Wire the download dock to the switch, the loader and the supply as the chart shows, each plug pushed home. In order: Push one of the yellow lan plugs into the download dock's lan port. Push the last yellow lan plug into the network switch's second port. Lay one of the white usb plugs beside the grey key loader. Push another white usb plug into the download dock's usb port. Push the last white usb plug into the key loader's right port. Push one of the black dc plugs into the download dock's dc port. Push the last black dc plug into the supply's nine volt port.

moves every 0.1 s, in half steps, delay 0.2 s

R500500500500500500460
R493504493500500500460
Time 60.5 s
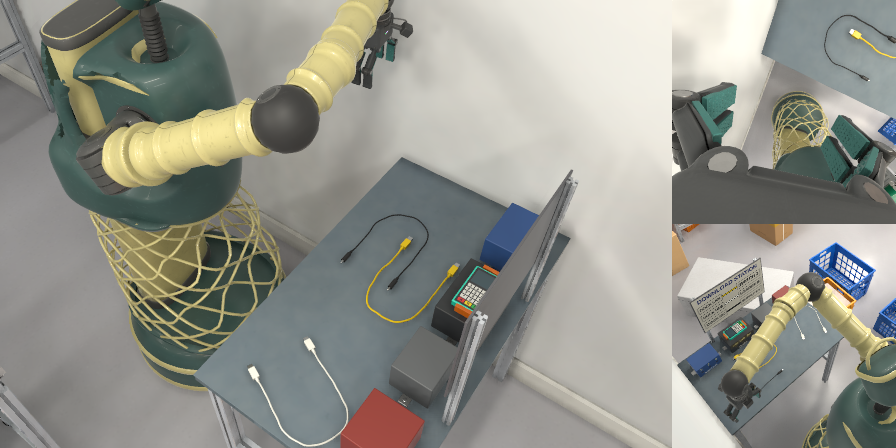C549 R521732570500600500452500412112e476675458

R484508479500500500460
R468518453500500500460
R451528423500500500460
R438534402500500500465
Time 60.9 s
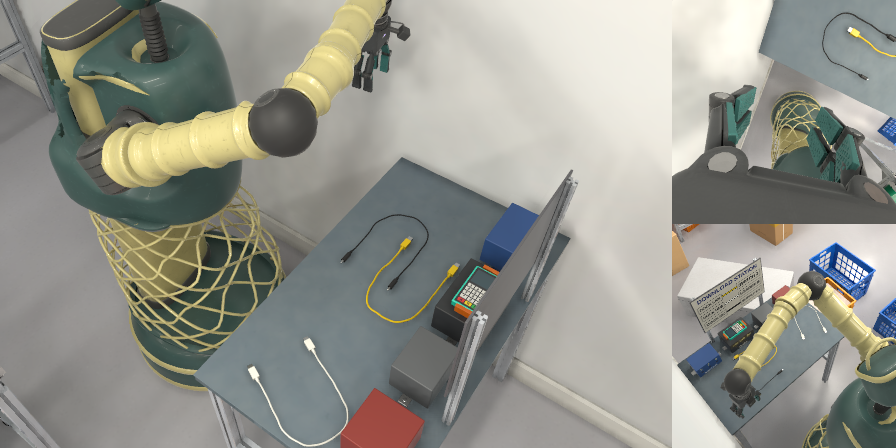C549 R518733567500600500452500412068e475675456

R430536396
R427534402
R429532407
R443526425
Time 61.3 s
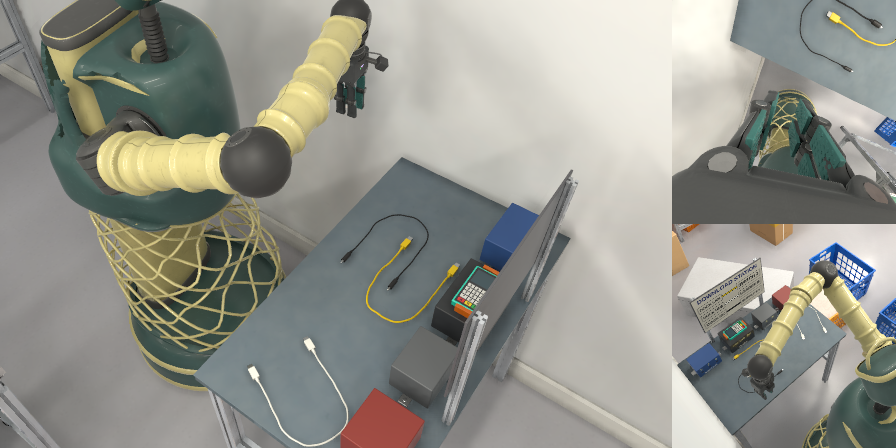C549 R504741547501600500452501412026e465678436

R461518449
R480510472
hold
hold
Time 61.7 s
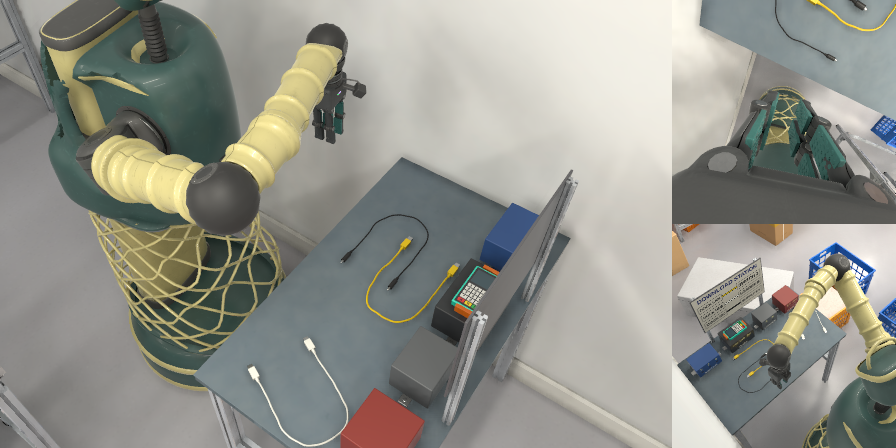C549 R493746532501600500452501412026e453682420

hold
hold
R500500500
hold
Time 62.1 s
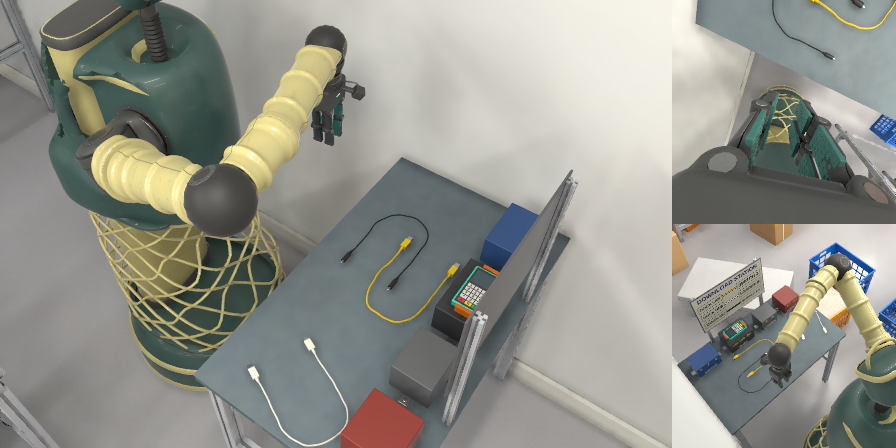C549 R493746532500600500452500412026e452682419

R504502504501500499500
R510504508504502496500
R514504509506502495500
R518504508506504492500
R523506514509504489500
R526508517512504489500e499504496
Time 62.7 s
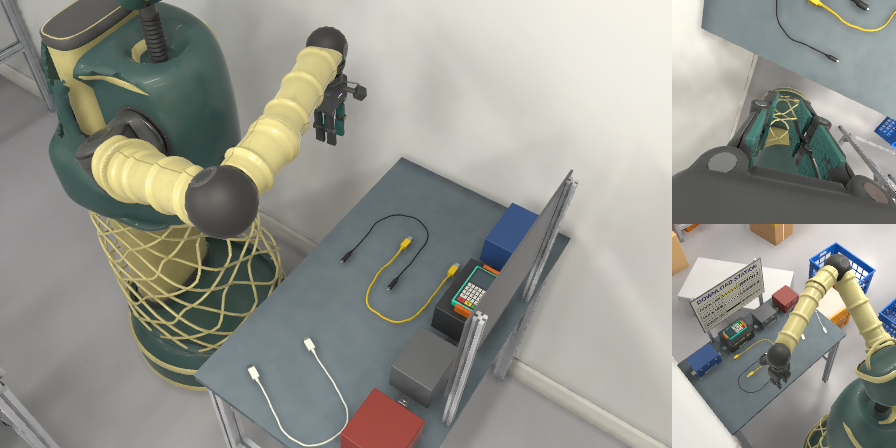C549 R495747533502600502451503413026e452683418

R533506519513504488500e497502497
R537506520513504485500e499504496
R538506524516504482500e500508494
R541504525518504481500e499510493
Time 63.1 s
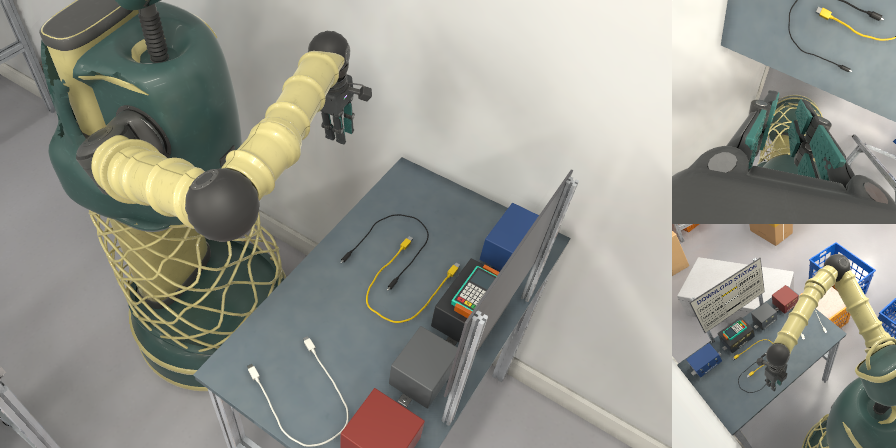C549 R501748536511599510449514415026e452684418

R544500528519504480500e499512493
R547498531522504480500e500512492
R548496532524502478500e499512490
R548494532525500477500e498514489
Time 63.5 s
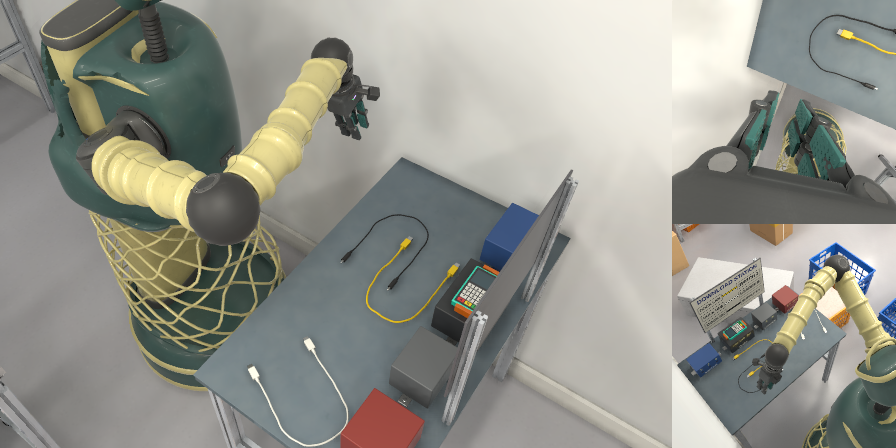C549 R510749541524595521450531419026e453686417

R547490533527500476500e498516489
R545484535529498476500e498516489
R544480536531496475500e498516489
R538476536531494475500e499520487
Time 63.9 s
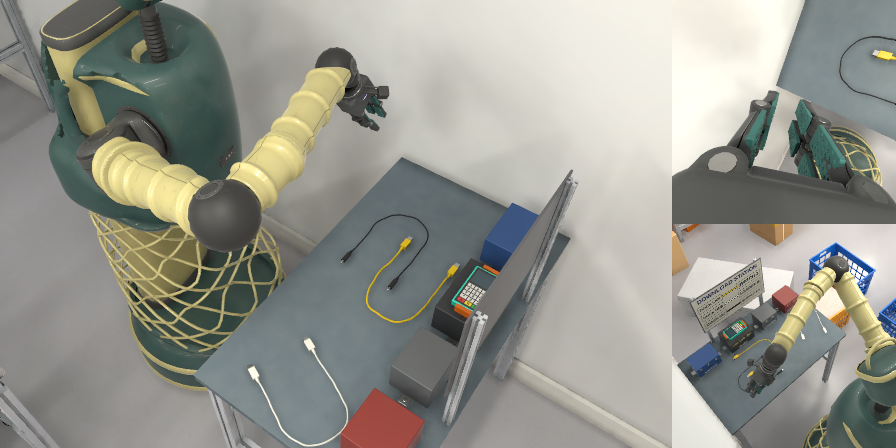C549 R521747548539584537456552427026e453689416

R531474537532490476500e499520487
R525472537532488476500e498518489
R517468536532486476500e498518489
R507468537532482476500e499522487
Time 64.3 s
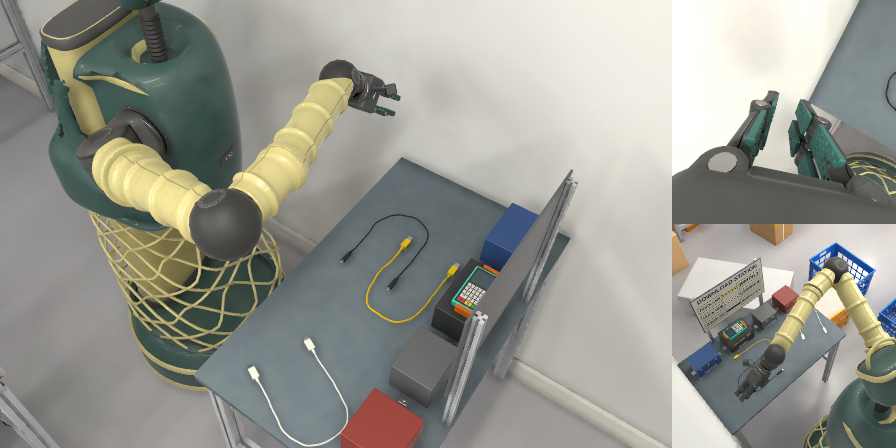C549 R529743556550566556470574440026e453692414

R497468535531478477500e499524487
R486472532531474480500e499524487
R476472530529472482500e499524487
R469470525527468479500e501524489
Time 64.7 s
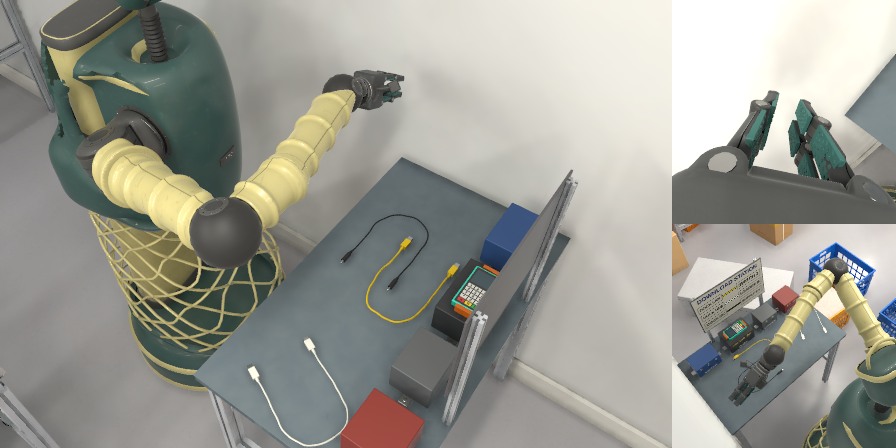C549 R531736564551542575491589456026e453695412

R467472520522466477500e500520492
R468474515515466475500e502516493
R471478510510468475500e503512497
R473486506504470475500e503506500
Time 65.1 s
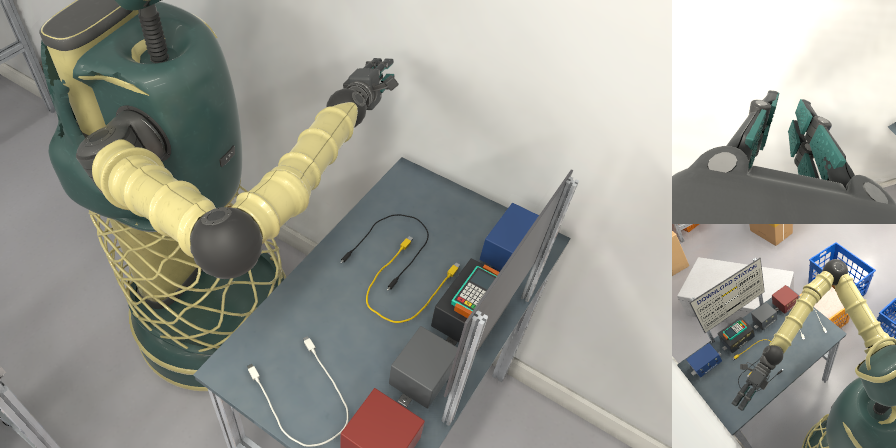C549 R525730570537520591514595474026e453699410

R474494502500470476500e503504500
R473504497495470477500e503506500
R471516494491470478500e503502503
R472526490487470480500e503500503
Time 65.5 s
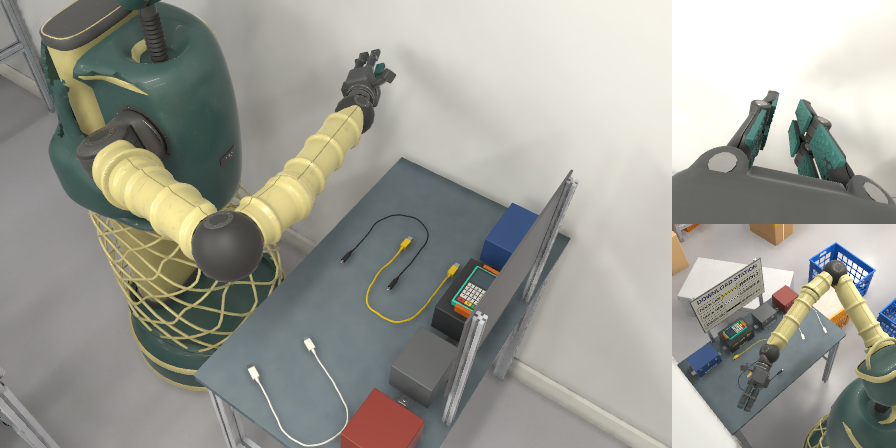C549 R519726571518511598536591483026e453700410

R474532486483470481500e504498504
R477540480478472482500e503498503
R481548474474474483500e503500503
R486554467471474486500e503498503
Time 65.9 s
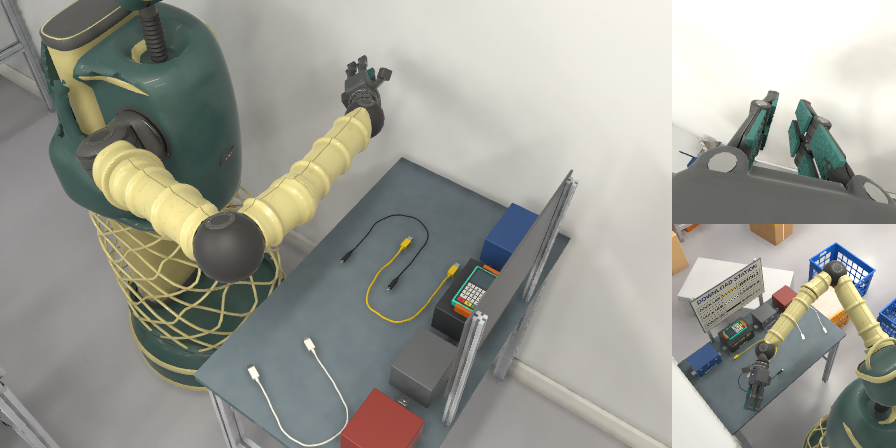C549 R512731569498520598554583485026e454701410

R492558461469476487500e504498504
R498562459467480487500e504498504
R504562453467482487500e504496504
R510562448464484487500e503496503
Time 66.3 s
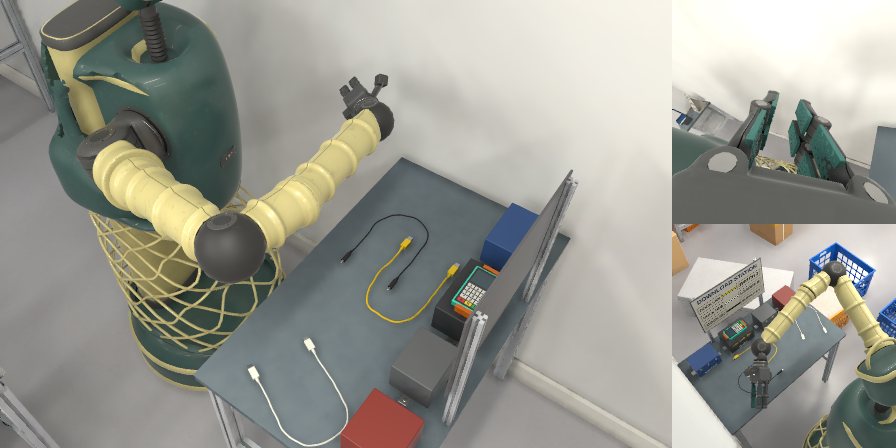C549 R509743562483540590566573480026e454702410

R515560443462488488500e501498501
R518558440461490490500e503498503
R521554437461492490500e504492507
R527550438462496488500e503492506
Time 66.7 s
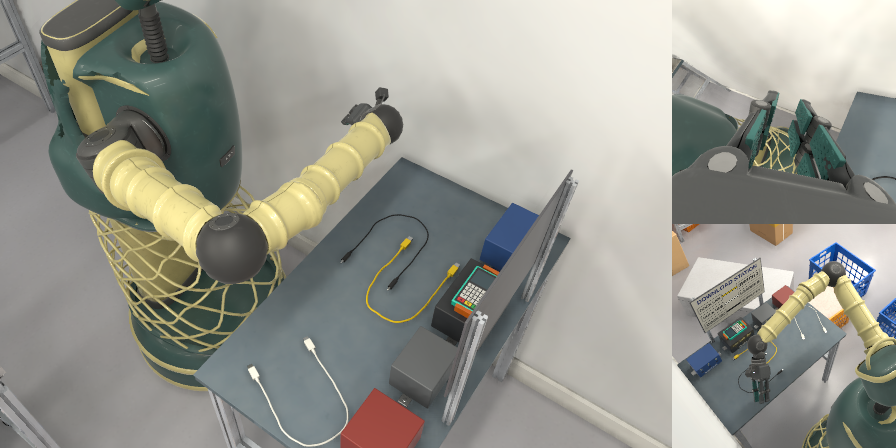C549 R511757551479563575575560471026e455702410

R530544435464498490500e501494504
R531538434464500490500e503494506
R531534436464500490500e504496504
R531528439467502490500e504498504
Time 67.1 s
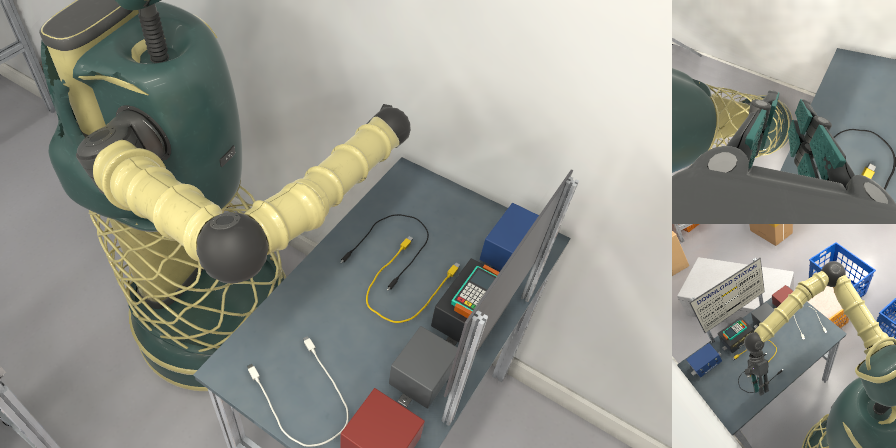C549 R515767538481580556579546461026e455702410

R533524441469502490500e503498503
R531518442471504492500e503496503
R528514448473504492500e504498504
R528510453475504490500e501494504
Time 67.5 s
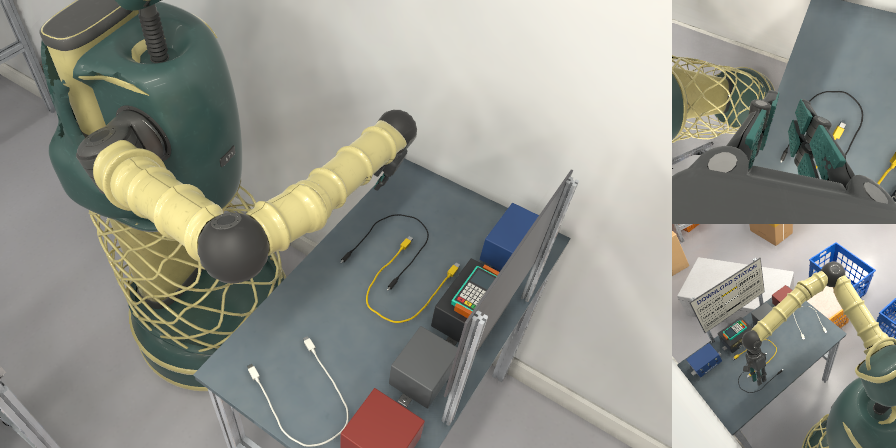C549 R522774524487593535582530451026e455702411

R525508456476504492500e501494504
R523504460479504492500e503498503
R520504466483504494500e503500503
R517502471486504494500e501498501
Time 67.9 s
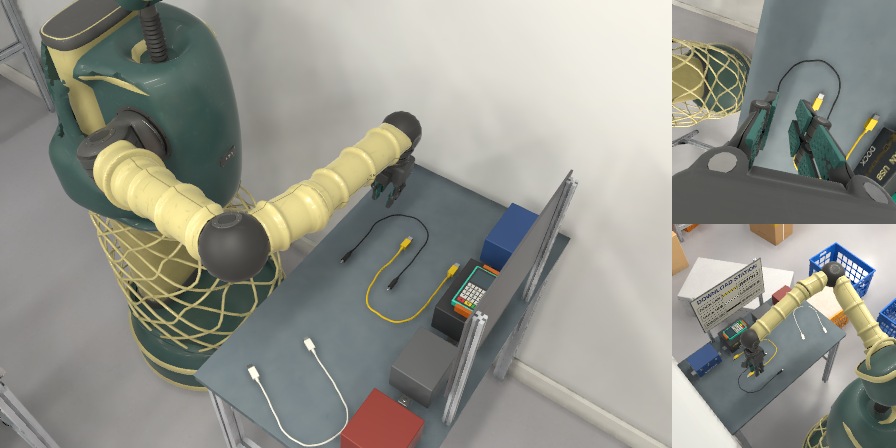C549 R529777511494599514581513443026e456702411

R514502477487504495500e501498501
R511500482489504497500e503498503
R508500488493502498500e501498501
R505500493496500498500e500498500
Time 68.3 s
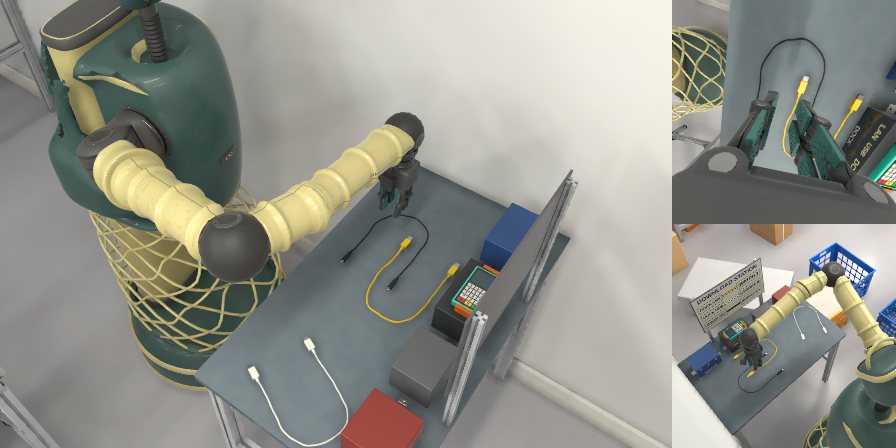C549 R532778504498600505580504440026e456702411

R500500497
R500500500
hold
hold
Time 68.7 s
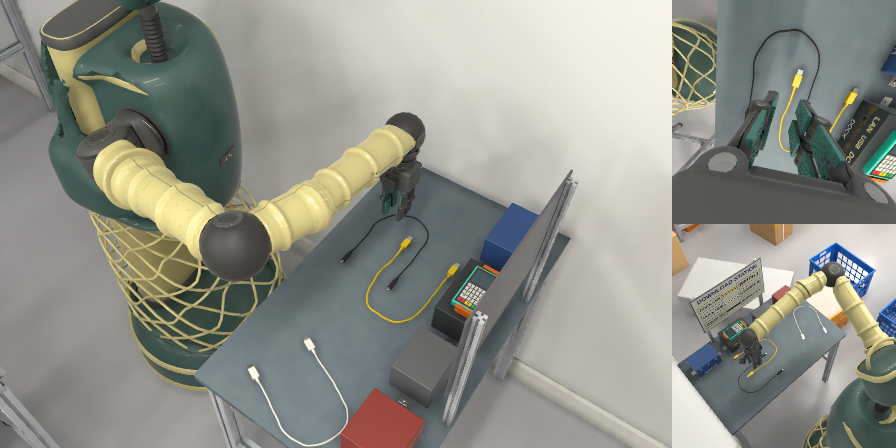C549 R533778502500600500579500439026e456702411

R509506495
R522516485
R541530474e511524501
R558542463e517536501
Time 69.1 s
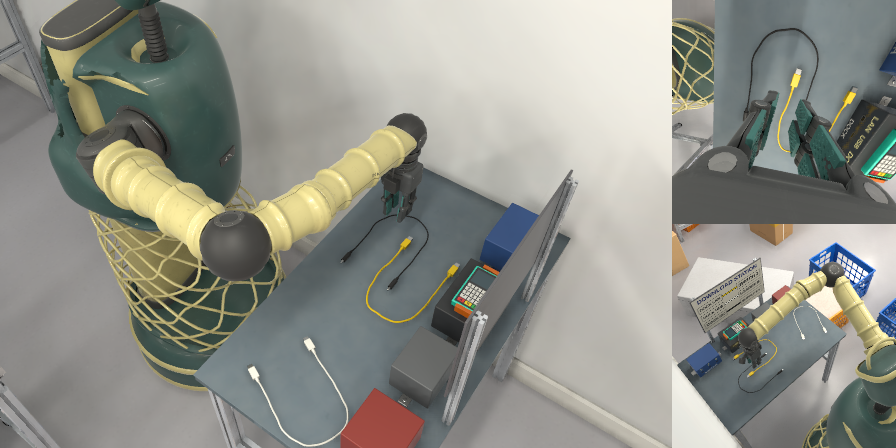C549 R534778501500600500579500439026e456702411

R572550454e520538504
R577556448e522542507
R579556450e525542510
R574556454e525538513
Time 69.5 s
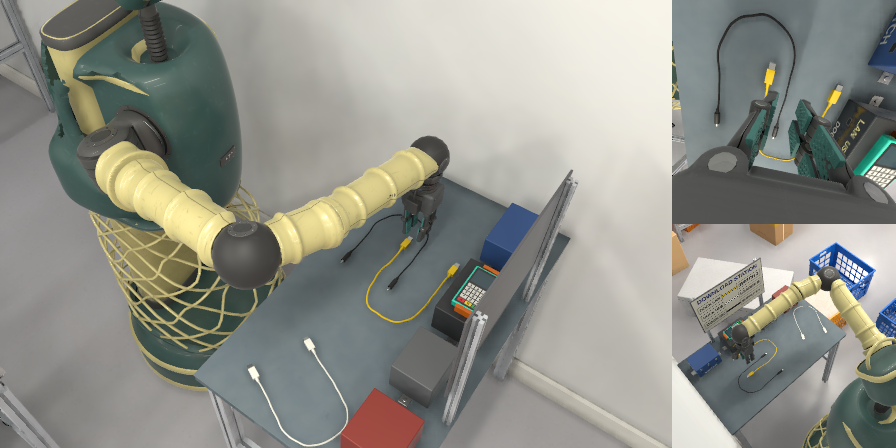C549 R546787493499600500579501439026e460709412

R561550460e521534511
R544542468e514530506
R529532479e508522503
R520524487e506514503
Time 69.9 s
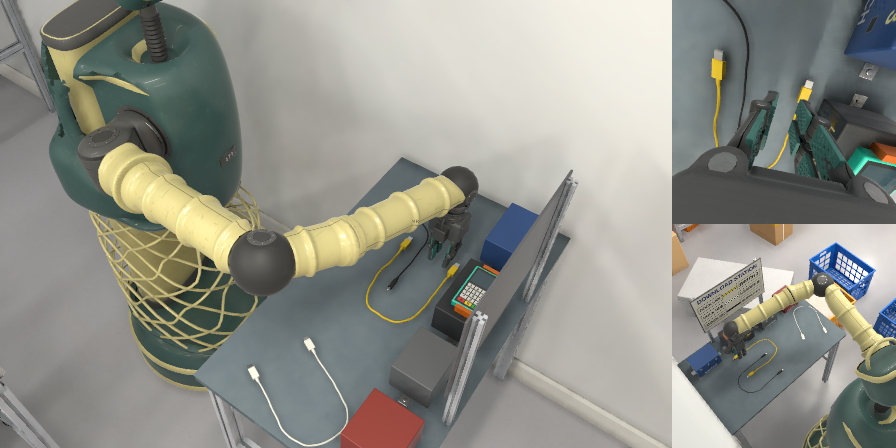C549 R562800482499600500579501439026e465718415

R513514494e506512503
R506508497e499504499
Re499500499
hold
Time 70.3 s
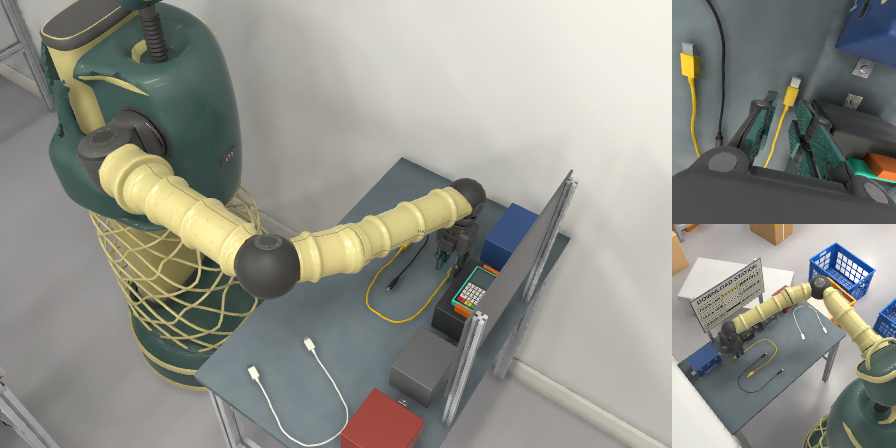C549 R566805479499600500579501439026e468722416

hold
hold
R501510499
R502522496
R502528496
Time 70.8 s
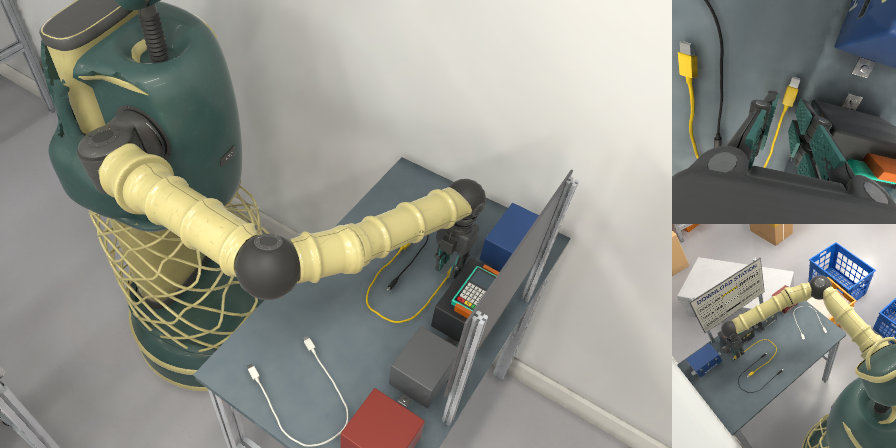C549 R566805479500600500579500439026e468722416

R501528499
R499526501
R499520501e500516497
R500512500
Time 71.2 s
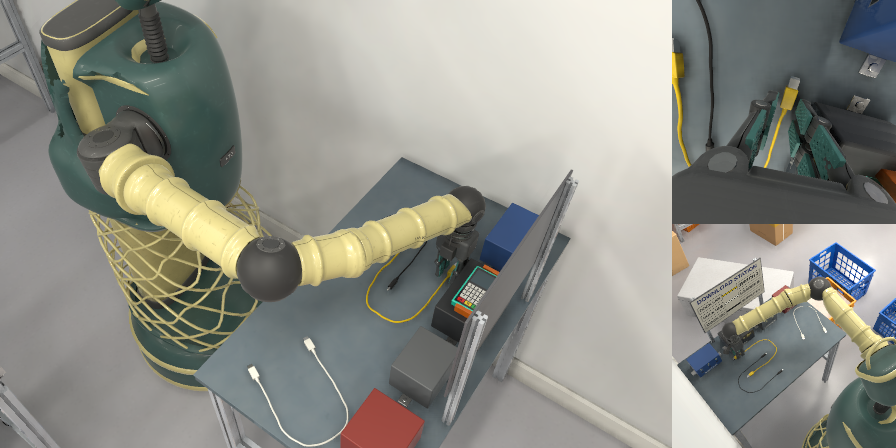C549 R567810478500600500579500439026e468724416

R500504500
hold
R500500500500500500474
hold
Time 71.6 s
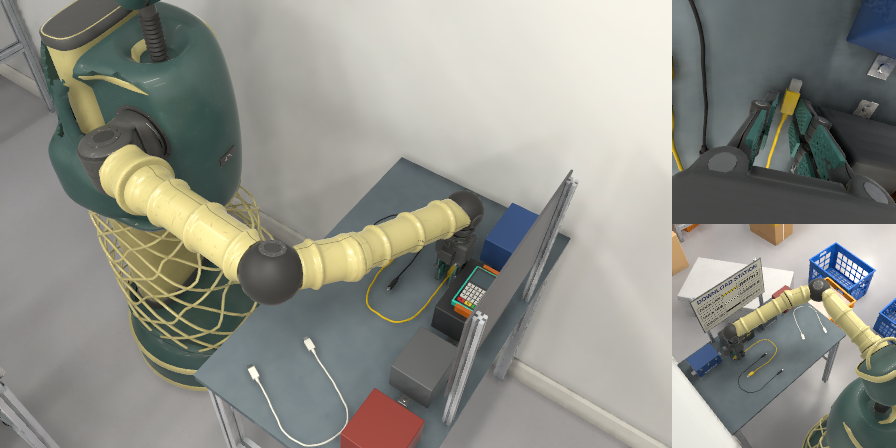C549 R567813478500600500579500439026e468726416

hold
hold
R497492503
R493476504
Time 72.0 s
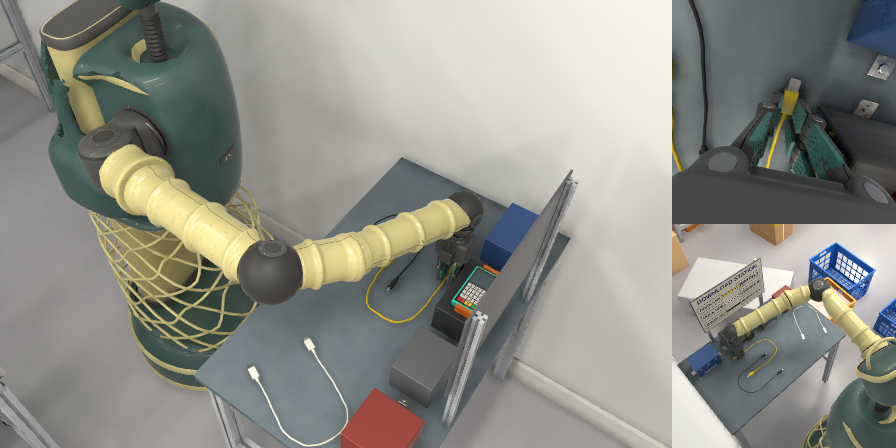C549 R567813478500600500579500439015e468726416

R488464505
R490460507e490478495
R493468507e494488497
R496480504500500500500
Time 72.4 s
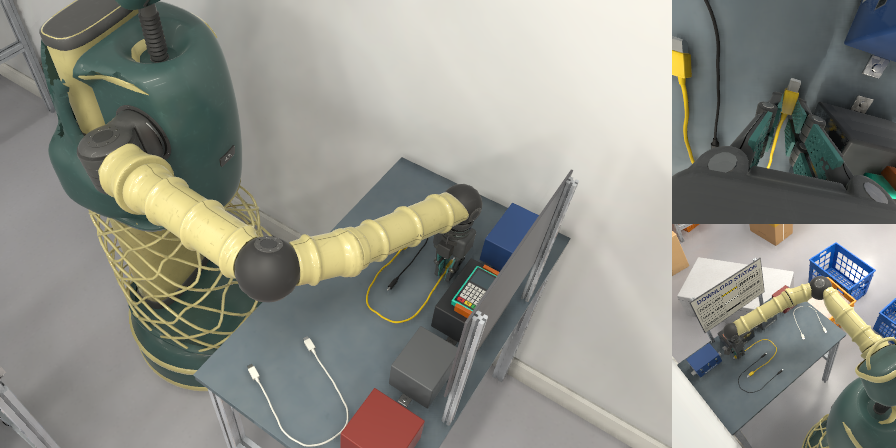C549 R565809479500600500579500439015e467723415

R496492501
hold
R500500500
hold
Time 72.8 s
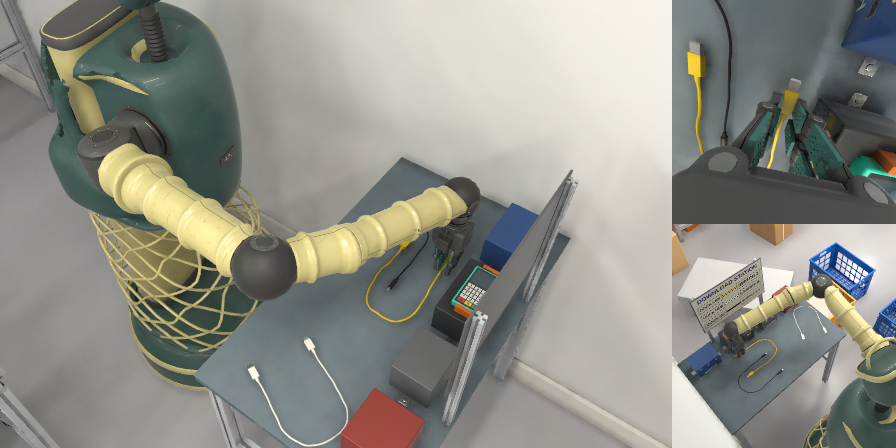C549 R564804480500600500579500439015e466721414

hold
R494486503500502500500
R487474504500508500500
R483470505500526500500
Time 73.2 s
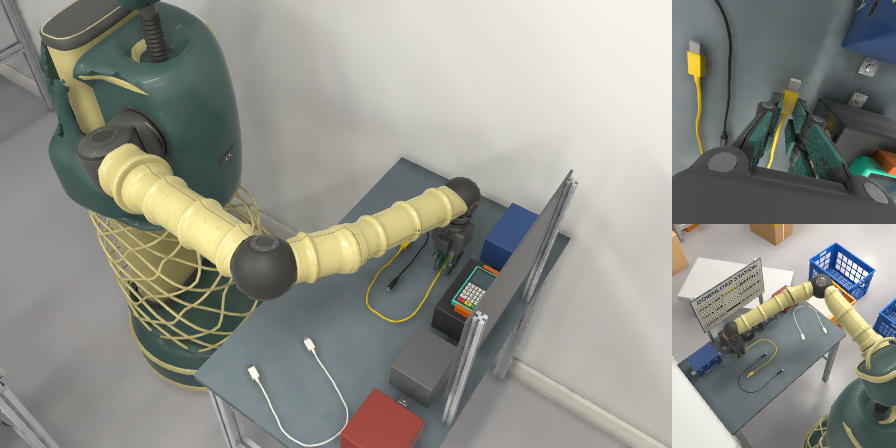C549 R564804480500600500579500439015e466721414

R480476508500546500500e490482495
R483488505500562500500e490486495
R484500501501570501500e490486495
R487502501501572501500e492484497
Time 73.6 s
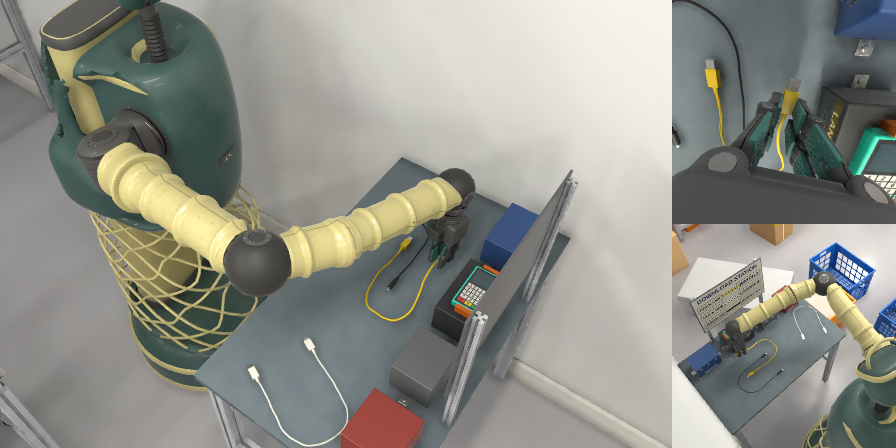C549 R560799481501600500561499421015e464716413

R487502501500572500500e497488500
R486502502500572500500e493484498
R486502502500572500500e493484498
R487500501500572500500e494486500
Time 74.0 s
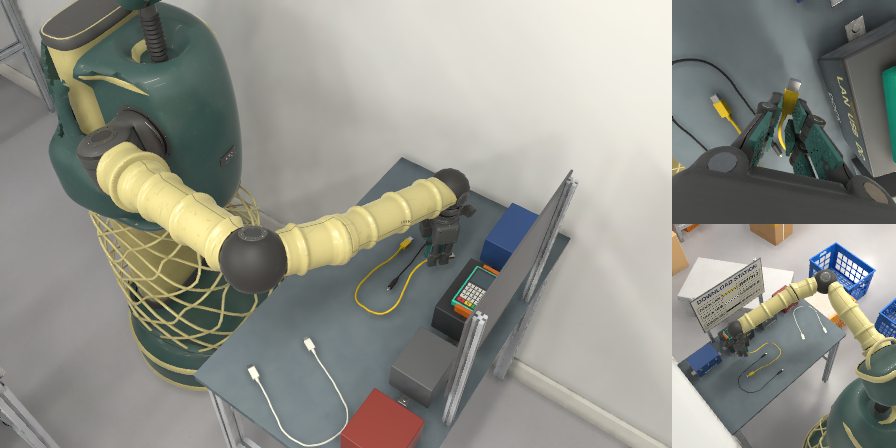C549 R557799481500600500511500401015e462713413

R490502501501570501500e496486501
R497512497501566501500e500492503
R508520490500556500500e503498503
R518522487500534500500e507506505
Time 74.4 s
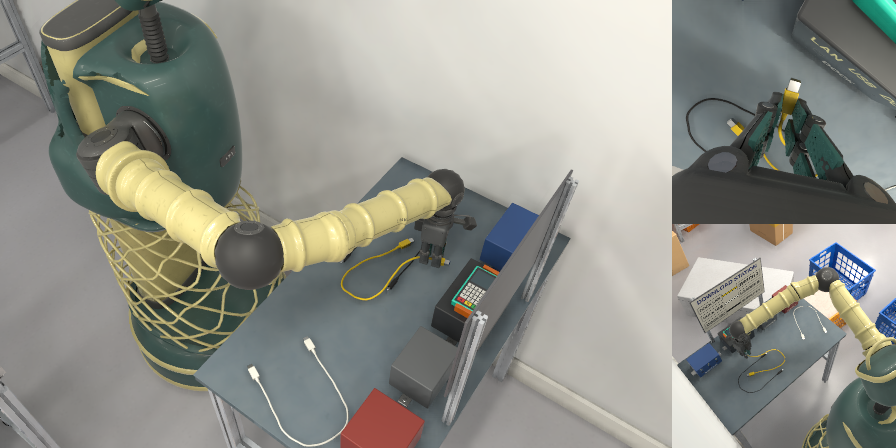C549 R555800481500600500459500409015e461710413

R520520487e510514505
R515514489e507514502
R506508495
hold
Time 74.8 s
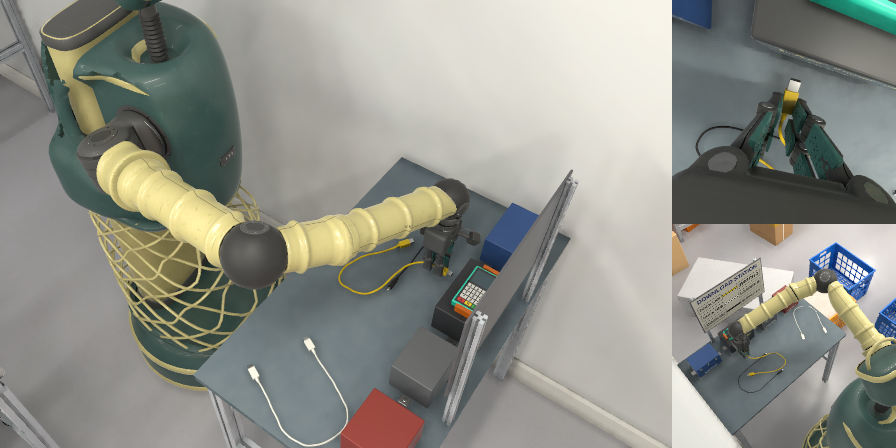C549 R558804479500600501441500419015e463711414

R500498500499502499500
hold
hold
hold
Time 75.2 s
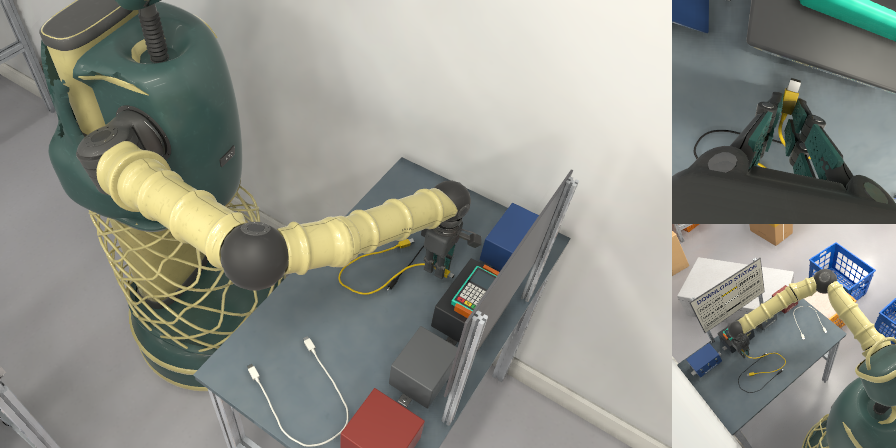C549 R559805478500600500440500420015e463712414

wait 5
R507500502
R514498501
R516498499
R511498498
R509500495
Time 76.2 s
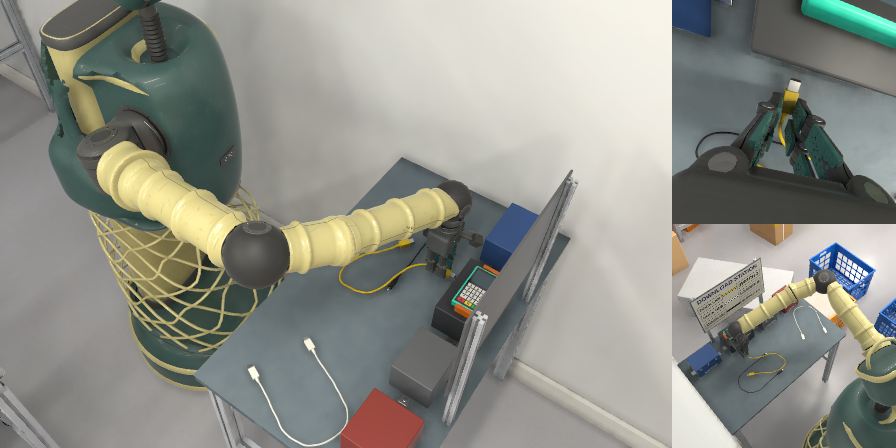C549 R560805478500600500440500420015e464712415

R510500493
R512500492
R512500492
R512500489e503510500
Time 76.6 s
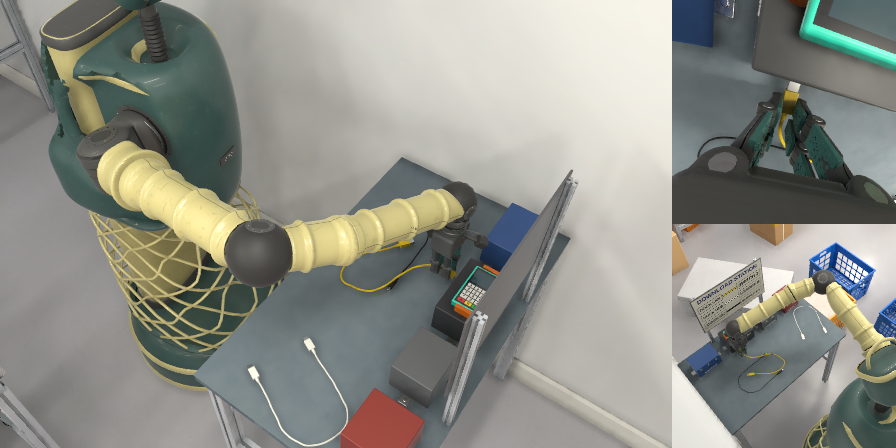C549 R563805477500600500440500420015e465712416

R513500488
R515500487
R516498488
R506500495
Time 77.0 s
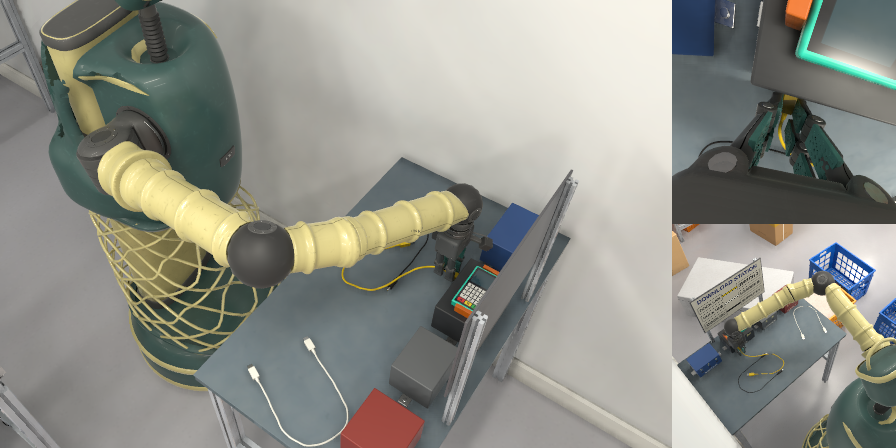C549 R564805476500600500440500420015e465714416

R500500500
R499500501
R497500503
hold
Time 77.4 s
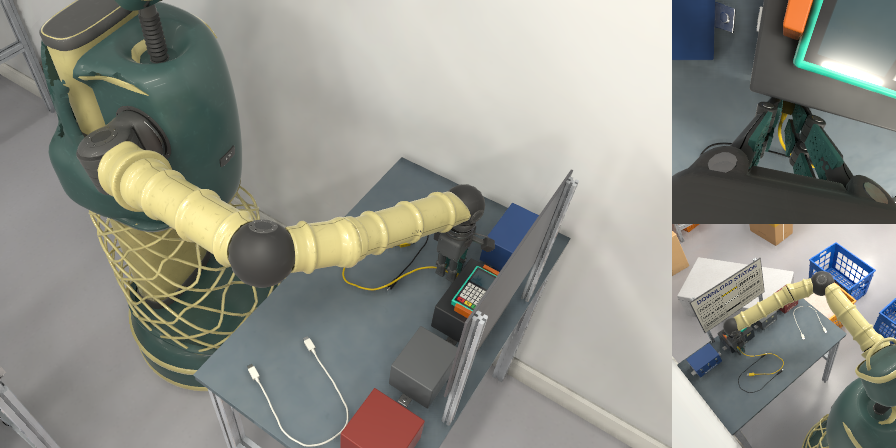C549 R565805475500600500441500420015e466713416

hold
R497500503501500501516
hold
hold
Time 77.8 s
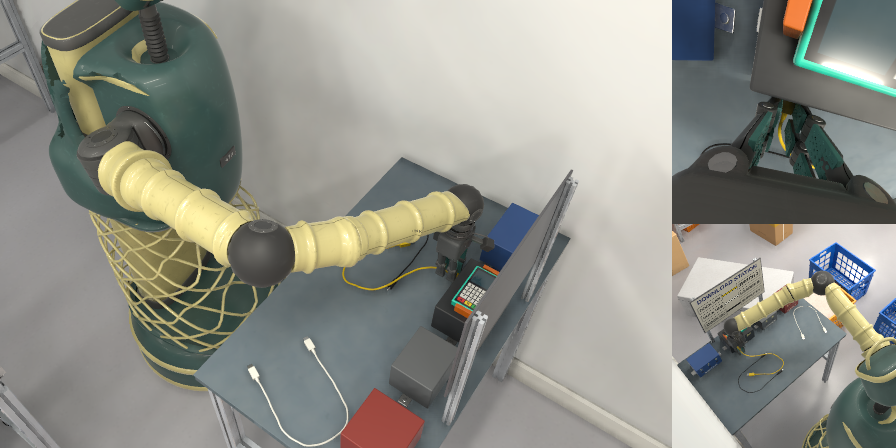C549 R565805475501600500440500420015e466713416

hold
R497490503
R491476505
R479462516500498500500e489482494
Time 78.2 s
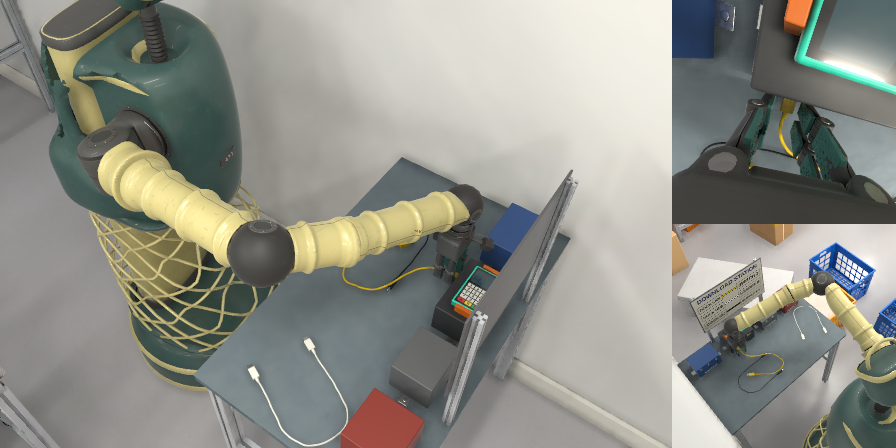C549 R565805475500600500440500420031e466713416

R463452531500494500500e481472491
R450462543500478500500e482474492
R441484554499454501500e488488492
R436502561499434501500e495500494
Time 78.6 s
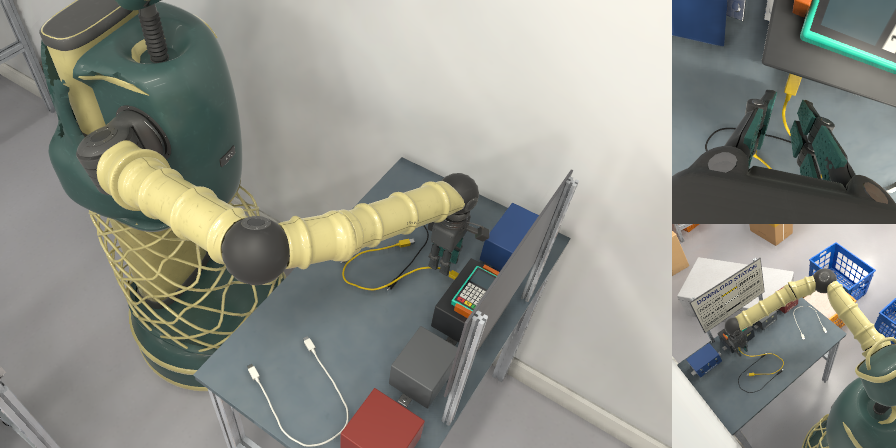C549 R561798479500600501442501419031e463709415

R437512568500426500500e501506499
R441514569501426501500e506508503
R445518564500430503500e510512505
R457526547501446501500e510514505
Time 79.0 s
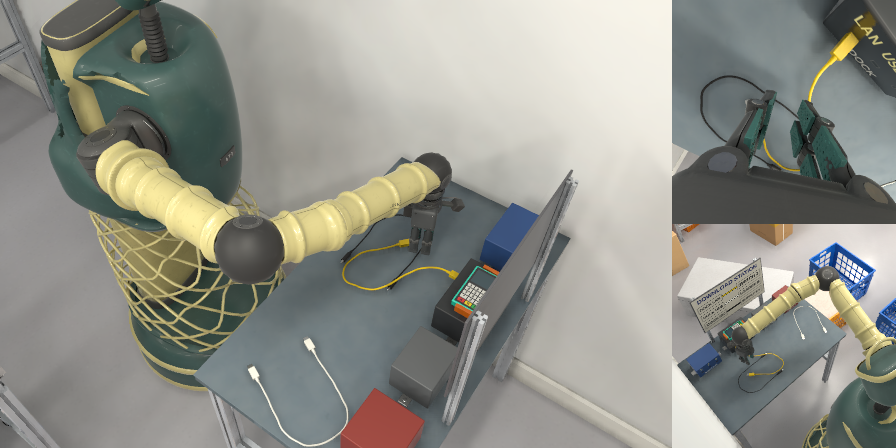C549 R547797492501600500482500402031e461707414

R476532527501468501500e510520502
R490530512500486500500e507522499
R496518504e503514497
R497508503e500500500
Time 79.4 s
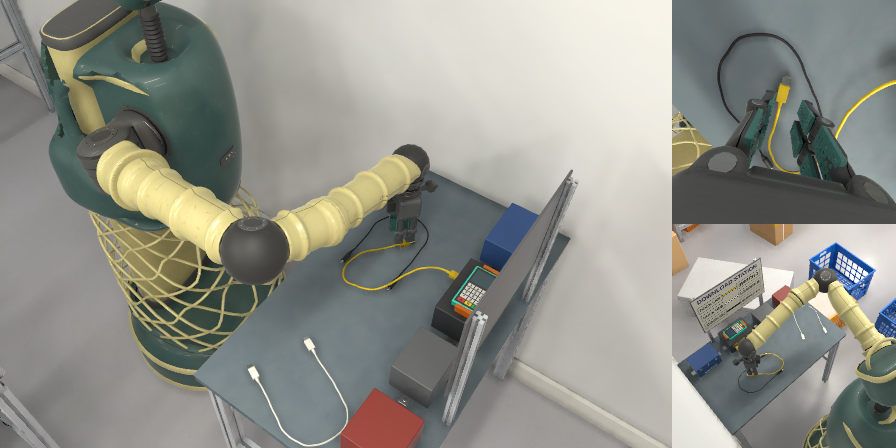C549 R538802502500600500523500403031e463710415

Re500500500
hold
hold
hold
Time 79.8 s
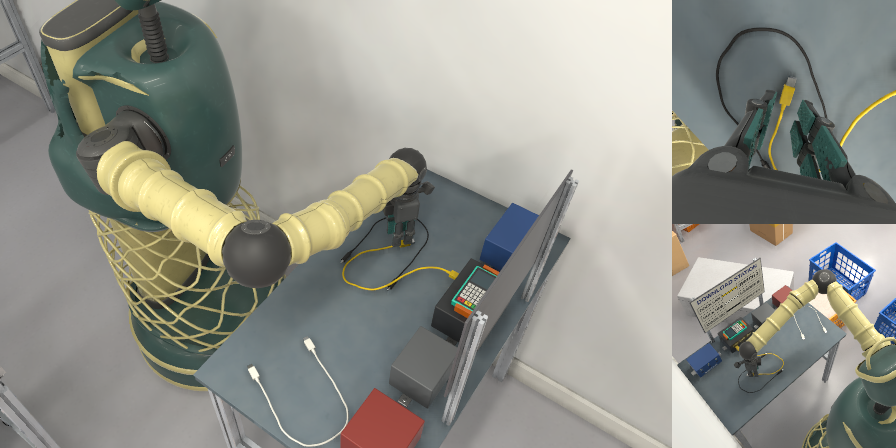C549 R538805503500600500524500403031e464712415

R499510501
R496522501500498500500
R496528501
R496528501
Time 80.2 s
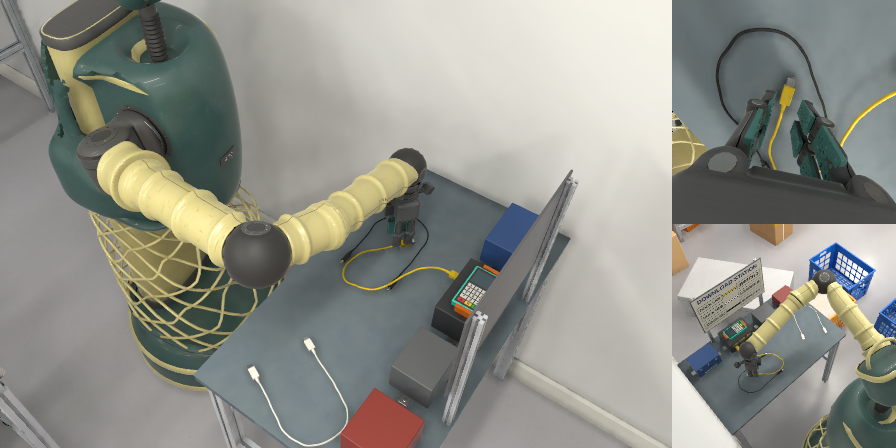C549 R538805503500600500524500403031e464712415

R499526501
R500522500e504518499
R500512500
hold
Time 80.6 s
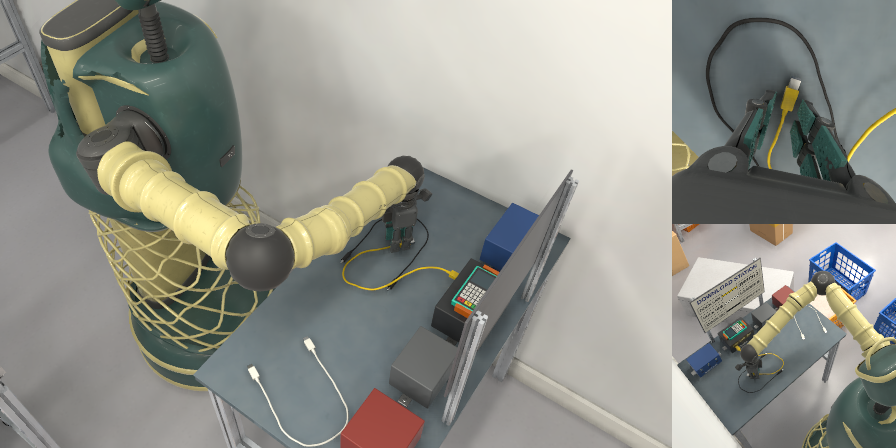C549 R537812503500600500525500403031e465715415

hold
R501500501500500500469
hold
hold
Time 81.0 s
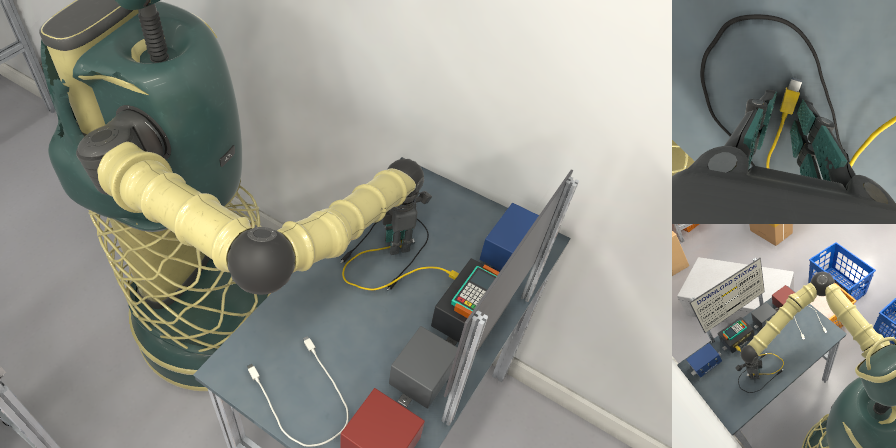C549 R537813503500600500525500403031e465716415

R499498501
R499492501
R499478499
R499466499
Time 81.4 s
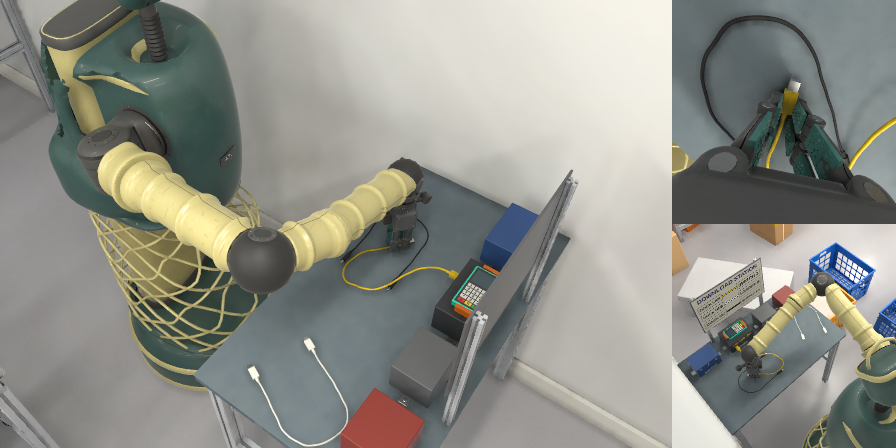C549 R537813503500600500525500403015e465716415

R497462500
R499470501e496488501
R501482501e497496500
hold
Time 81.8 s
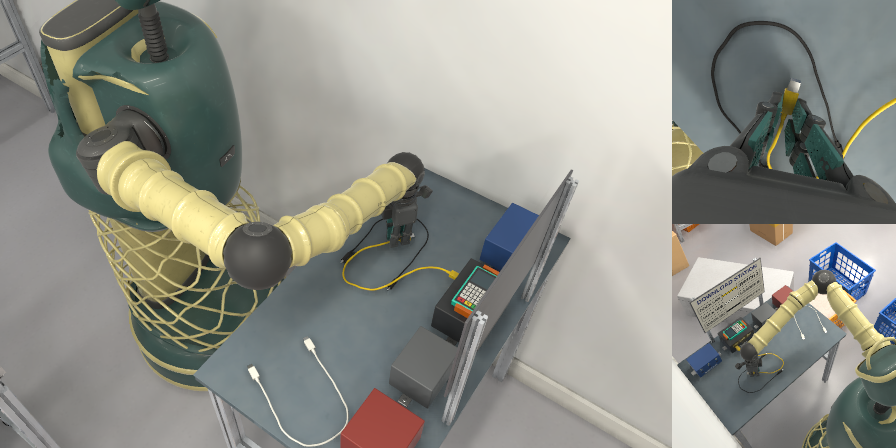C549 R537807503500600500525500403015e464712415

R500498500
hold
hold
R510488505500502500500
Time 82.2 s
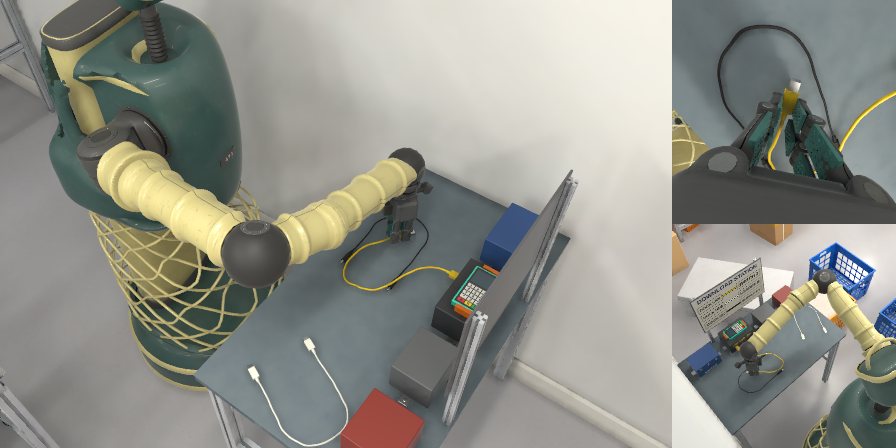C549 R537805503500600500525500403015e463712414

R522474510500506500500
R545460516500516500500e523486528
R567458523500528500500e535488541
R585474531500546500500e548492559
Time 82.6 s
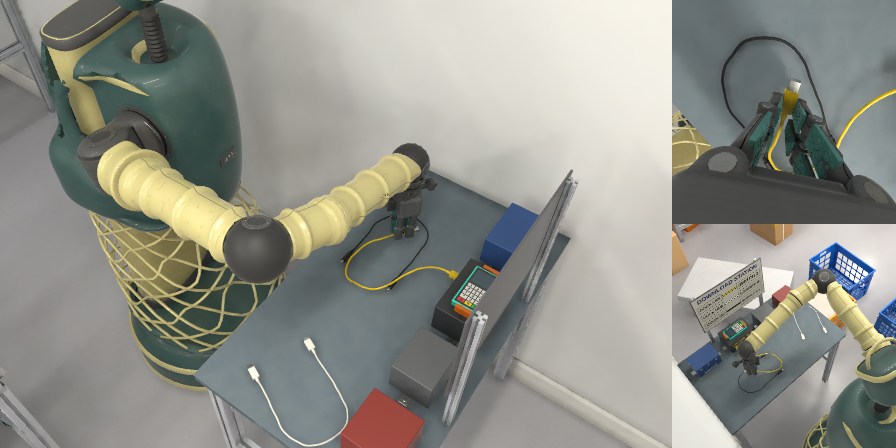C549 R540801504500600500521500402015e464710416

R597494539500560500500e557500572
R603502539499566499500e560506578
R603506536499568499500e559512579
R592510530500560497500e549514572
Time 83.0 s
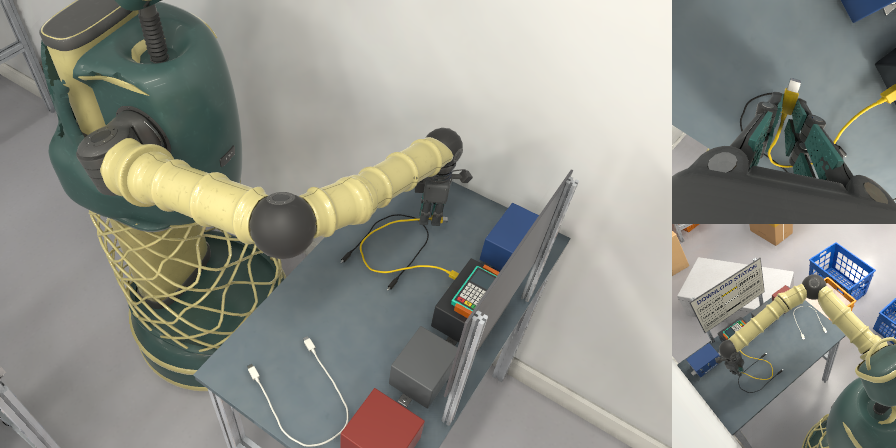C549 R560796511499600500485500401015e474709428

R580512522500548497500e540516561
R565516509500534497500e530520545
R548522497499522499500e521522529
R533528492
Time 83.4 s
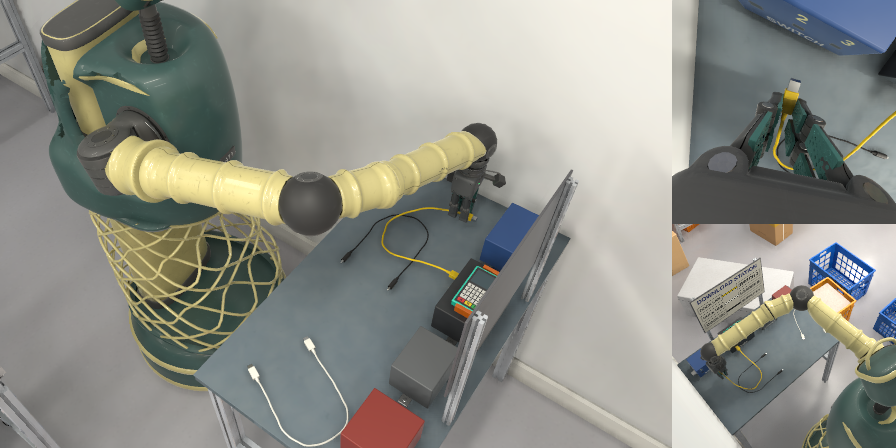C549 R579798517499600500446500416015e486712444

R523526490500502497500
R512518492
R503508494
R501502499
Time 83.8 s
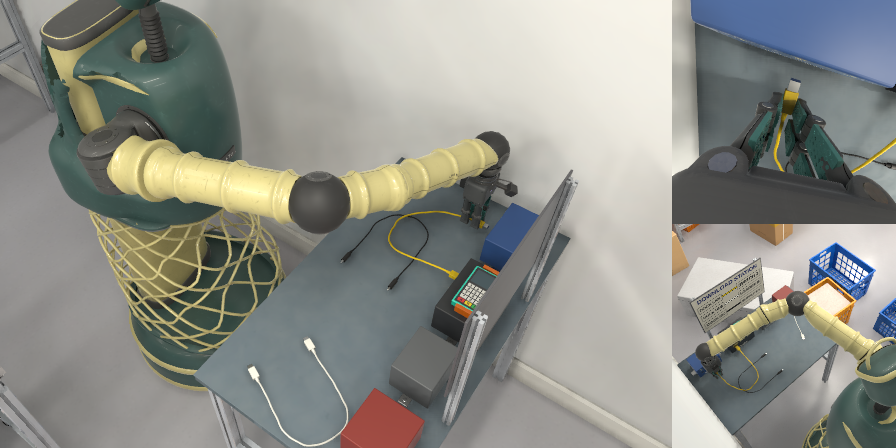C549 R586804515499600500441500419015e489717449

hold
R500500500
hold
hold
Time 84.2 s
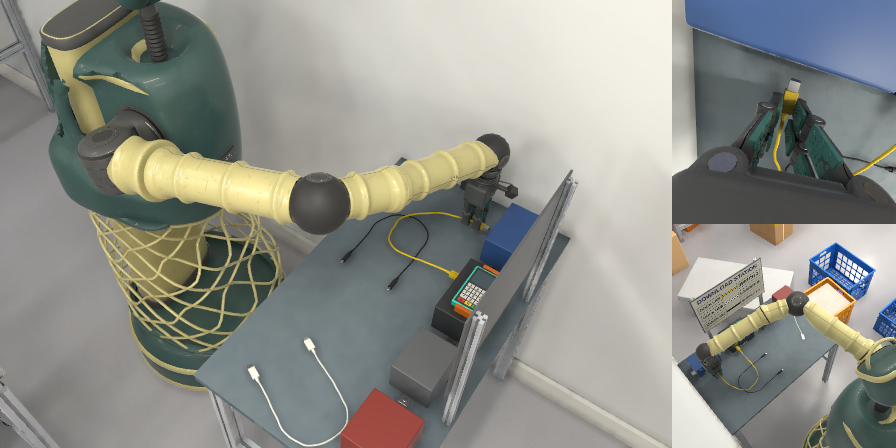C549 R586805515500600500441500419015e490717449

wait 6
R506500500
R511500501
R516502499
R514502495
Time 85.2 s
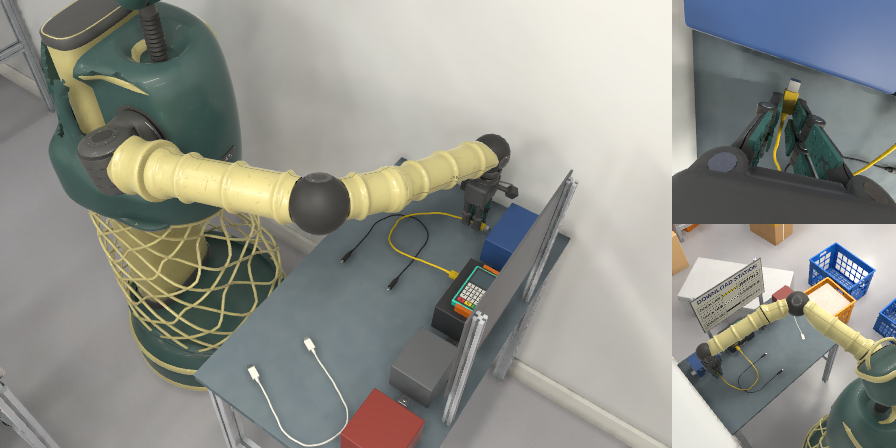C549 R586805514500600500441500419015e490717449

R512502495
R510500493
R512500495
R512500495
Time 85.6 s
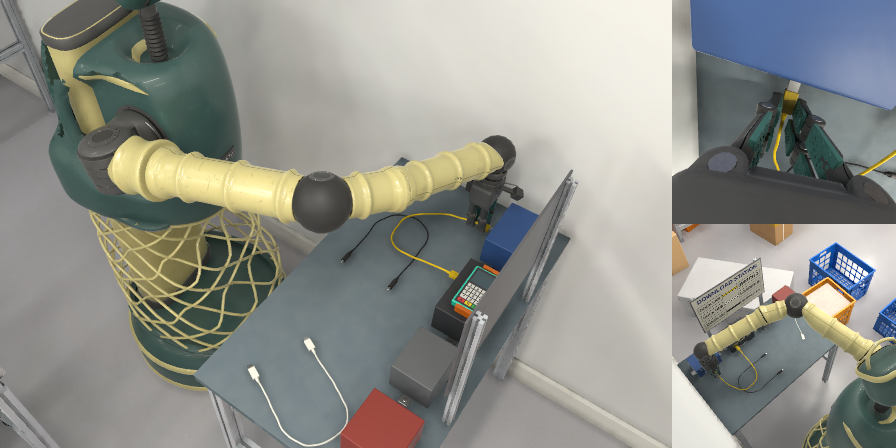C549 R589805514500600500441500419015e491718451

R513500491e503508503
R515500487e503512500
R515500487
R515500487
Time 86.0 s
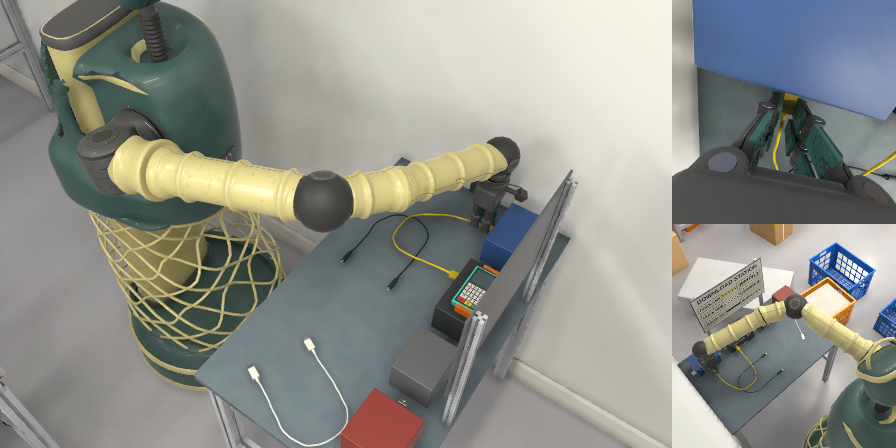C549 R591805512499600500441500419015e492719452

R507500493
R503500497
R501500499
R499500499
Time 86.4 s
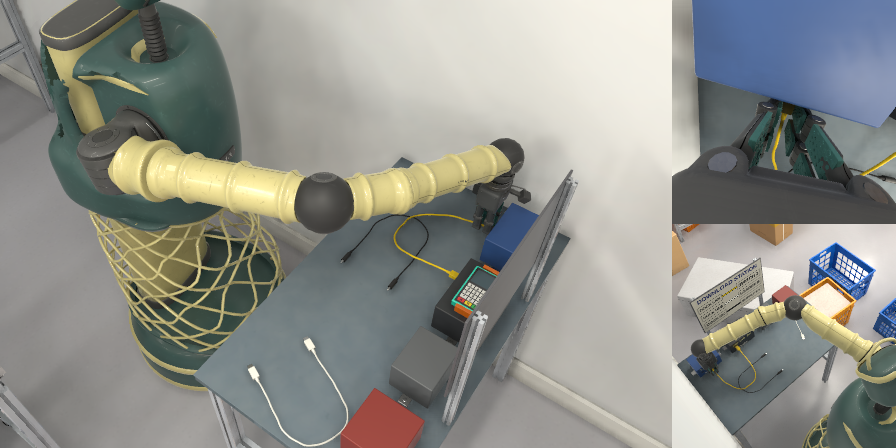C549 R593805512498600501441500419015e492721452

R499500499
hold
hold
R499500499499502501516
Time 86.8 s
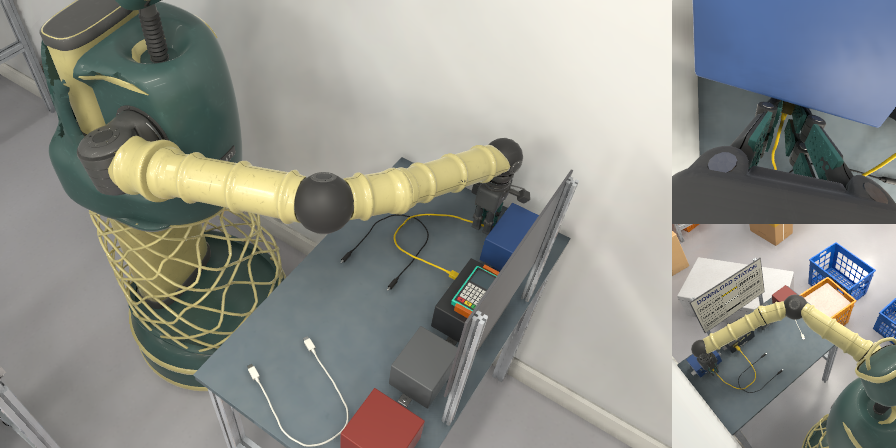C549 R592805512500600501441500419015e492720451

hold
R500500500
hold
R497490503
R491476508
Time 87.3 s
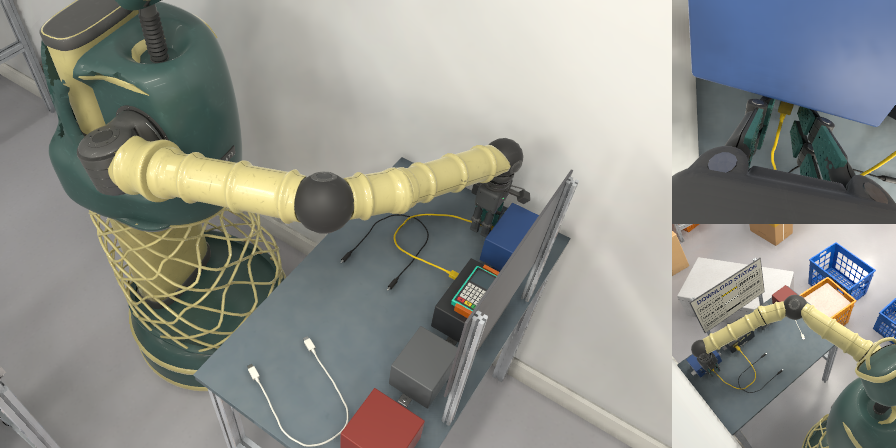C549 R592805511499600500441499420031e492720452

R480462513500498497500e491478487
R465454521500496500500
R449460506500484500500
R435478476500466500500
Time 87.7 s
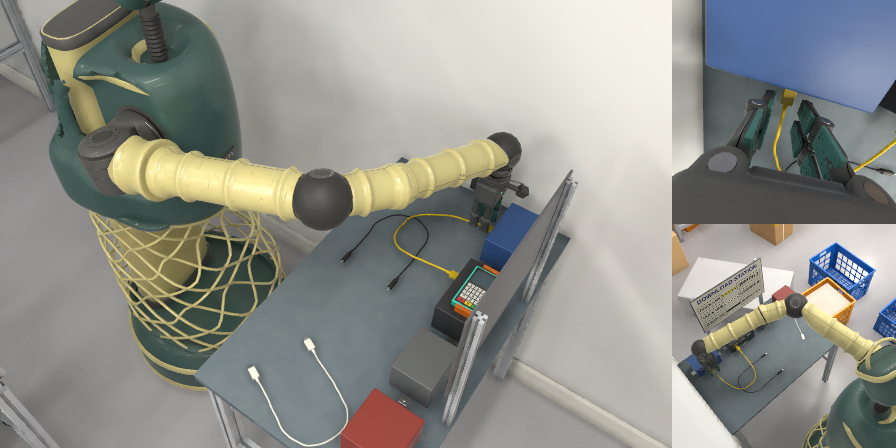C549 R590800513500600500441500419031e490717451

R423494443501448501500e449488414
R416506422501434501500e440506398
R410508416500426503500e430506396
R405506413500426503500e424506399
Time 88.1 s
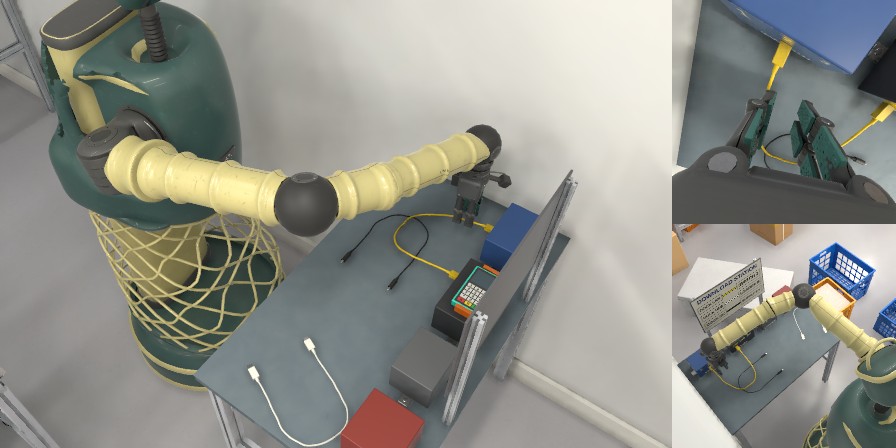C549 R577795509500600500461500408031e482711439

R404504409500426503500e413504398
R404506406501424501500e410508404
R404504409499424501500e404508409
R405500413499424501500e403510418
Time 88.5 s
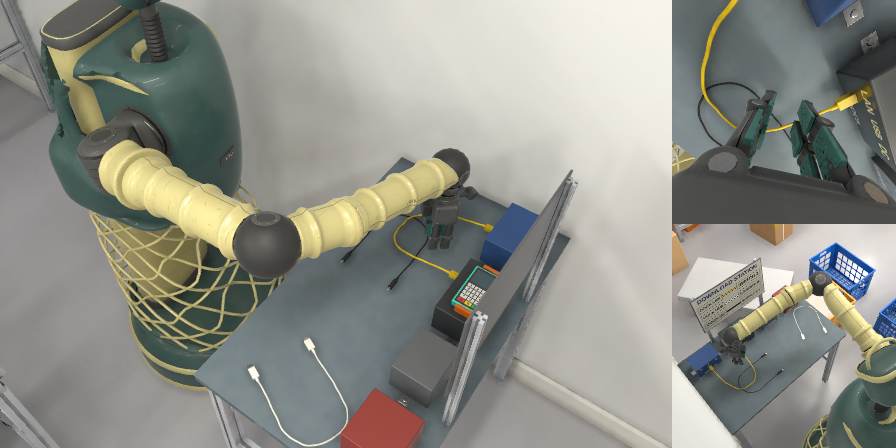C549 R557796491500600500515500401031e465711416

R405502416500424503500e400512423
R406506418500426503500e399514430
R405508416500426503500e395518436
R399508413499424501500e384518438
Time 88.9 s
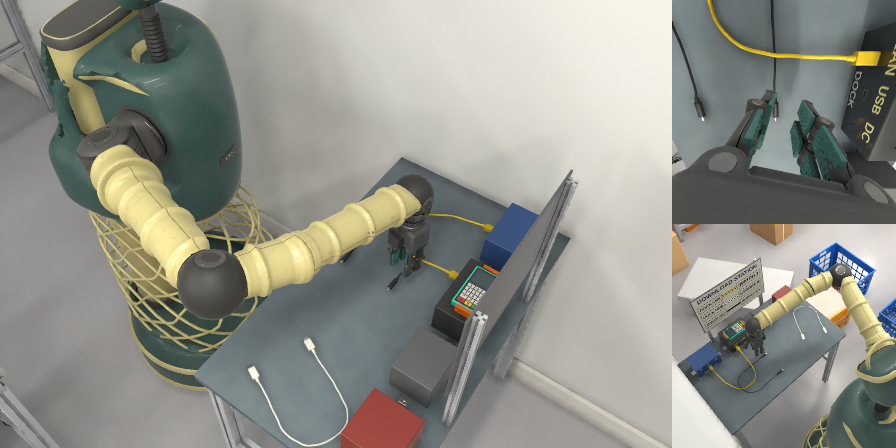C549 R536797472501600500566499425031e444714398

R397506410499424501500e378520443
R399504410500426503500e372520449
R404504412500426503500e373520459
R408502414499424501500e371522466
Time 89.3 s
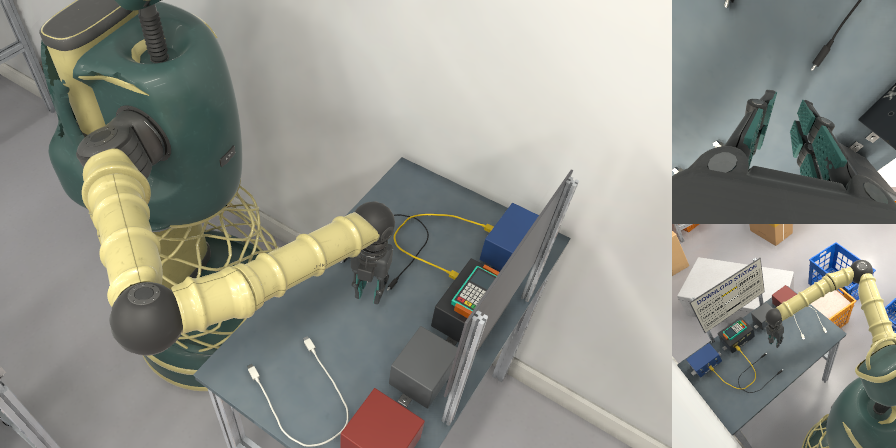C549 R514798454501600500596499472031e418717385

R416502420499428501500e382524475
R424506426500438503500e396520484
R440516443500452503500e417522489
R462528467499472501500
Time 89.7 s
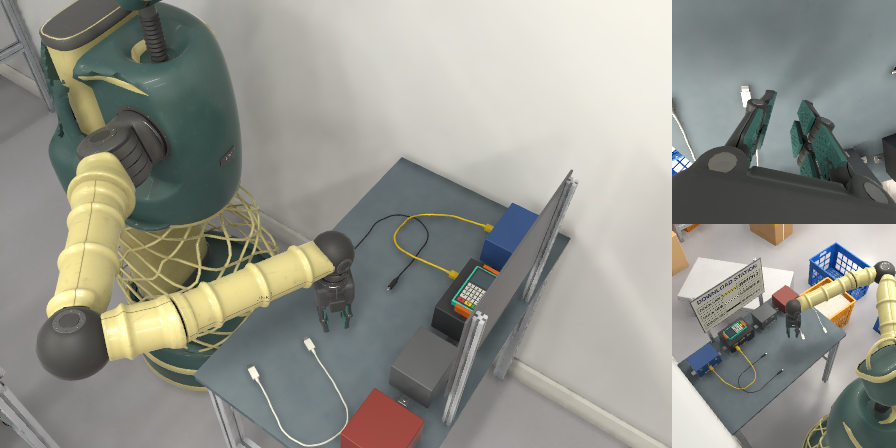C549 R494798436501600500596499527031e390722377

R482528484499488501500
R495518494499496501500
R497508500
hold
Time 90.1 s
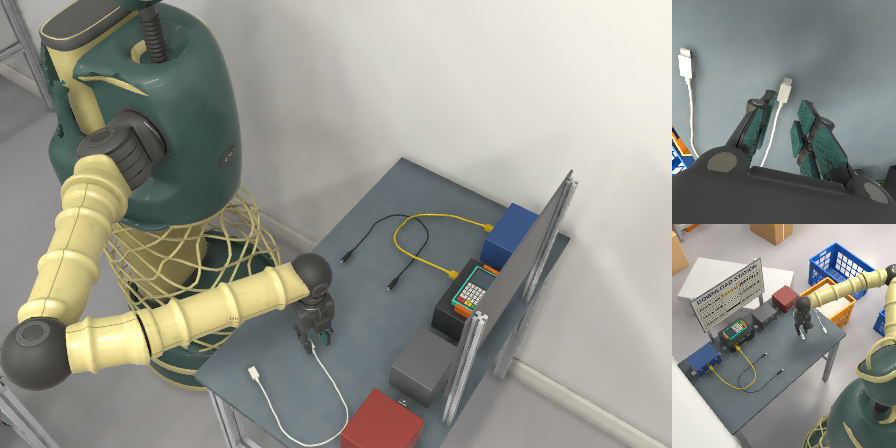C549 R485803427501600500587499549031e378726376

hold
R501500501
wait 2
R501512499
R503524497500498500500
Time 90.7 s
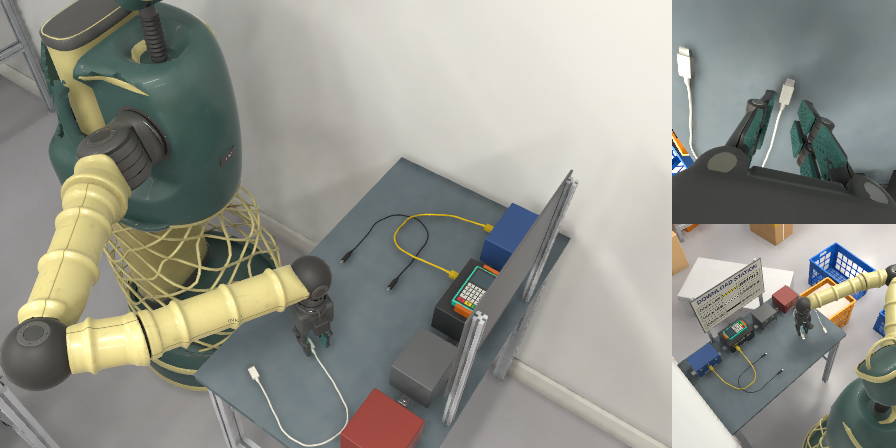C549 R485804427500600500587500549031e378726376

R503530497
R500530497500498500500
R499526499
R497518500
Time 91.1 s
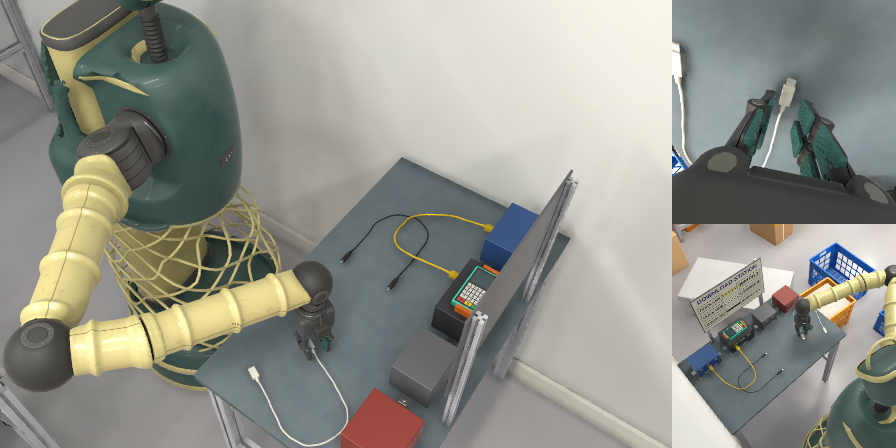C549 R485809427500600500587500550031e379728376

R499510501
hold
hold
R499498501500500500469
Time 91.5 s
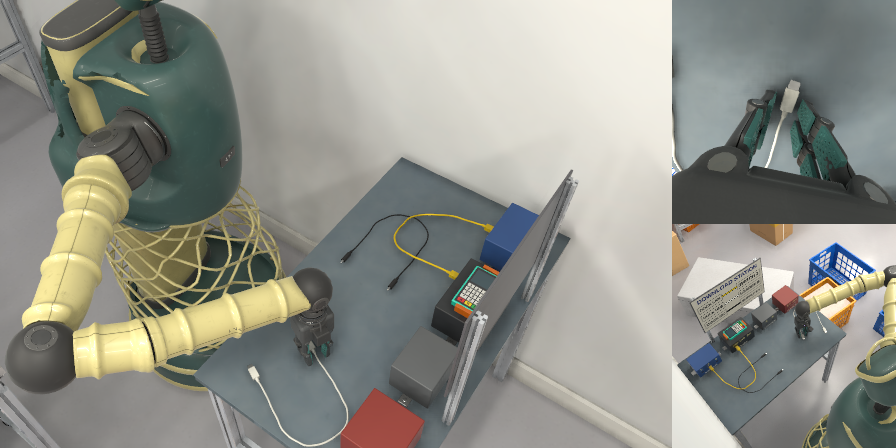C549 R485813426500600500586500550031e379729376

Re496510498
R500500500
hold
R501498501
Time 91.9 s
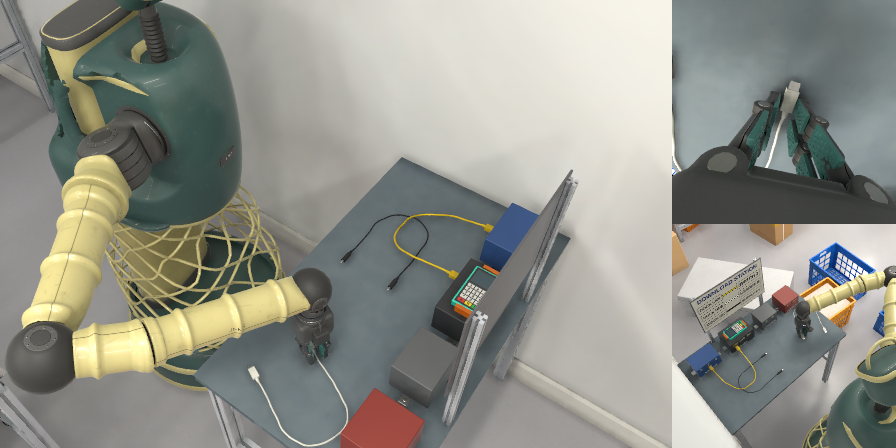C549 R484813426500600500586500550015e379730375

R501486501
R500472500
R499464501
R499466501
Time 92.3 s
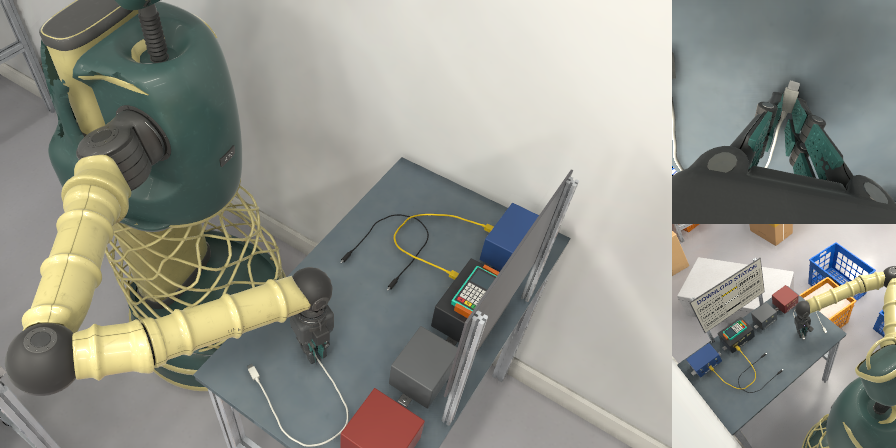C549 R485812426500600500586500550015e379730375

R500476500
R503488500
hold
hold
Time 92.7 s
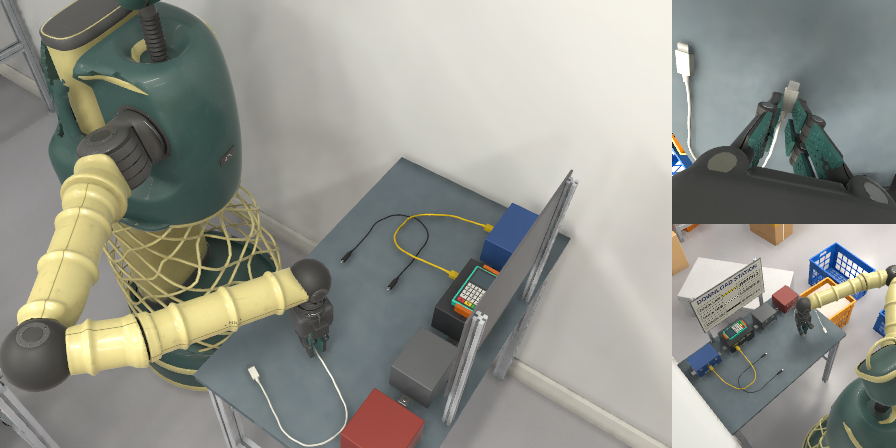C549 R484805426500600500586500550015e377727376

hold
R507488502500506500500
R515476502500516500500
R525462501500534500500
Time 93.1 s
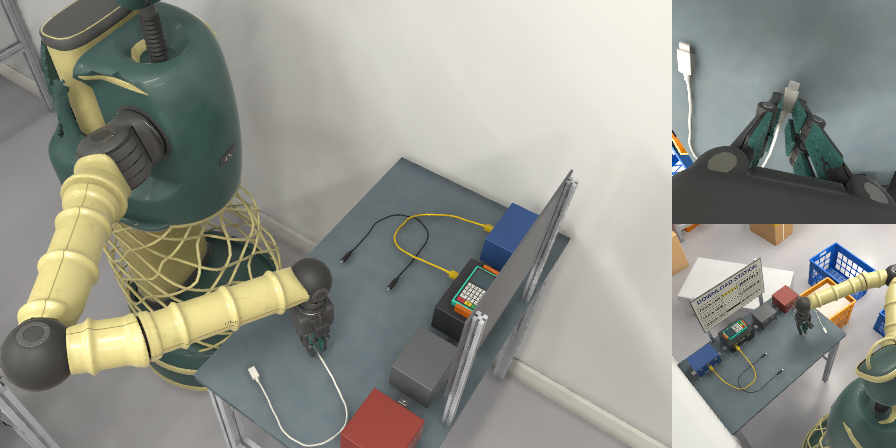C549 R485805426500600500586500550015e378727376

R533458500500552500500e525484504
R533470500500564500500e528488504
R530488503500570500500e527494503
R525496501500574500500
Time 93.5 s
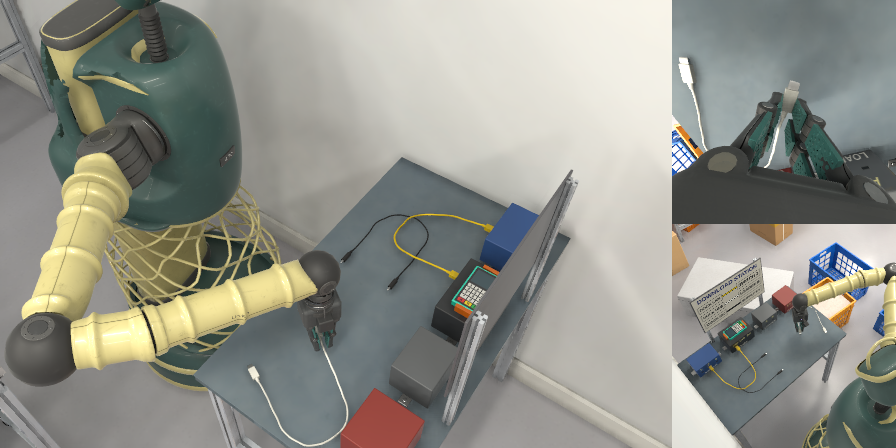C549 R490798426500600500596500527015e382723376

R524498500500574500500
R524498503499574499500e522492504
R524500503499574499500e522496504
R521500500500574500500e524494505
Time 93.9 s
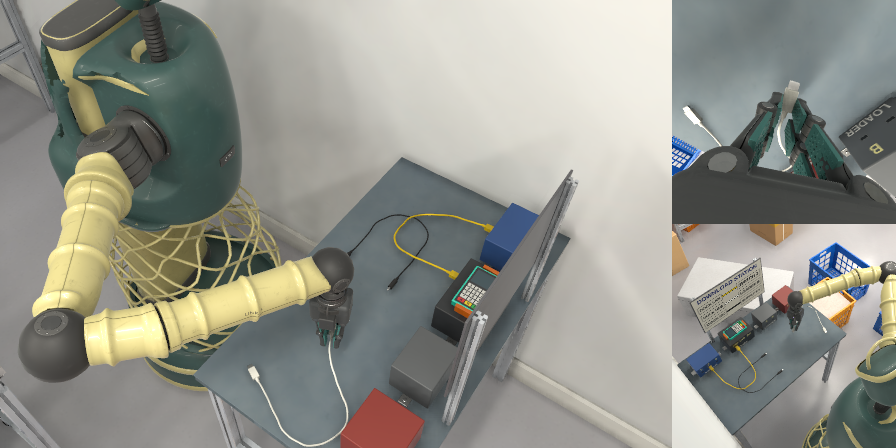C549 R495796426500600500596500473015e387721377

R523500498500574500500e520492504
R523500498500576500500e520494504
R523502501500576500500e524494505
R523500501500574500500e524496505
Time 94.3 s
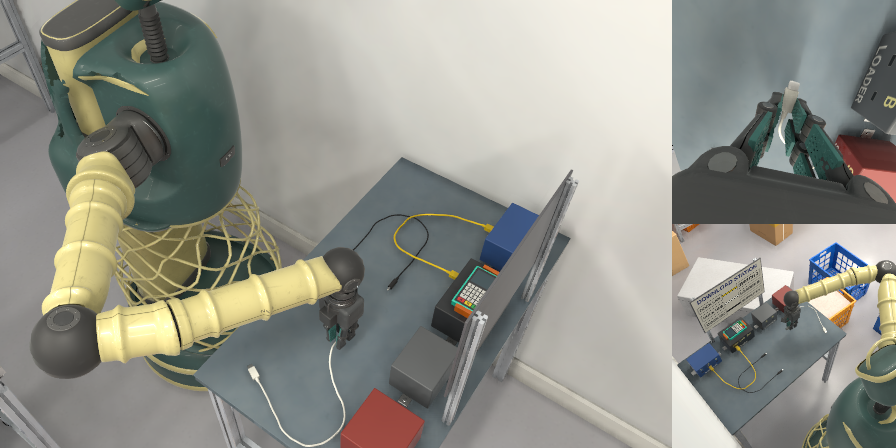C549 R501797426500600500567500426015e392720378

R524498500500574500500e521494505
R523500501500574500500e521492505
R523500501499574499500e522490507
R524500500499574499500e522492507
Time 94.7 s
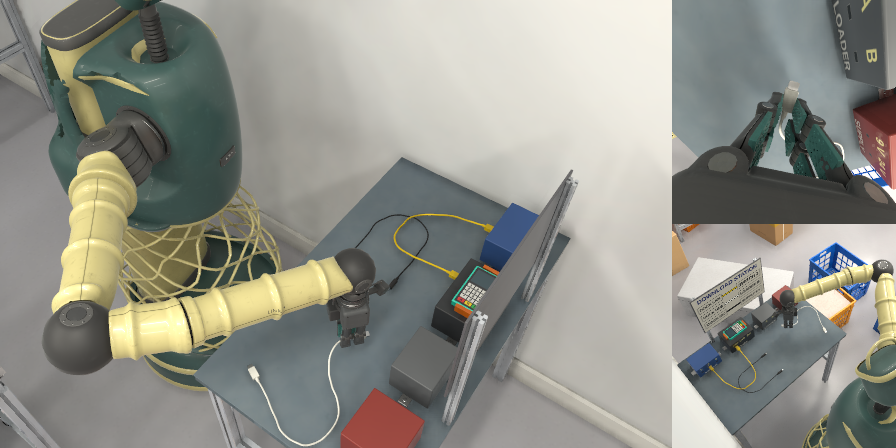C549 R506797426500600500517500401015e397719379

R526502496500572500500e521496505
R529512490500564500500e524500505
R532524487500550500500e527504506
R529530487500528500500e525512504
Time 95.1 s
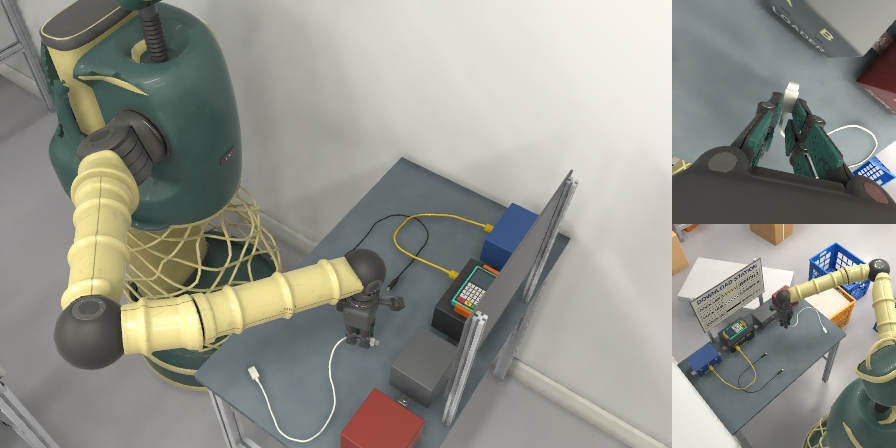C549 R511797425500600500462500408015e402717380

R523528490499510499500
R513520491
R506508495
hold
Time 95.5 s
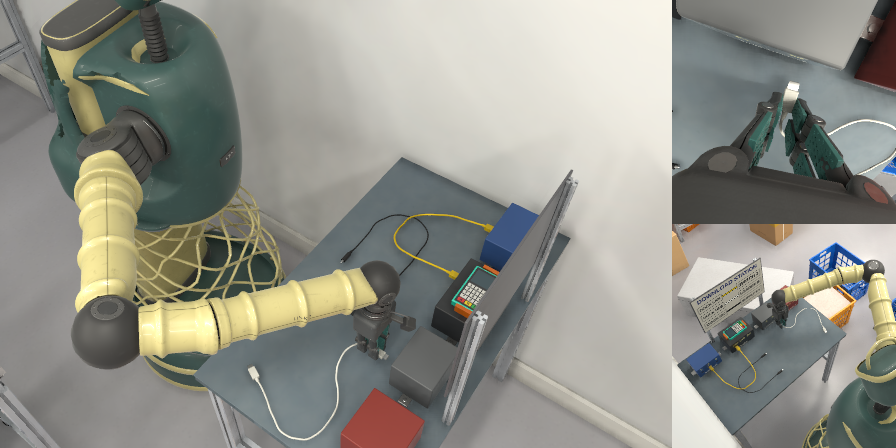C549 R517803422499600500441500420015e407719381

hold
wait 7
R508502503
R515502505
R518502502
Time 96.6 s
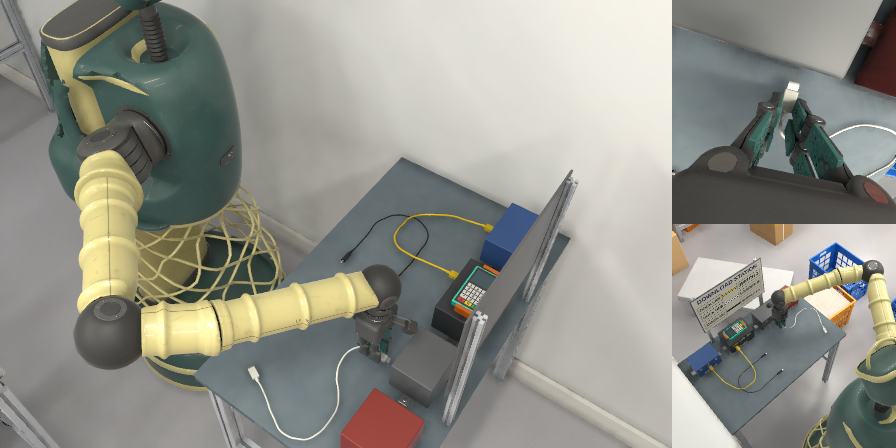C549 R518804421500600500441500419015e408719381

R516500499
R513500496
R510502496
R509502495
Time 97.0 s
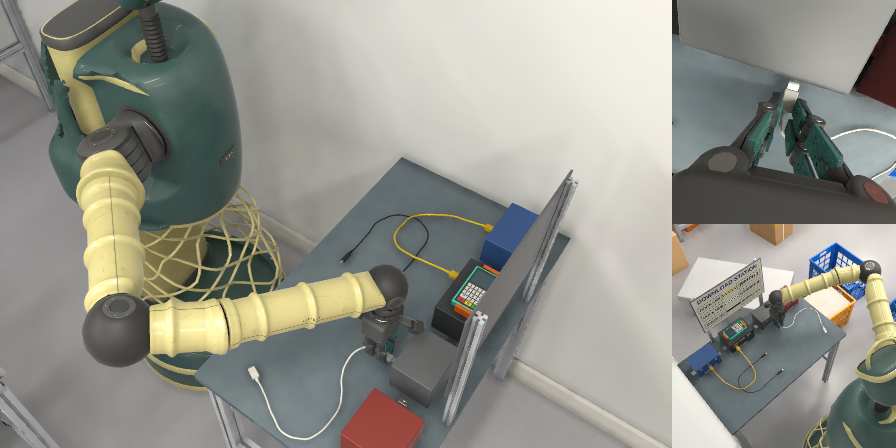C549 R521805422500600500441500419015e411719382

R509500495
R512498492
R517498490
R522498485
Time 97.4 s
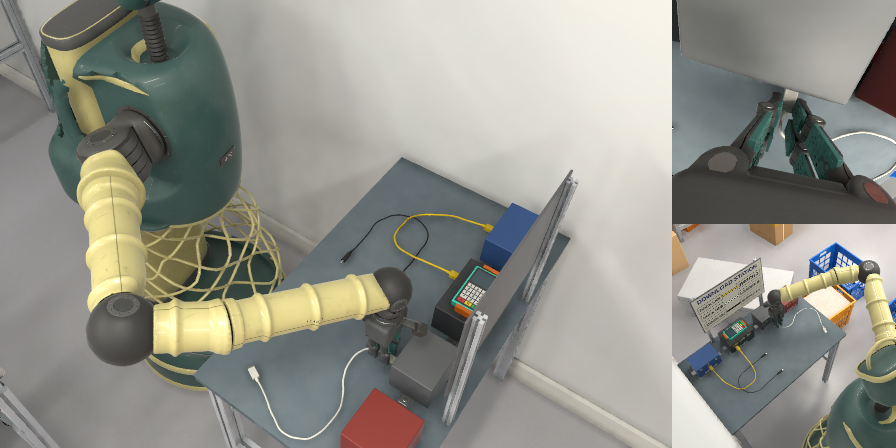C549 R523805421499600500441500419015e413719382

R521498484
R509498492
R501496499e492504497
R500496500
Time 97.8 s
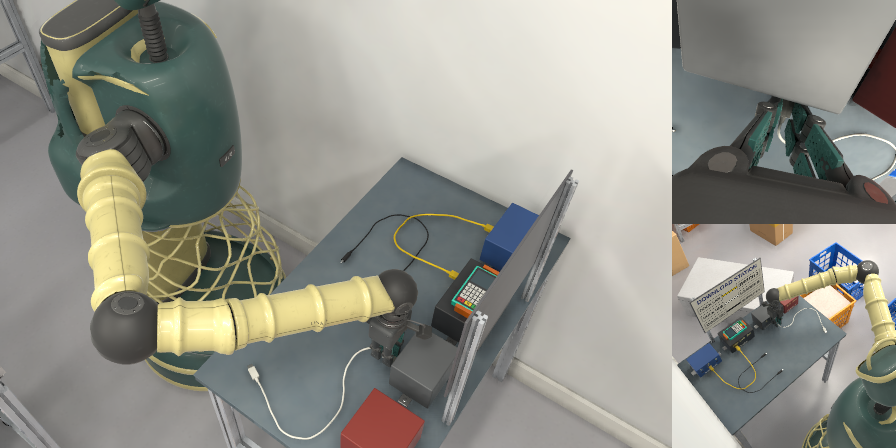C549 R524805420498600501441500419016e414719383

R500496500
hold
hold
hold
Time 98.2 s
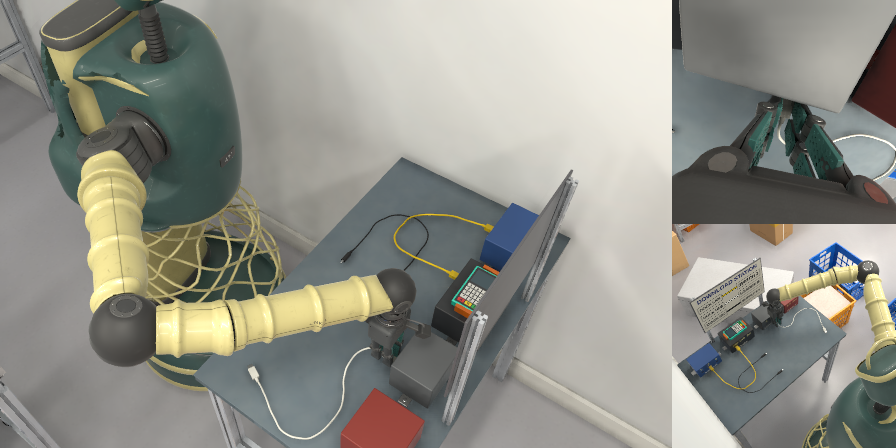C549 R524805420500600500441500419015e413720383

R500500503500500500516
hold
hold
R500500500
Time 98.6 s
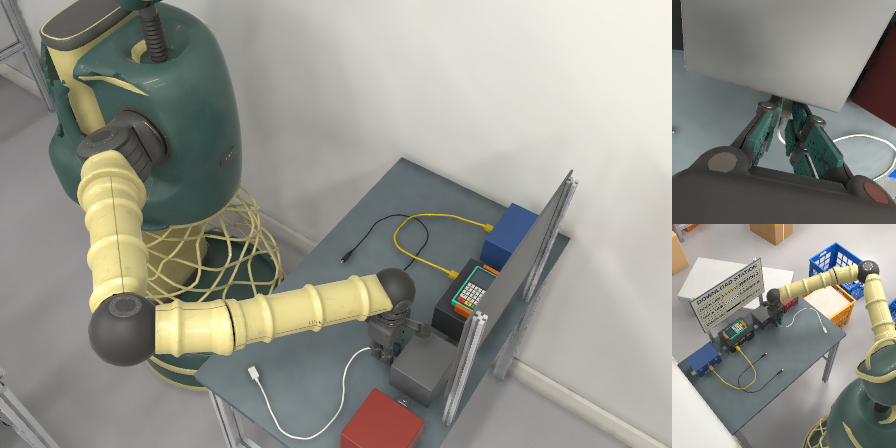C549 R524804420500600500441500419022e413719383

R500498500
R494484505
R487466512
R472456520500496500500
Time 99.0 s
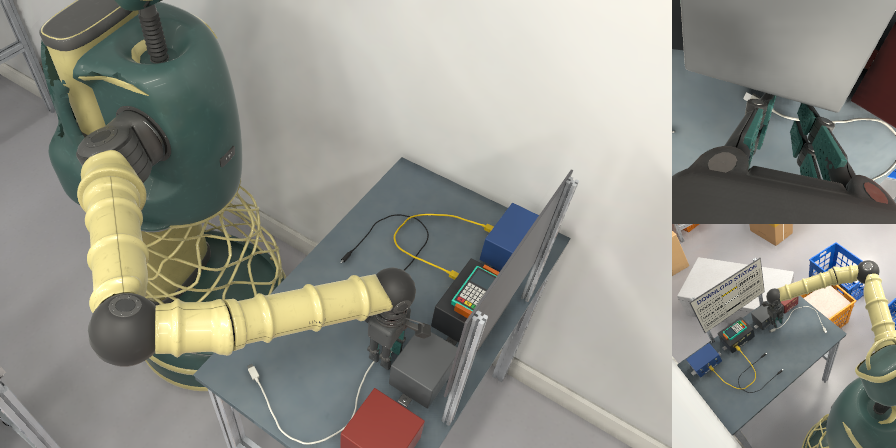C549 R524804420500600500441500420031e413719383

R458456525501488501500e466486493
R444472513501466501500e454498488
R438490497500442500500e443508485
R434502487500428500500e436516483
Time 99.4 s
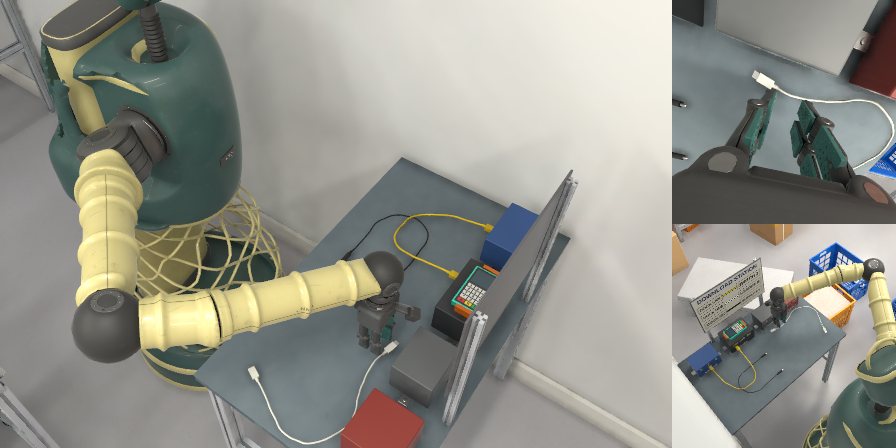C549 R517795424500600500447500415031e408716382

R434504484501424501500e434518484
R437504484501424501500e437516487
R438502486500422500500e435518488
R436502486500422500500e435518491
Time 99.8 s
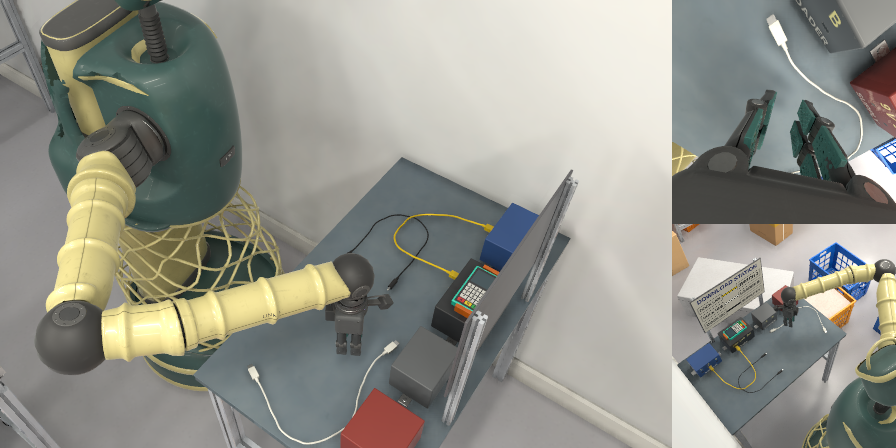C549 R505796422500600500491500400031e394718378

R436502483499422501500e434518493
R437504481499422501500e436518496
R439504483501422501500e432518497
R437506484501422501500e431522498
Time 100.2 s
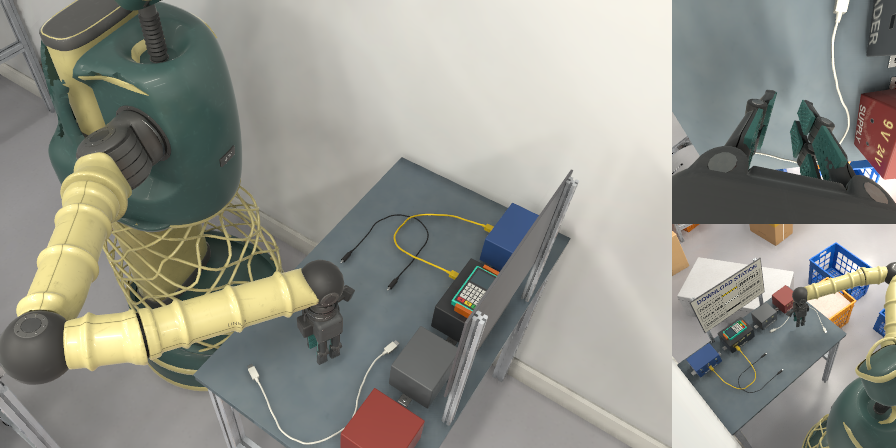C549 R489796418501600500554499416031e379722376

R434504484500424500500
R436504483500424500500
R439504483499422501500
R440502484499422501500
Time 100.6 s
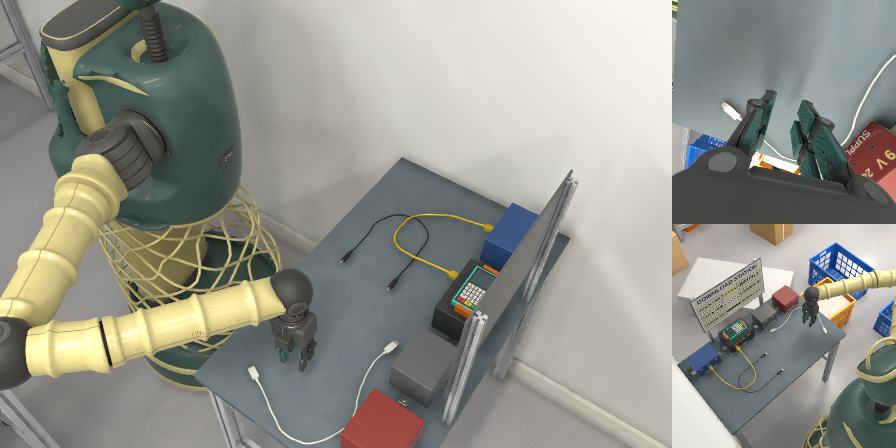C549 R474798414501600500592500460031e363727376

R438504486500422503500
R440510487501424501500
R445516490500430500500
R462526494500452500500
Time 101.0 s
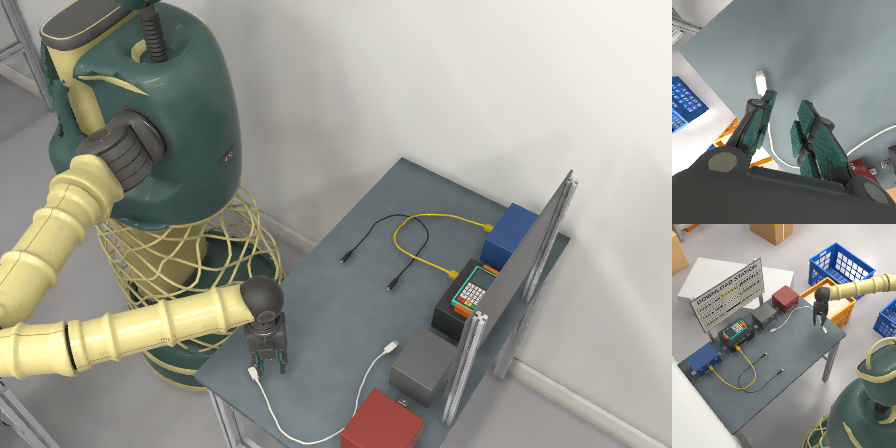C549 R461799411500600500598500518031e347731378

R480530499500474500500
R493522501499490501500
R499510501
R501504501
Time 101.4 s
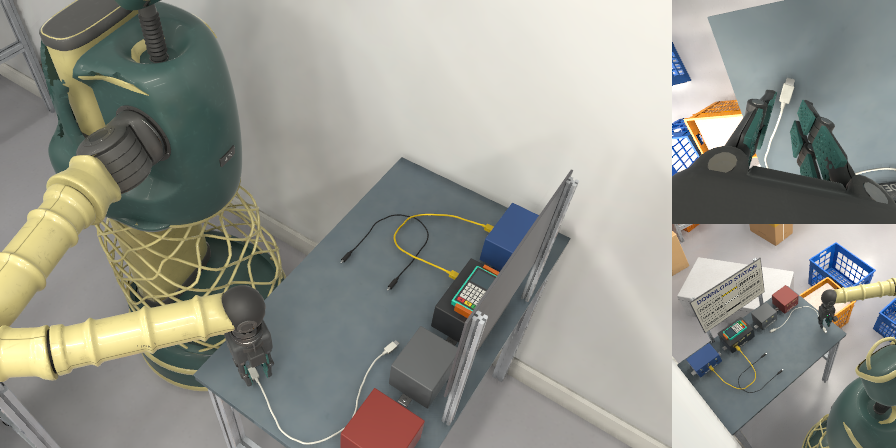C549 R454804409500600500588499547031e338735380

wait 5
R500498503
hold
hold
hold
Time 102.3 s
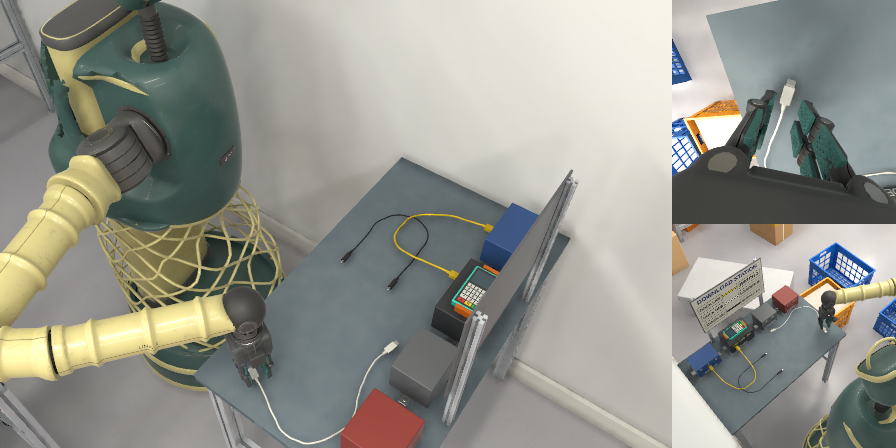C549 R454805410500600500588500547031e338735380

R500508500
R499520499500498500500e503512500
R500526500
R499528501
R499524501
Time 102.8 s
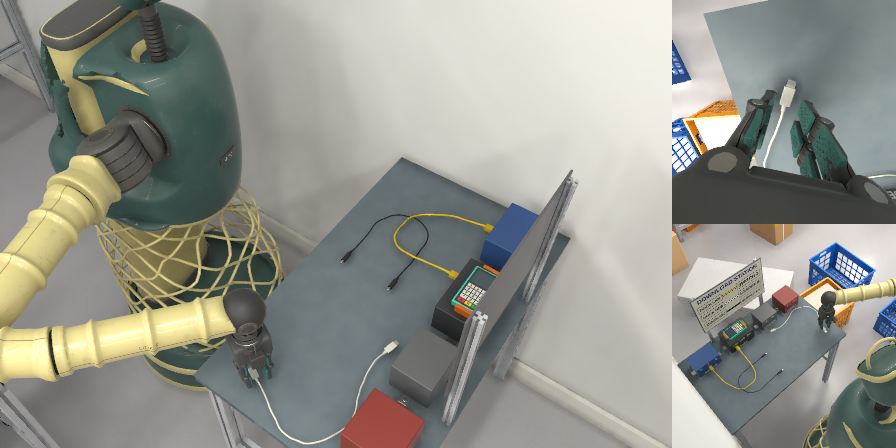C549 R454807410500600500588500548031e338736380

R500518503
R501510501
hold
hold
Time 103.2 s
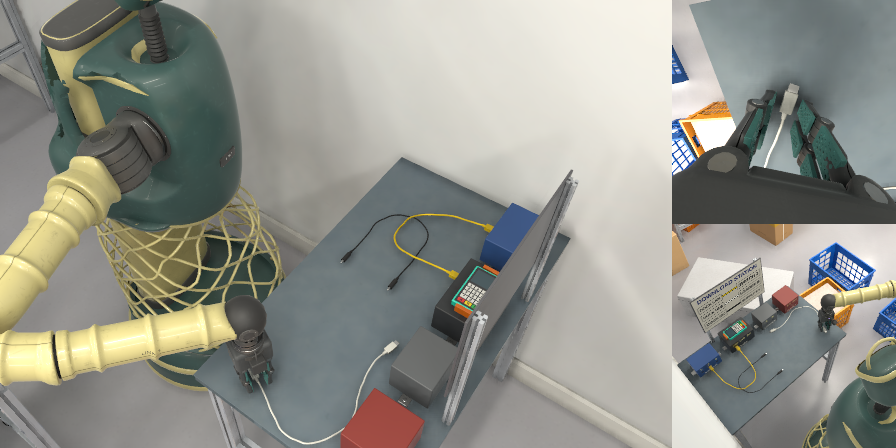C549 R453813410500600500588500548031e338737380

R500498500500500500469
hold
hold
hold
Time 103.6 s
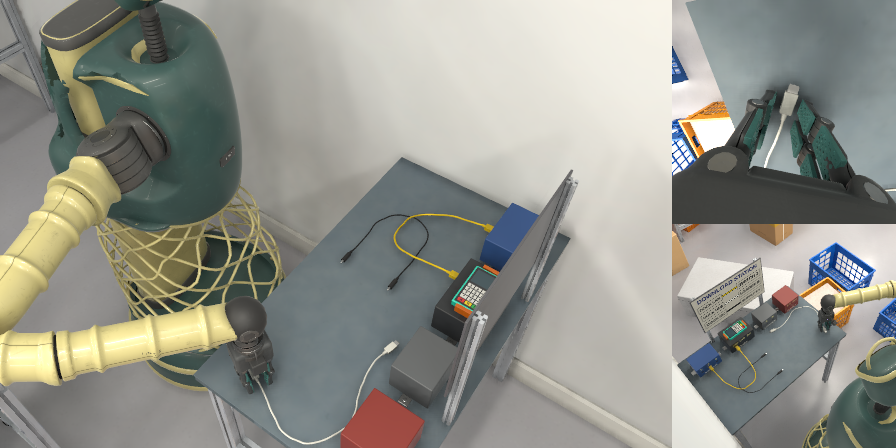C549 R454813410500600500588500548031e339737380

R500498503
R500484503
R501470501
R501462501
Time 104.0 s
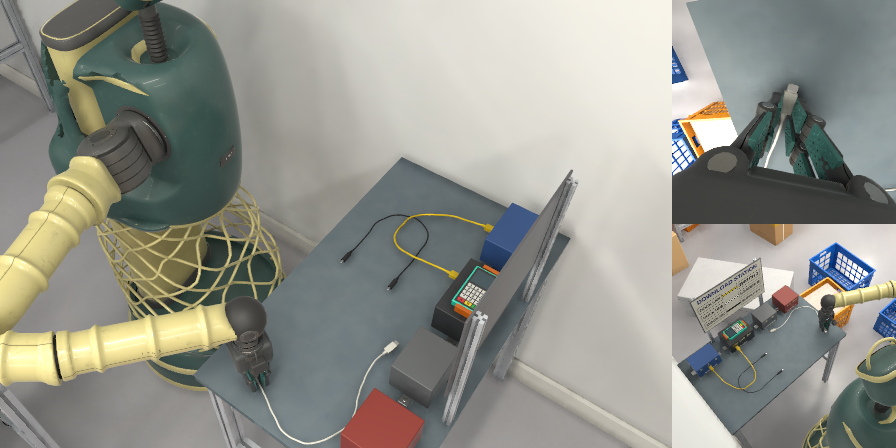C549 R453813410500600500588500548015e339737380

R501464501
R501476501
R503488500
hold
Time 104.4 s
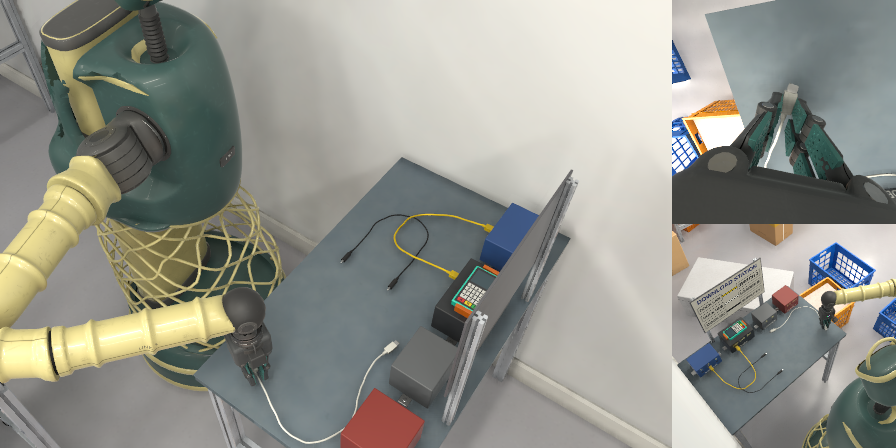C549 R454805410500600500588500548015e338736380

hold
hold
R510486508500506500500
R521470514500514500500
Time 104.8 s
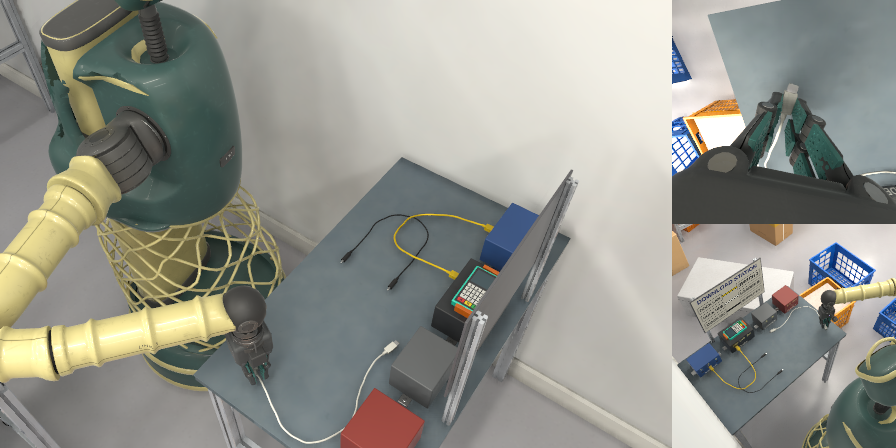C549 R454804410500600500588500548015e338736380

R537444523500528500500
R551420532500540500500
R563402540500548500500e577452490
R569398546500554500500e585446493
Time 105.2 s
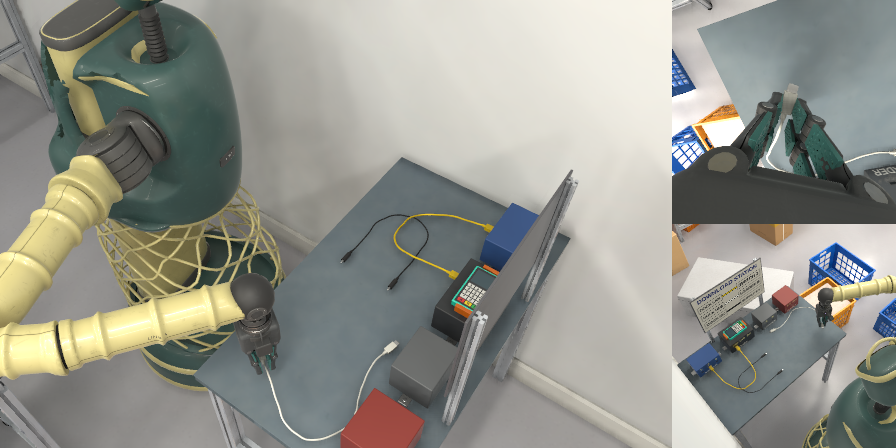C549 R460796413500600500594500534015e343732379

R577410552501562501500e596440496
R584426556501570501500e605436502
R588452561500576500500e610442508
R585476563500578500500e608452512
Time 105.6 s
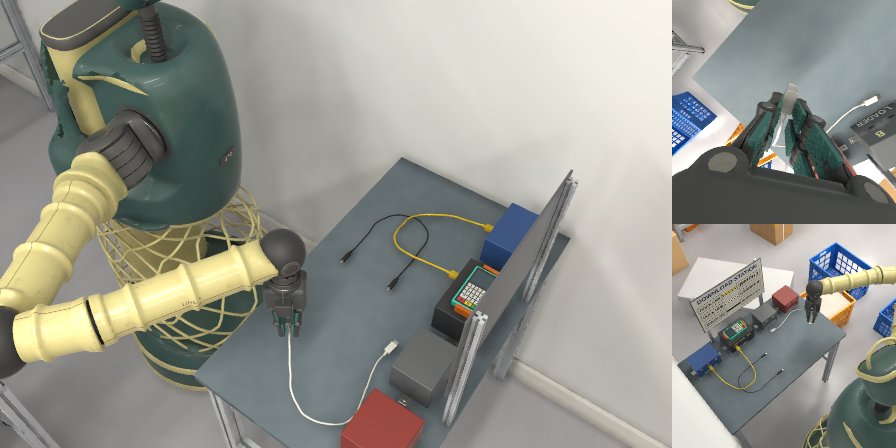C549 R476775423500600500600500490015e362721377

R589492565500578500500e610456517
R596502564499578499500e616458524
R599504567499578499500e616462530
R597502568500578497500e612464536
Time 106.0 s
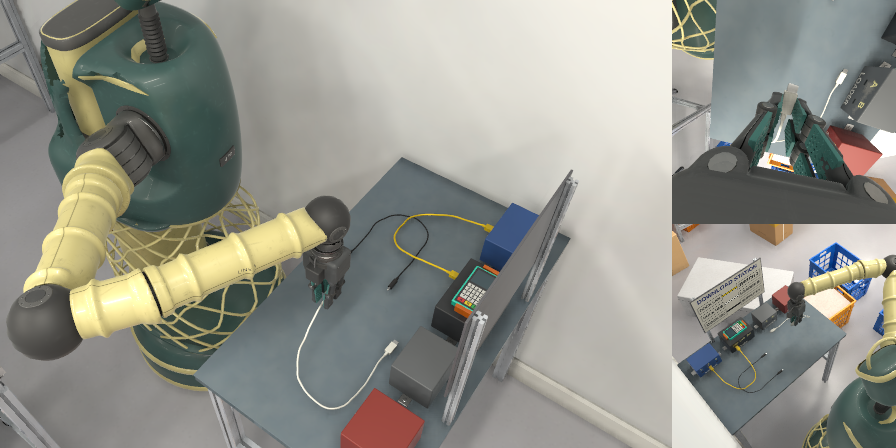C549 R492770435499600500582501443015e386709380

R595508565500578497500e607470540
R595516563500578497500e605476545
R593534561501578499500e604486546
R589552559500576500500e603496547
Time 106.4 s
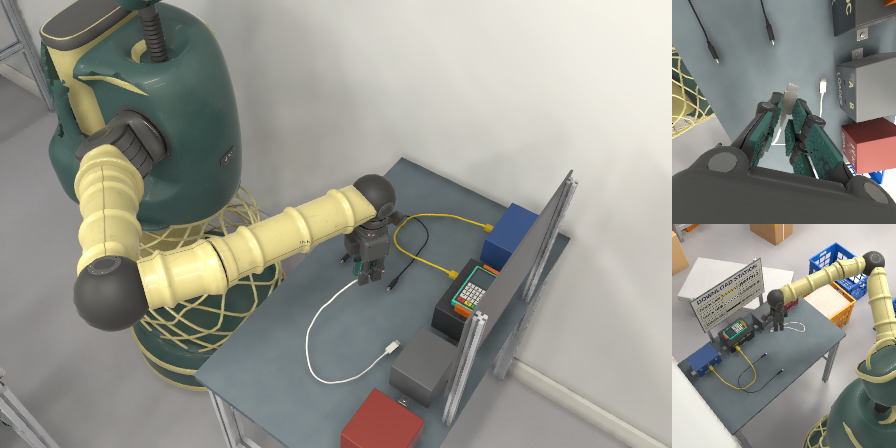C549 R517772451499600500529500404015e412701387

R584568556499570499500e598506549
R577580552500566497500e591516547
R569578546500560497500e580522543
R562570538500552497500e569522540
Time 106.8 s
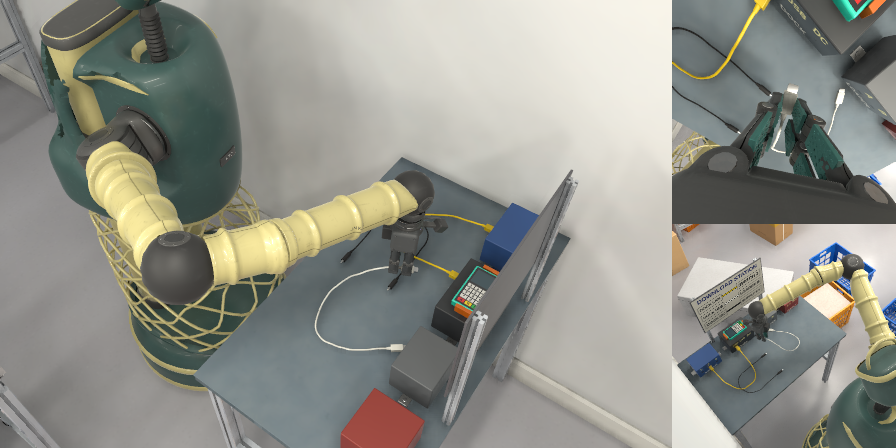C549 R534781462498600500481500402015e435699398

R551560521500538497500e550524528
R540550502500524497500e535526517
R530540489e520524507
R522534485e513522502
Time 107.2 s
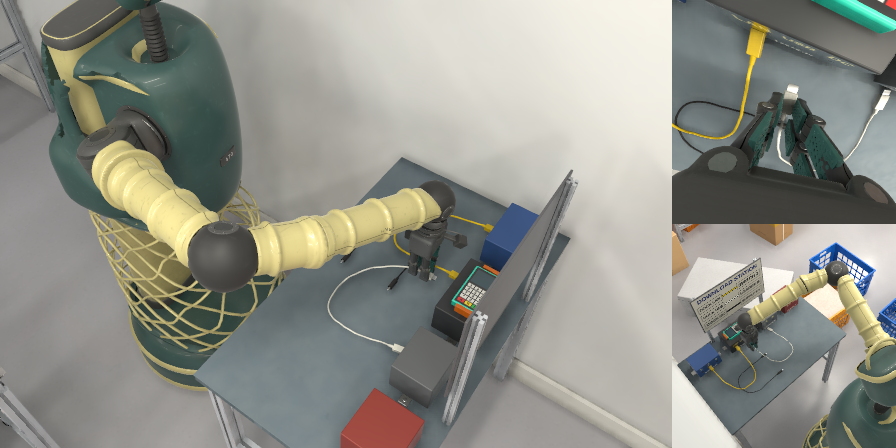C549 R549798470499600500443500418015e451704407

R515522489499500499500e510516502
R507510496
hold
R500500500
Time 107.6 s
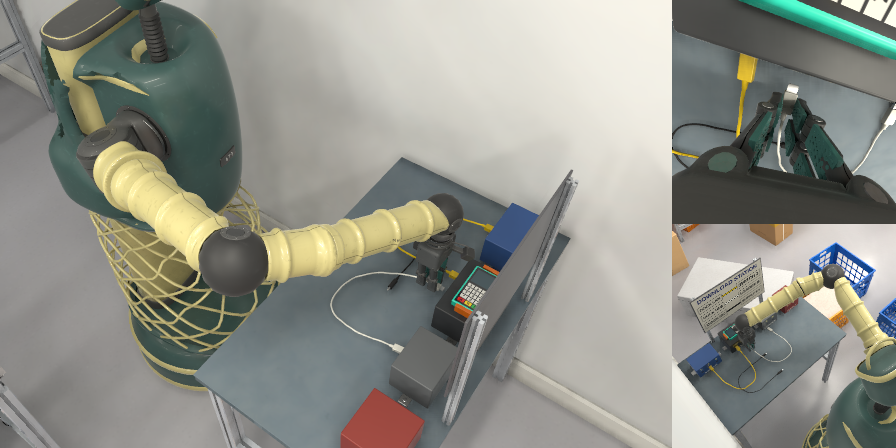C549 R553804467500600500441500419015e455708408

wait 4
R499500499
hold
hold
hold
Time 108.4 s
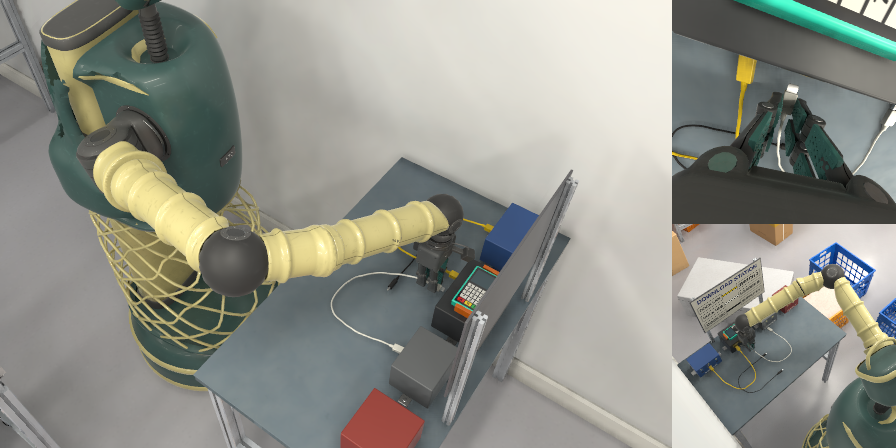C549 R553804467500600500441500419015e455708408

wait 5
R507502502
R513502502
R514502501
R511500498
R510500496
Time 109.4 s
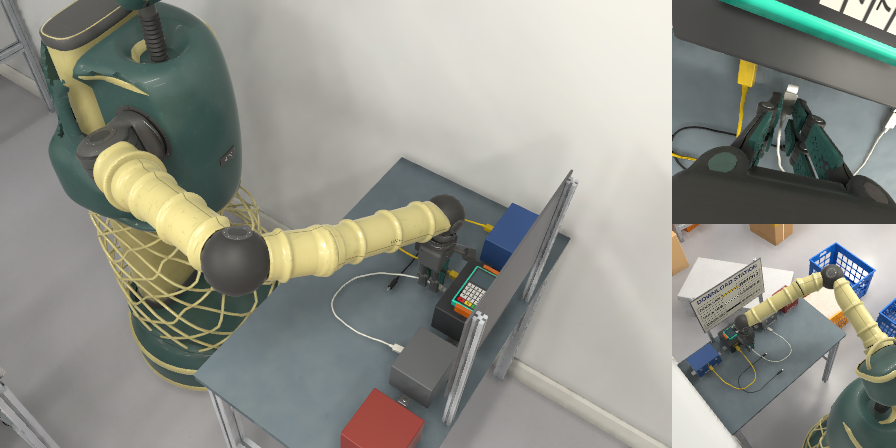C549 R554804467500600500441500419015e456709409

R509500495
R510500493
R510498493
R513498494
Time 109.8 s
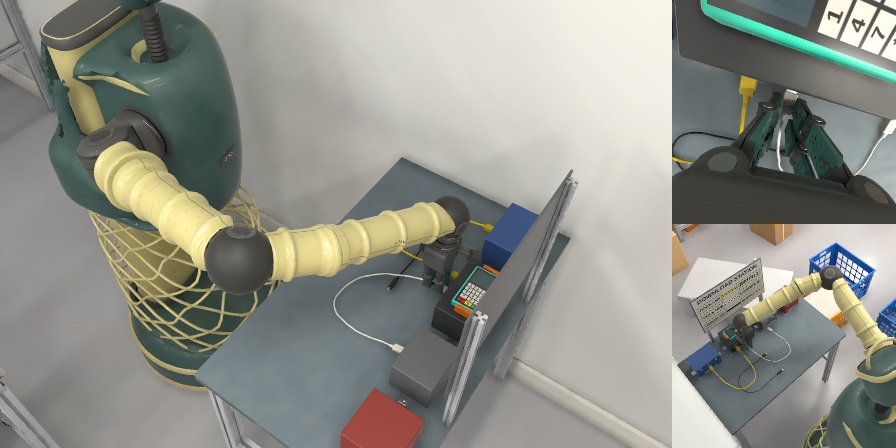C549 R556805466500600500441500419015e457709410

R515500492
R515500489e503508500
R516500488
R506500495
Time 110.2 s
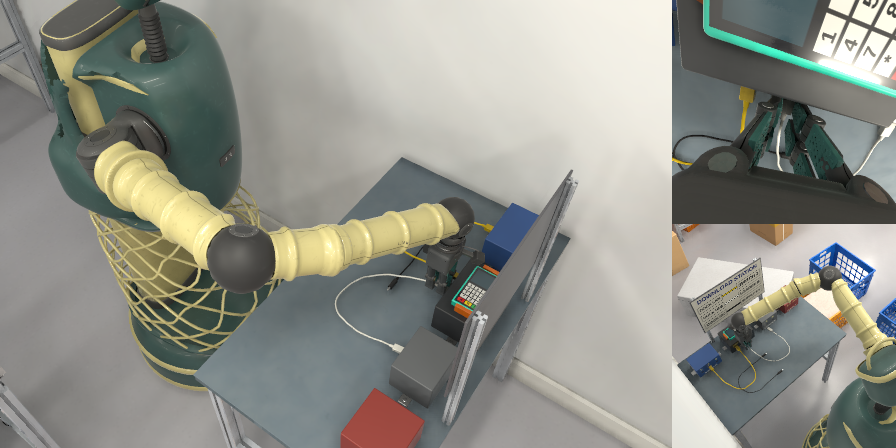C549 R558804465499600500441500419015e458709411

R501502499
R499502501
hold
R499500501
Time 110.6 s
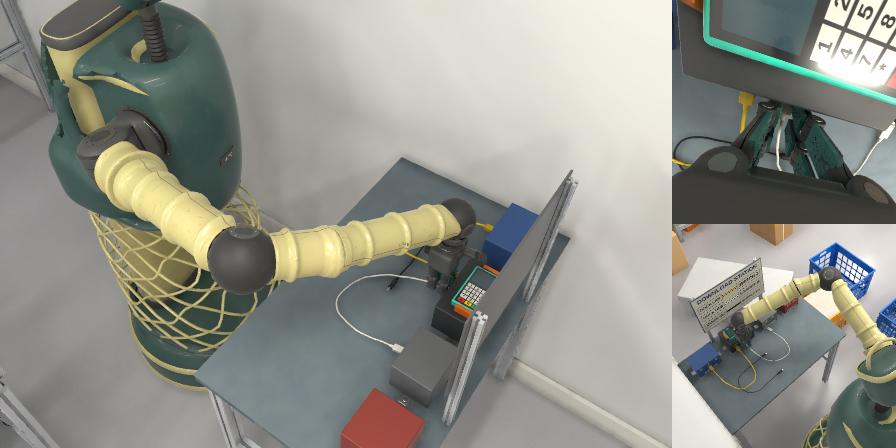C549 R559804465499600500441500419015e458710410

hold
hold
R499500501501500501516
hold
hold
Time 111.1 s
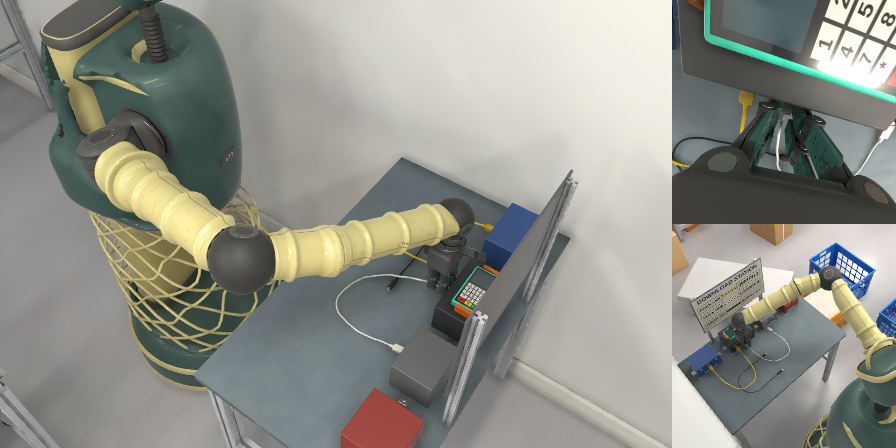C549 R559804465500600500441500419015e458710410

hold
R497492503
R493476507
R482462513e487480495
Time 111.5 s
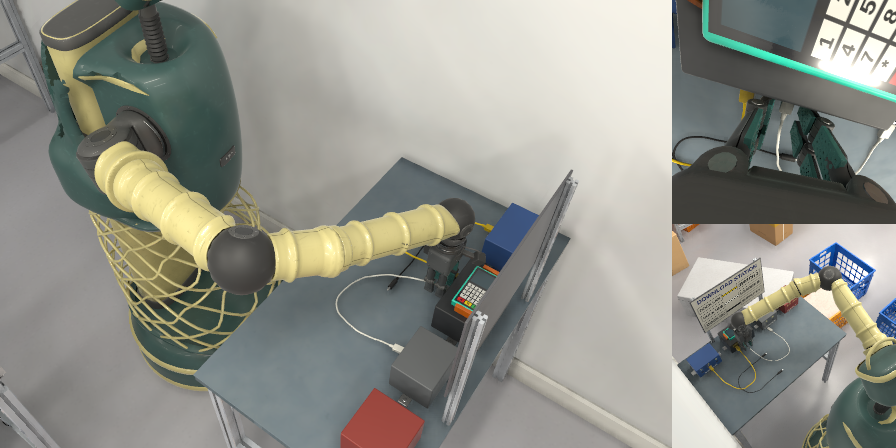C549 R559805465499600501441500419031e458710410

R469456520e478474490
R457466504500498500500e467476481
R452484471500496500500e453488467
R442500436500492500500e437502452
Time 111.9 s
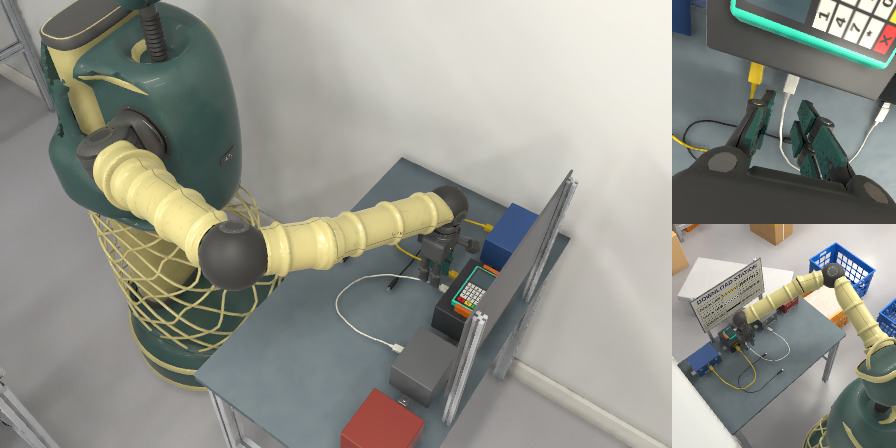C549 R554797468500600500441500419031e455706409

R435508413500490500500e421506442
R430510402501488501500e412512439
R433510399500488503500e411514443
R442516404499490501500e419518452
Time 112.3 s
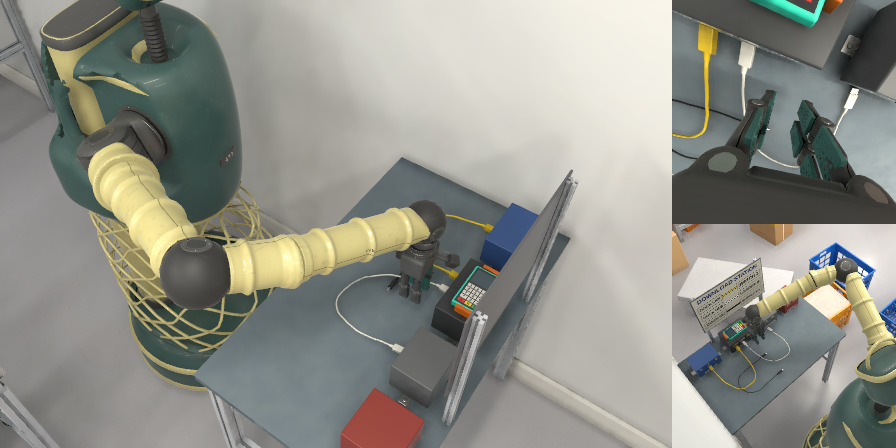C549 R542797456500600500446500416031e441704400

R454524417499492501500e434520463
R472528439499494501500
R493528463
R506522483500498500500
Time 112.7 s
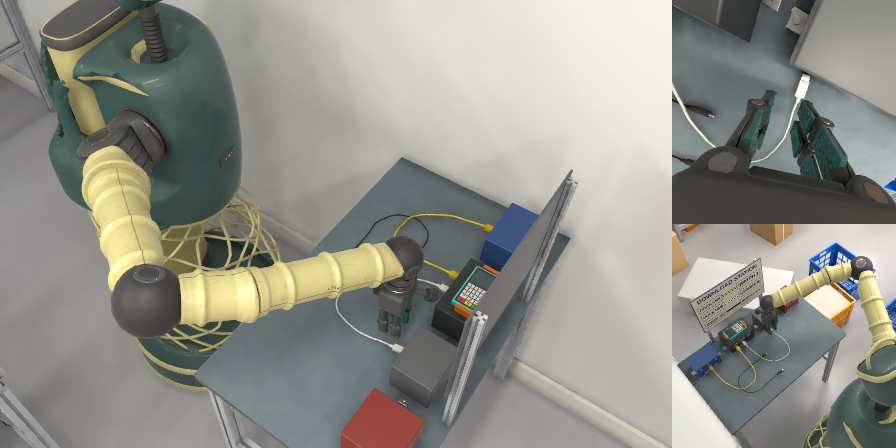C549 R528801434500600500453500412031e424708389

R507512493
hold
R501500501
hold
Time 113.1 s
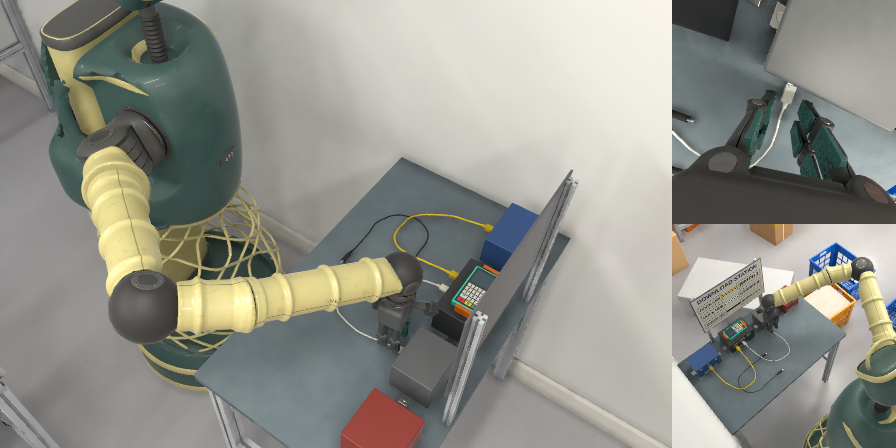C549 R529805430500600500454500411031e422711388

hold
hold
R500510500
R499522501
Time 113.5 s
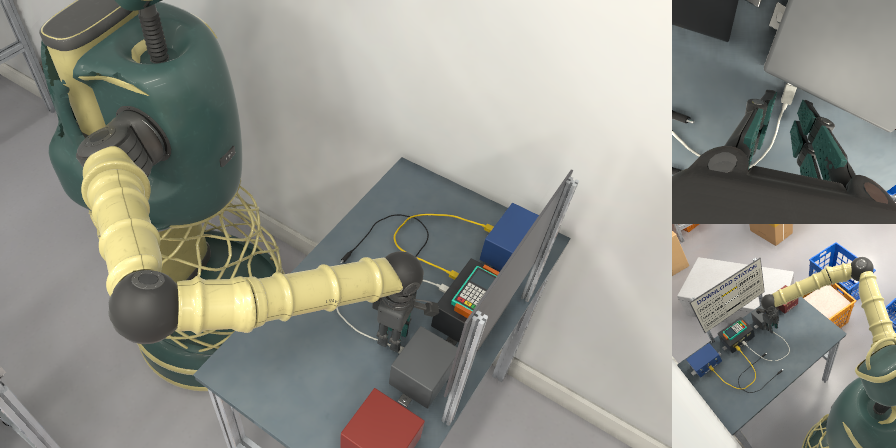C549 R529805430500600500454500411031e422711388

R497530500e506518497
R499530499e502518496
R499526499e504514499
R499518499e501508499
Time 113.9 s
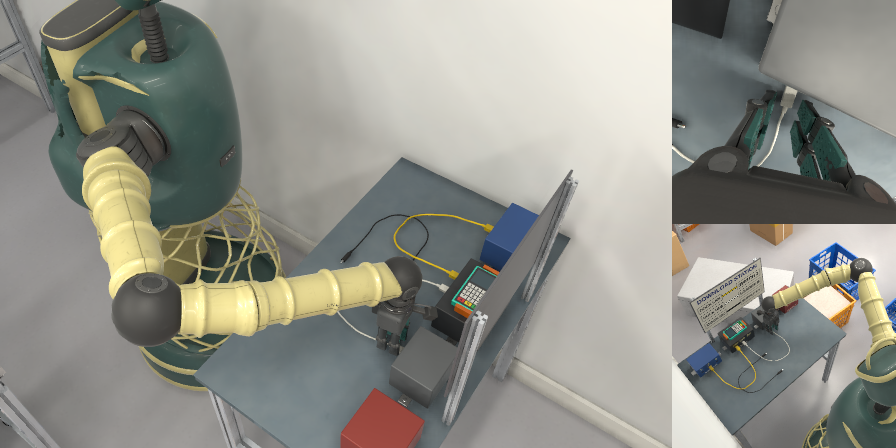C549 R529810430500600500454500411031e423713388

Re503504500
R499502501
R499500501500500500469
hold
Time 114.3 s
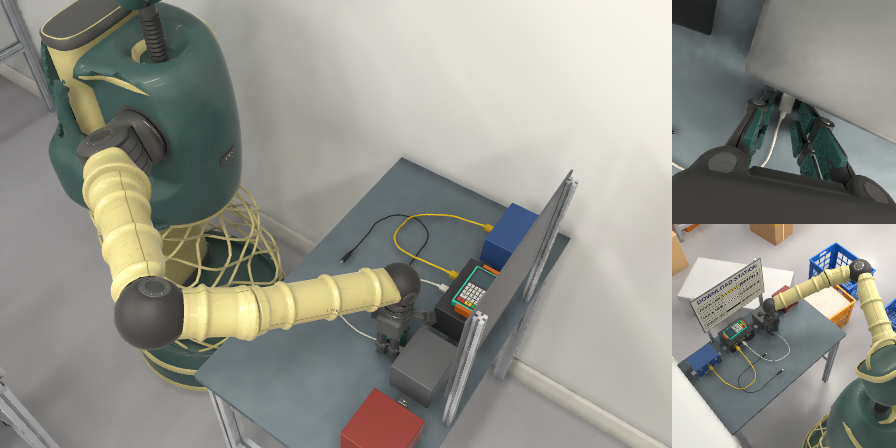C549 R529813430500600500454500411031e423715387

hold
hold
R500498503
R496486504
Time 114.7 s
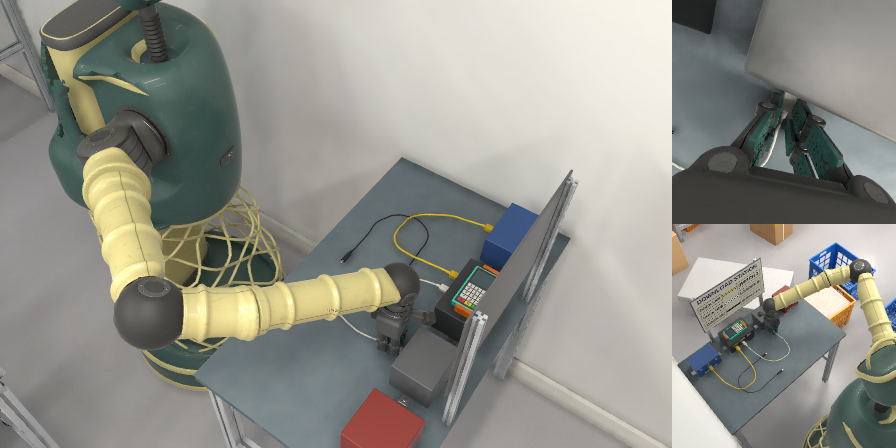C549 R528813430500600500454500411015e423715387

R493472507
R490462509
R490462509e489486499
R494474505e494494500
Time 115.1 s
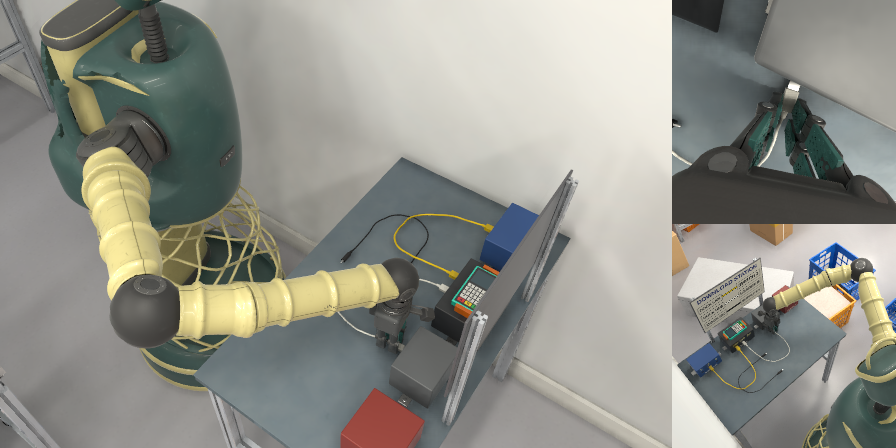C549 R527809431500600500454500411015e422713387

R500488503e501498501
R501494501e501498501
Re500500500
hold
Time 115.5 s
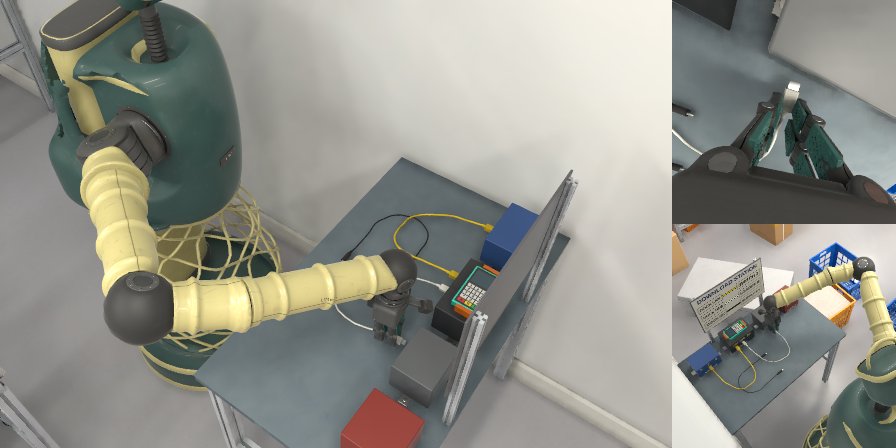C549 R526805432500600500454500411015e420711387

hold
R493500493500504500500
R485500481499508501500
R476498468500514500500
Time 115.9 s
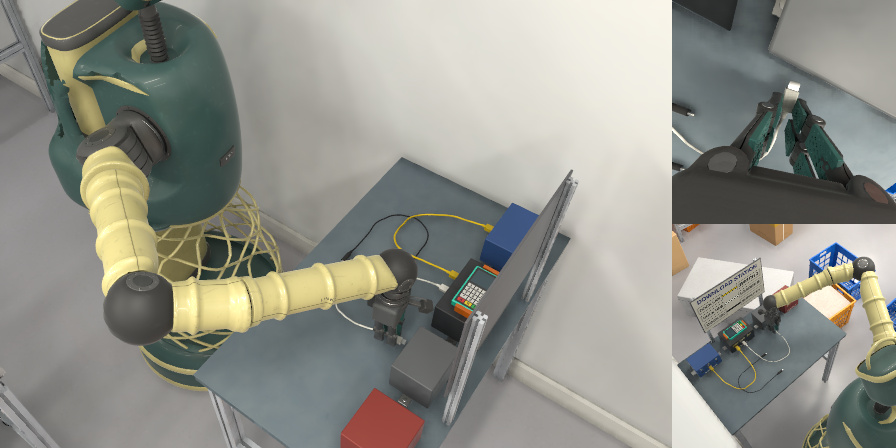C549 R526805432500600500454500411015e420711387

R469500460500518500500e458506484
R472500466500516500500
R480500475499510501500
R489498485499506501500
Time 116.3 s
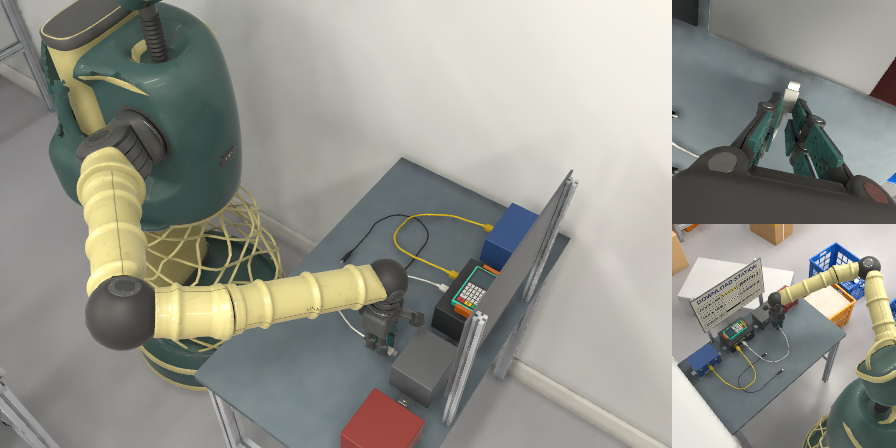C549 R521805424500600500444500417015e414711385

R495498494
R499498499500502500500
hold
hold
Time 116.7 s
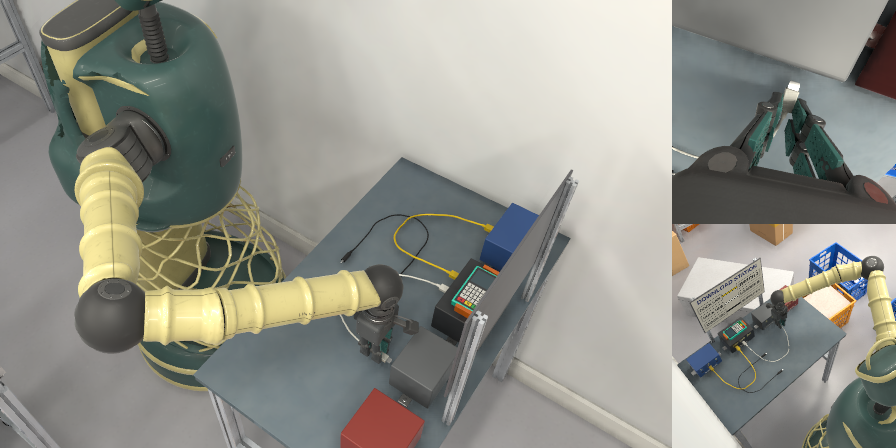C549 R518804421500600500441500419015e410711384

hold
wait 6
R507500502
R515502502
R515502502
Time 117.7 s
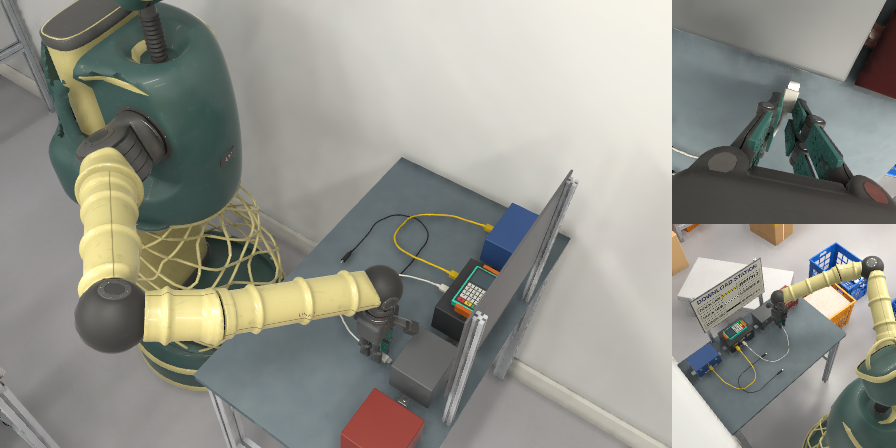C549 R518804421500600500441500420015e410711384

R510500502
hold
hold
R501500501
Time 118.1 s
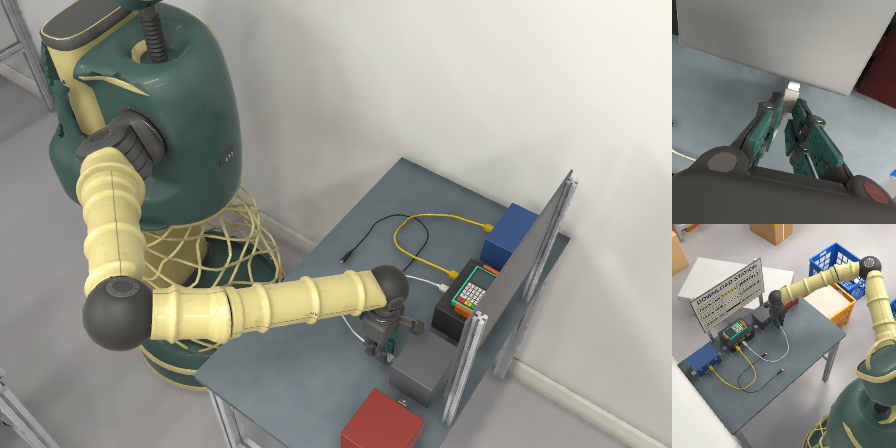C549 R521805422499600500441500420015e413711385

hold
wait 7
R501498499
R503498497
R504498496
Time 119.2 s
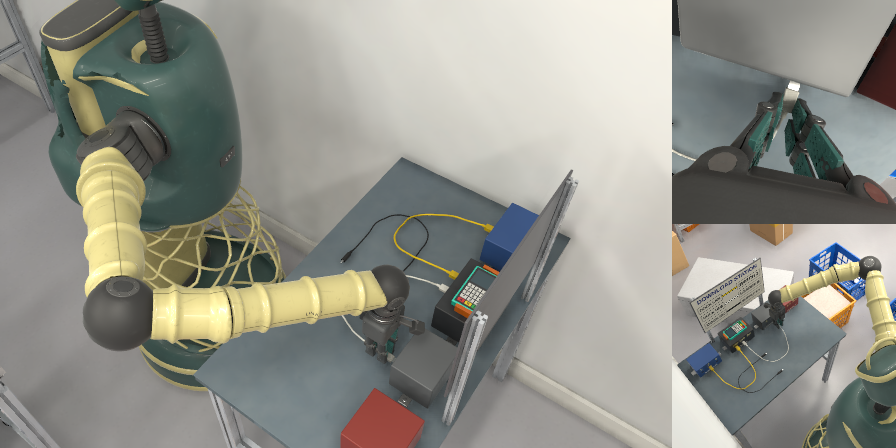C549 R521805422500600500441500419015e413711385

R507500496
R509500495
R509502495e504508499
R510502493
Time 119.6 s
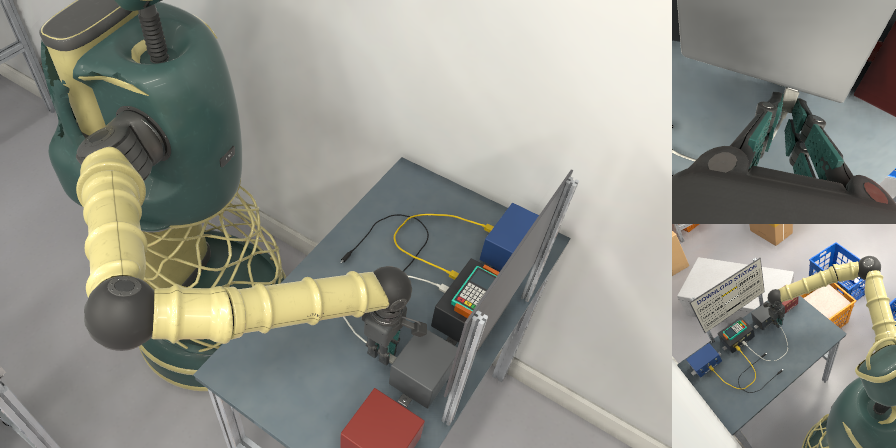C549 R523805421500600500441500420015e414710385

R513502491
R516502488
R515502489
R507502496
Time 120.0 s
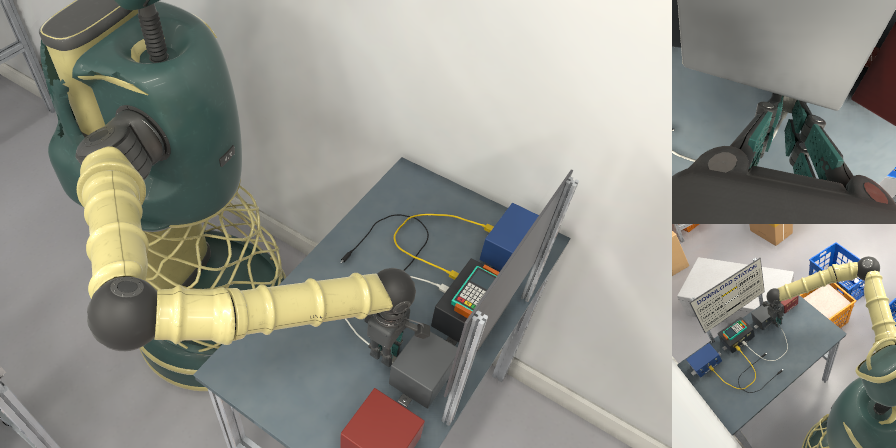C549 R524804419499600500441500419015e415711385

R500502500
R499502501
hold
R500500503
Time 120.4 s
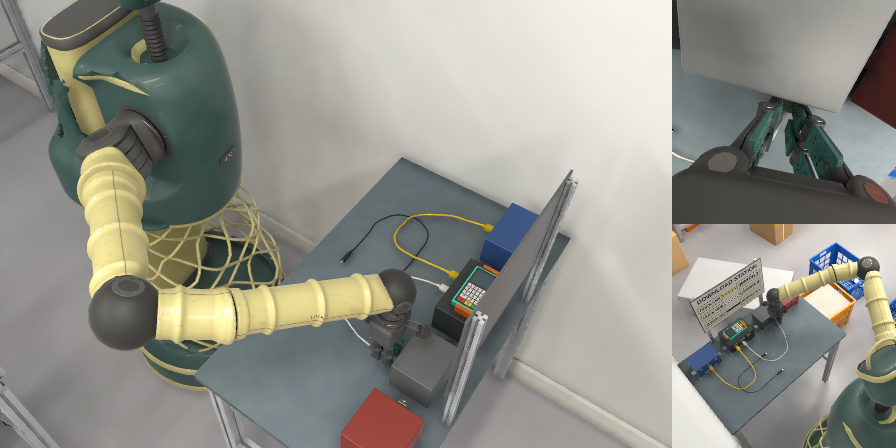C549 R524805419499600500441500419015e415711385

hold
hold
R500500503500500500516
hold
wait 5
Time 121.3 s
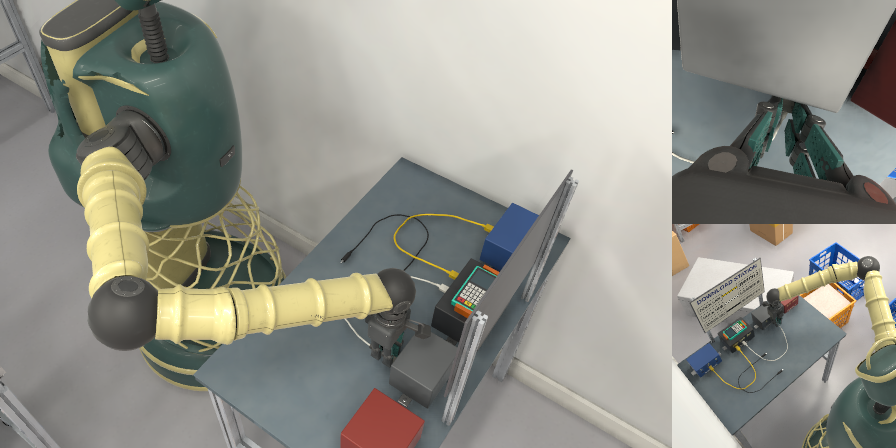C549 R524805419500600500440499420018e415711385

hold
R497492503
R493478507
R482462513e480490496
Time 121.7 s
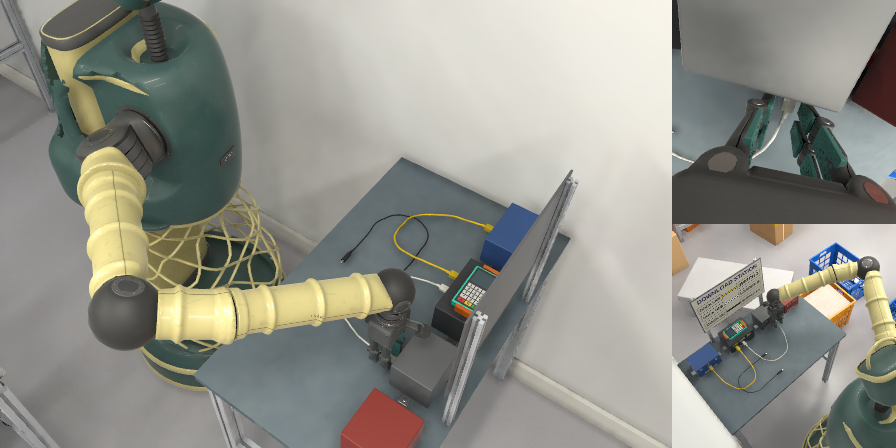C549 R524805420500600500441500420031e415711385

R469454525500502500500
R470460538500514500495
R483478550500534500500
R501494561501552501500e522482512
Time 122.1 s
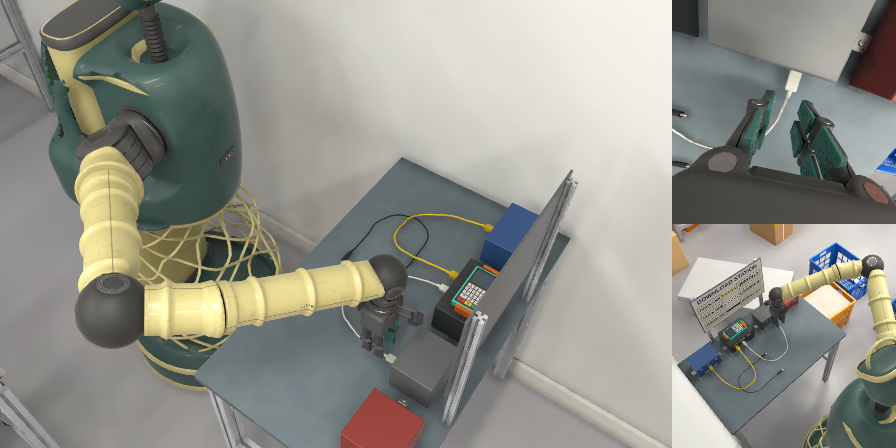C549 R519797424500600500439500421031e411708384

R512504567501564501500e542484519
R517506569501570501500e548482524
R518506567500572500500e548480526
R517508569500572500500e550480528
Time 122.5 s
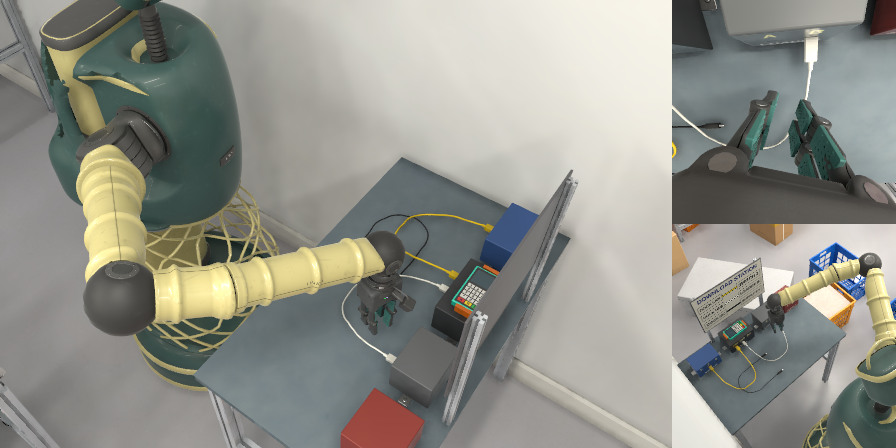C549 R520795435500600500416500446026e415703387

R516508572500572500500e548476529
R515508573500572500500e551478532
R515508576500572500500e551478535
R516512572501570499500e551478538
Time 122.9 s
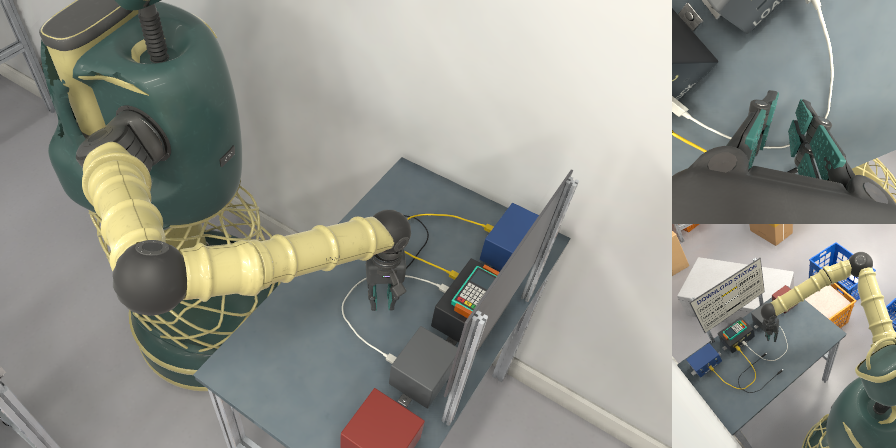C549 R524797452499600500400499505026e426699393

R515520562501564499500e549486536
R513524545500548500500e540498526
R507526526500528500500
R504522513
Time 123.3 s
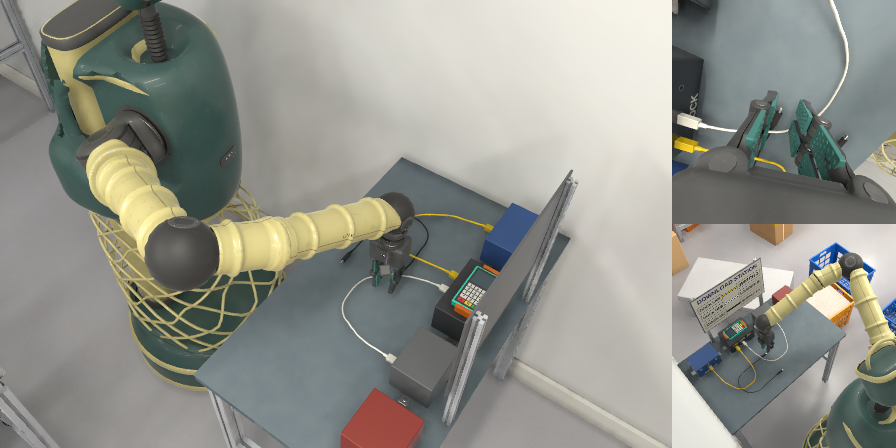C549 R527801466500600500414500552026e437694401

R501514504501502499500
hold
R500502500500500500500
hold
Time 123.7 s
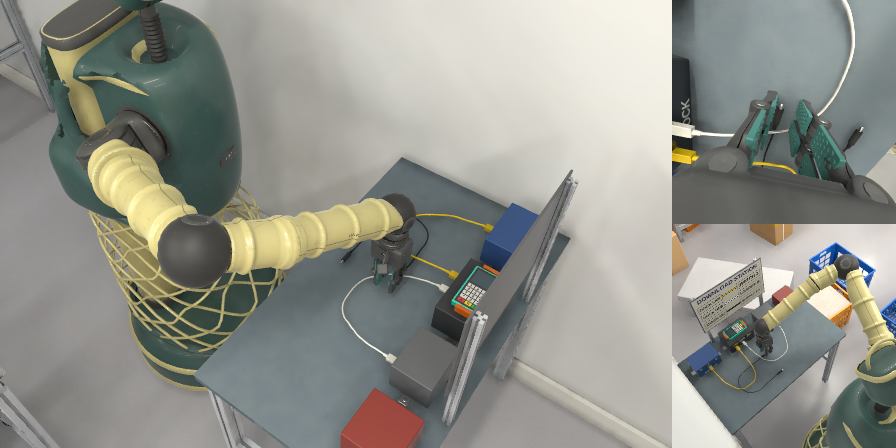C549 R528805469500600500419500559026e442695404

hold
hold
R500506500
R503514500
R503522500
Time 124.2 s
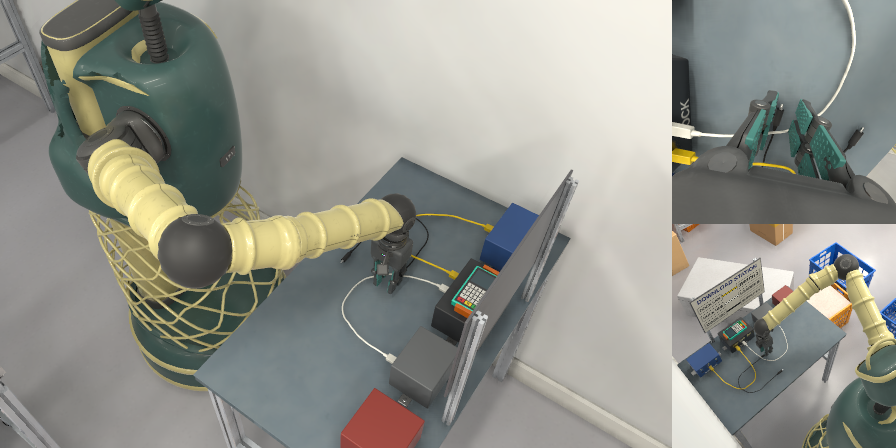C549 R528805468500600500419500559026e442695404

R501528499500502500500e509518498
R501526499
R501522499
R500512500
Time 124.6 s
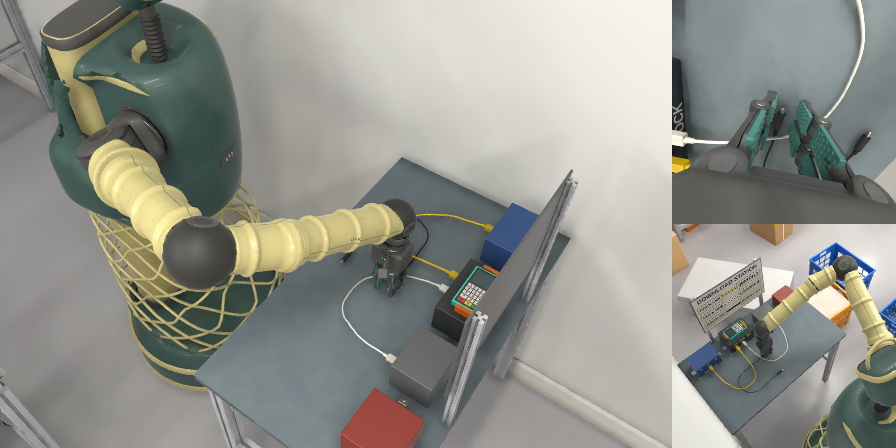C549 R529810468499600500419499559026e443698404

R500506503
R503502506
R508502512
R513500518
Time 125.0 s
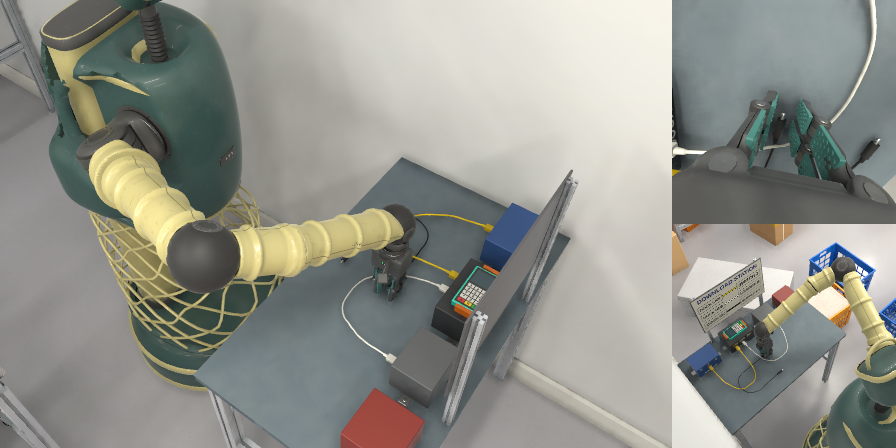C549 R529813468500600500419499559026e445699404

R516500521e519506512
R519502524e522508512
R519504524e523508514
R516504521
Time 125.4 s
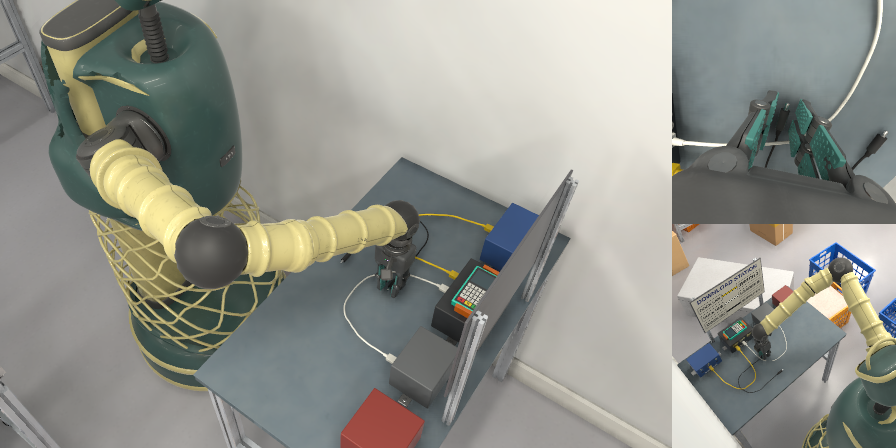C549 R532813471500600500420500559026e448699406

R512504516
R507504510
hold
R501504501500500500474
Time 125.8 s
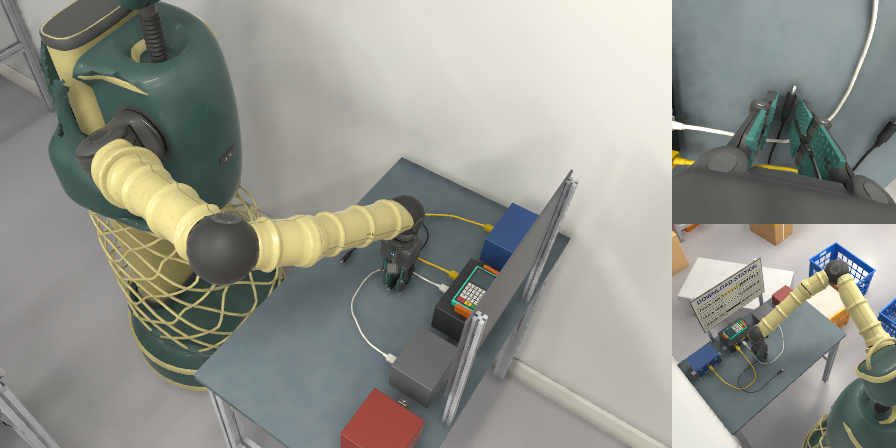C549 R535813475500600500420500559026e452700409

R500504500
hold
hold
R500500500
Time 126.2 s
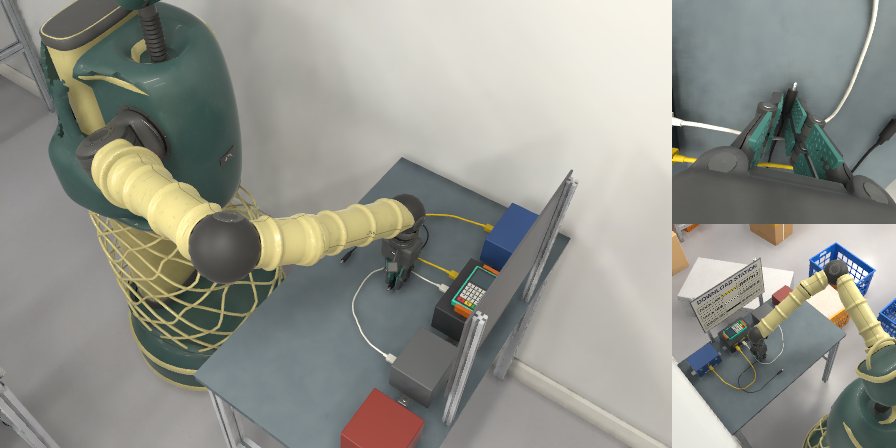C549 R535814476500600500420500559011e452700409

R499486501
R499468501
R500458500e487482498
R500462500e489488497
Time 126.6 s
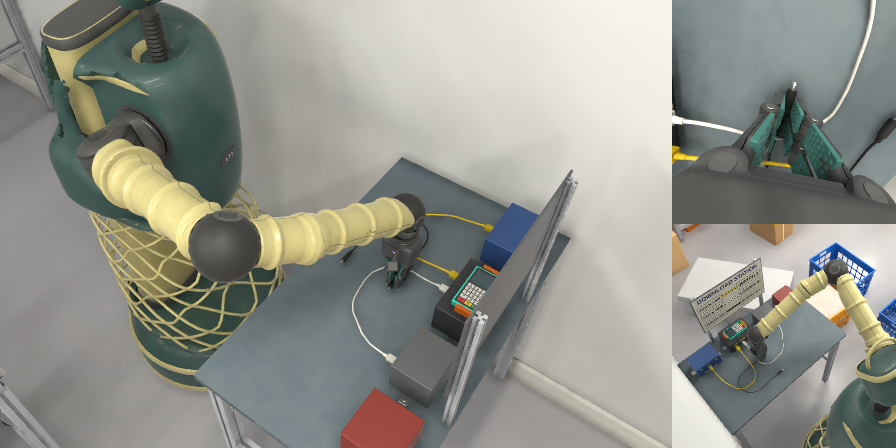C549 R535812476500600500420500559011e452699409

R501478499
R500488500
hold
hold
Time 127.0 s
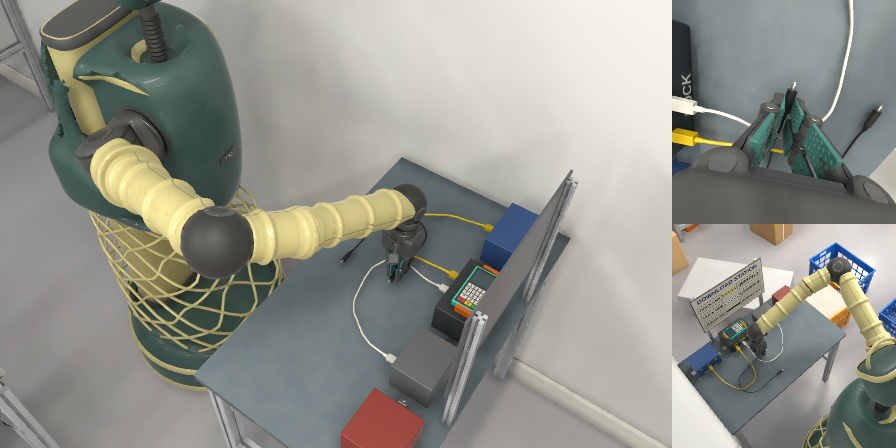C549 R535805476500600500420500560011e450696409

hold
R502500496500488500500
R503498492500472500500
R506496483500454500500e494518487
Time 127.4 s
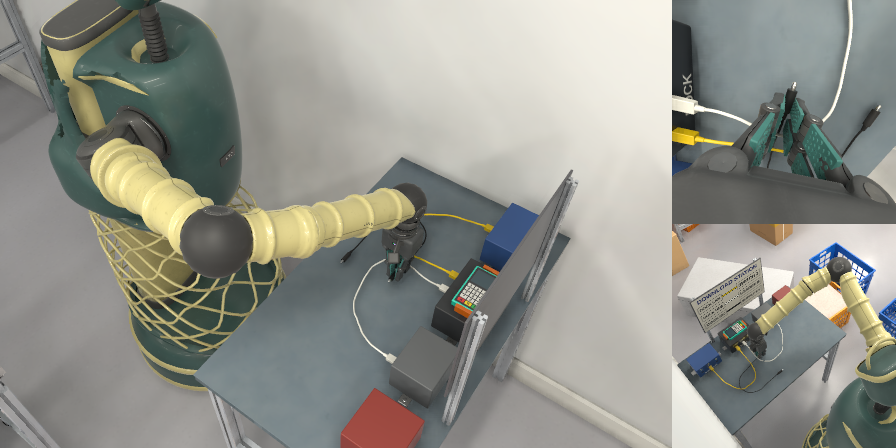C549 R535805476500600500420500559011e449696409

R508496476500438500500e488524481
R508496471500430500500e488524481
R508496473500428500500e490522483
R510496475500426500500e492520485
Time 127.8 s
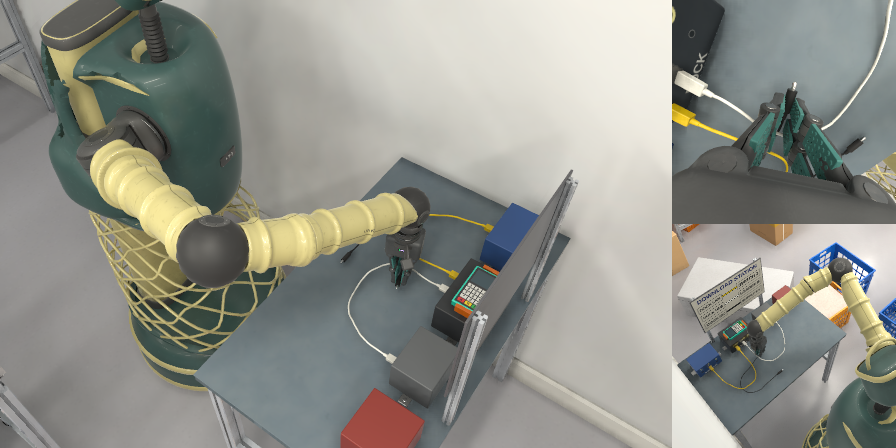C549 R536804472500600500403500524011e448699406

R513496475500426500500e494522487
R510498475500428500500e491518487
R508500473500428500500e491518487
R517500471499428499500e496522490
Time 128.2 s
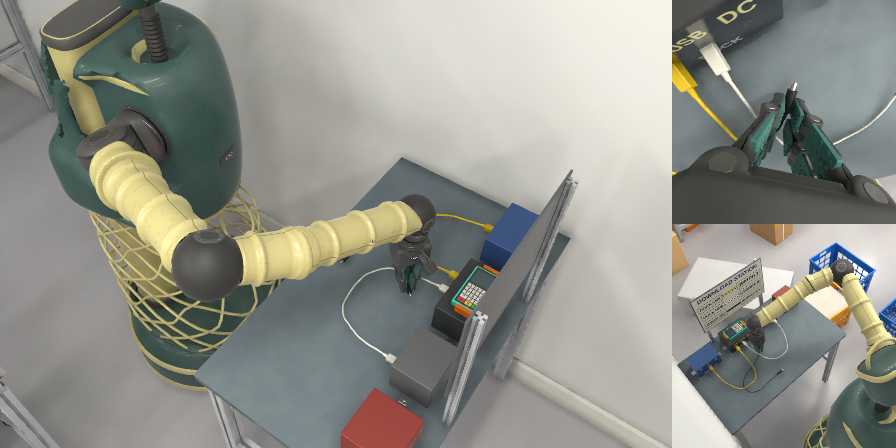C549 R539803466499600500405500469011e446704403

R524504473499434499500e502524493
R524510478500452500500
R522508485500470500500
R513506494499484499500
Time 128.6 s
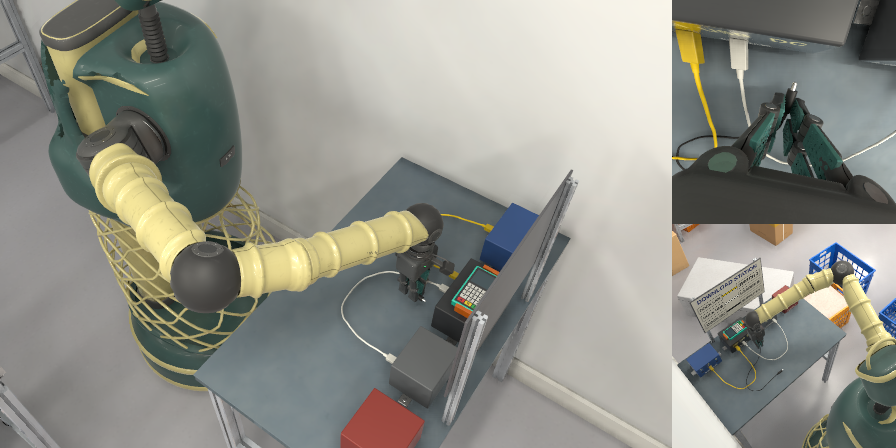C549 R542804461500600500429500430011e445708400

R506504497499492499500
hold
hold
R500498500
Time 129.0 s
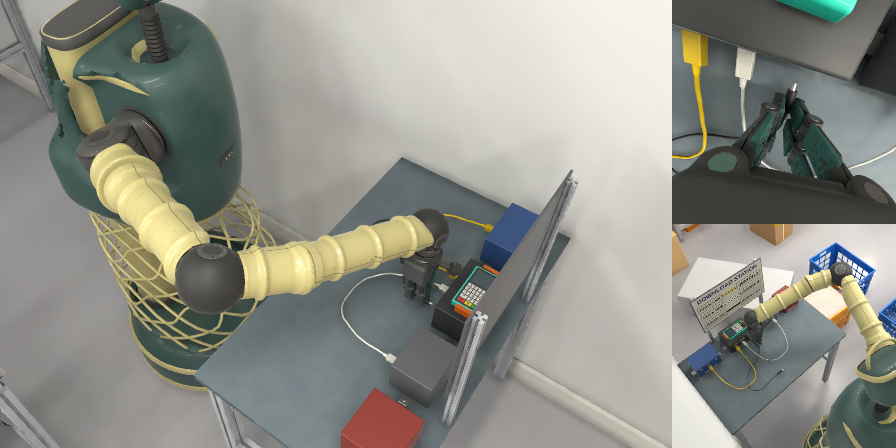C549 R545805458500600500441500419011e446710401

hold
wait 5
R507498502
R515498502
R514498501
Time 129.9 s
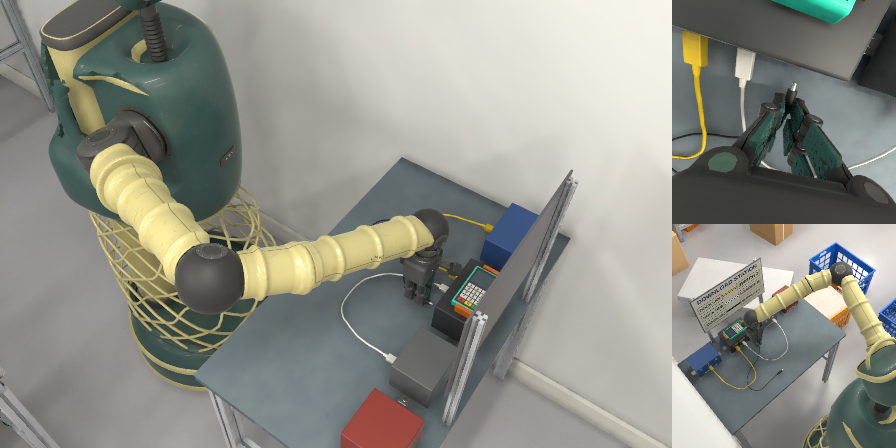C549 R545805458500600500441500420011e446710401

R508498500
R504498502
hold
hold
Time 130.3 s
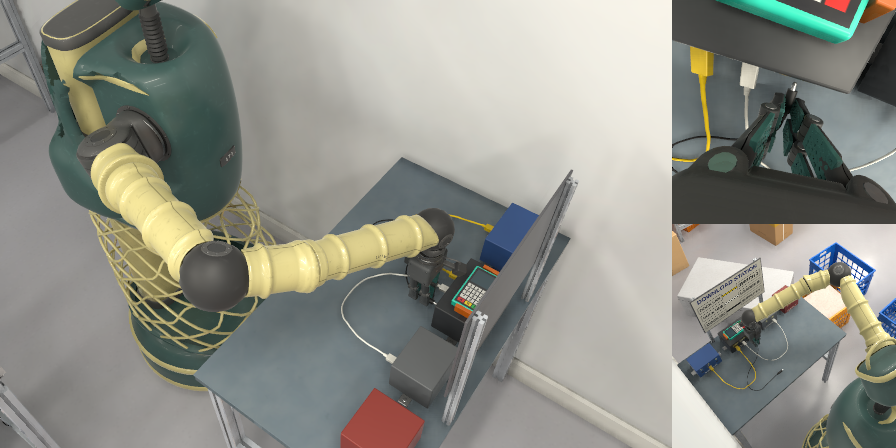C549 R548805458500600500441500420011e448710402

hold
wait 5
R501500499
R503500497
R504500496
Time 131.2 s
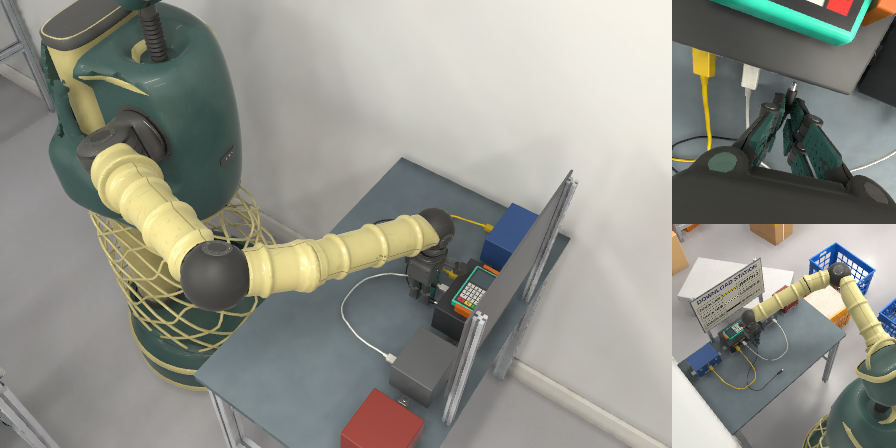C549 R548805458500600500441500420011e448710402

R506500495
R510498493e501508499
R510498493
R510498491500500500500
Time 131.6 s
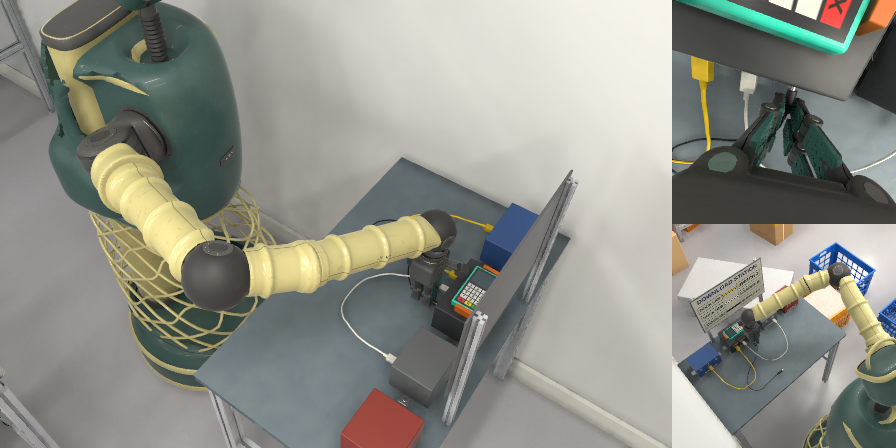C549 R549805457500600500441500419011e448710402

R510498491
R512498489
R515498489
R507498496
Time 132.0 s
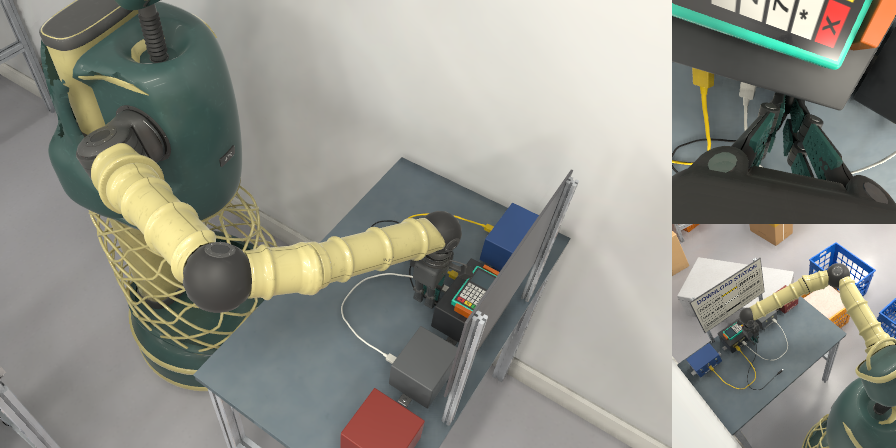C549 R550805456499600501441500419011e449712402

R499498501
R497496503
hold
R497496503
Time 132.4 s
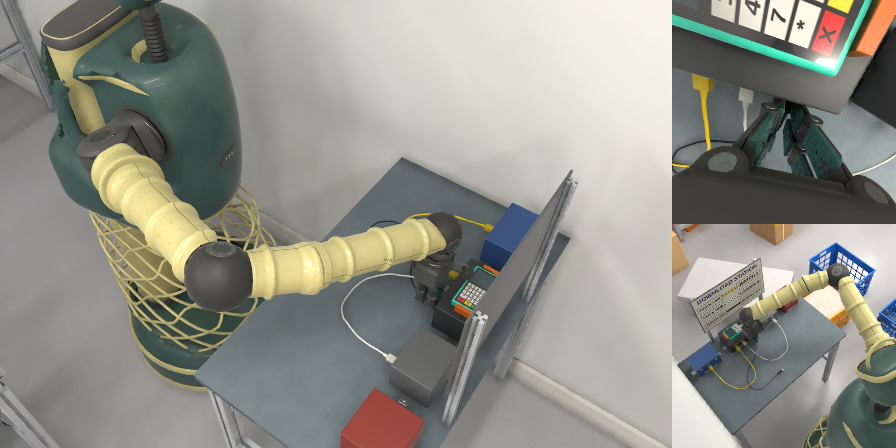C549 R551805456500600500441500419011e449711403

hold
hold
R497496503500500500521
hold
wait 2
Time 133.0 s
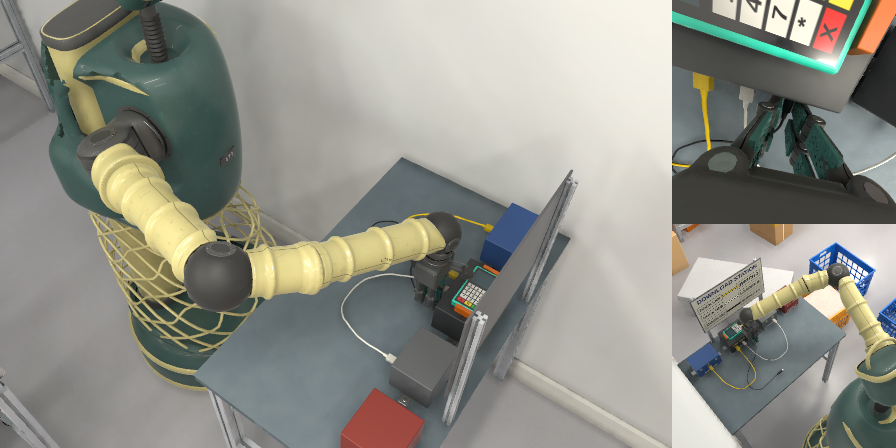C549 R551805456500600500441500419025e449711403

R496490501
R490474507e490492495
R475460517500502500500
R456454529500506500500
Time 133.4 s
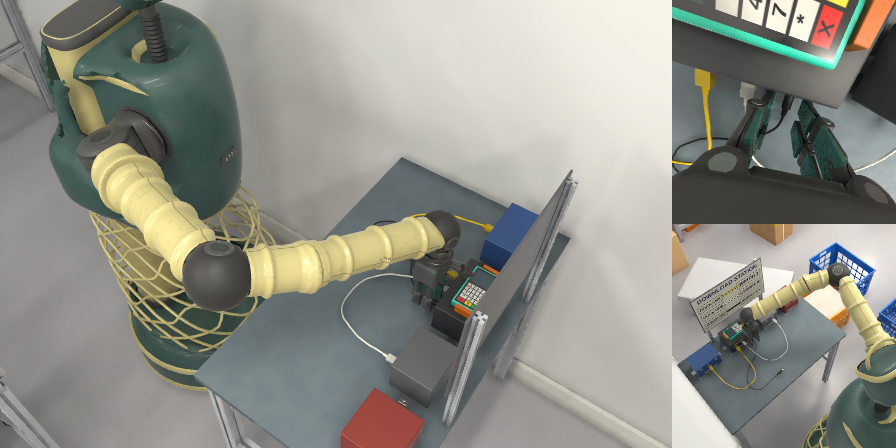C549 R550804456500600500441500419032e449710402

R444462543500524500500e475464496
R438480554500552500500e482468501
R438500559500570503500e490470504
R436510563501578501500e494468508
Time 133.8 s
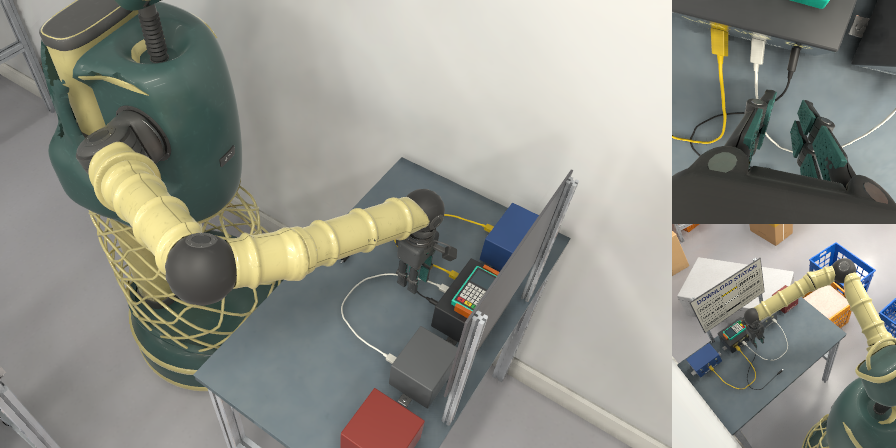C549 R540795464501600500430500428032e444704401

R433510563501580501500e497468511
R429510562501580501500e497468514
R432506562501580501500e498466515
R432508562501580501500e503468519
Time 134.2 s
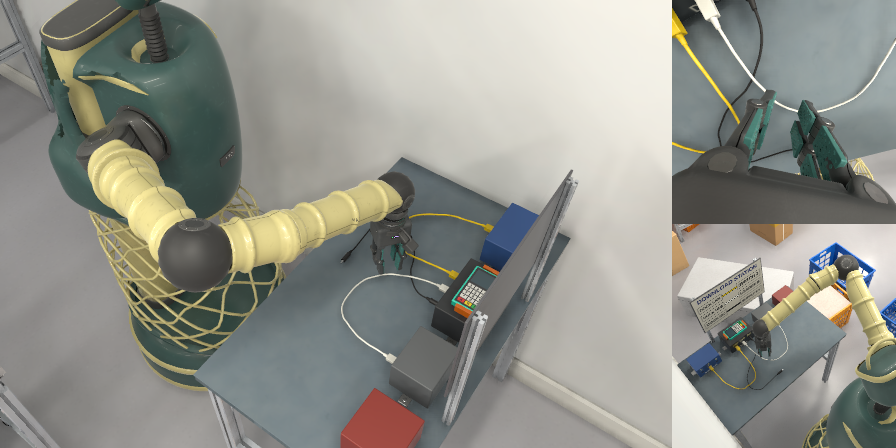C549 R526796477500600500402500479032e442697403

R445506553500566500500e506470519
R466506534500542500500
R481506520501524501500
R484506518501520501500
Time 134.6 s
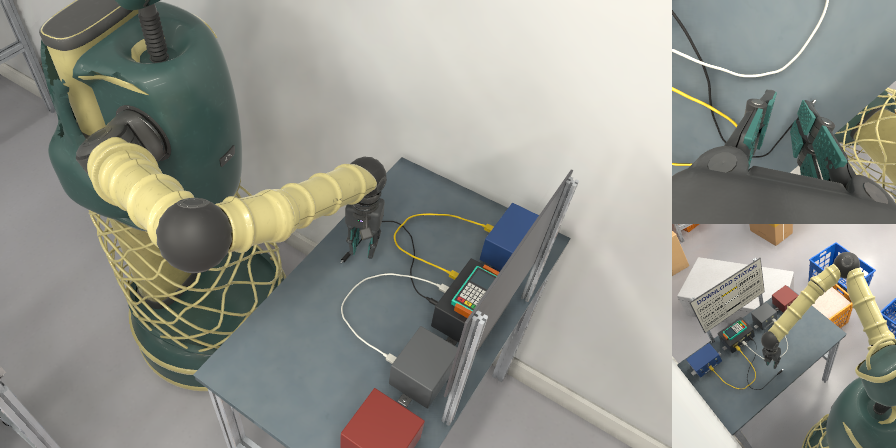C549 R514798488501600500404501527032e442689407

R483504520501518501500e510436550
R483504520501518501500e511378595
R483502520500520500500e512352632
R485506513500520500500e513370642
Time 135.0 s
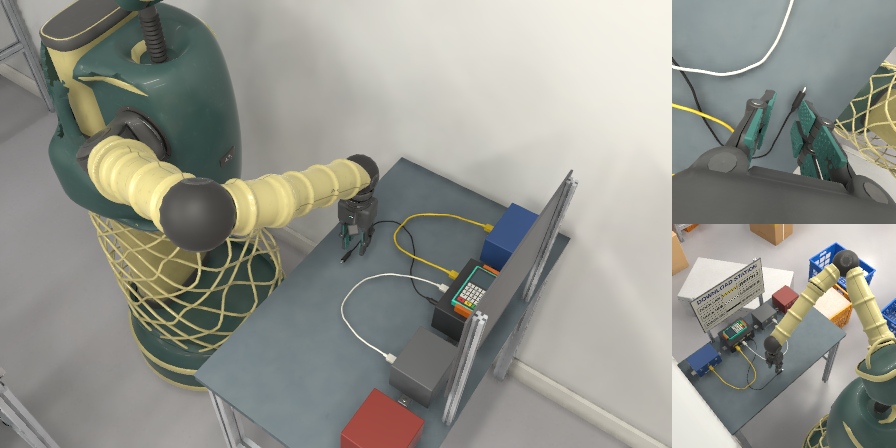C549 R510800493500600501410500545032e444682412

R488520508500518500500e519408628
R491526505500512500500e524446600
R496518504500506500500e517472563
R499508501e508488533
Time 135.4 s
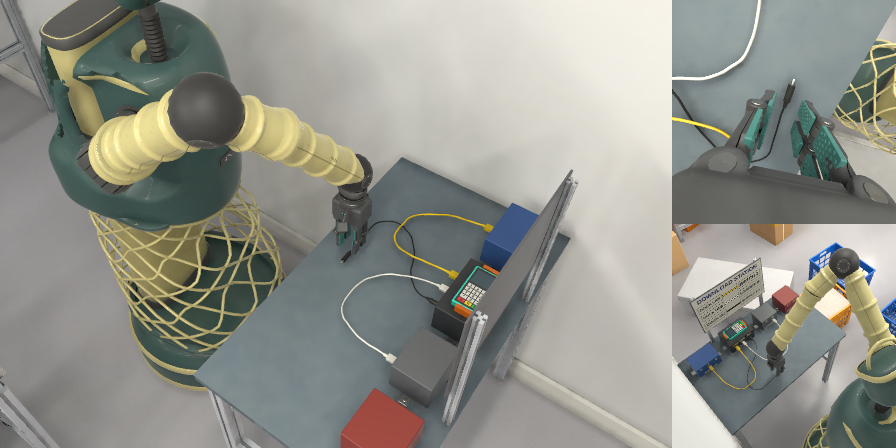C549 R507803496500600500418500557032e448656441

R499504501e504498513
Re501500501
hold
hold
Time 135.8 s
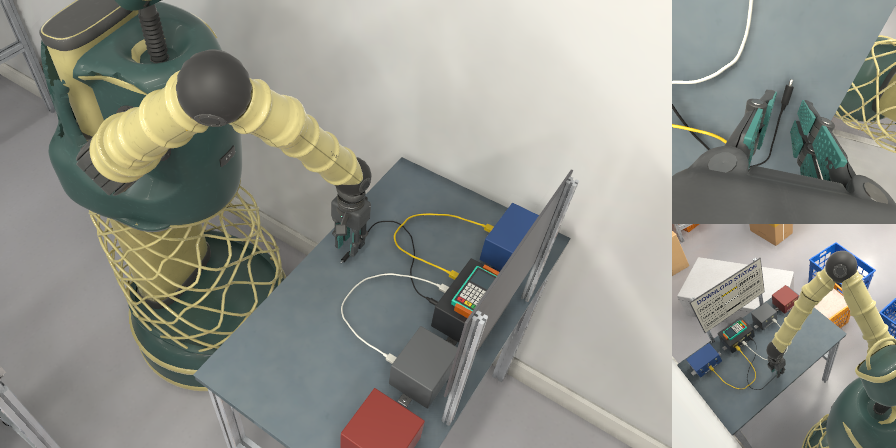C549 R506805496500600501419500558032e450652450

R500512503500498500500
R501522504e520500531
R503528506499498501500e526496549
R504526504e526496552
R503524503e522496545
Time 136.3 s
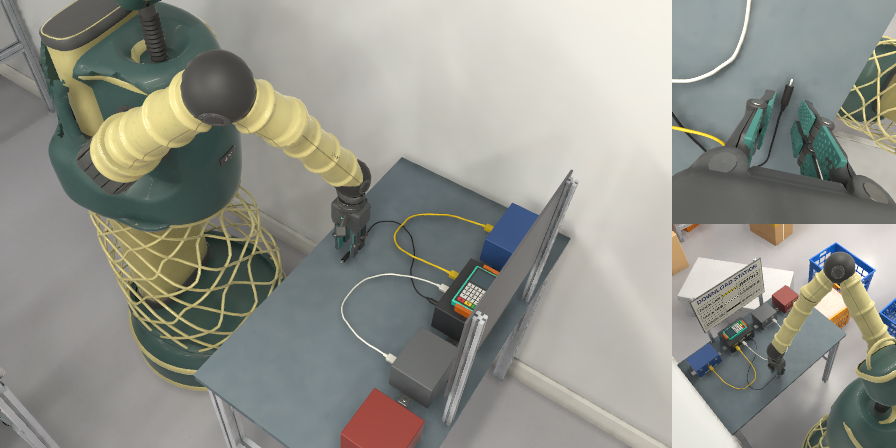C549 R506807497500600501418499557032e452652452

R500520503e518498535
R499512501
hold
hold
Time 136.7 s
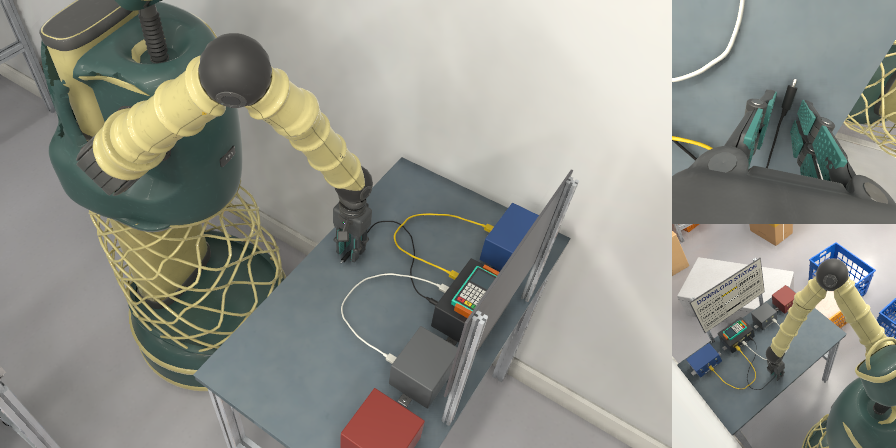C549 R507813498499600500418499557032e458652462

R500500500501500499468
hold
hold
hold
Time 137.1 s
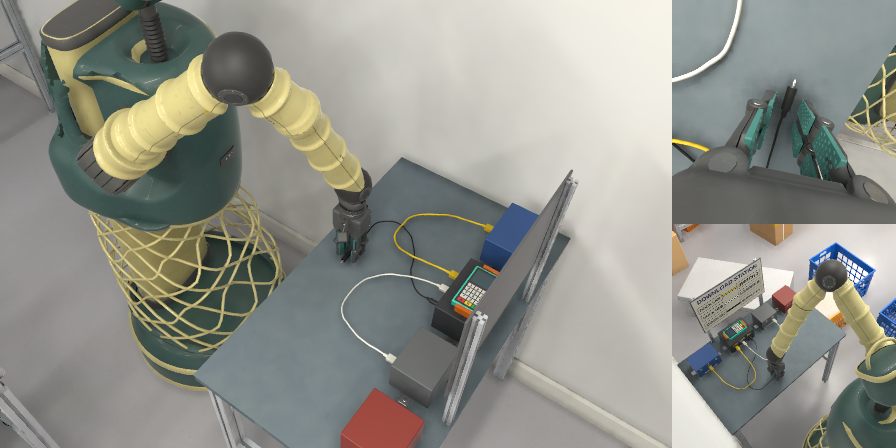C549 R507813498500600500418500557026e458652462

R500496500
R500484500e491484514
R500472500e482472525
R500464500e476470524
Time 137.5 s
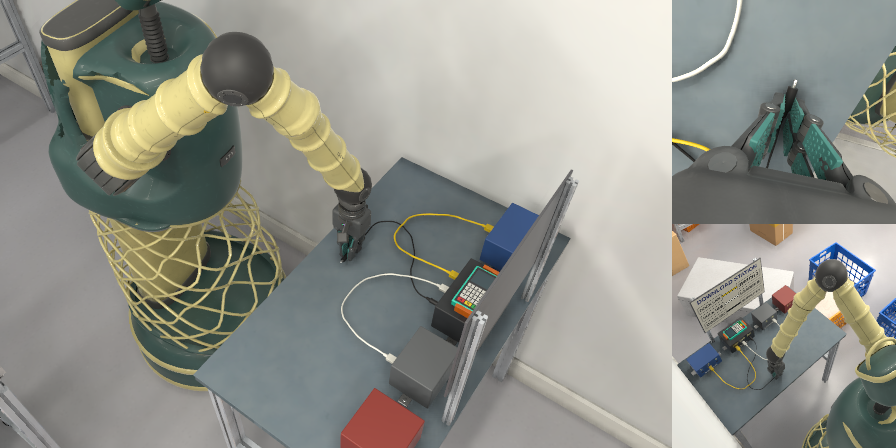C549 R507813498500600501418500557011e458651462

R499464499e475472520
R500476497e484480518
R501488499e492490515
Re498496510
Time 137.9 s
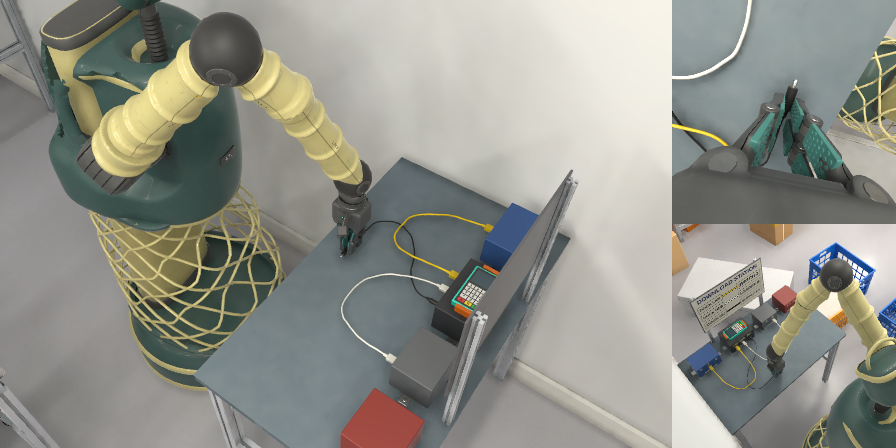C549 R507806497500600501418500557011e453645467

hold
hold
R499488493500494500500e490492501
R497476481499488501500e478484496
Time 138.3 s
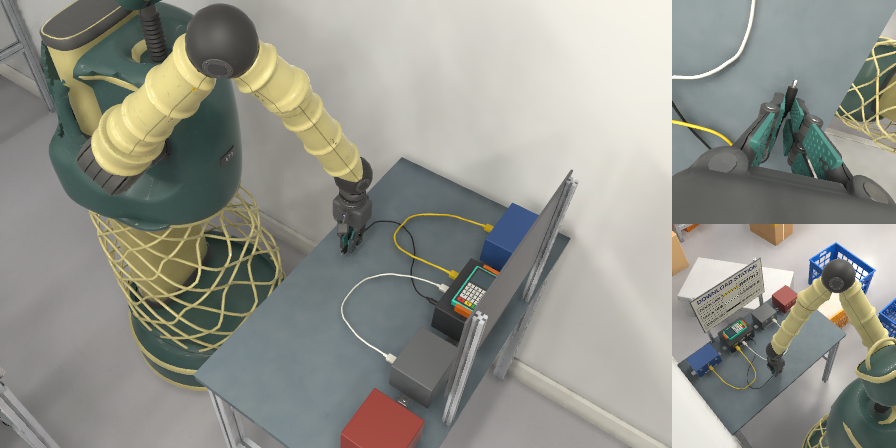C549 R507805497500600501418500557011e452644469

R494462457500480500500e457484458
R489456432500470500500e440490419
R487468406500458500500e436506391
R484488390500452500500e441522381
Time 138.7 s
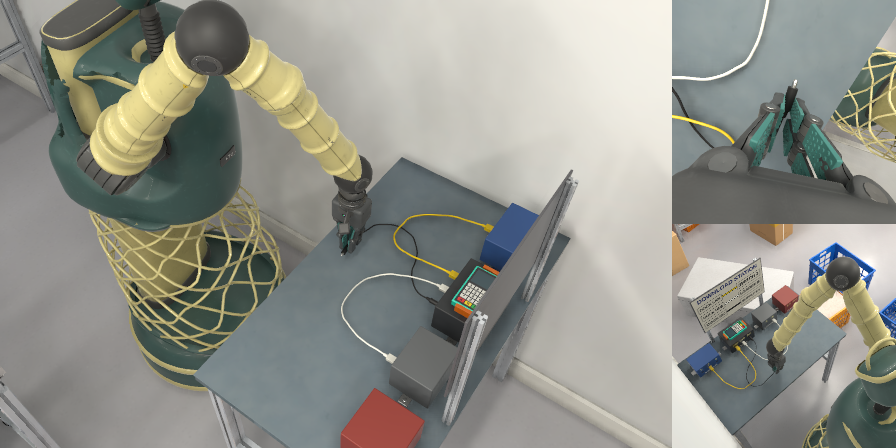C549 R506801494500600500414500552011e447641466

R486500386499448501500e441532381
R486502386499448501500e440538390
R483504386497448500500e436542394
R484504385497448500500
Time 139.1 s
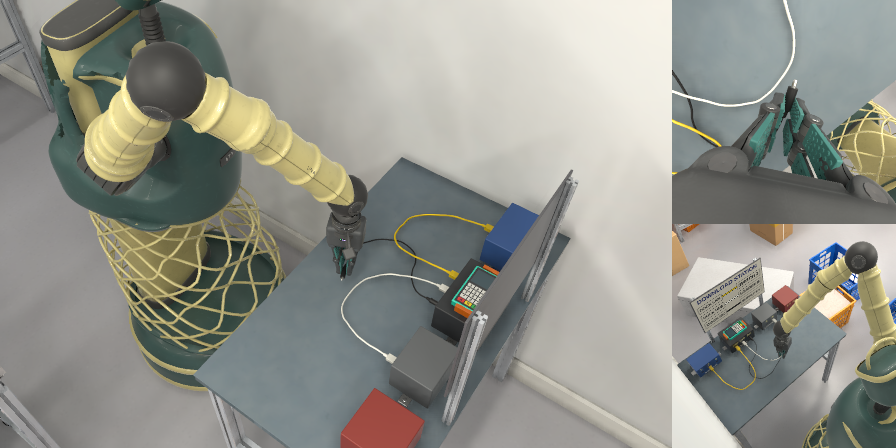C549 R503796470500600501401500517011e432645440

R487502385499450501500
R490500388499448501500e430552415
R487500388499448499500e427554420
R484502385499448499500e428554427
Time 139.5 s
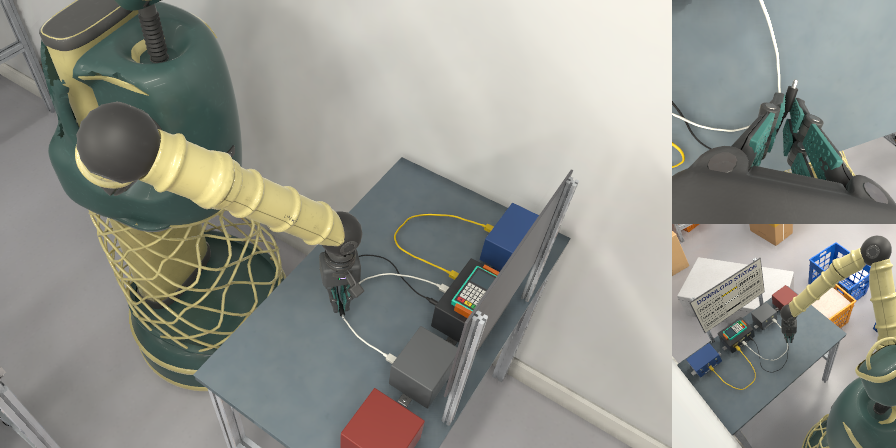C549 R499796445499600501402500478011e417655418

R489502383499448501500e435552437
R494504386499450501500e446554446
R496508398497456500500e457550455
R499510409497462500500e469544466
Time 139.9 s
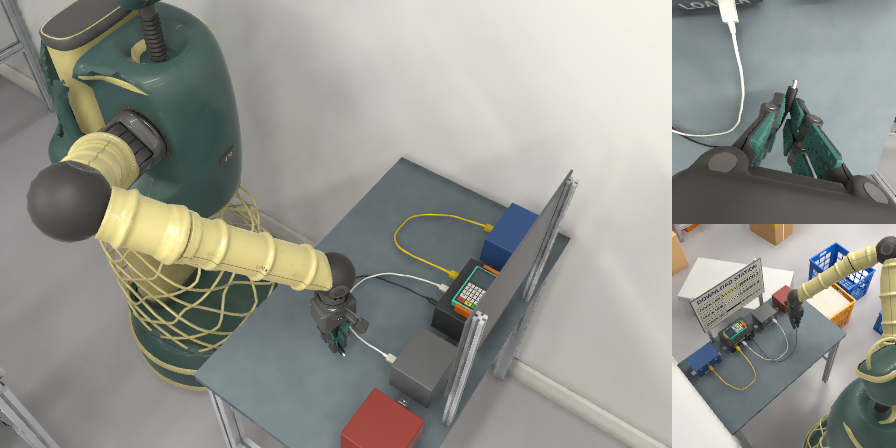C549 R496796420500600501419500442011e401667402

R506516430497472500500
R512524451499484501500
R517526471497492500500
R516526485
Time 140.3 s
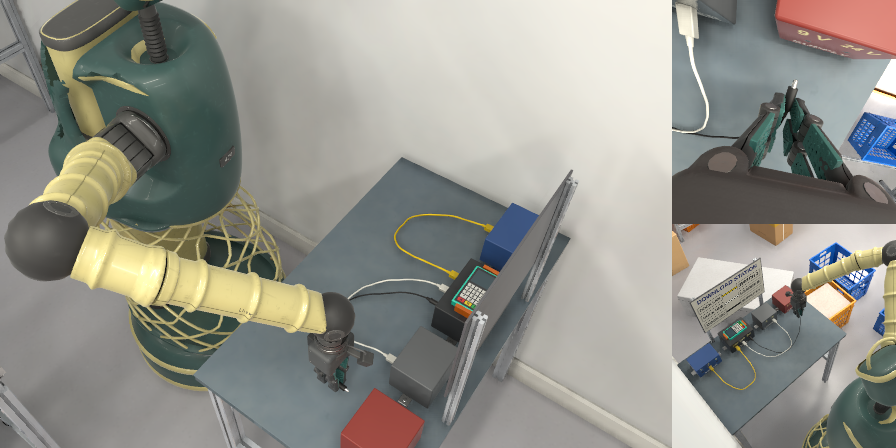C549 R495798402500600500437500423011e394677394

R510516493499500499500
R506506497
hold
hold
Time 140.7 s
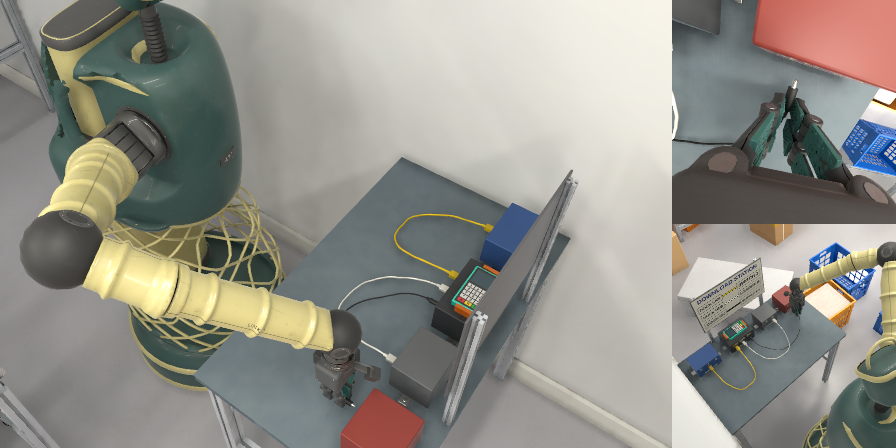C549 R498804396499600499441499419011e398680393

hold
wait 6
R507500502
R514502501
R514502501
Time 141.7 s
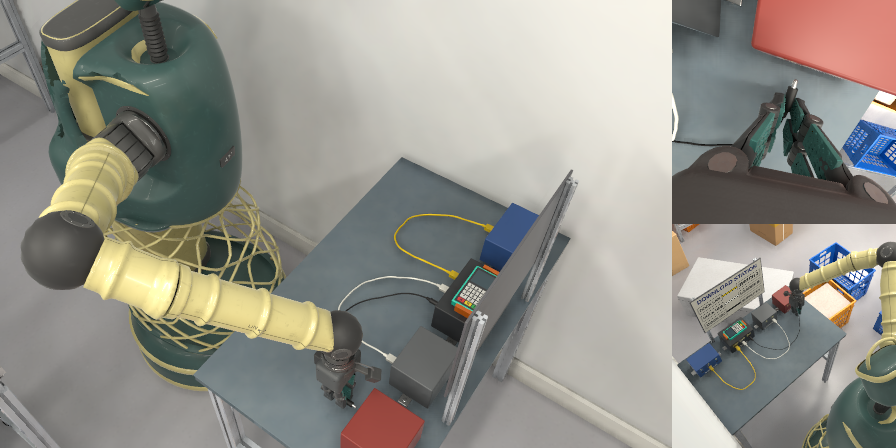C549 R498805396500600499441499419011e398681393

R510500499
hold
R501498501
hold
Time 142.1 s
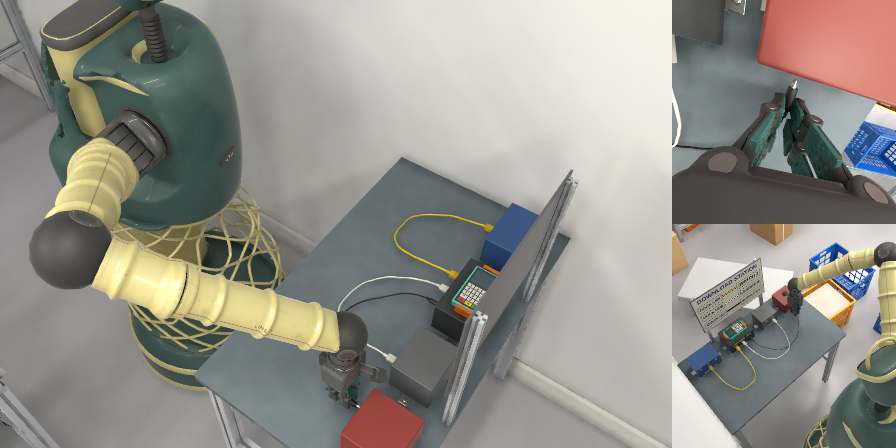C549 R501805395500600499441499419011e401681393

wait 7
R501500499
R506500497
R509500498e503508494
R510500496e503510494
R509500492e506506497
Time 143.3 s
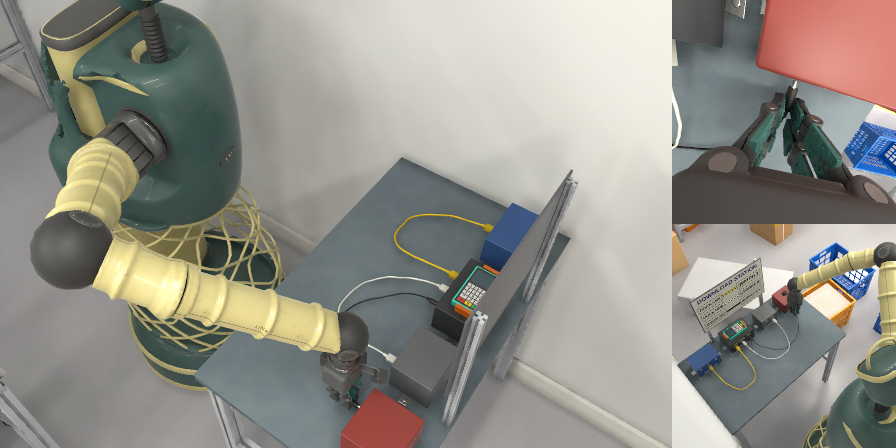C549 R502805395500600499441499419011e401681393

R512498492e506504500
R515498492
R516498491
R516498491
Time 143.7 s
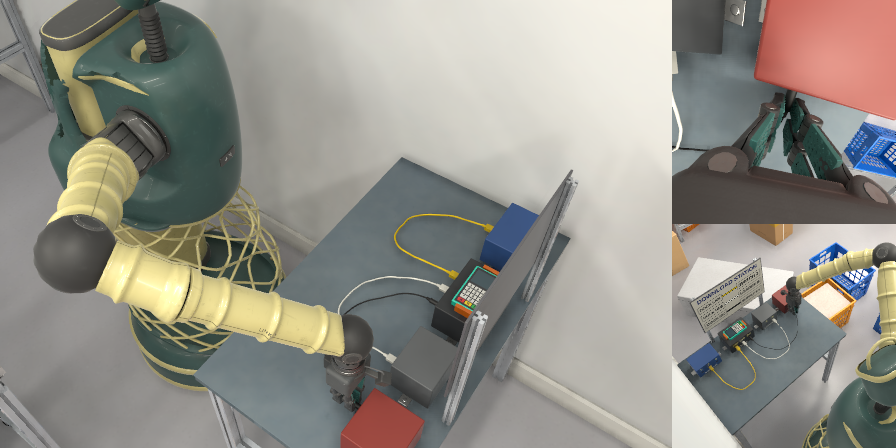C549 R503805394499600500441499419011e402683393

R507498496
R500498500
R499498501
R497496503
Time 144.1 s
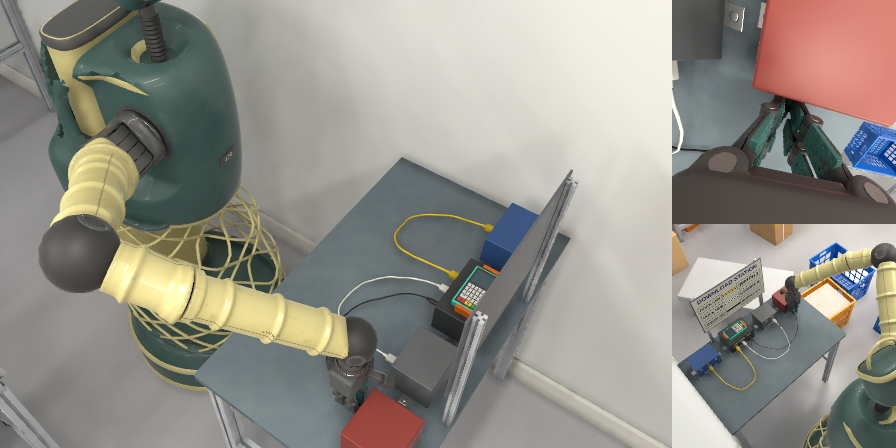C549 R504805393498600500441499419011e404683393

hold
hold
R498496504500500500521
hold
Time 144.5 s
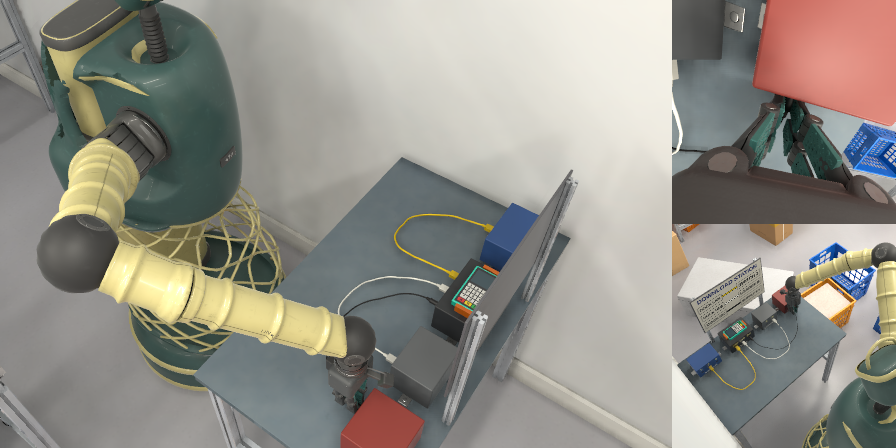C549 R504805393499600500441499419011e403682393

hold
R500500500
R499492501
R493478507
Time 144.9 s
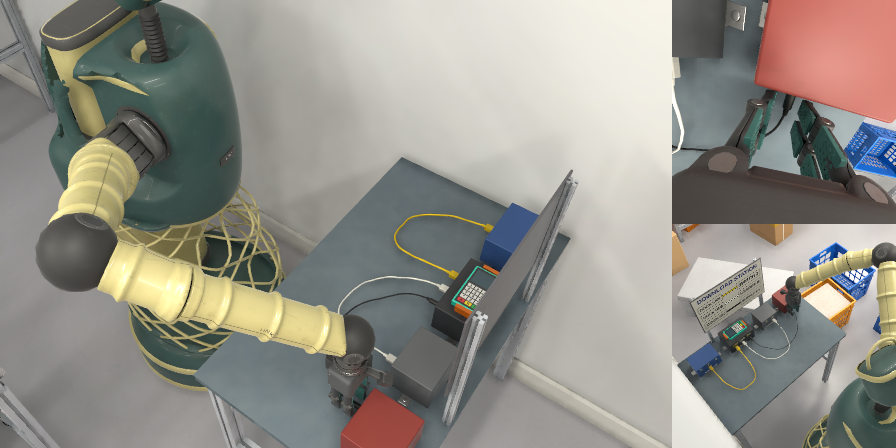C549 R504805393499600500441499419032e403682393

R479460516
R460446528e446474503
R457426531e435468505
R468406521e437464511
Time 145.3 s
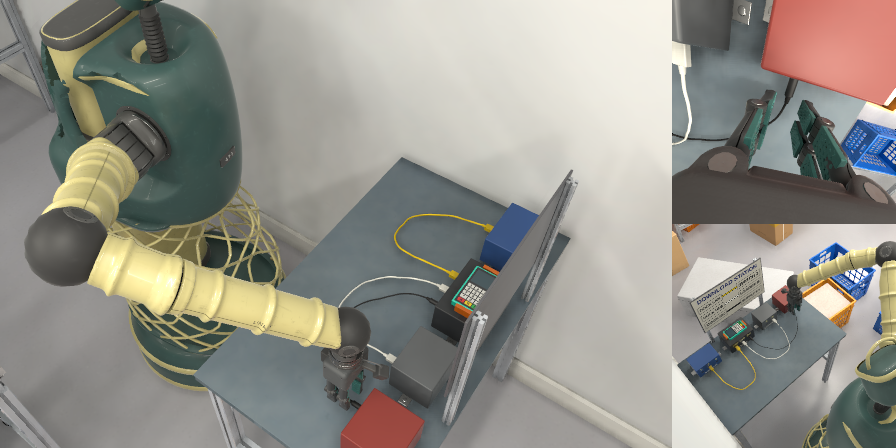C549 R501799396500600499441499419032e399679394

R482396513501500501540e448464515
R488398511501500501540e458468516
R491416508501500501540e468472515
R493442507501500501540e480482510
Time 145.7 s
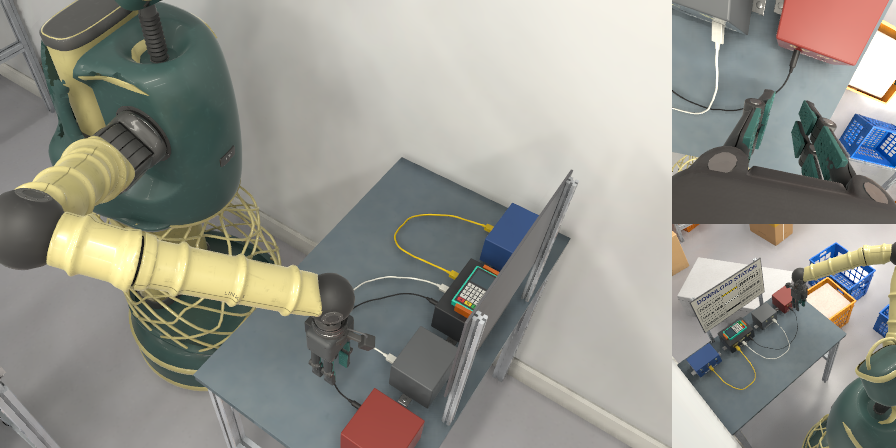C549 R495779400500600500441500419044e386672396

R497468506501500501539e488490505
Re497496503
hold
hold
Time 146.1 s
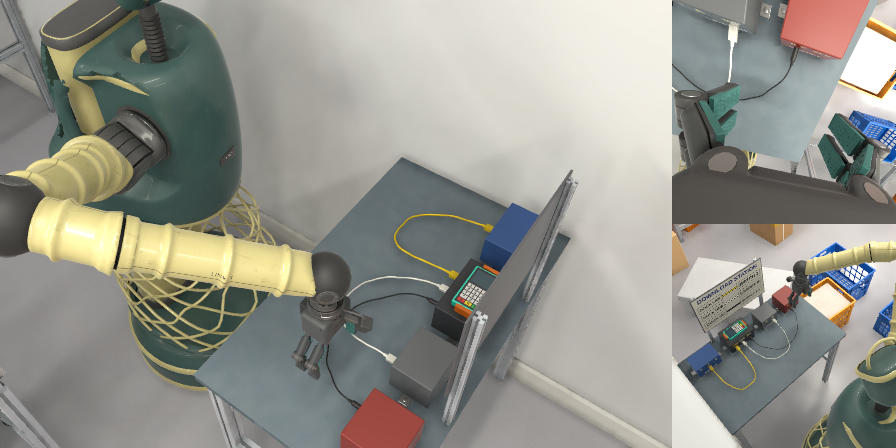C549 R493768401500600500441500419111e380668398

R500498503
hold
hold
hold
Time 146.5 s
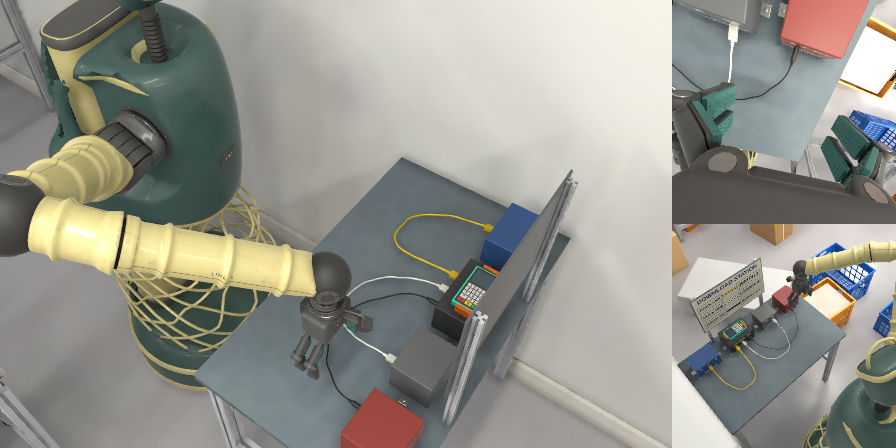C549 R493768401500600500441500419112e380668398

R500498503
hold
hold
hold
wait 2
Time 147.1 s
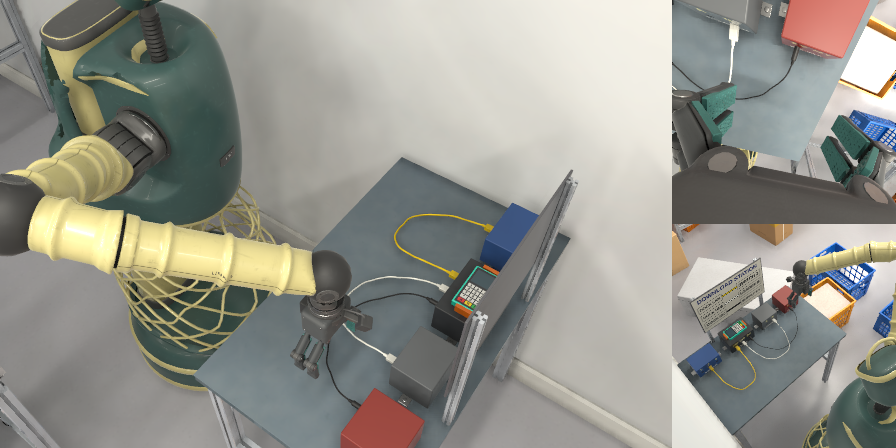C549 R493768402500600500441500419112e380668399

hold
hold
hold
hold
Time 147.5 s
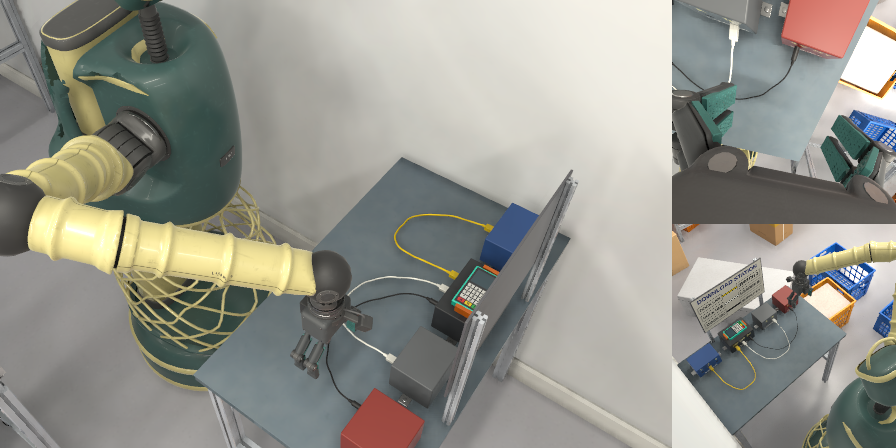C549 R493768402500600500441500419112e380668399

hold
hold
hold
hold
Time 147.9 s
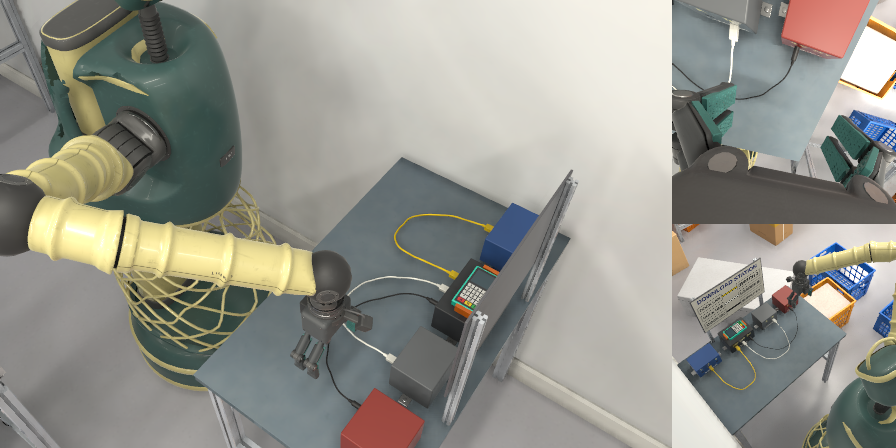C549 R493768402500600500441500419112e380668399

done
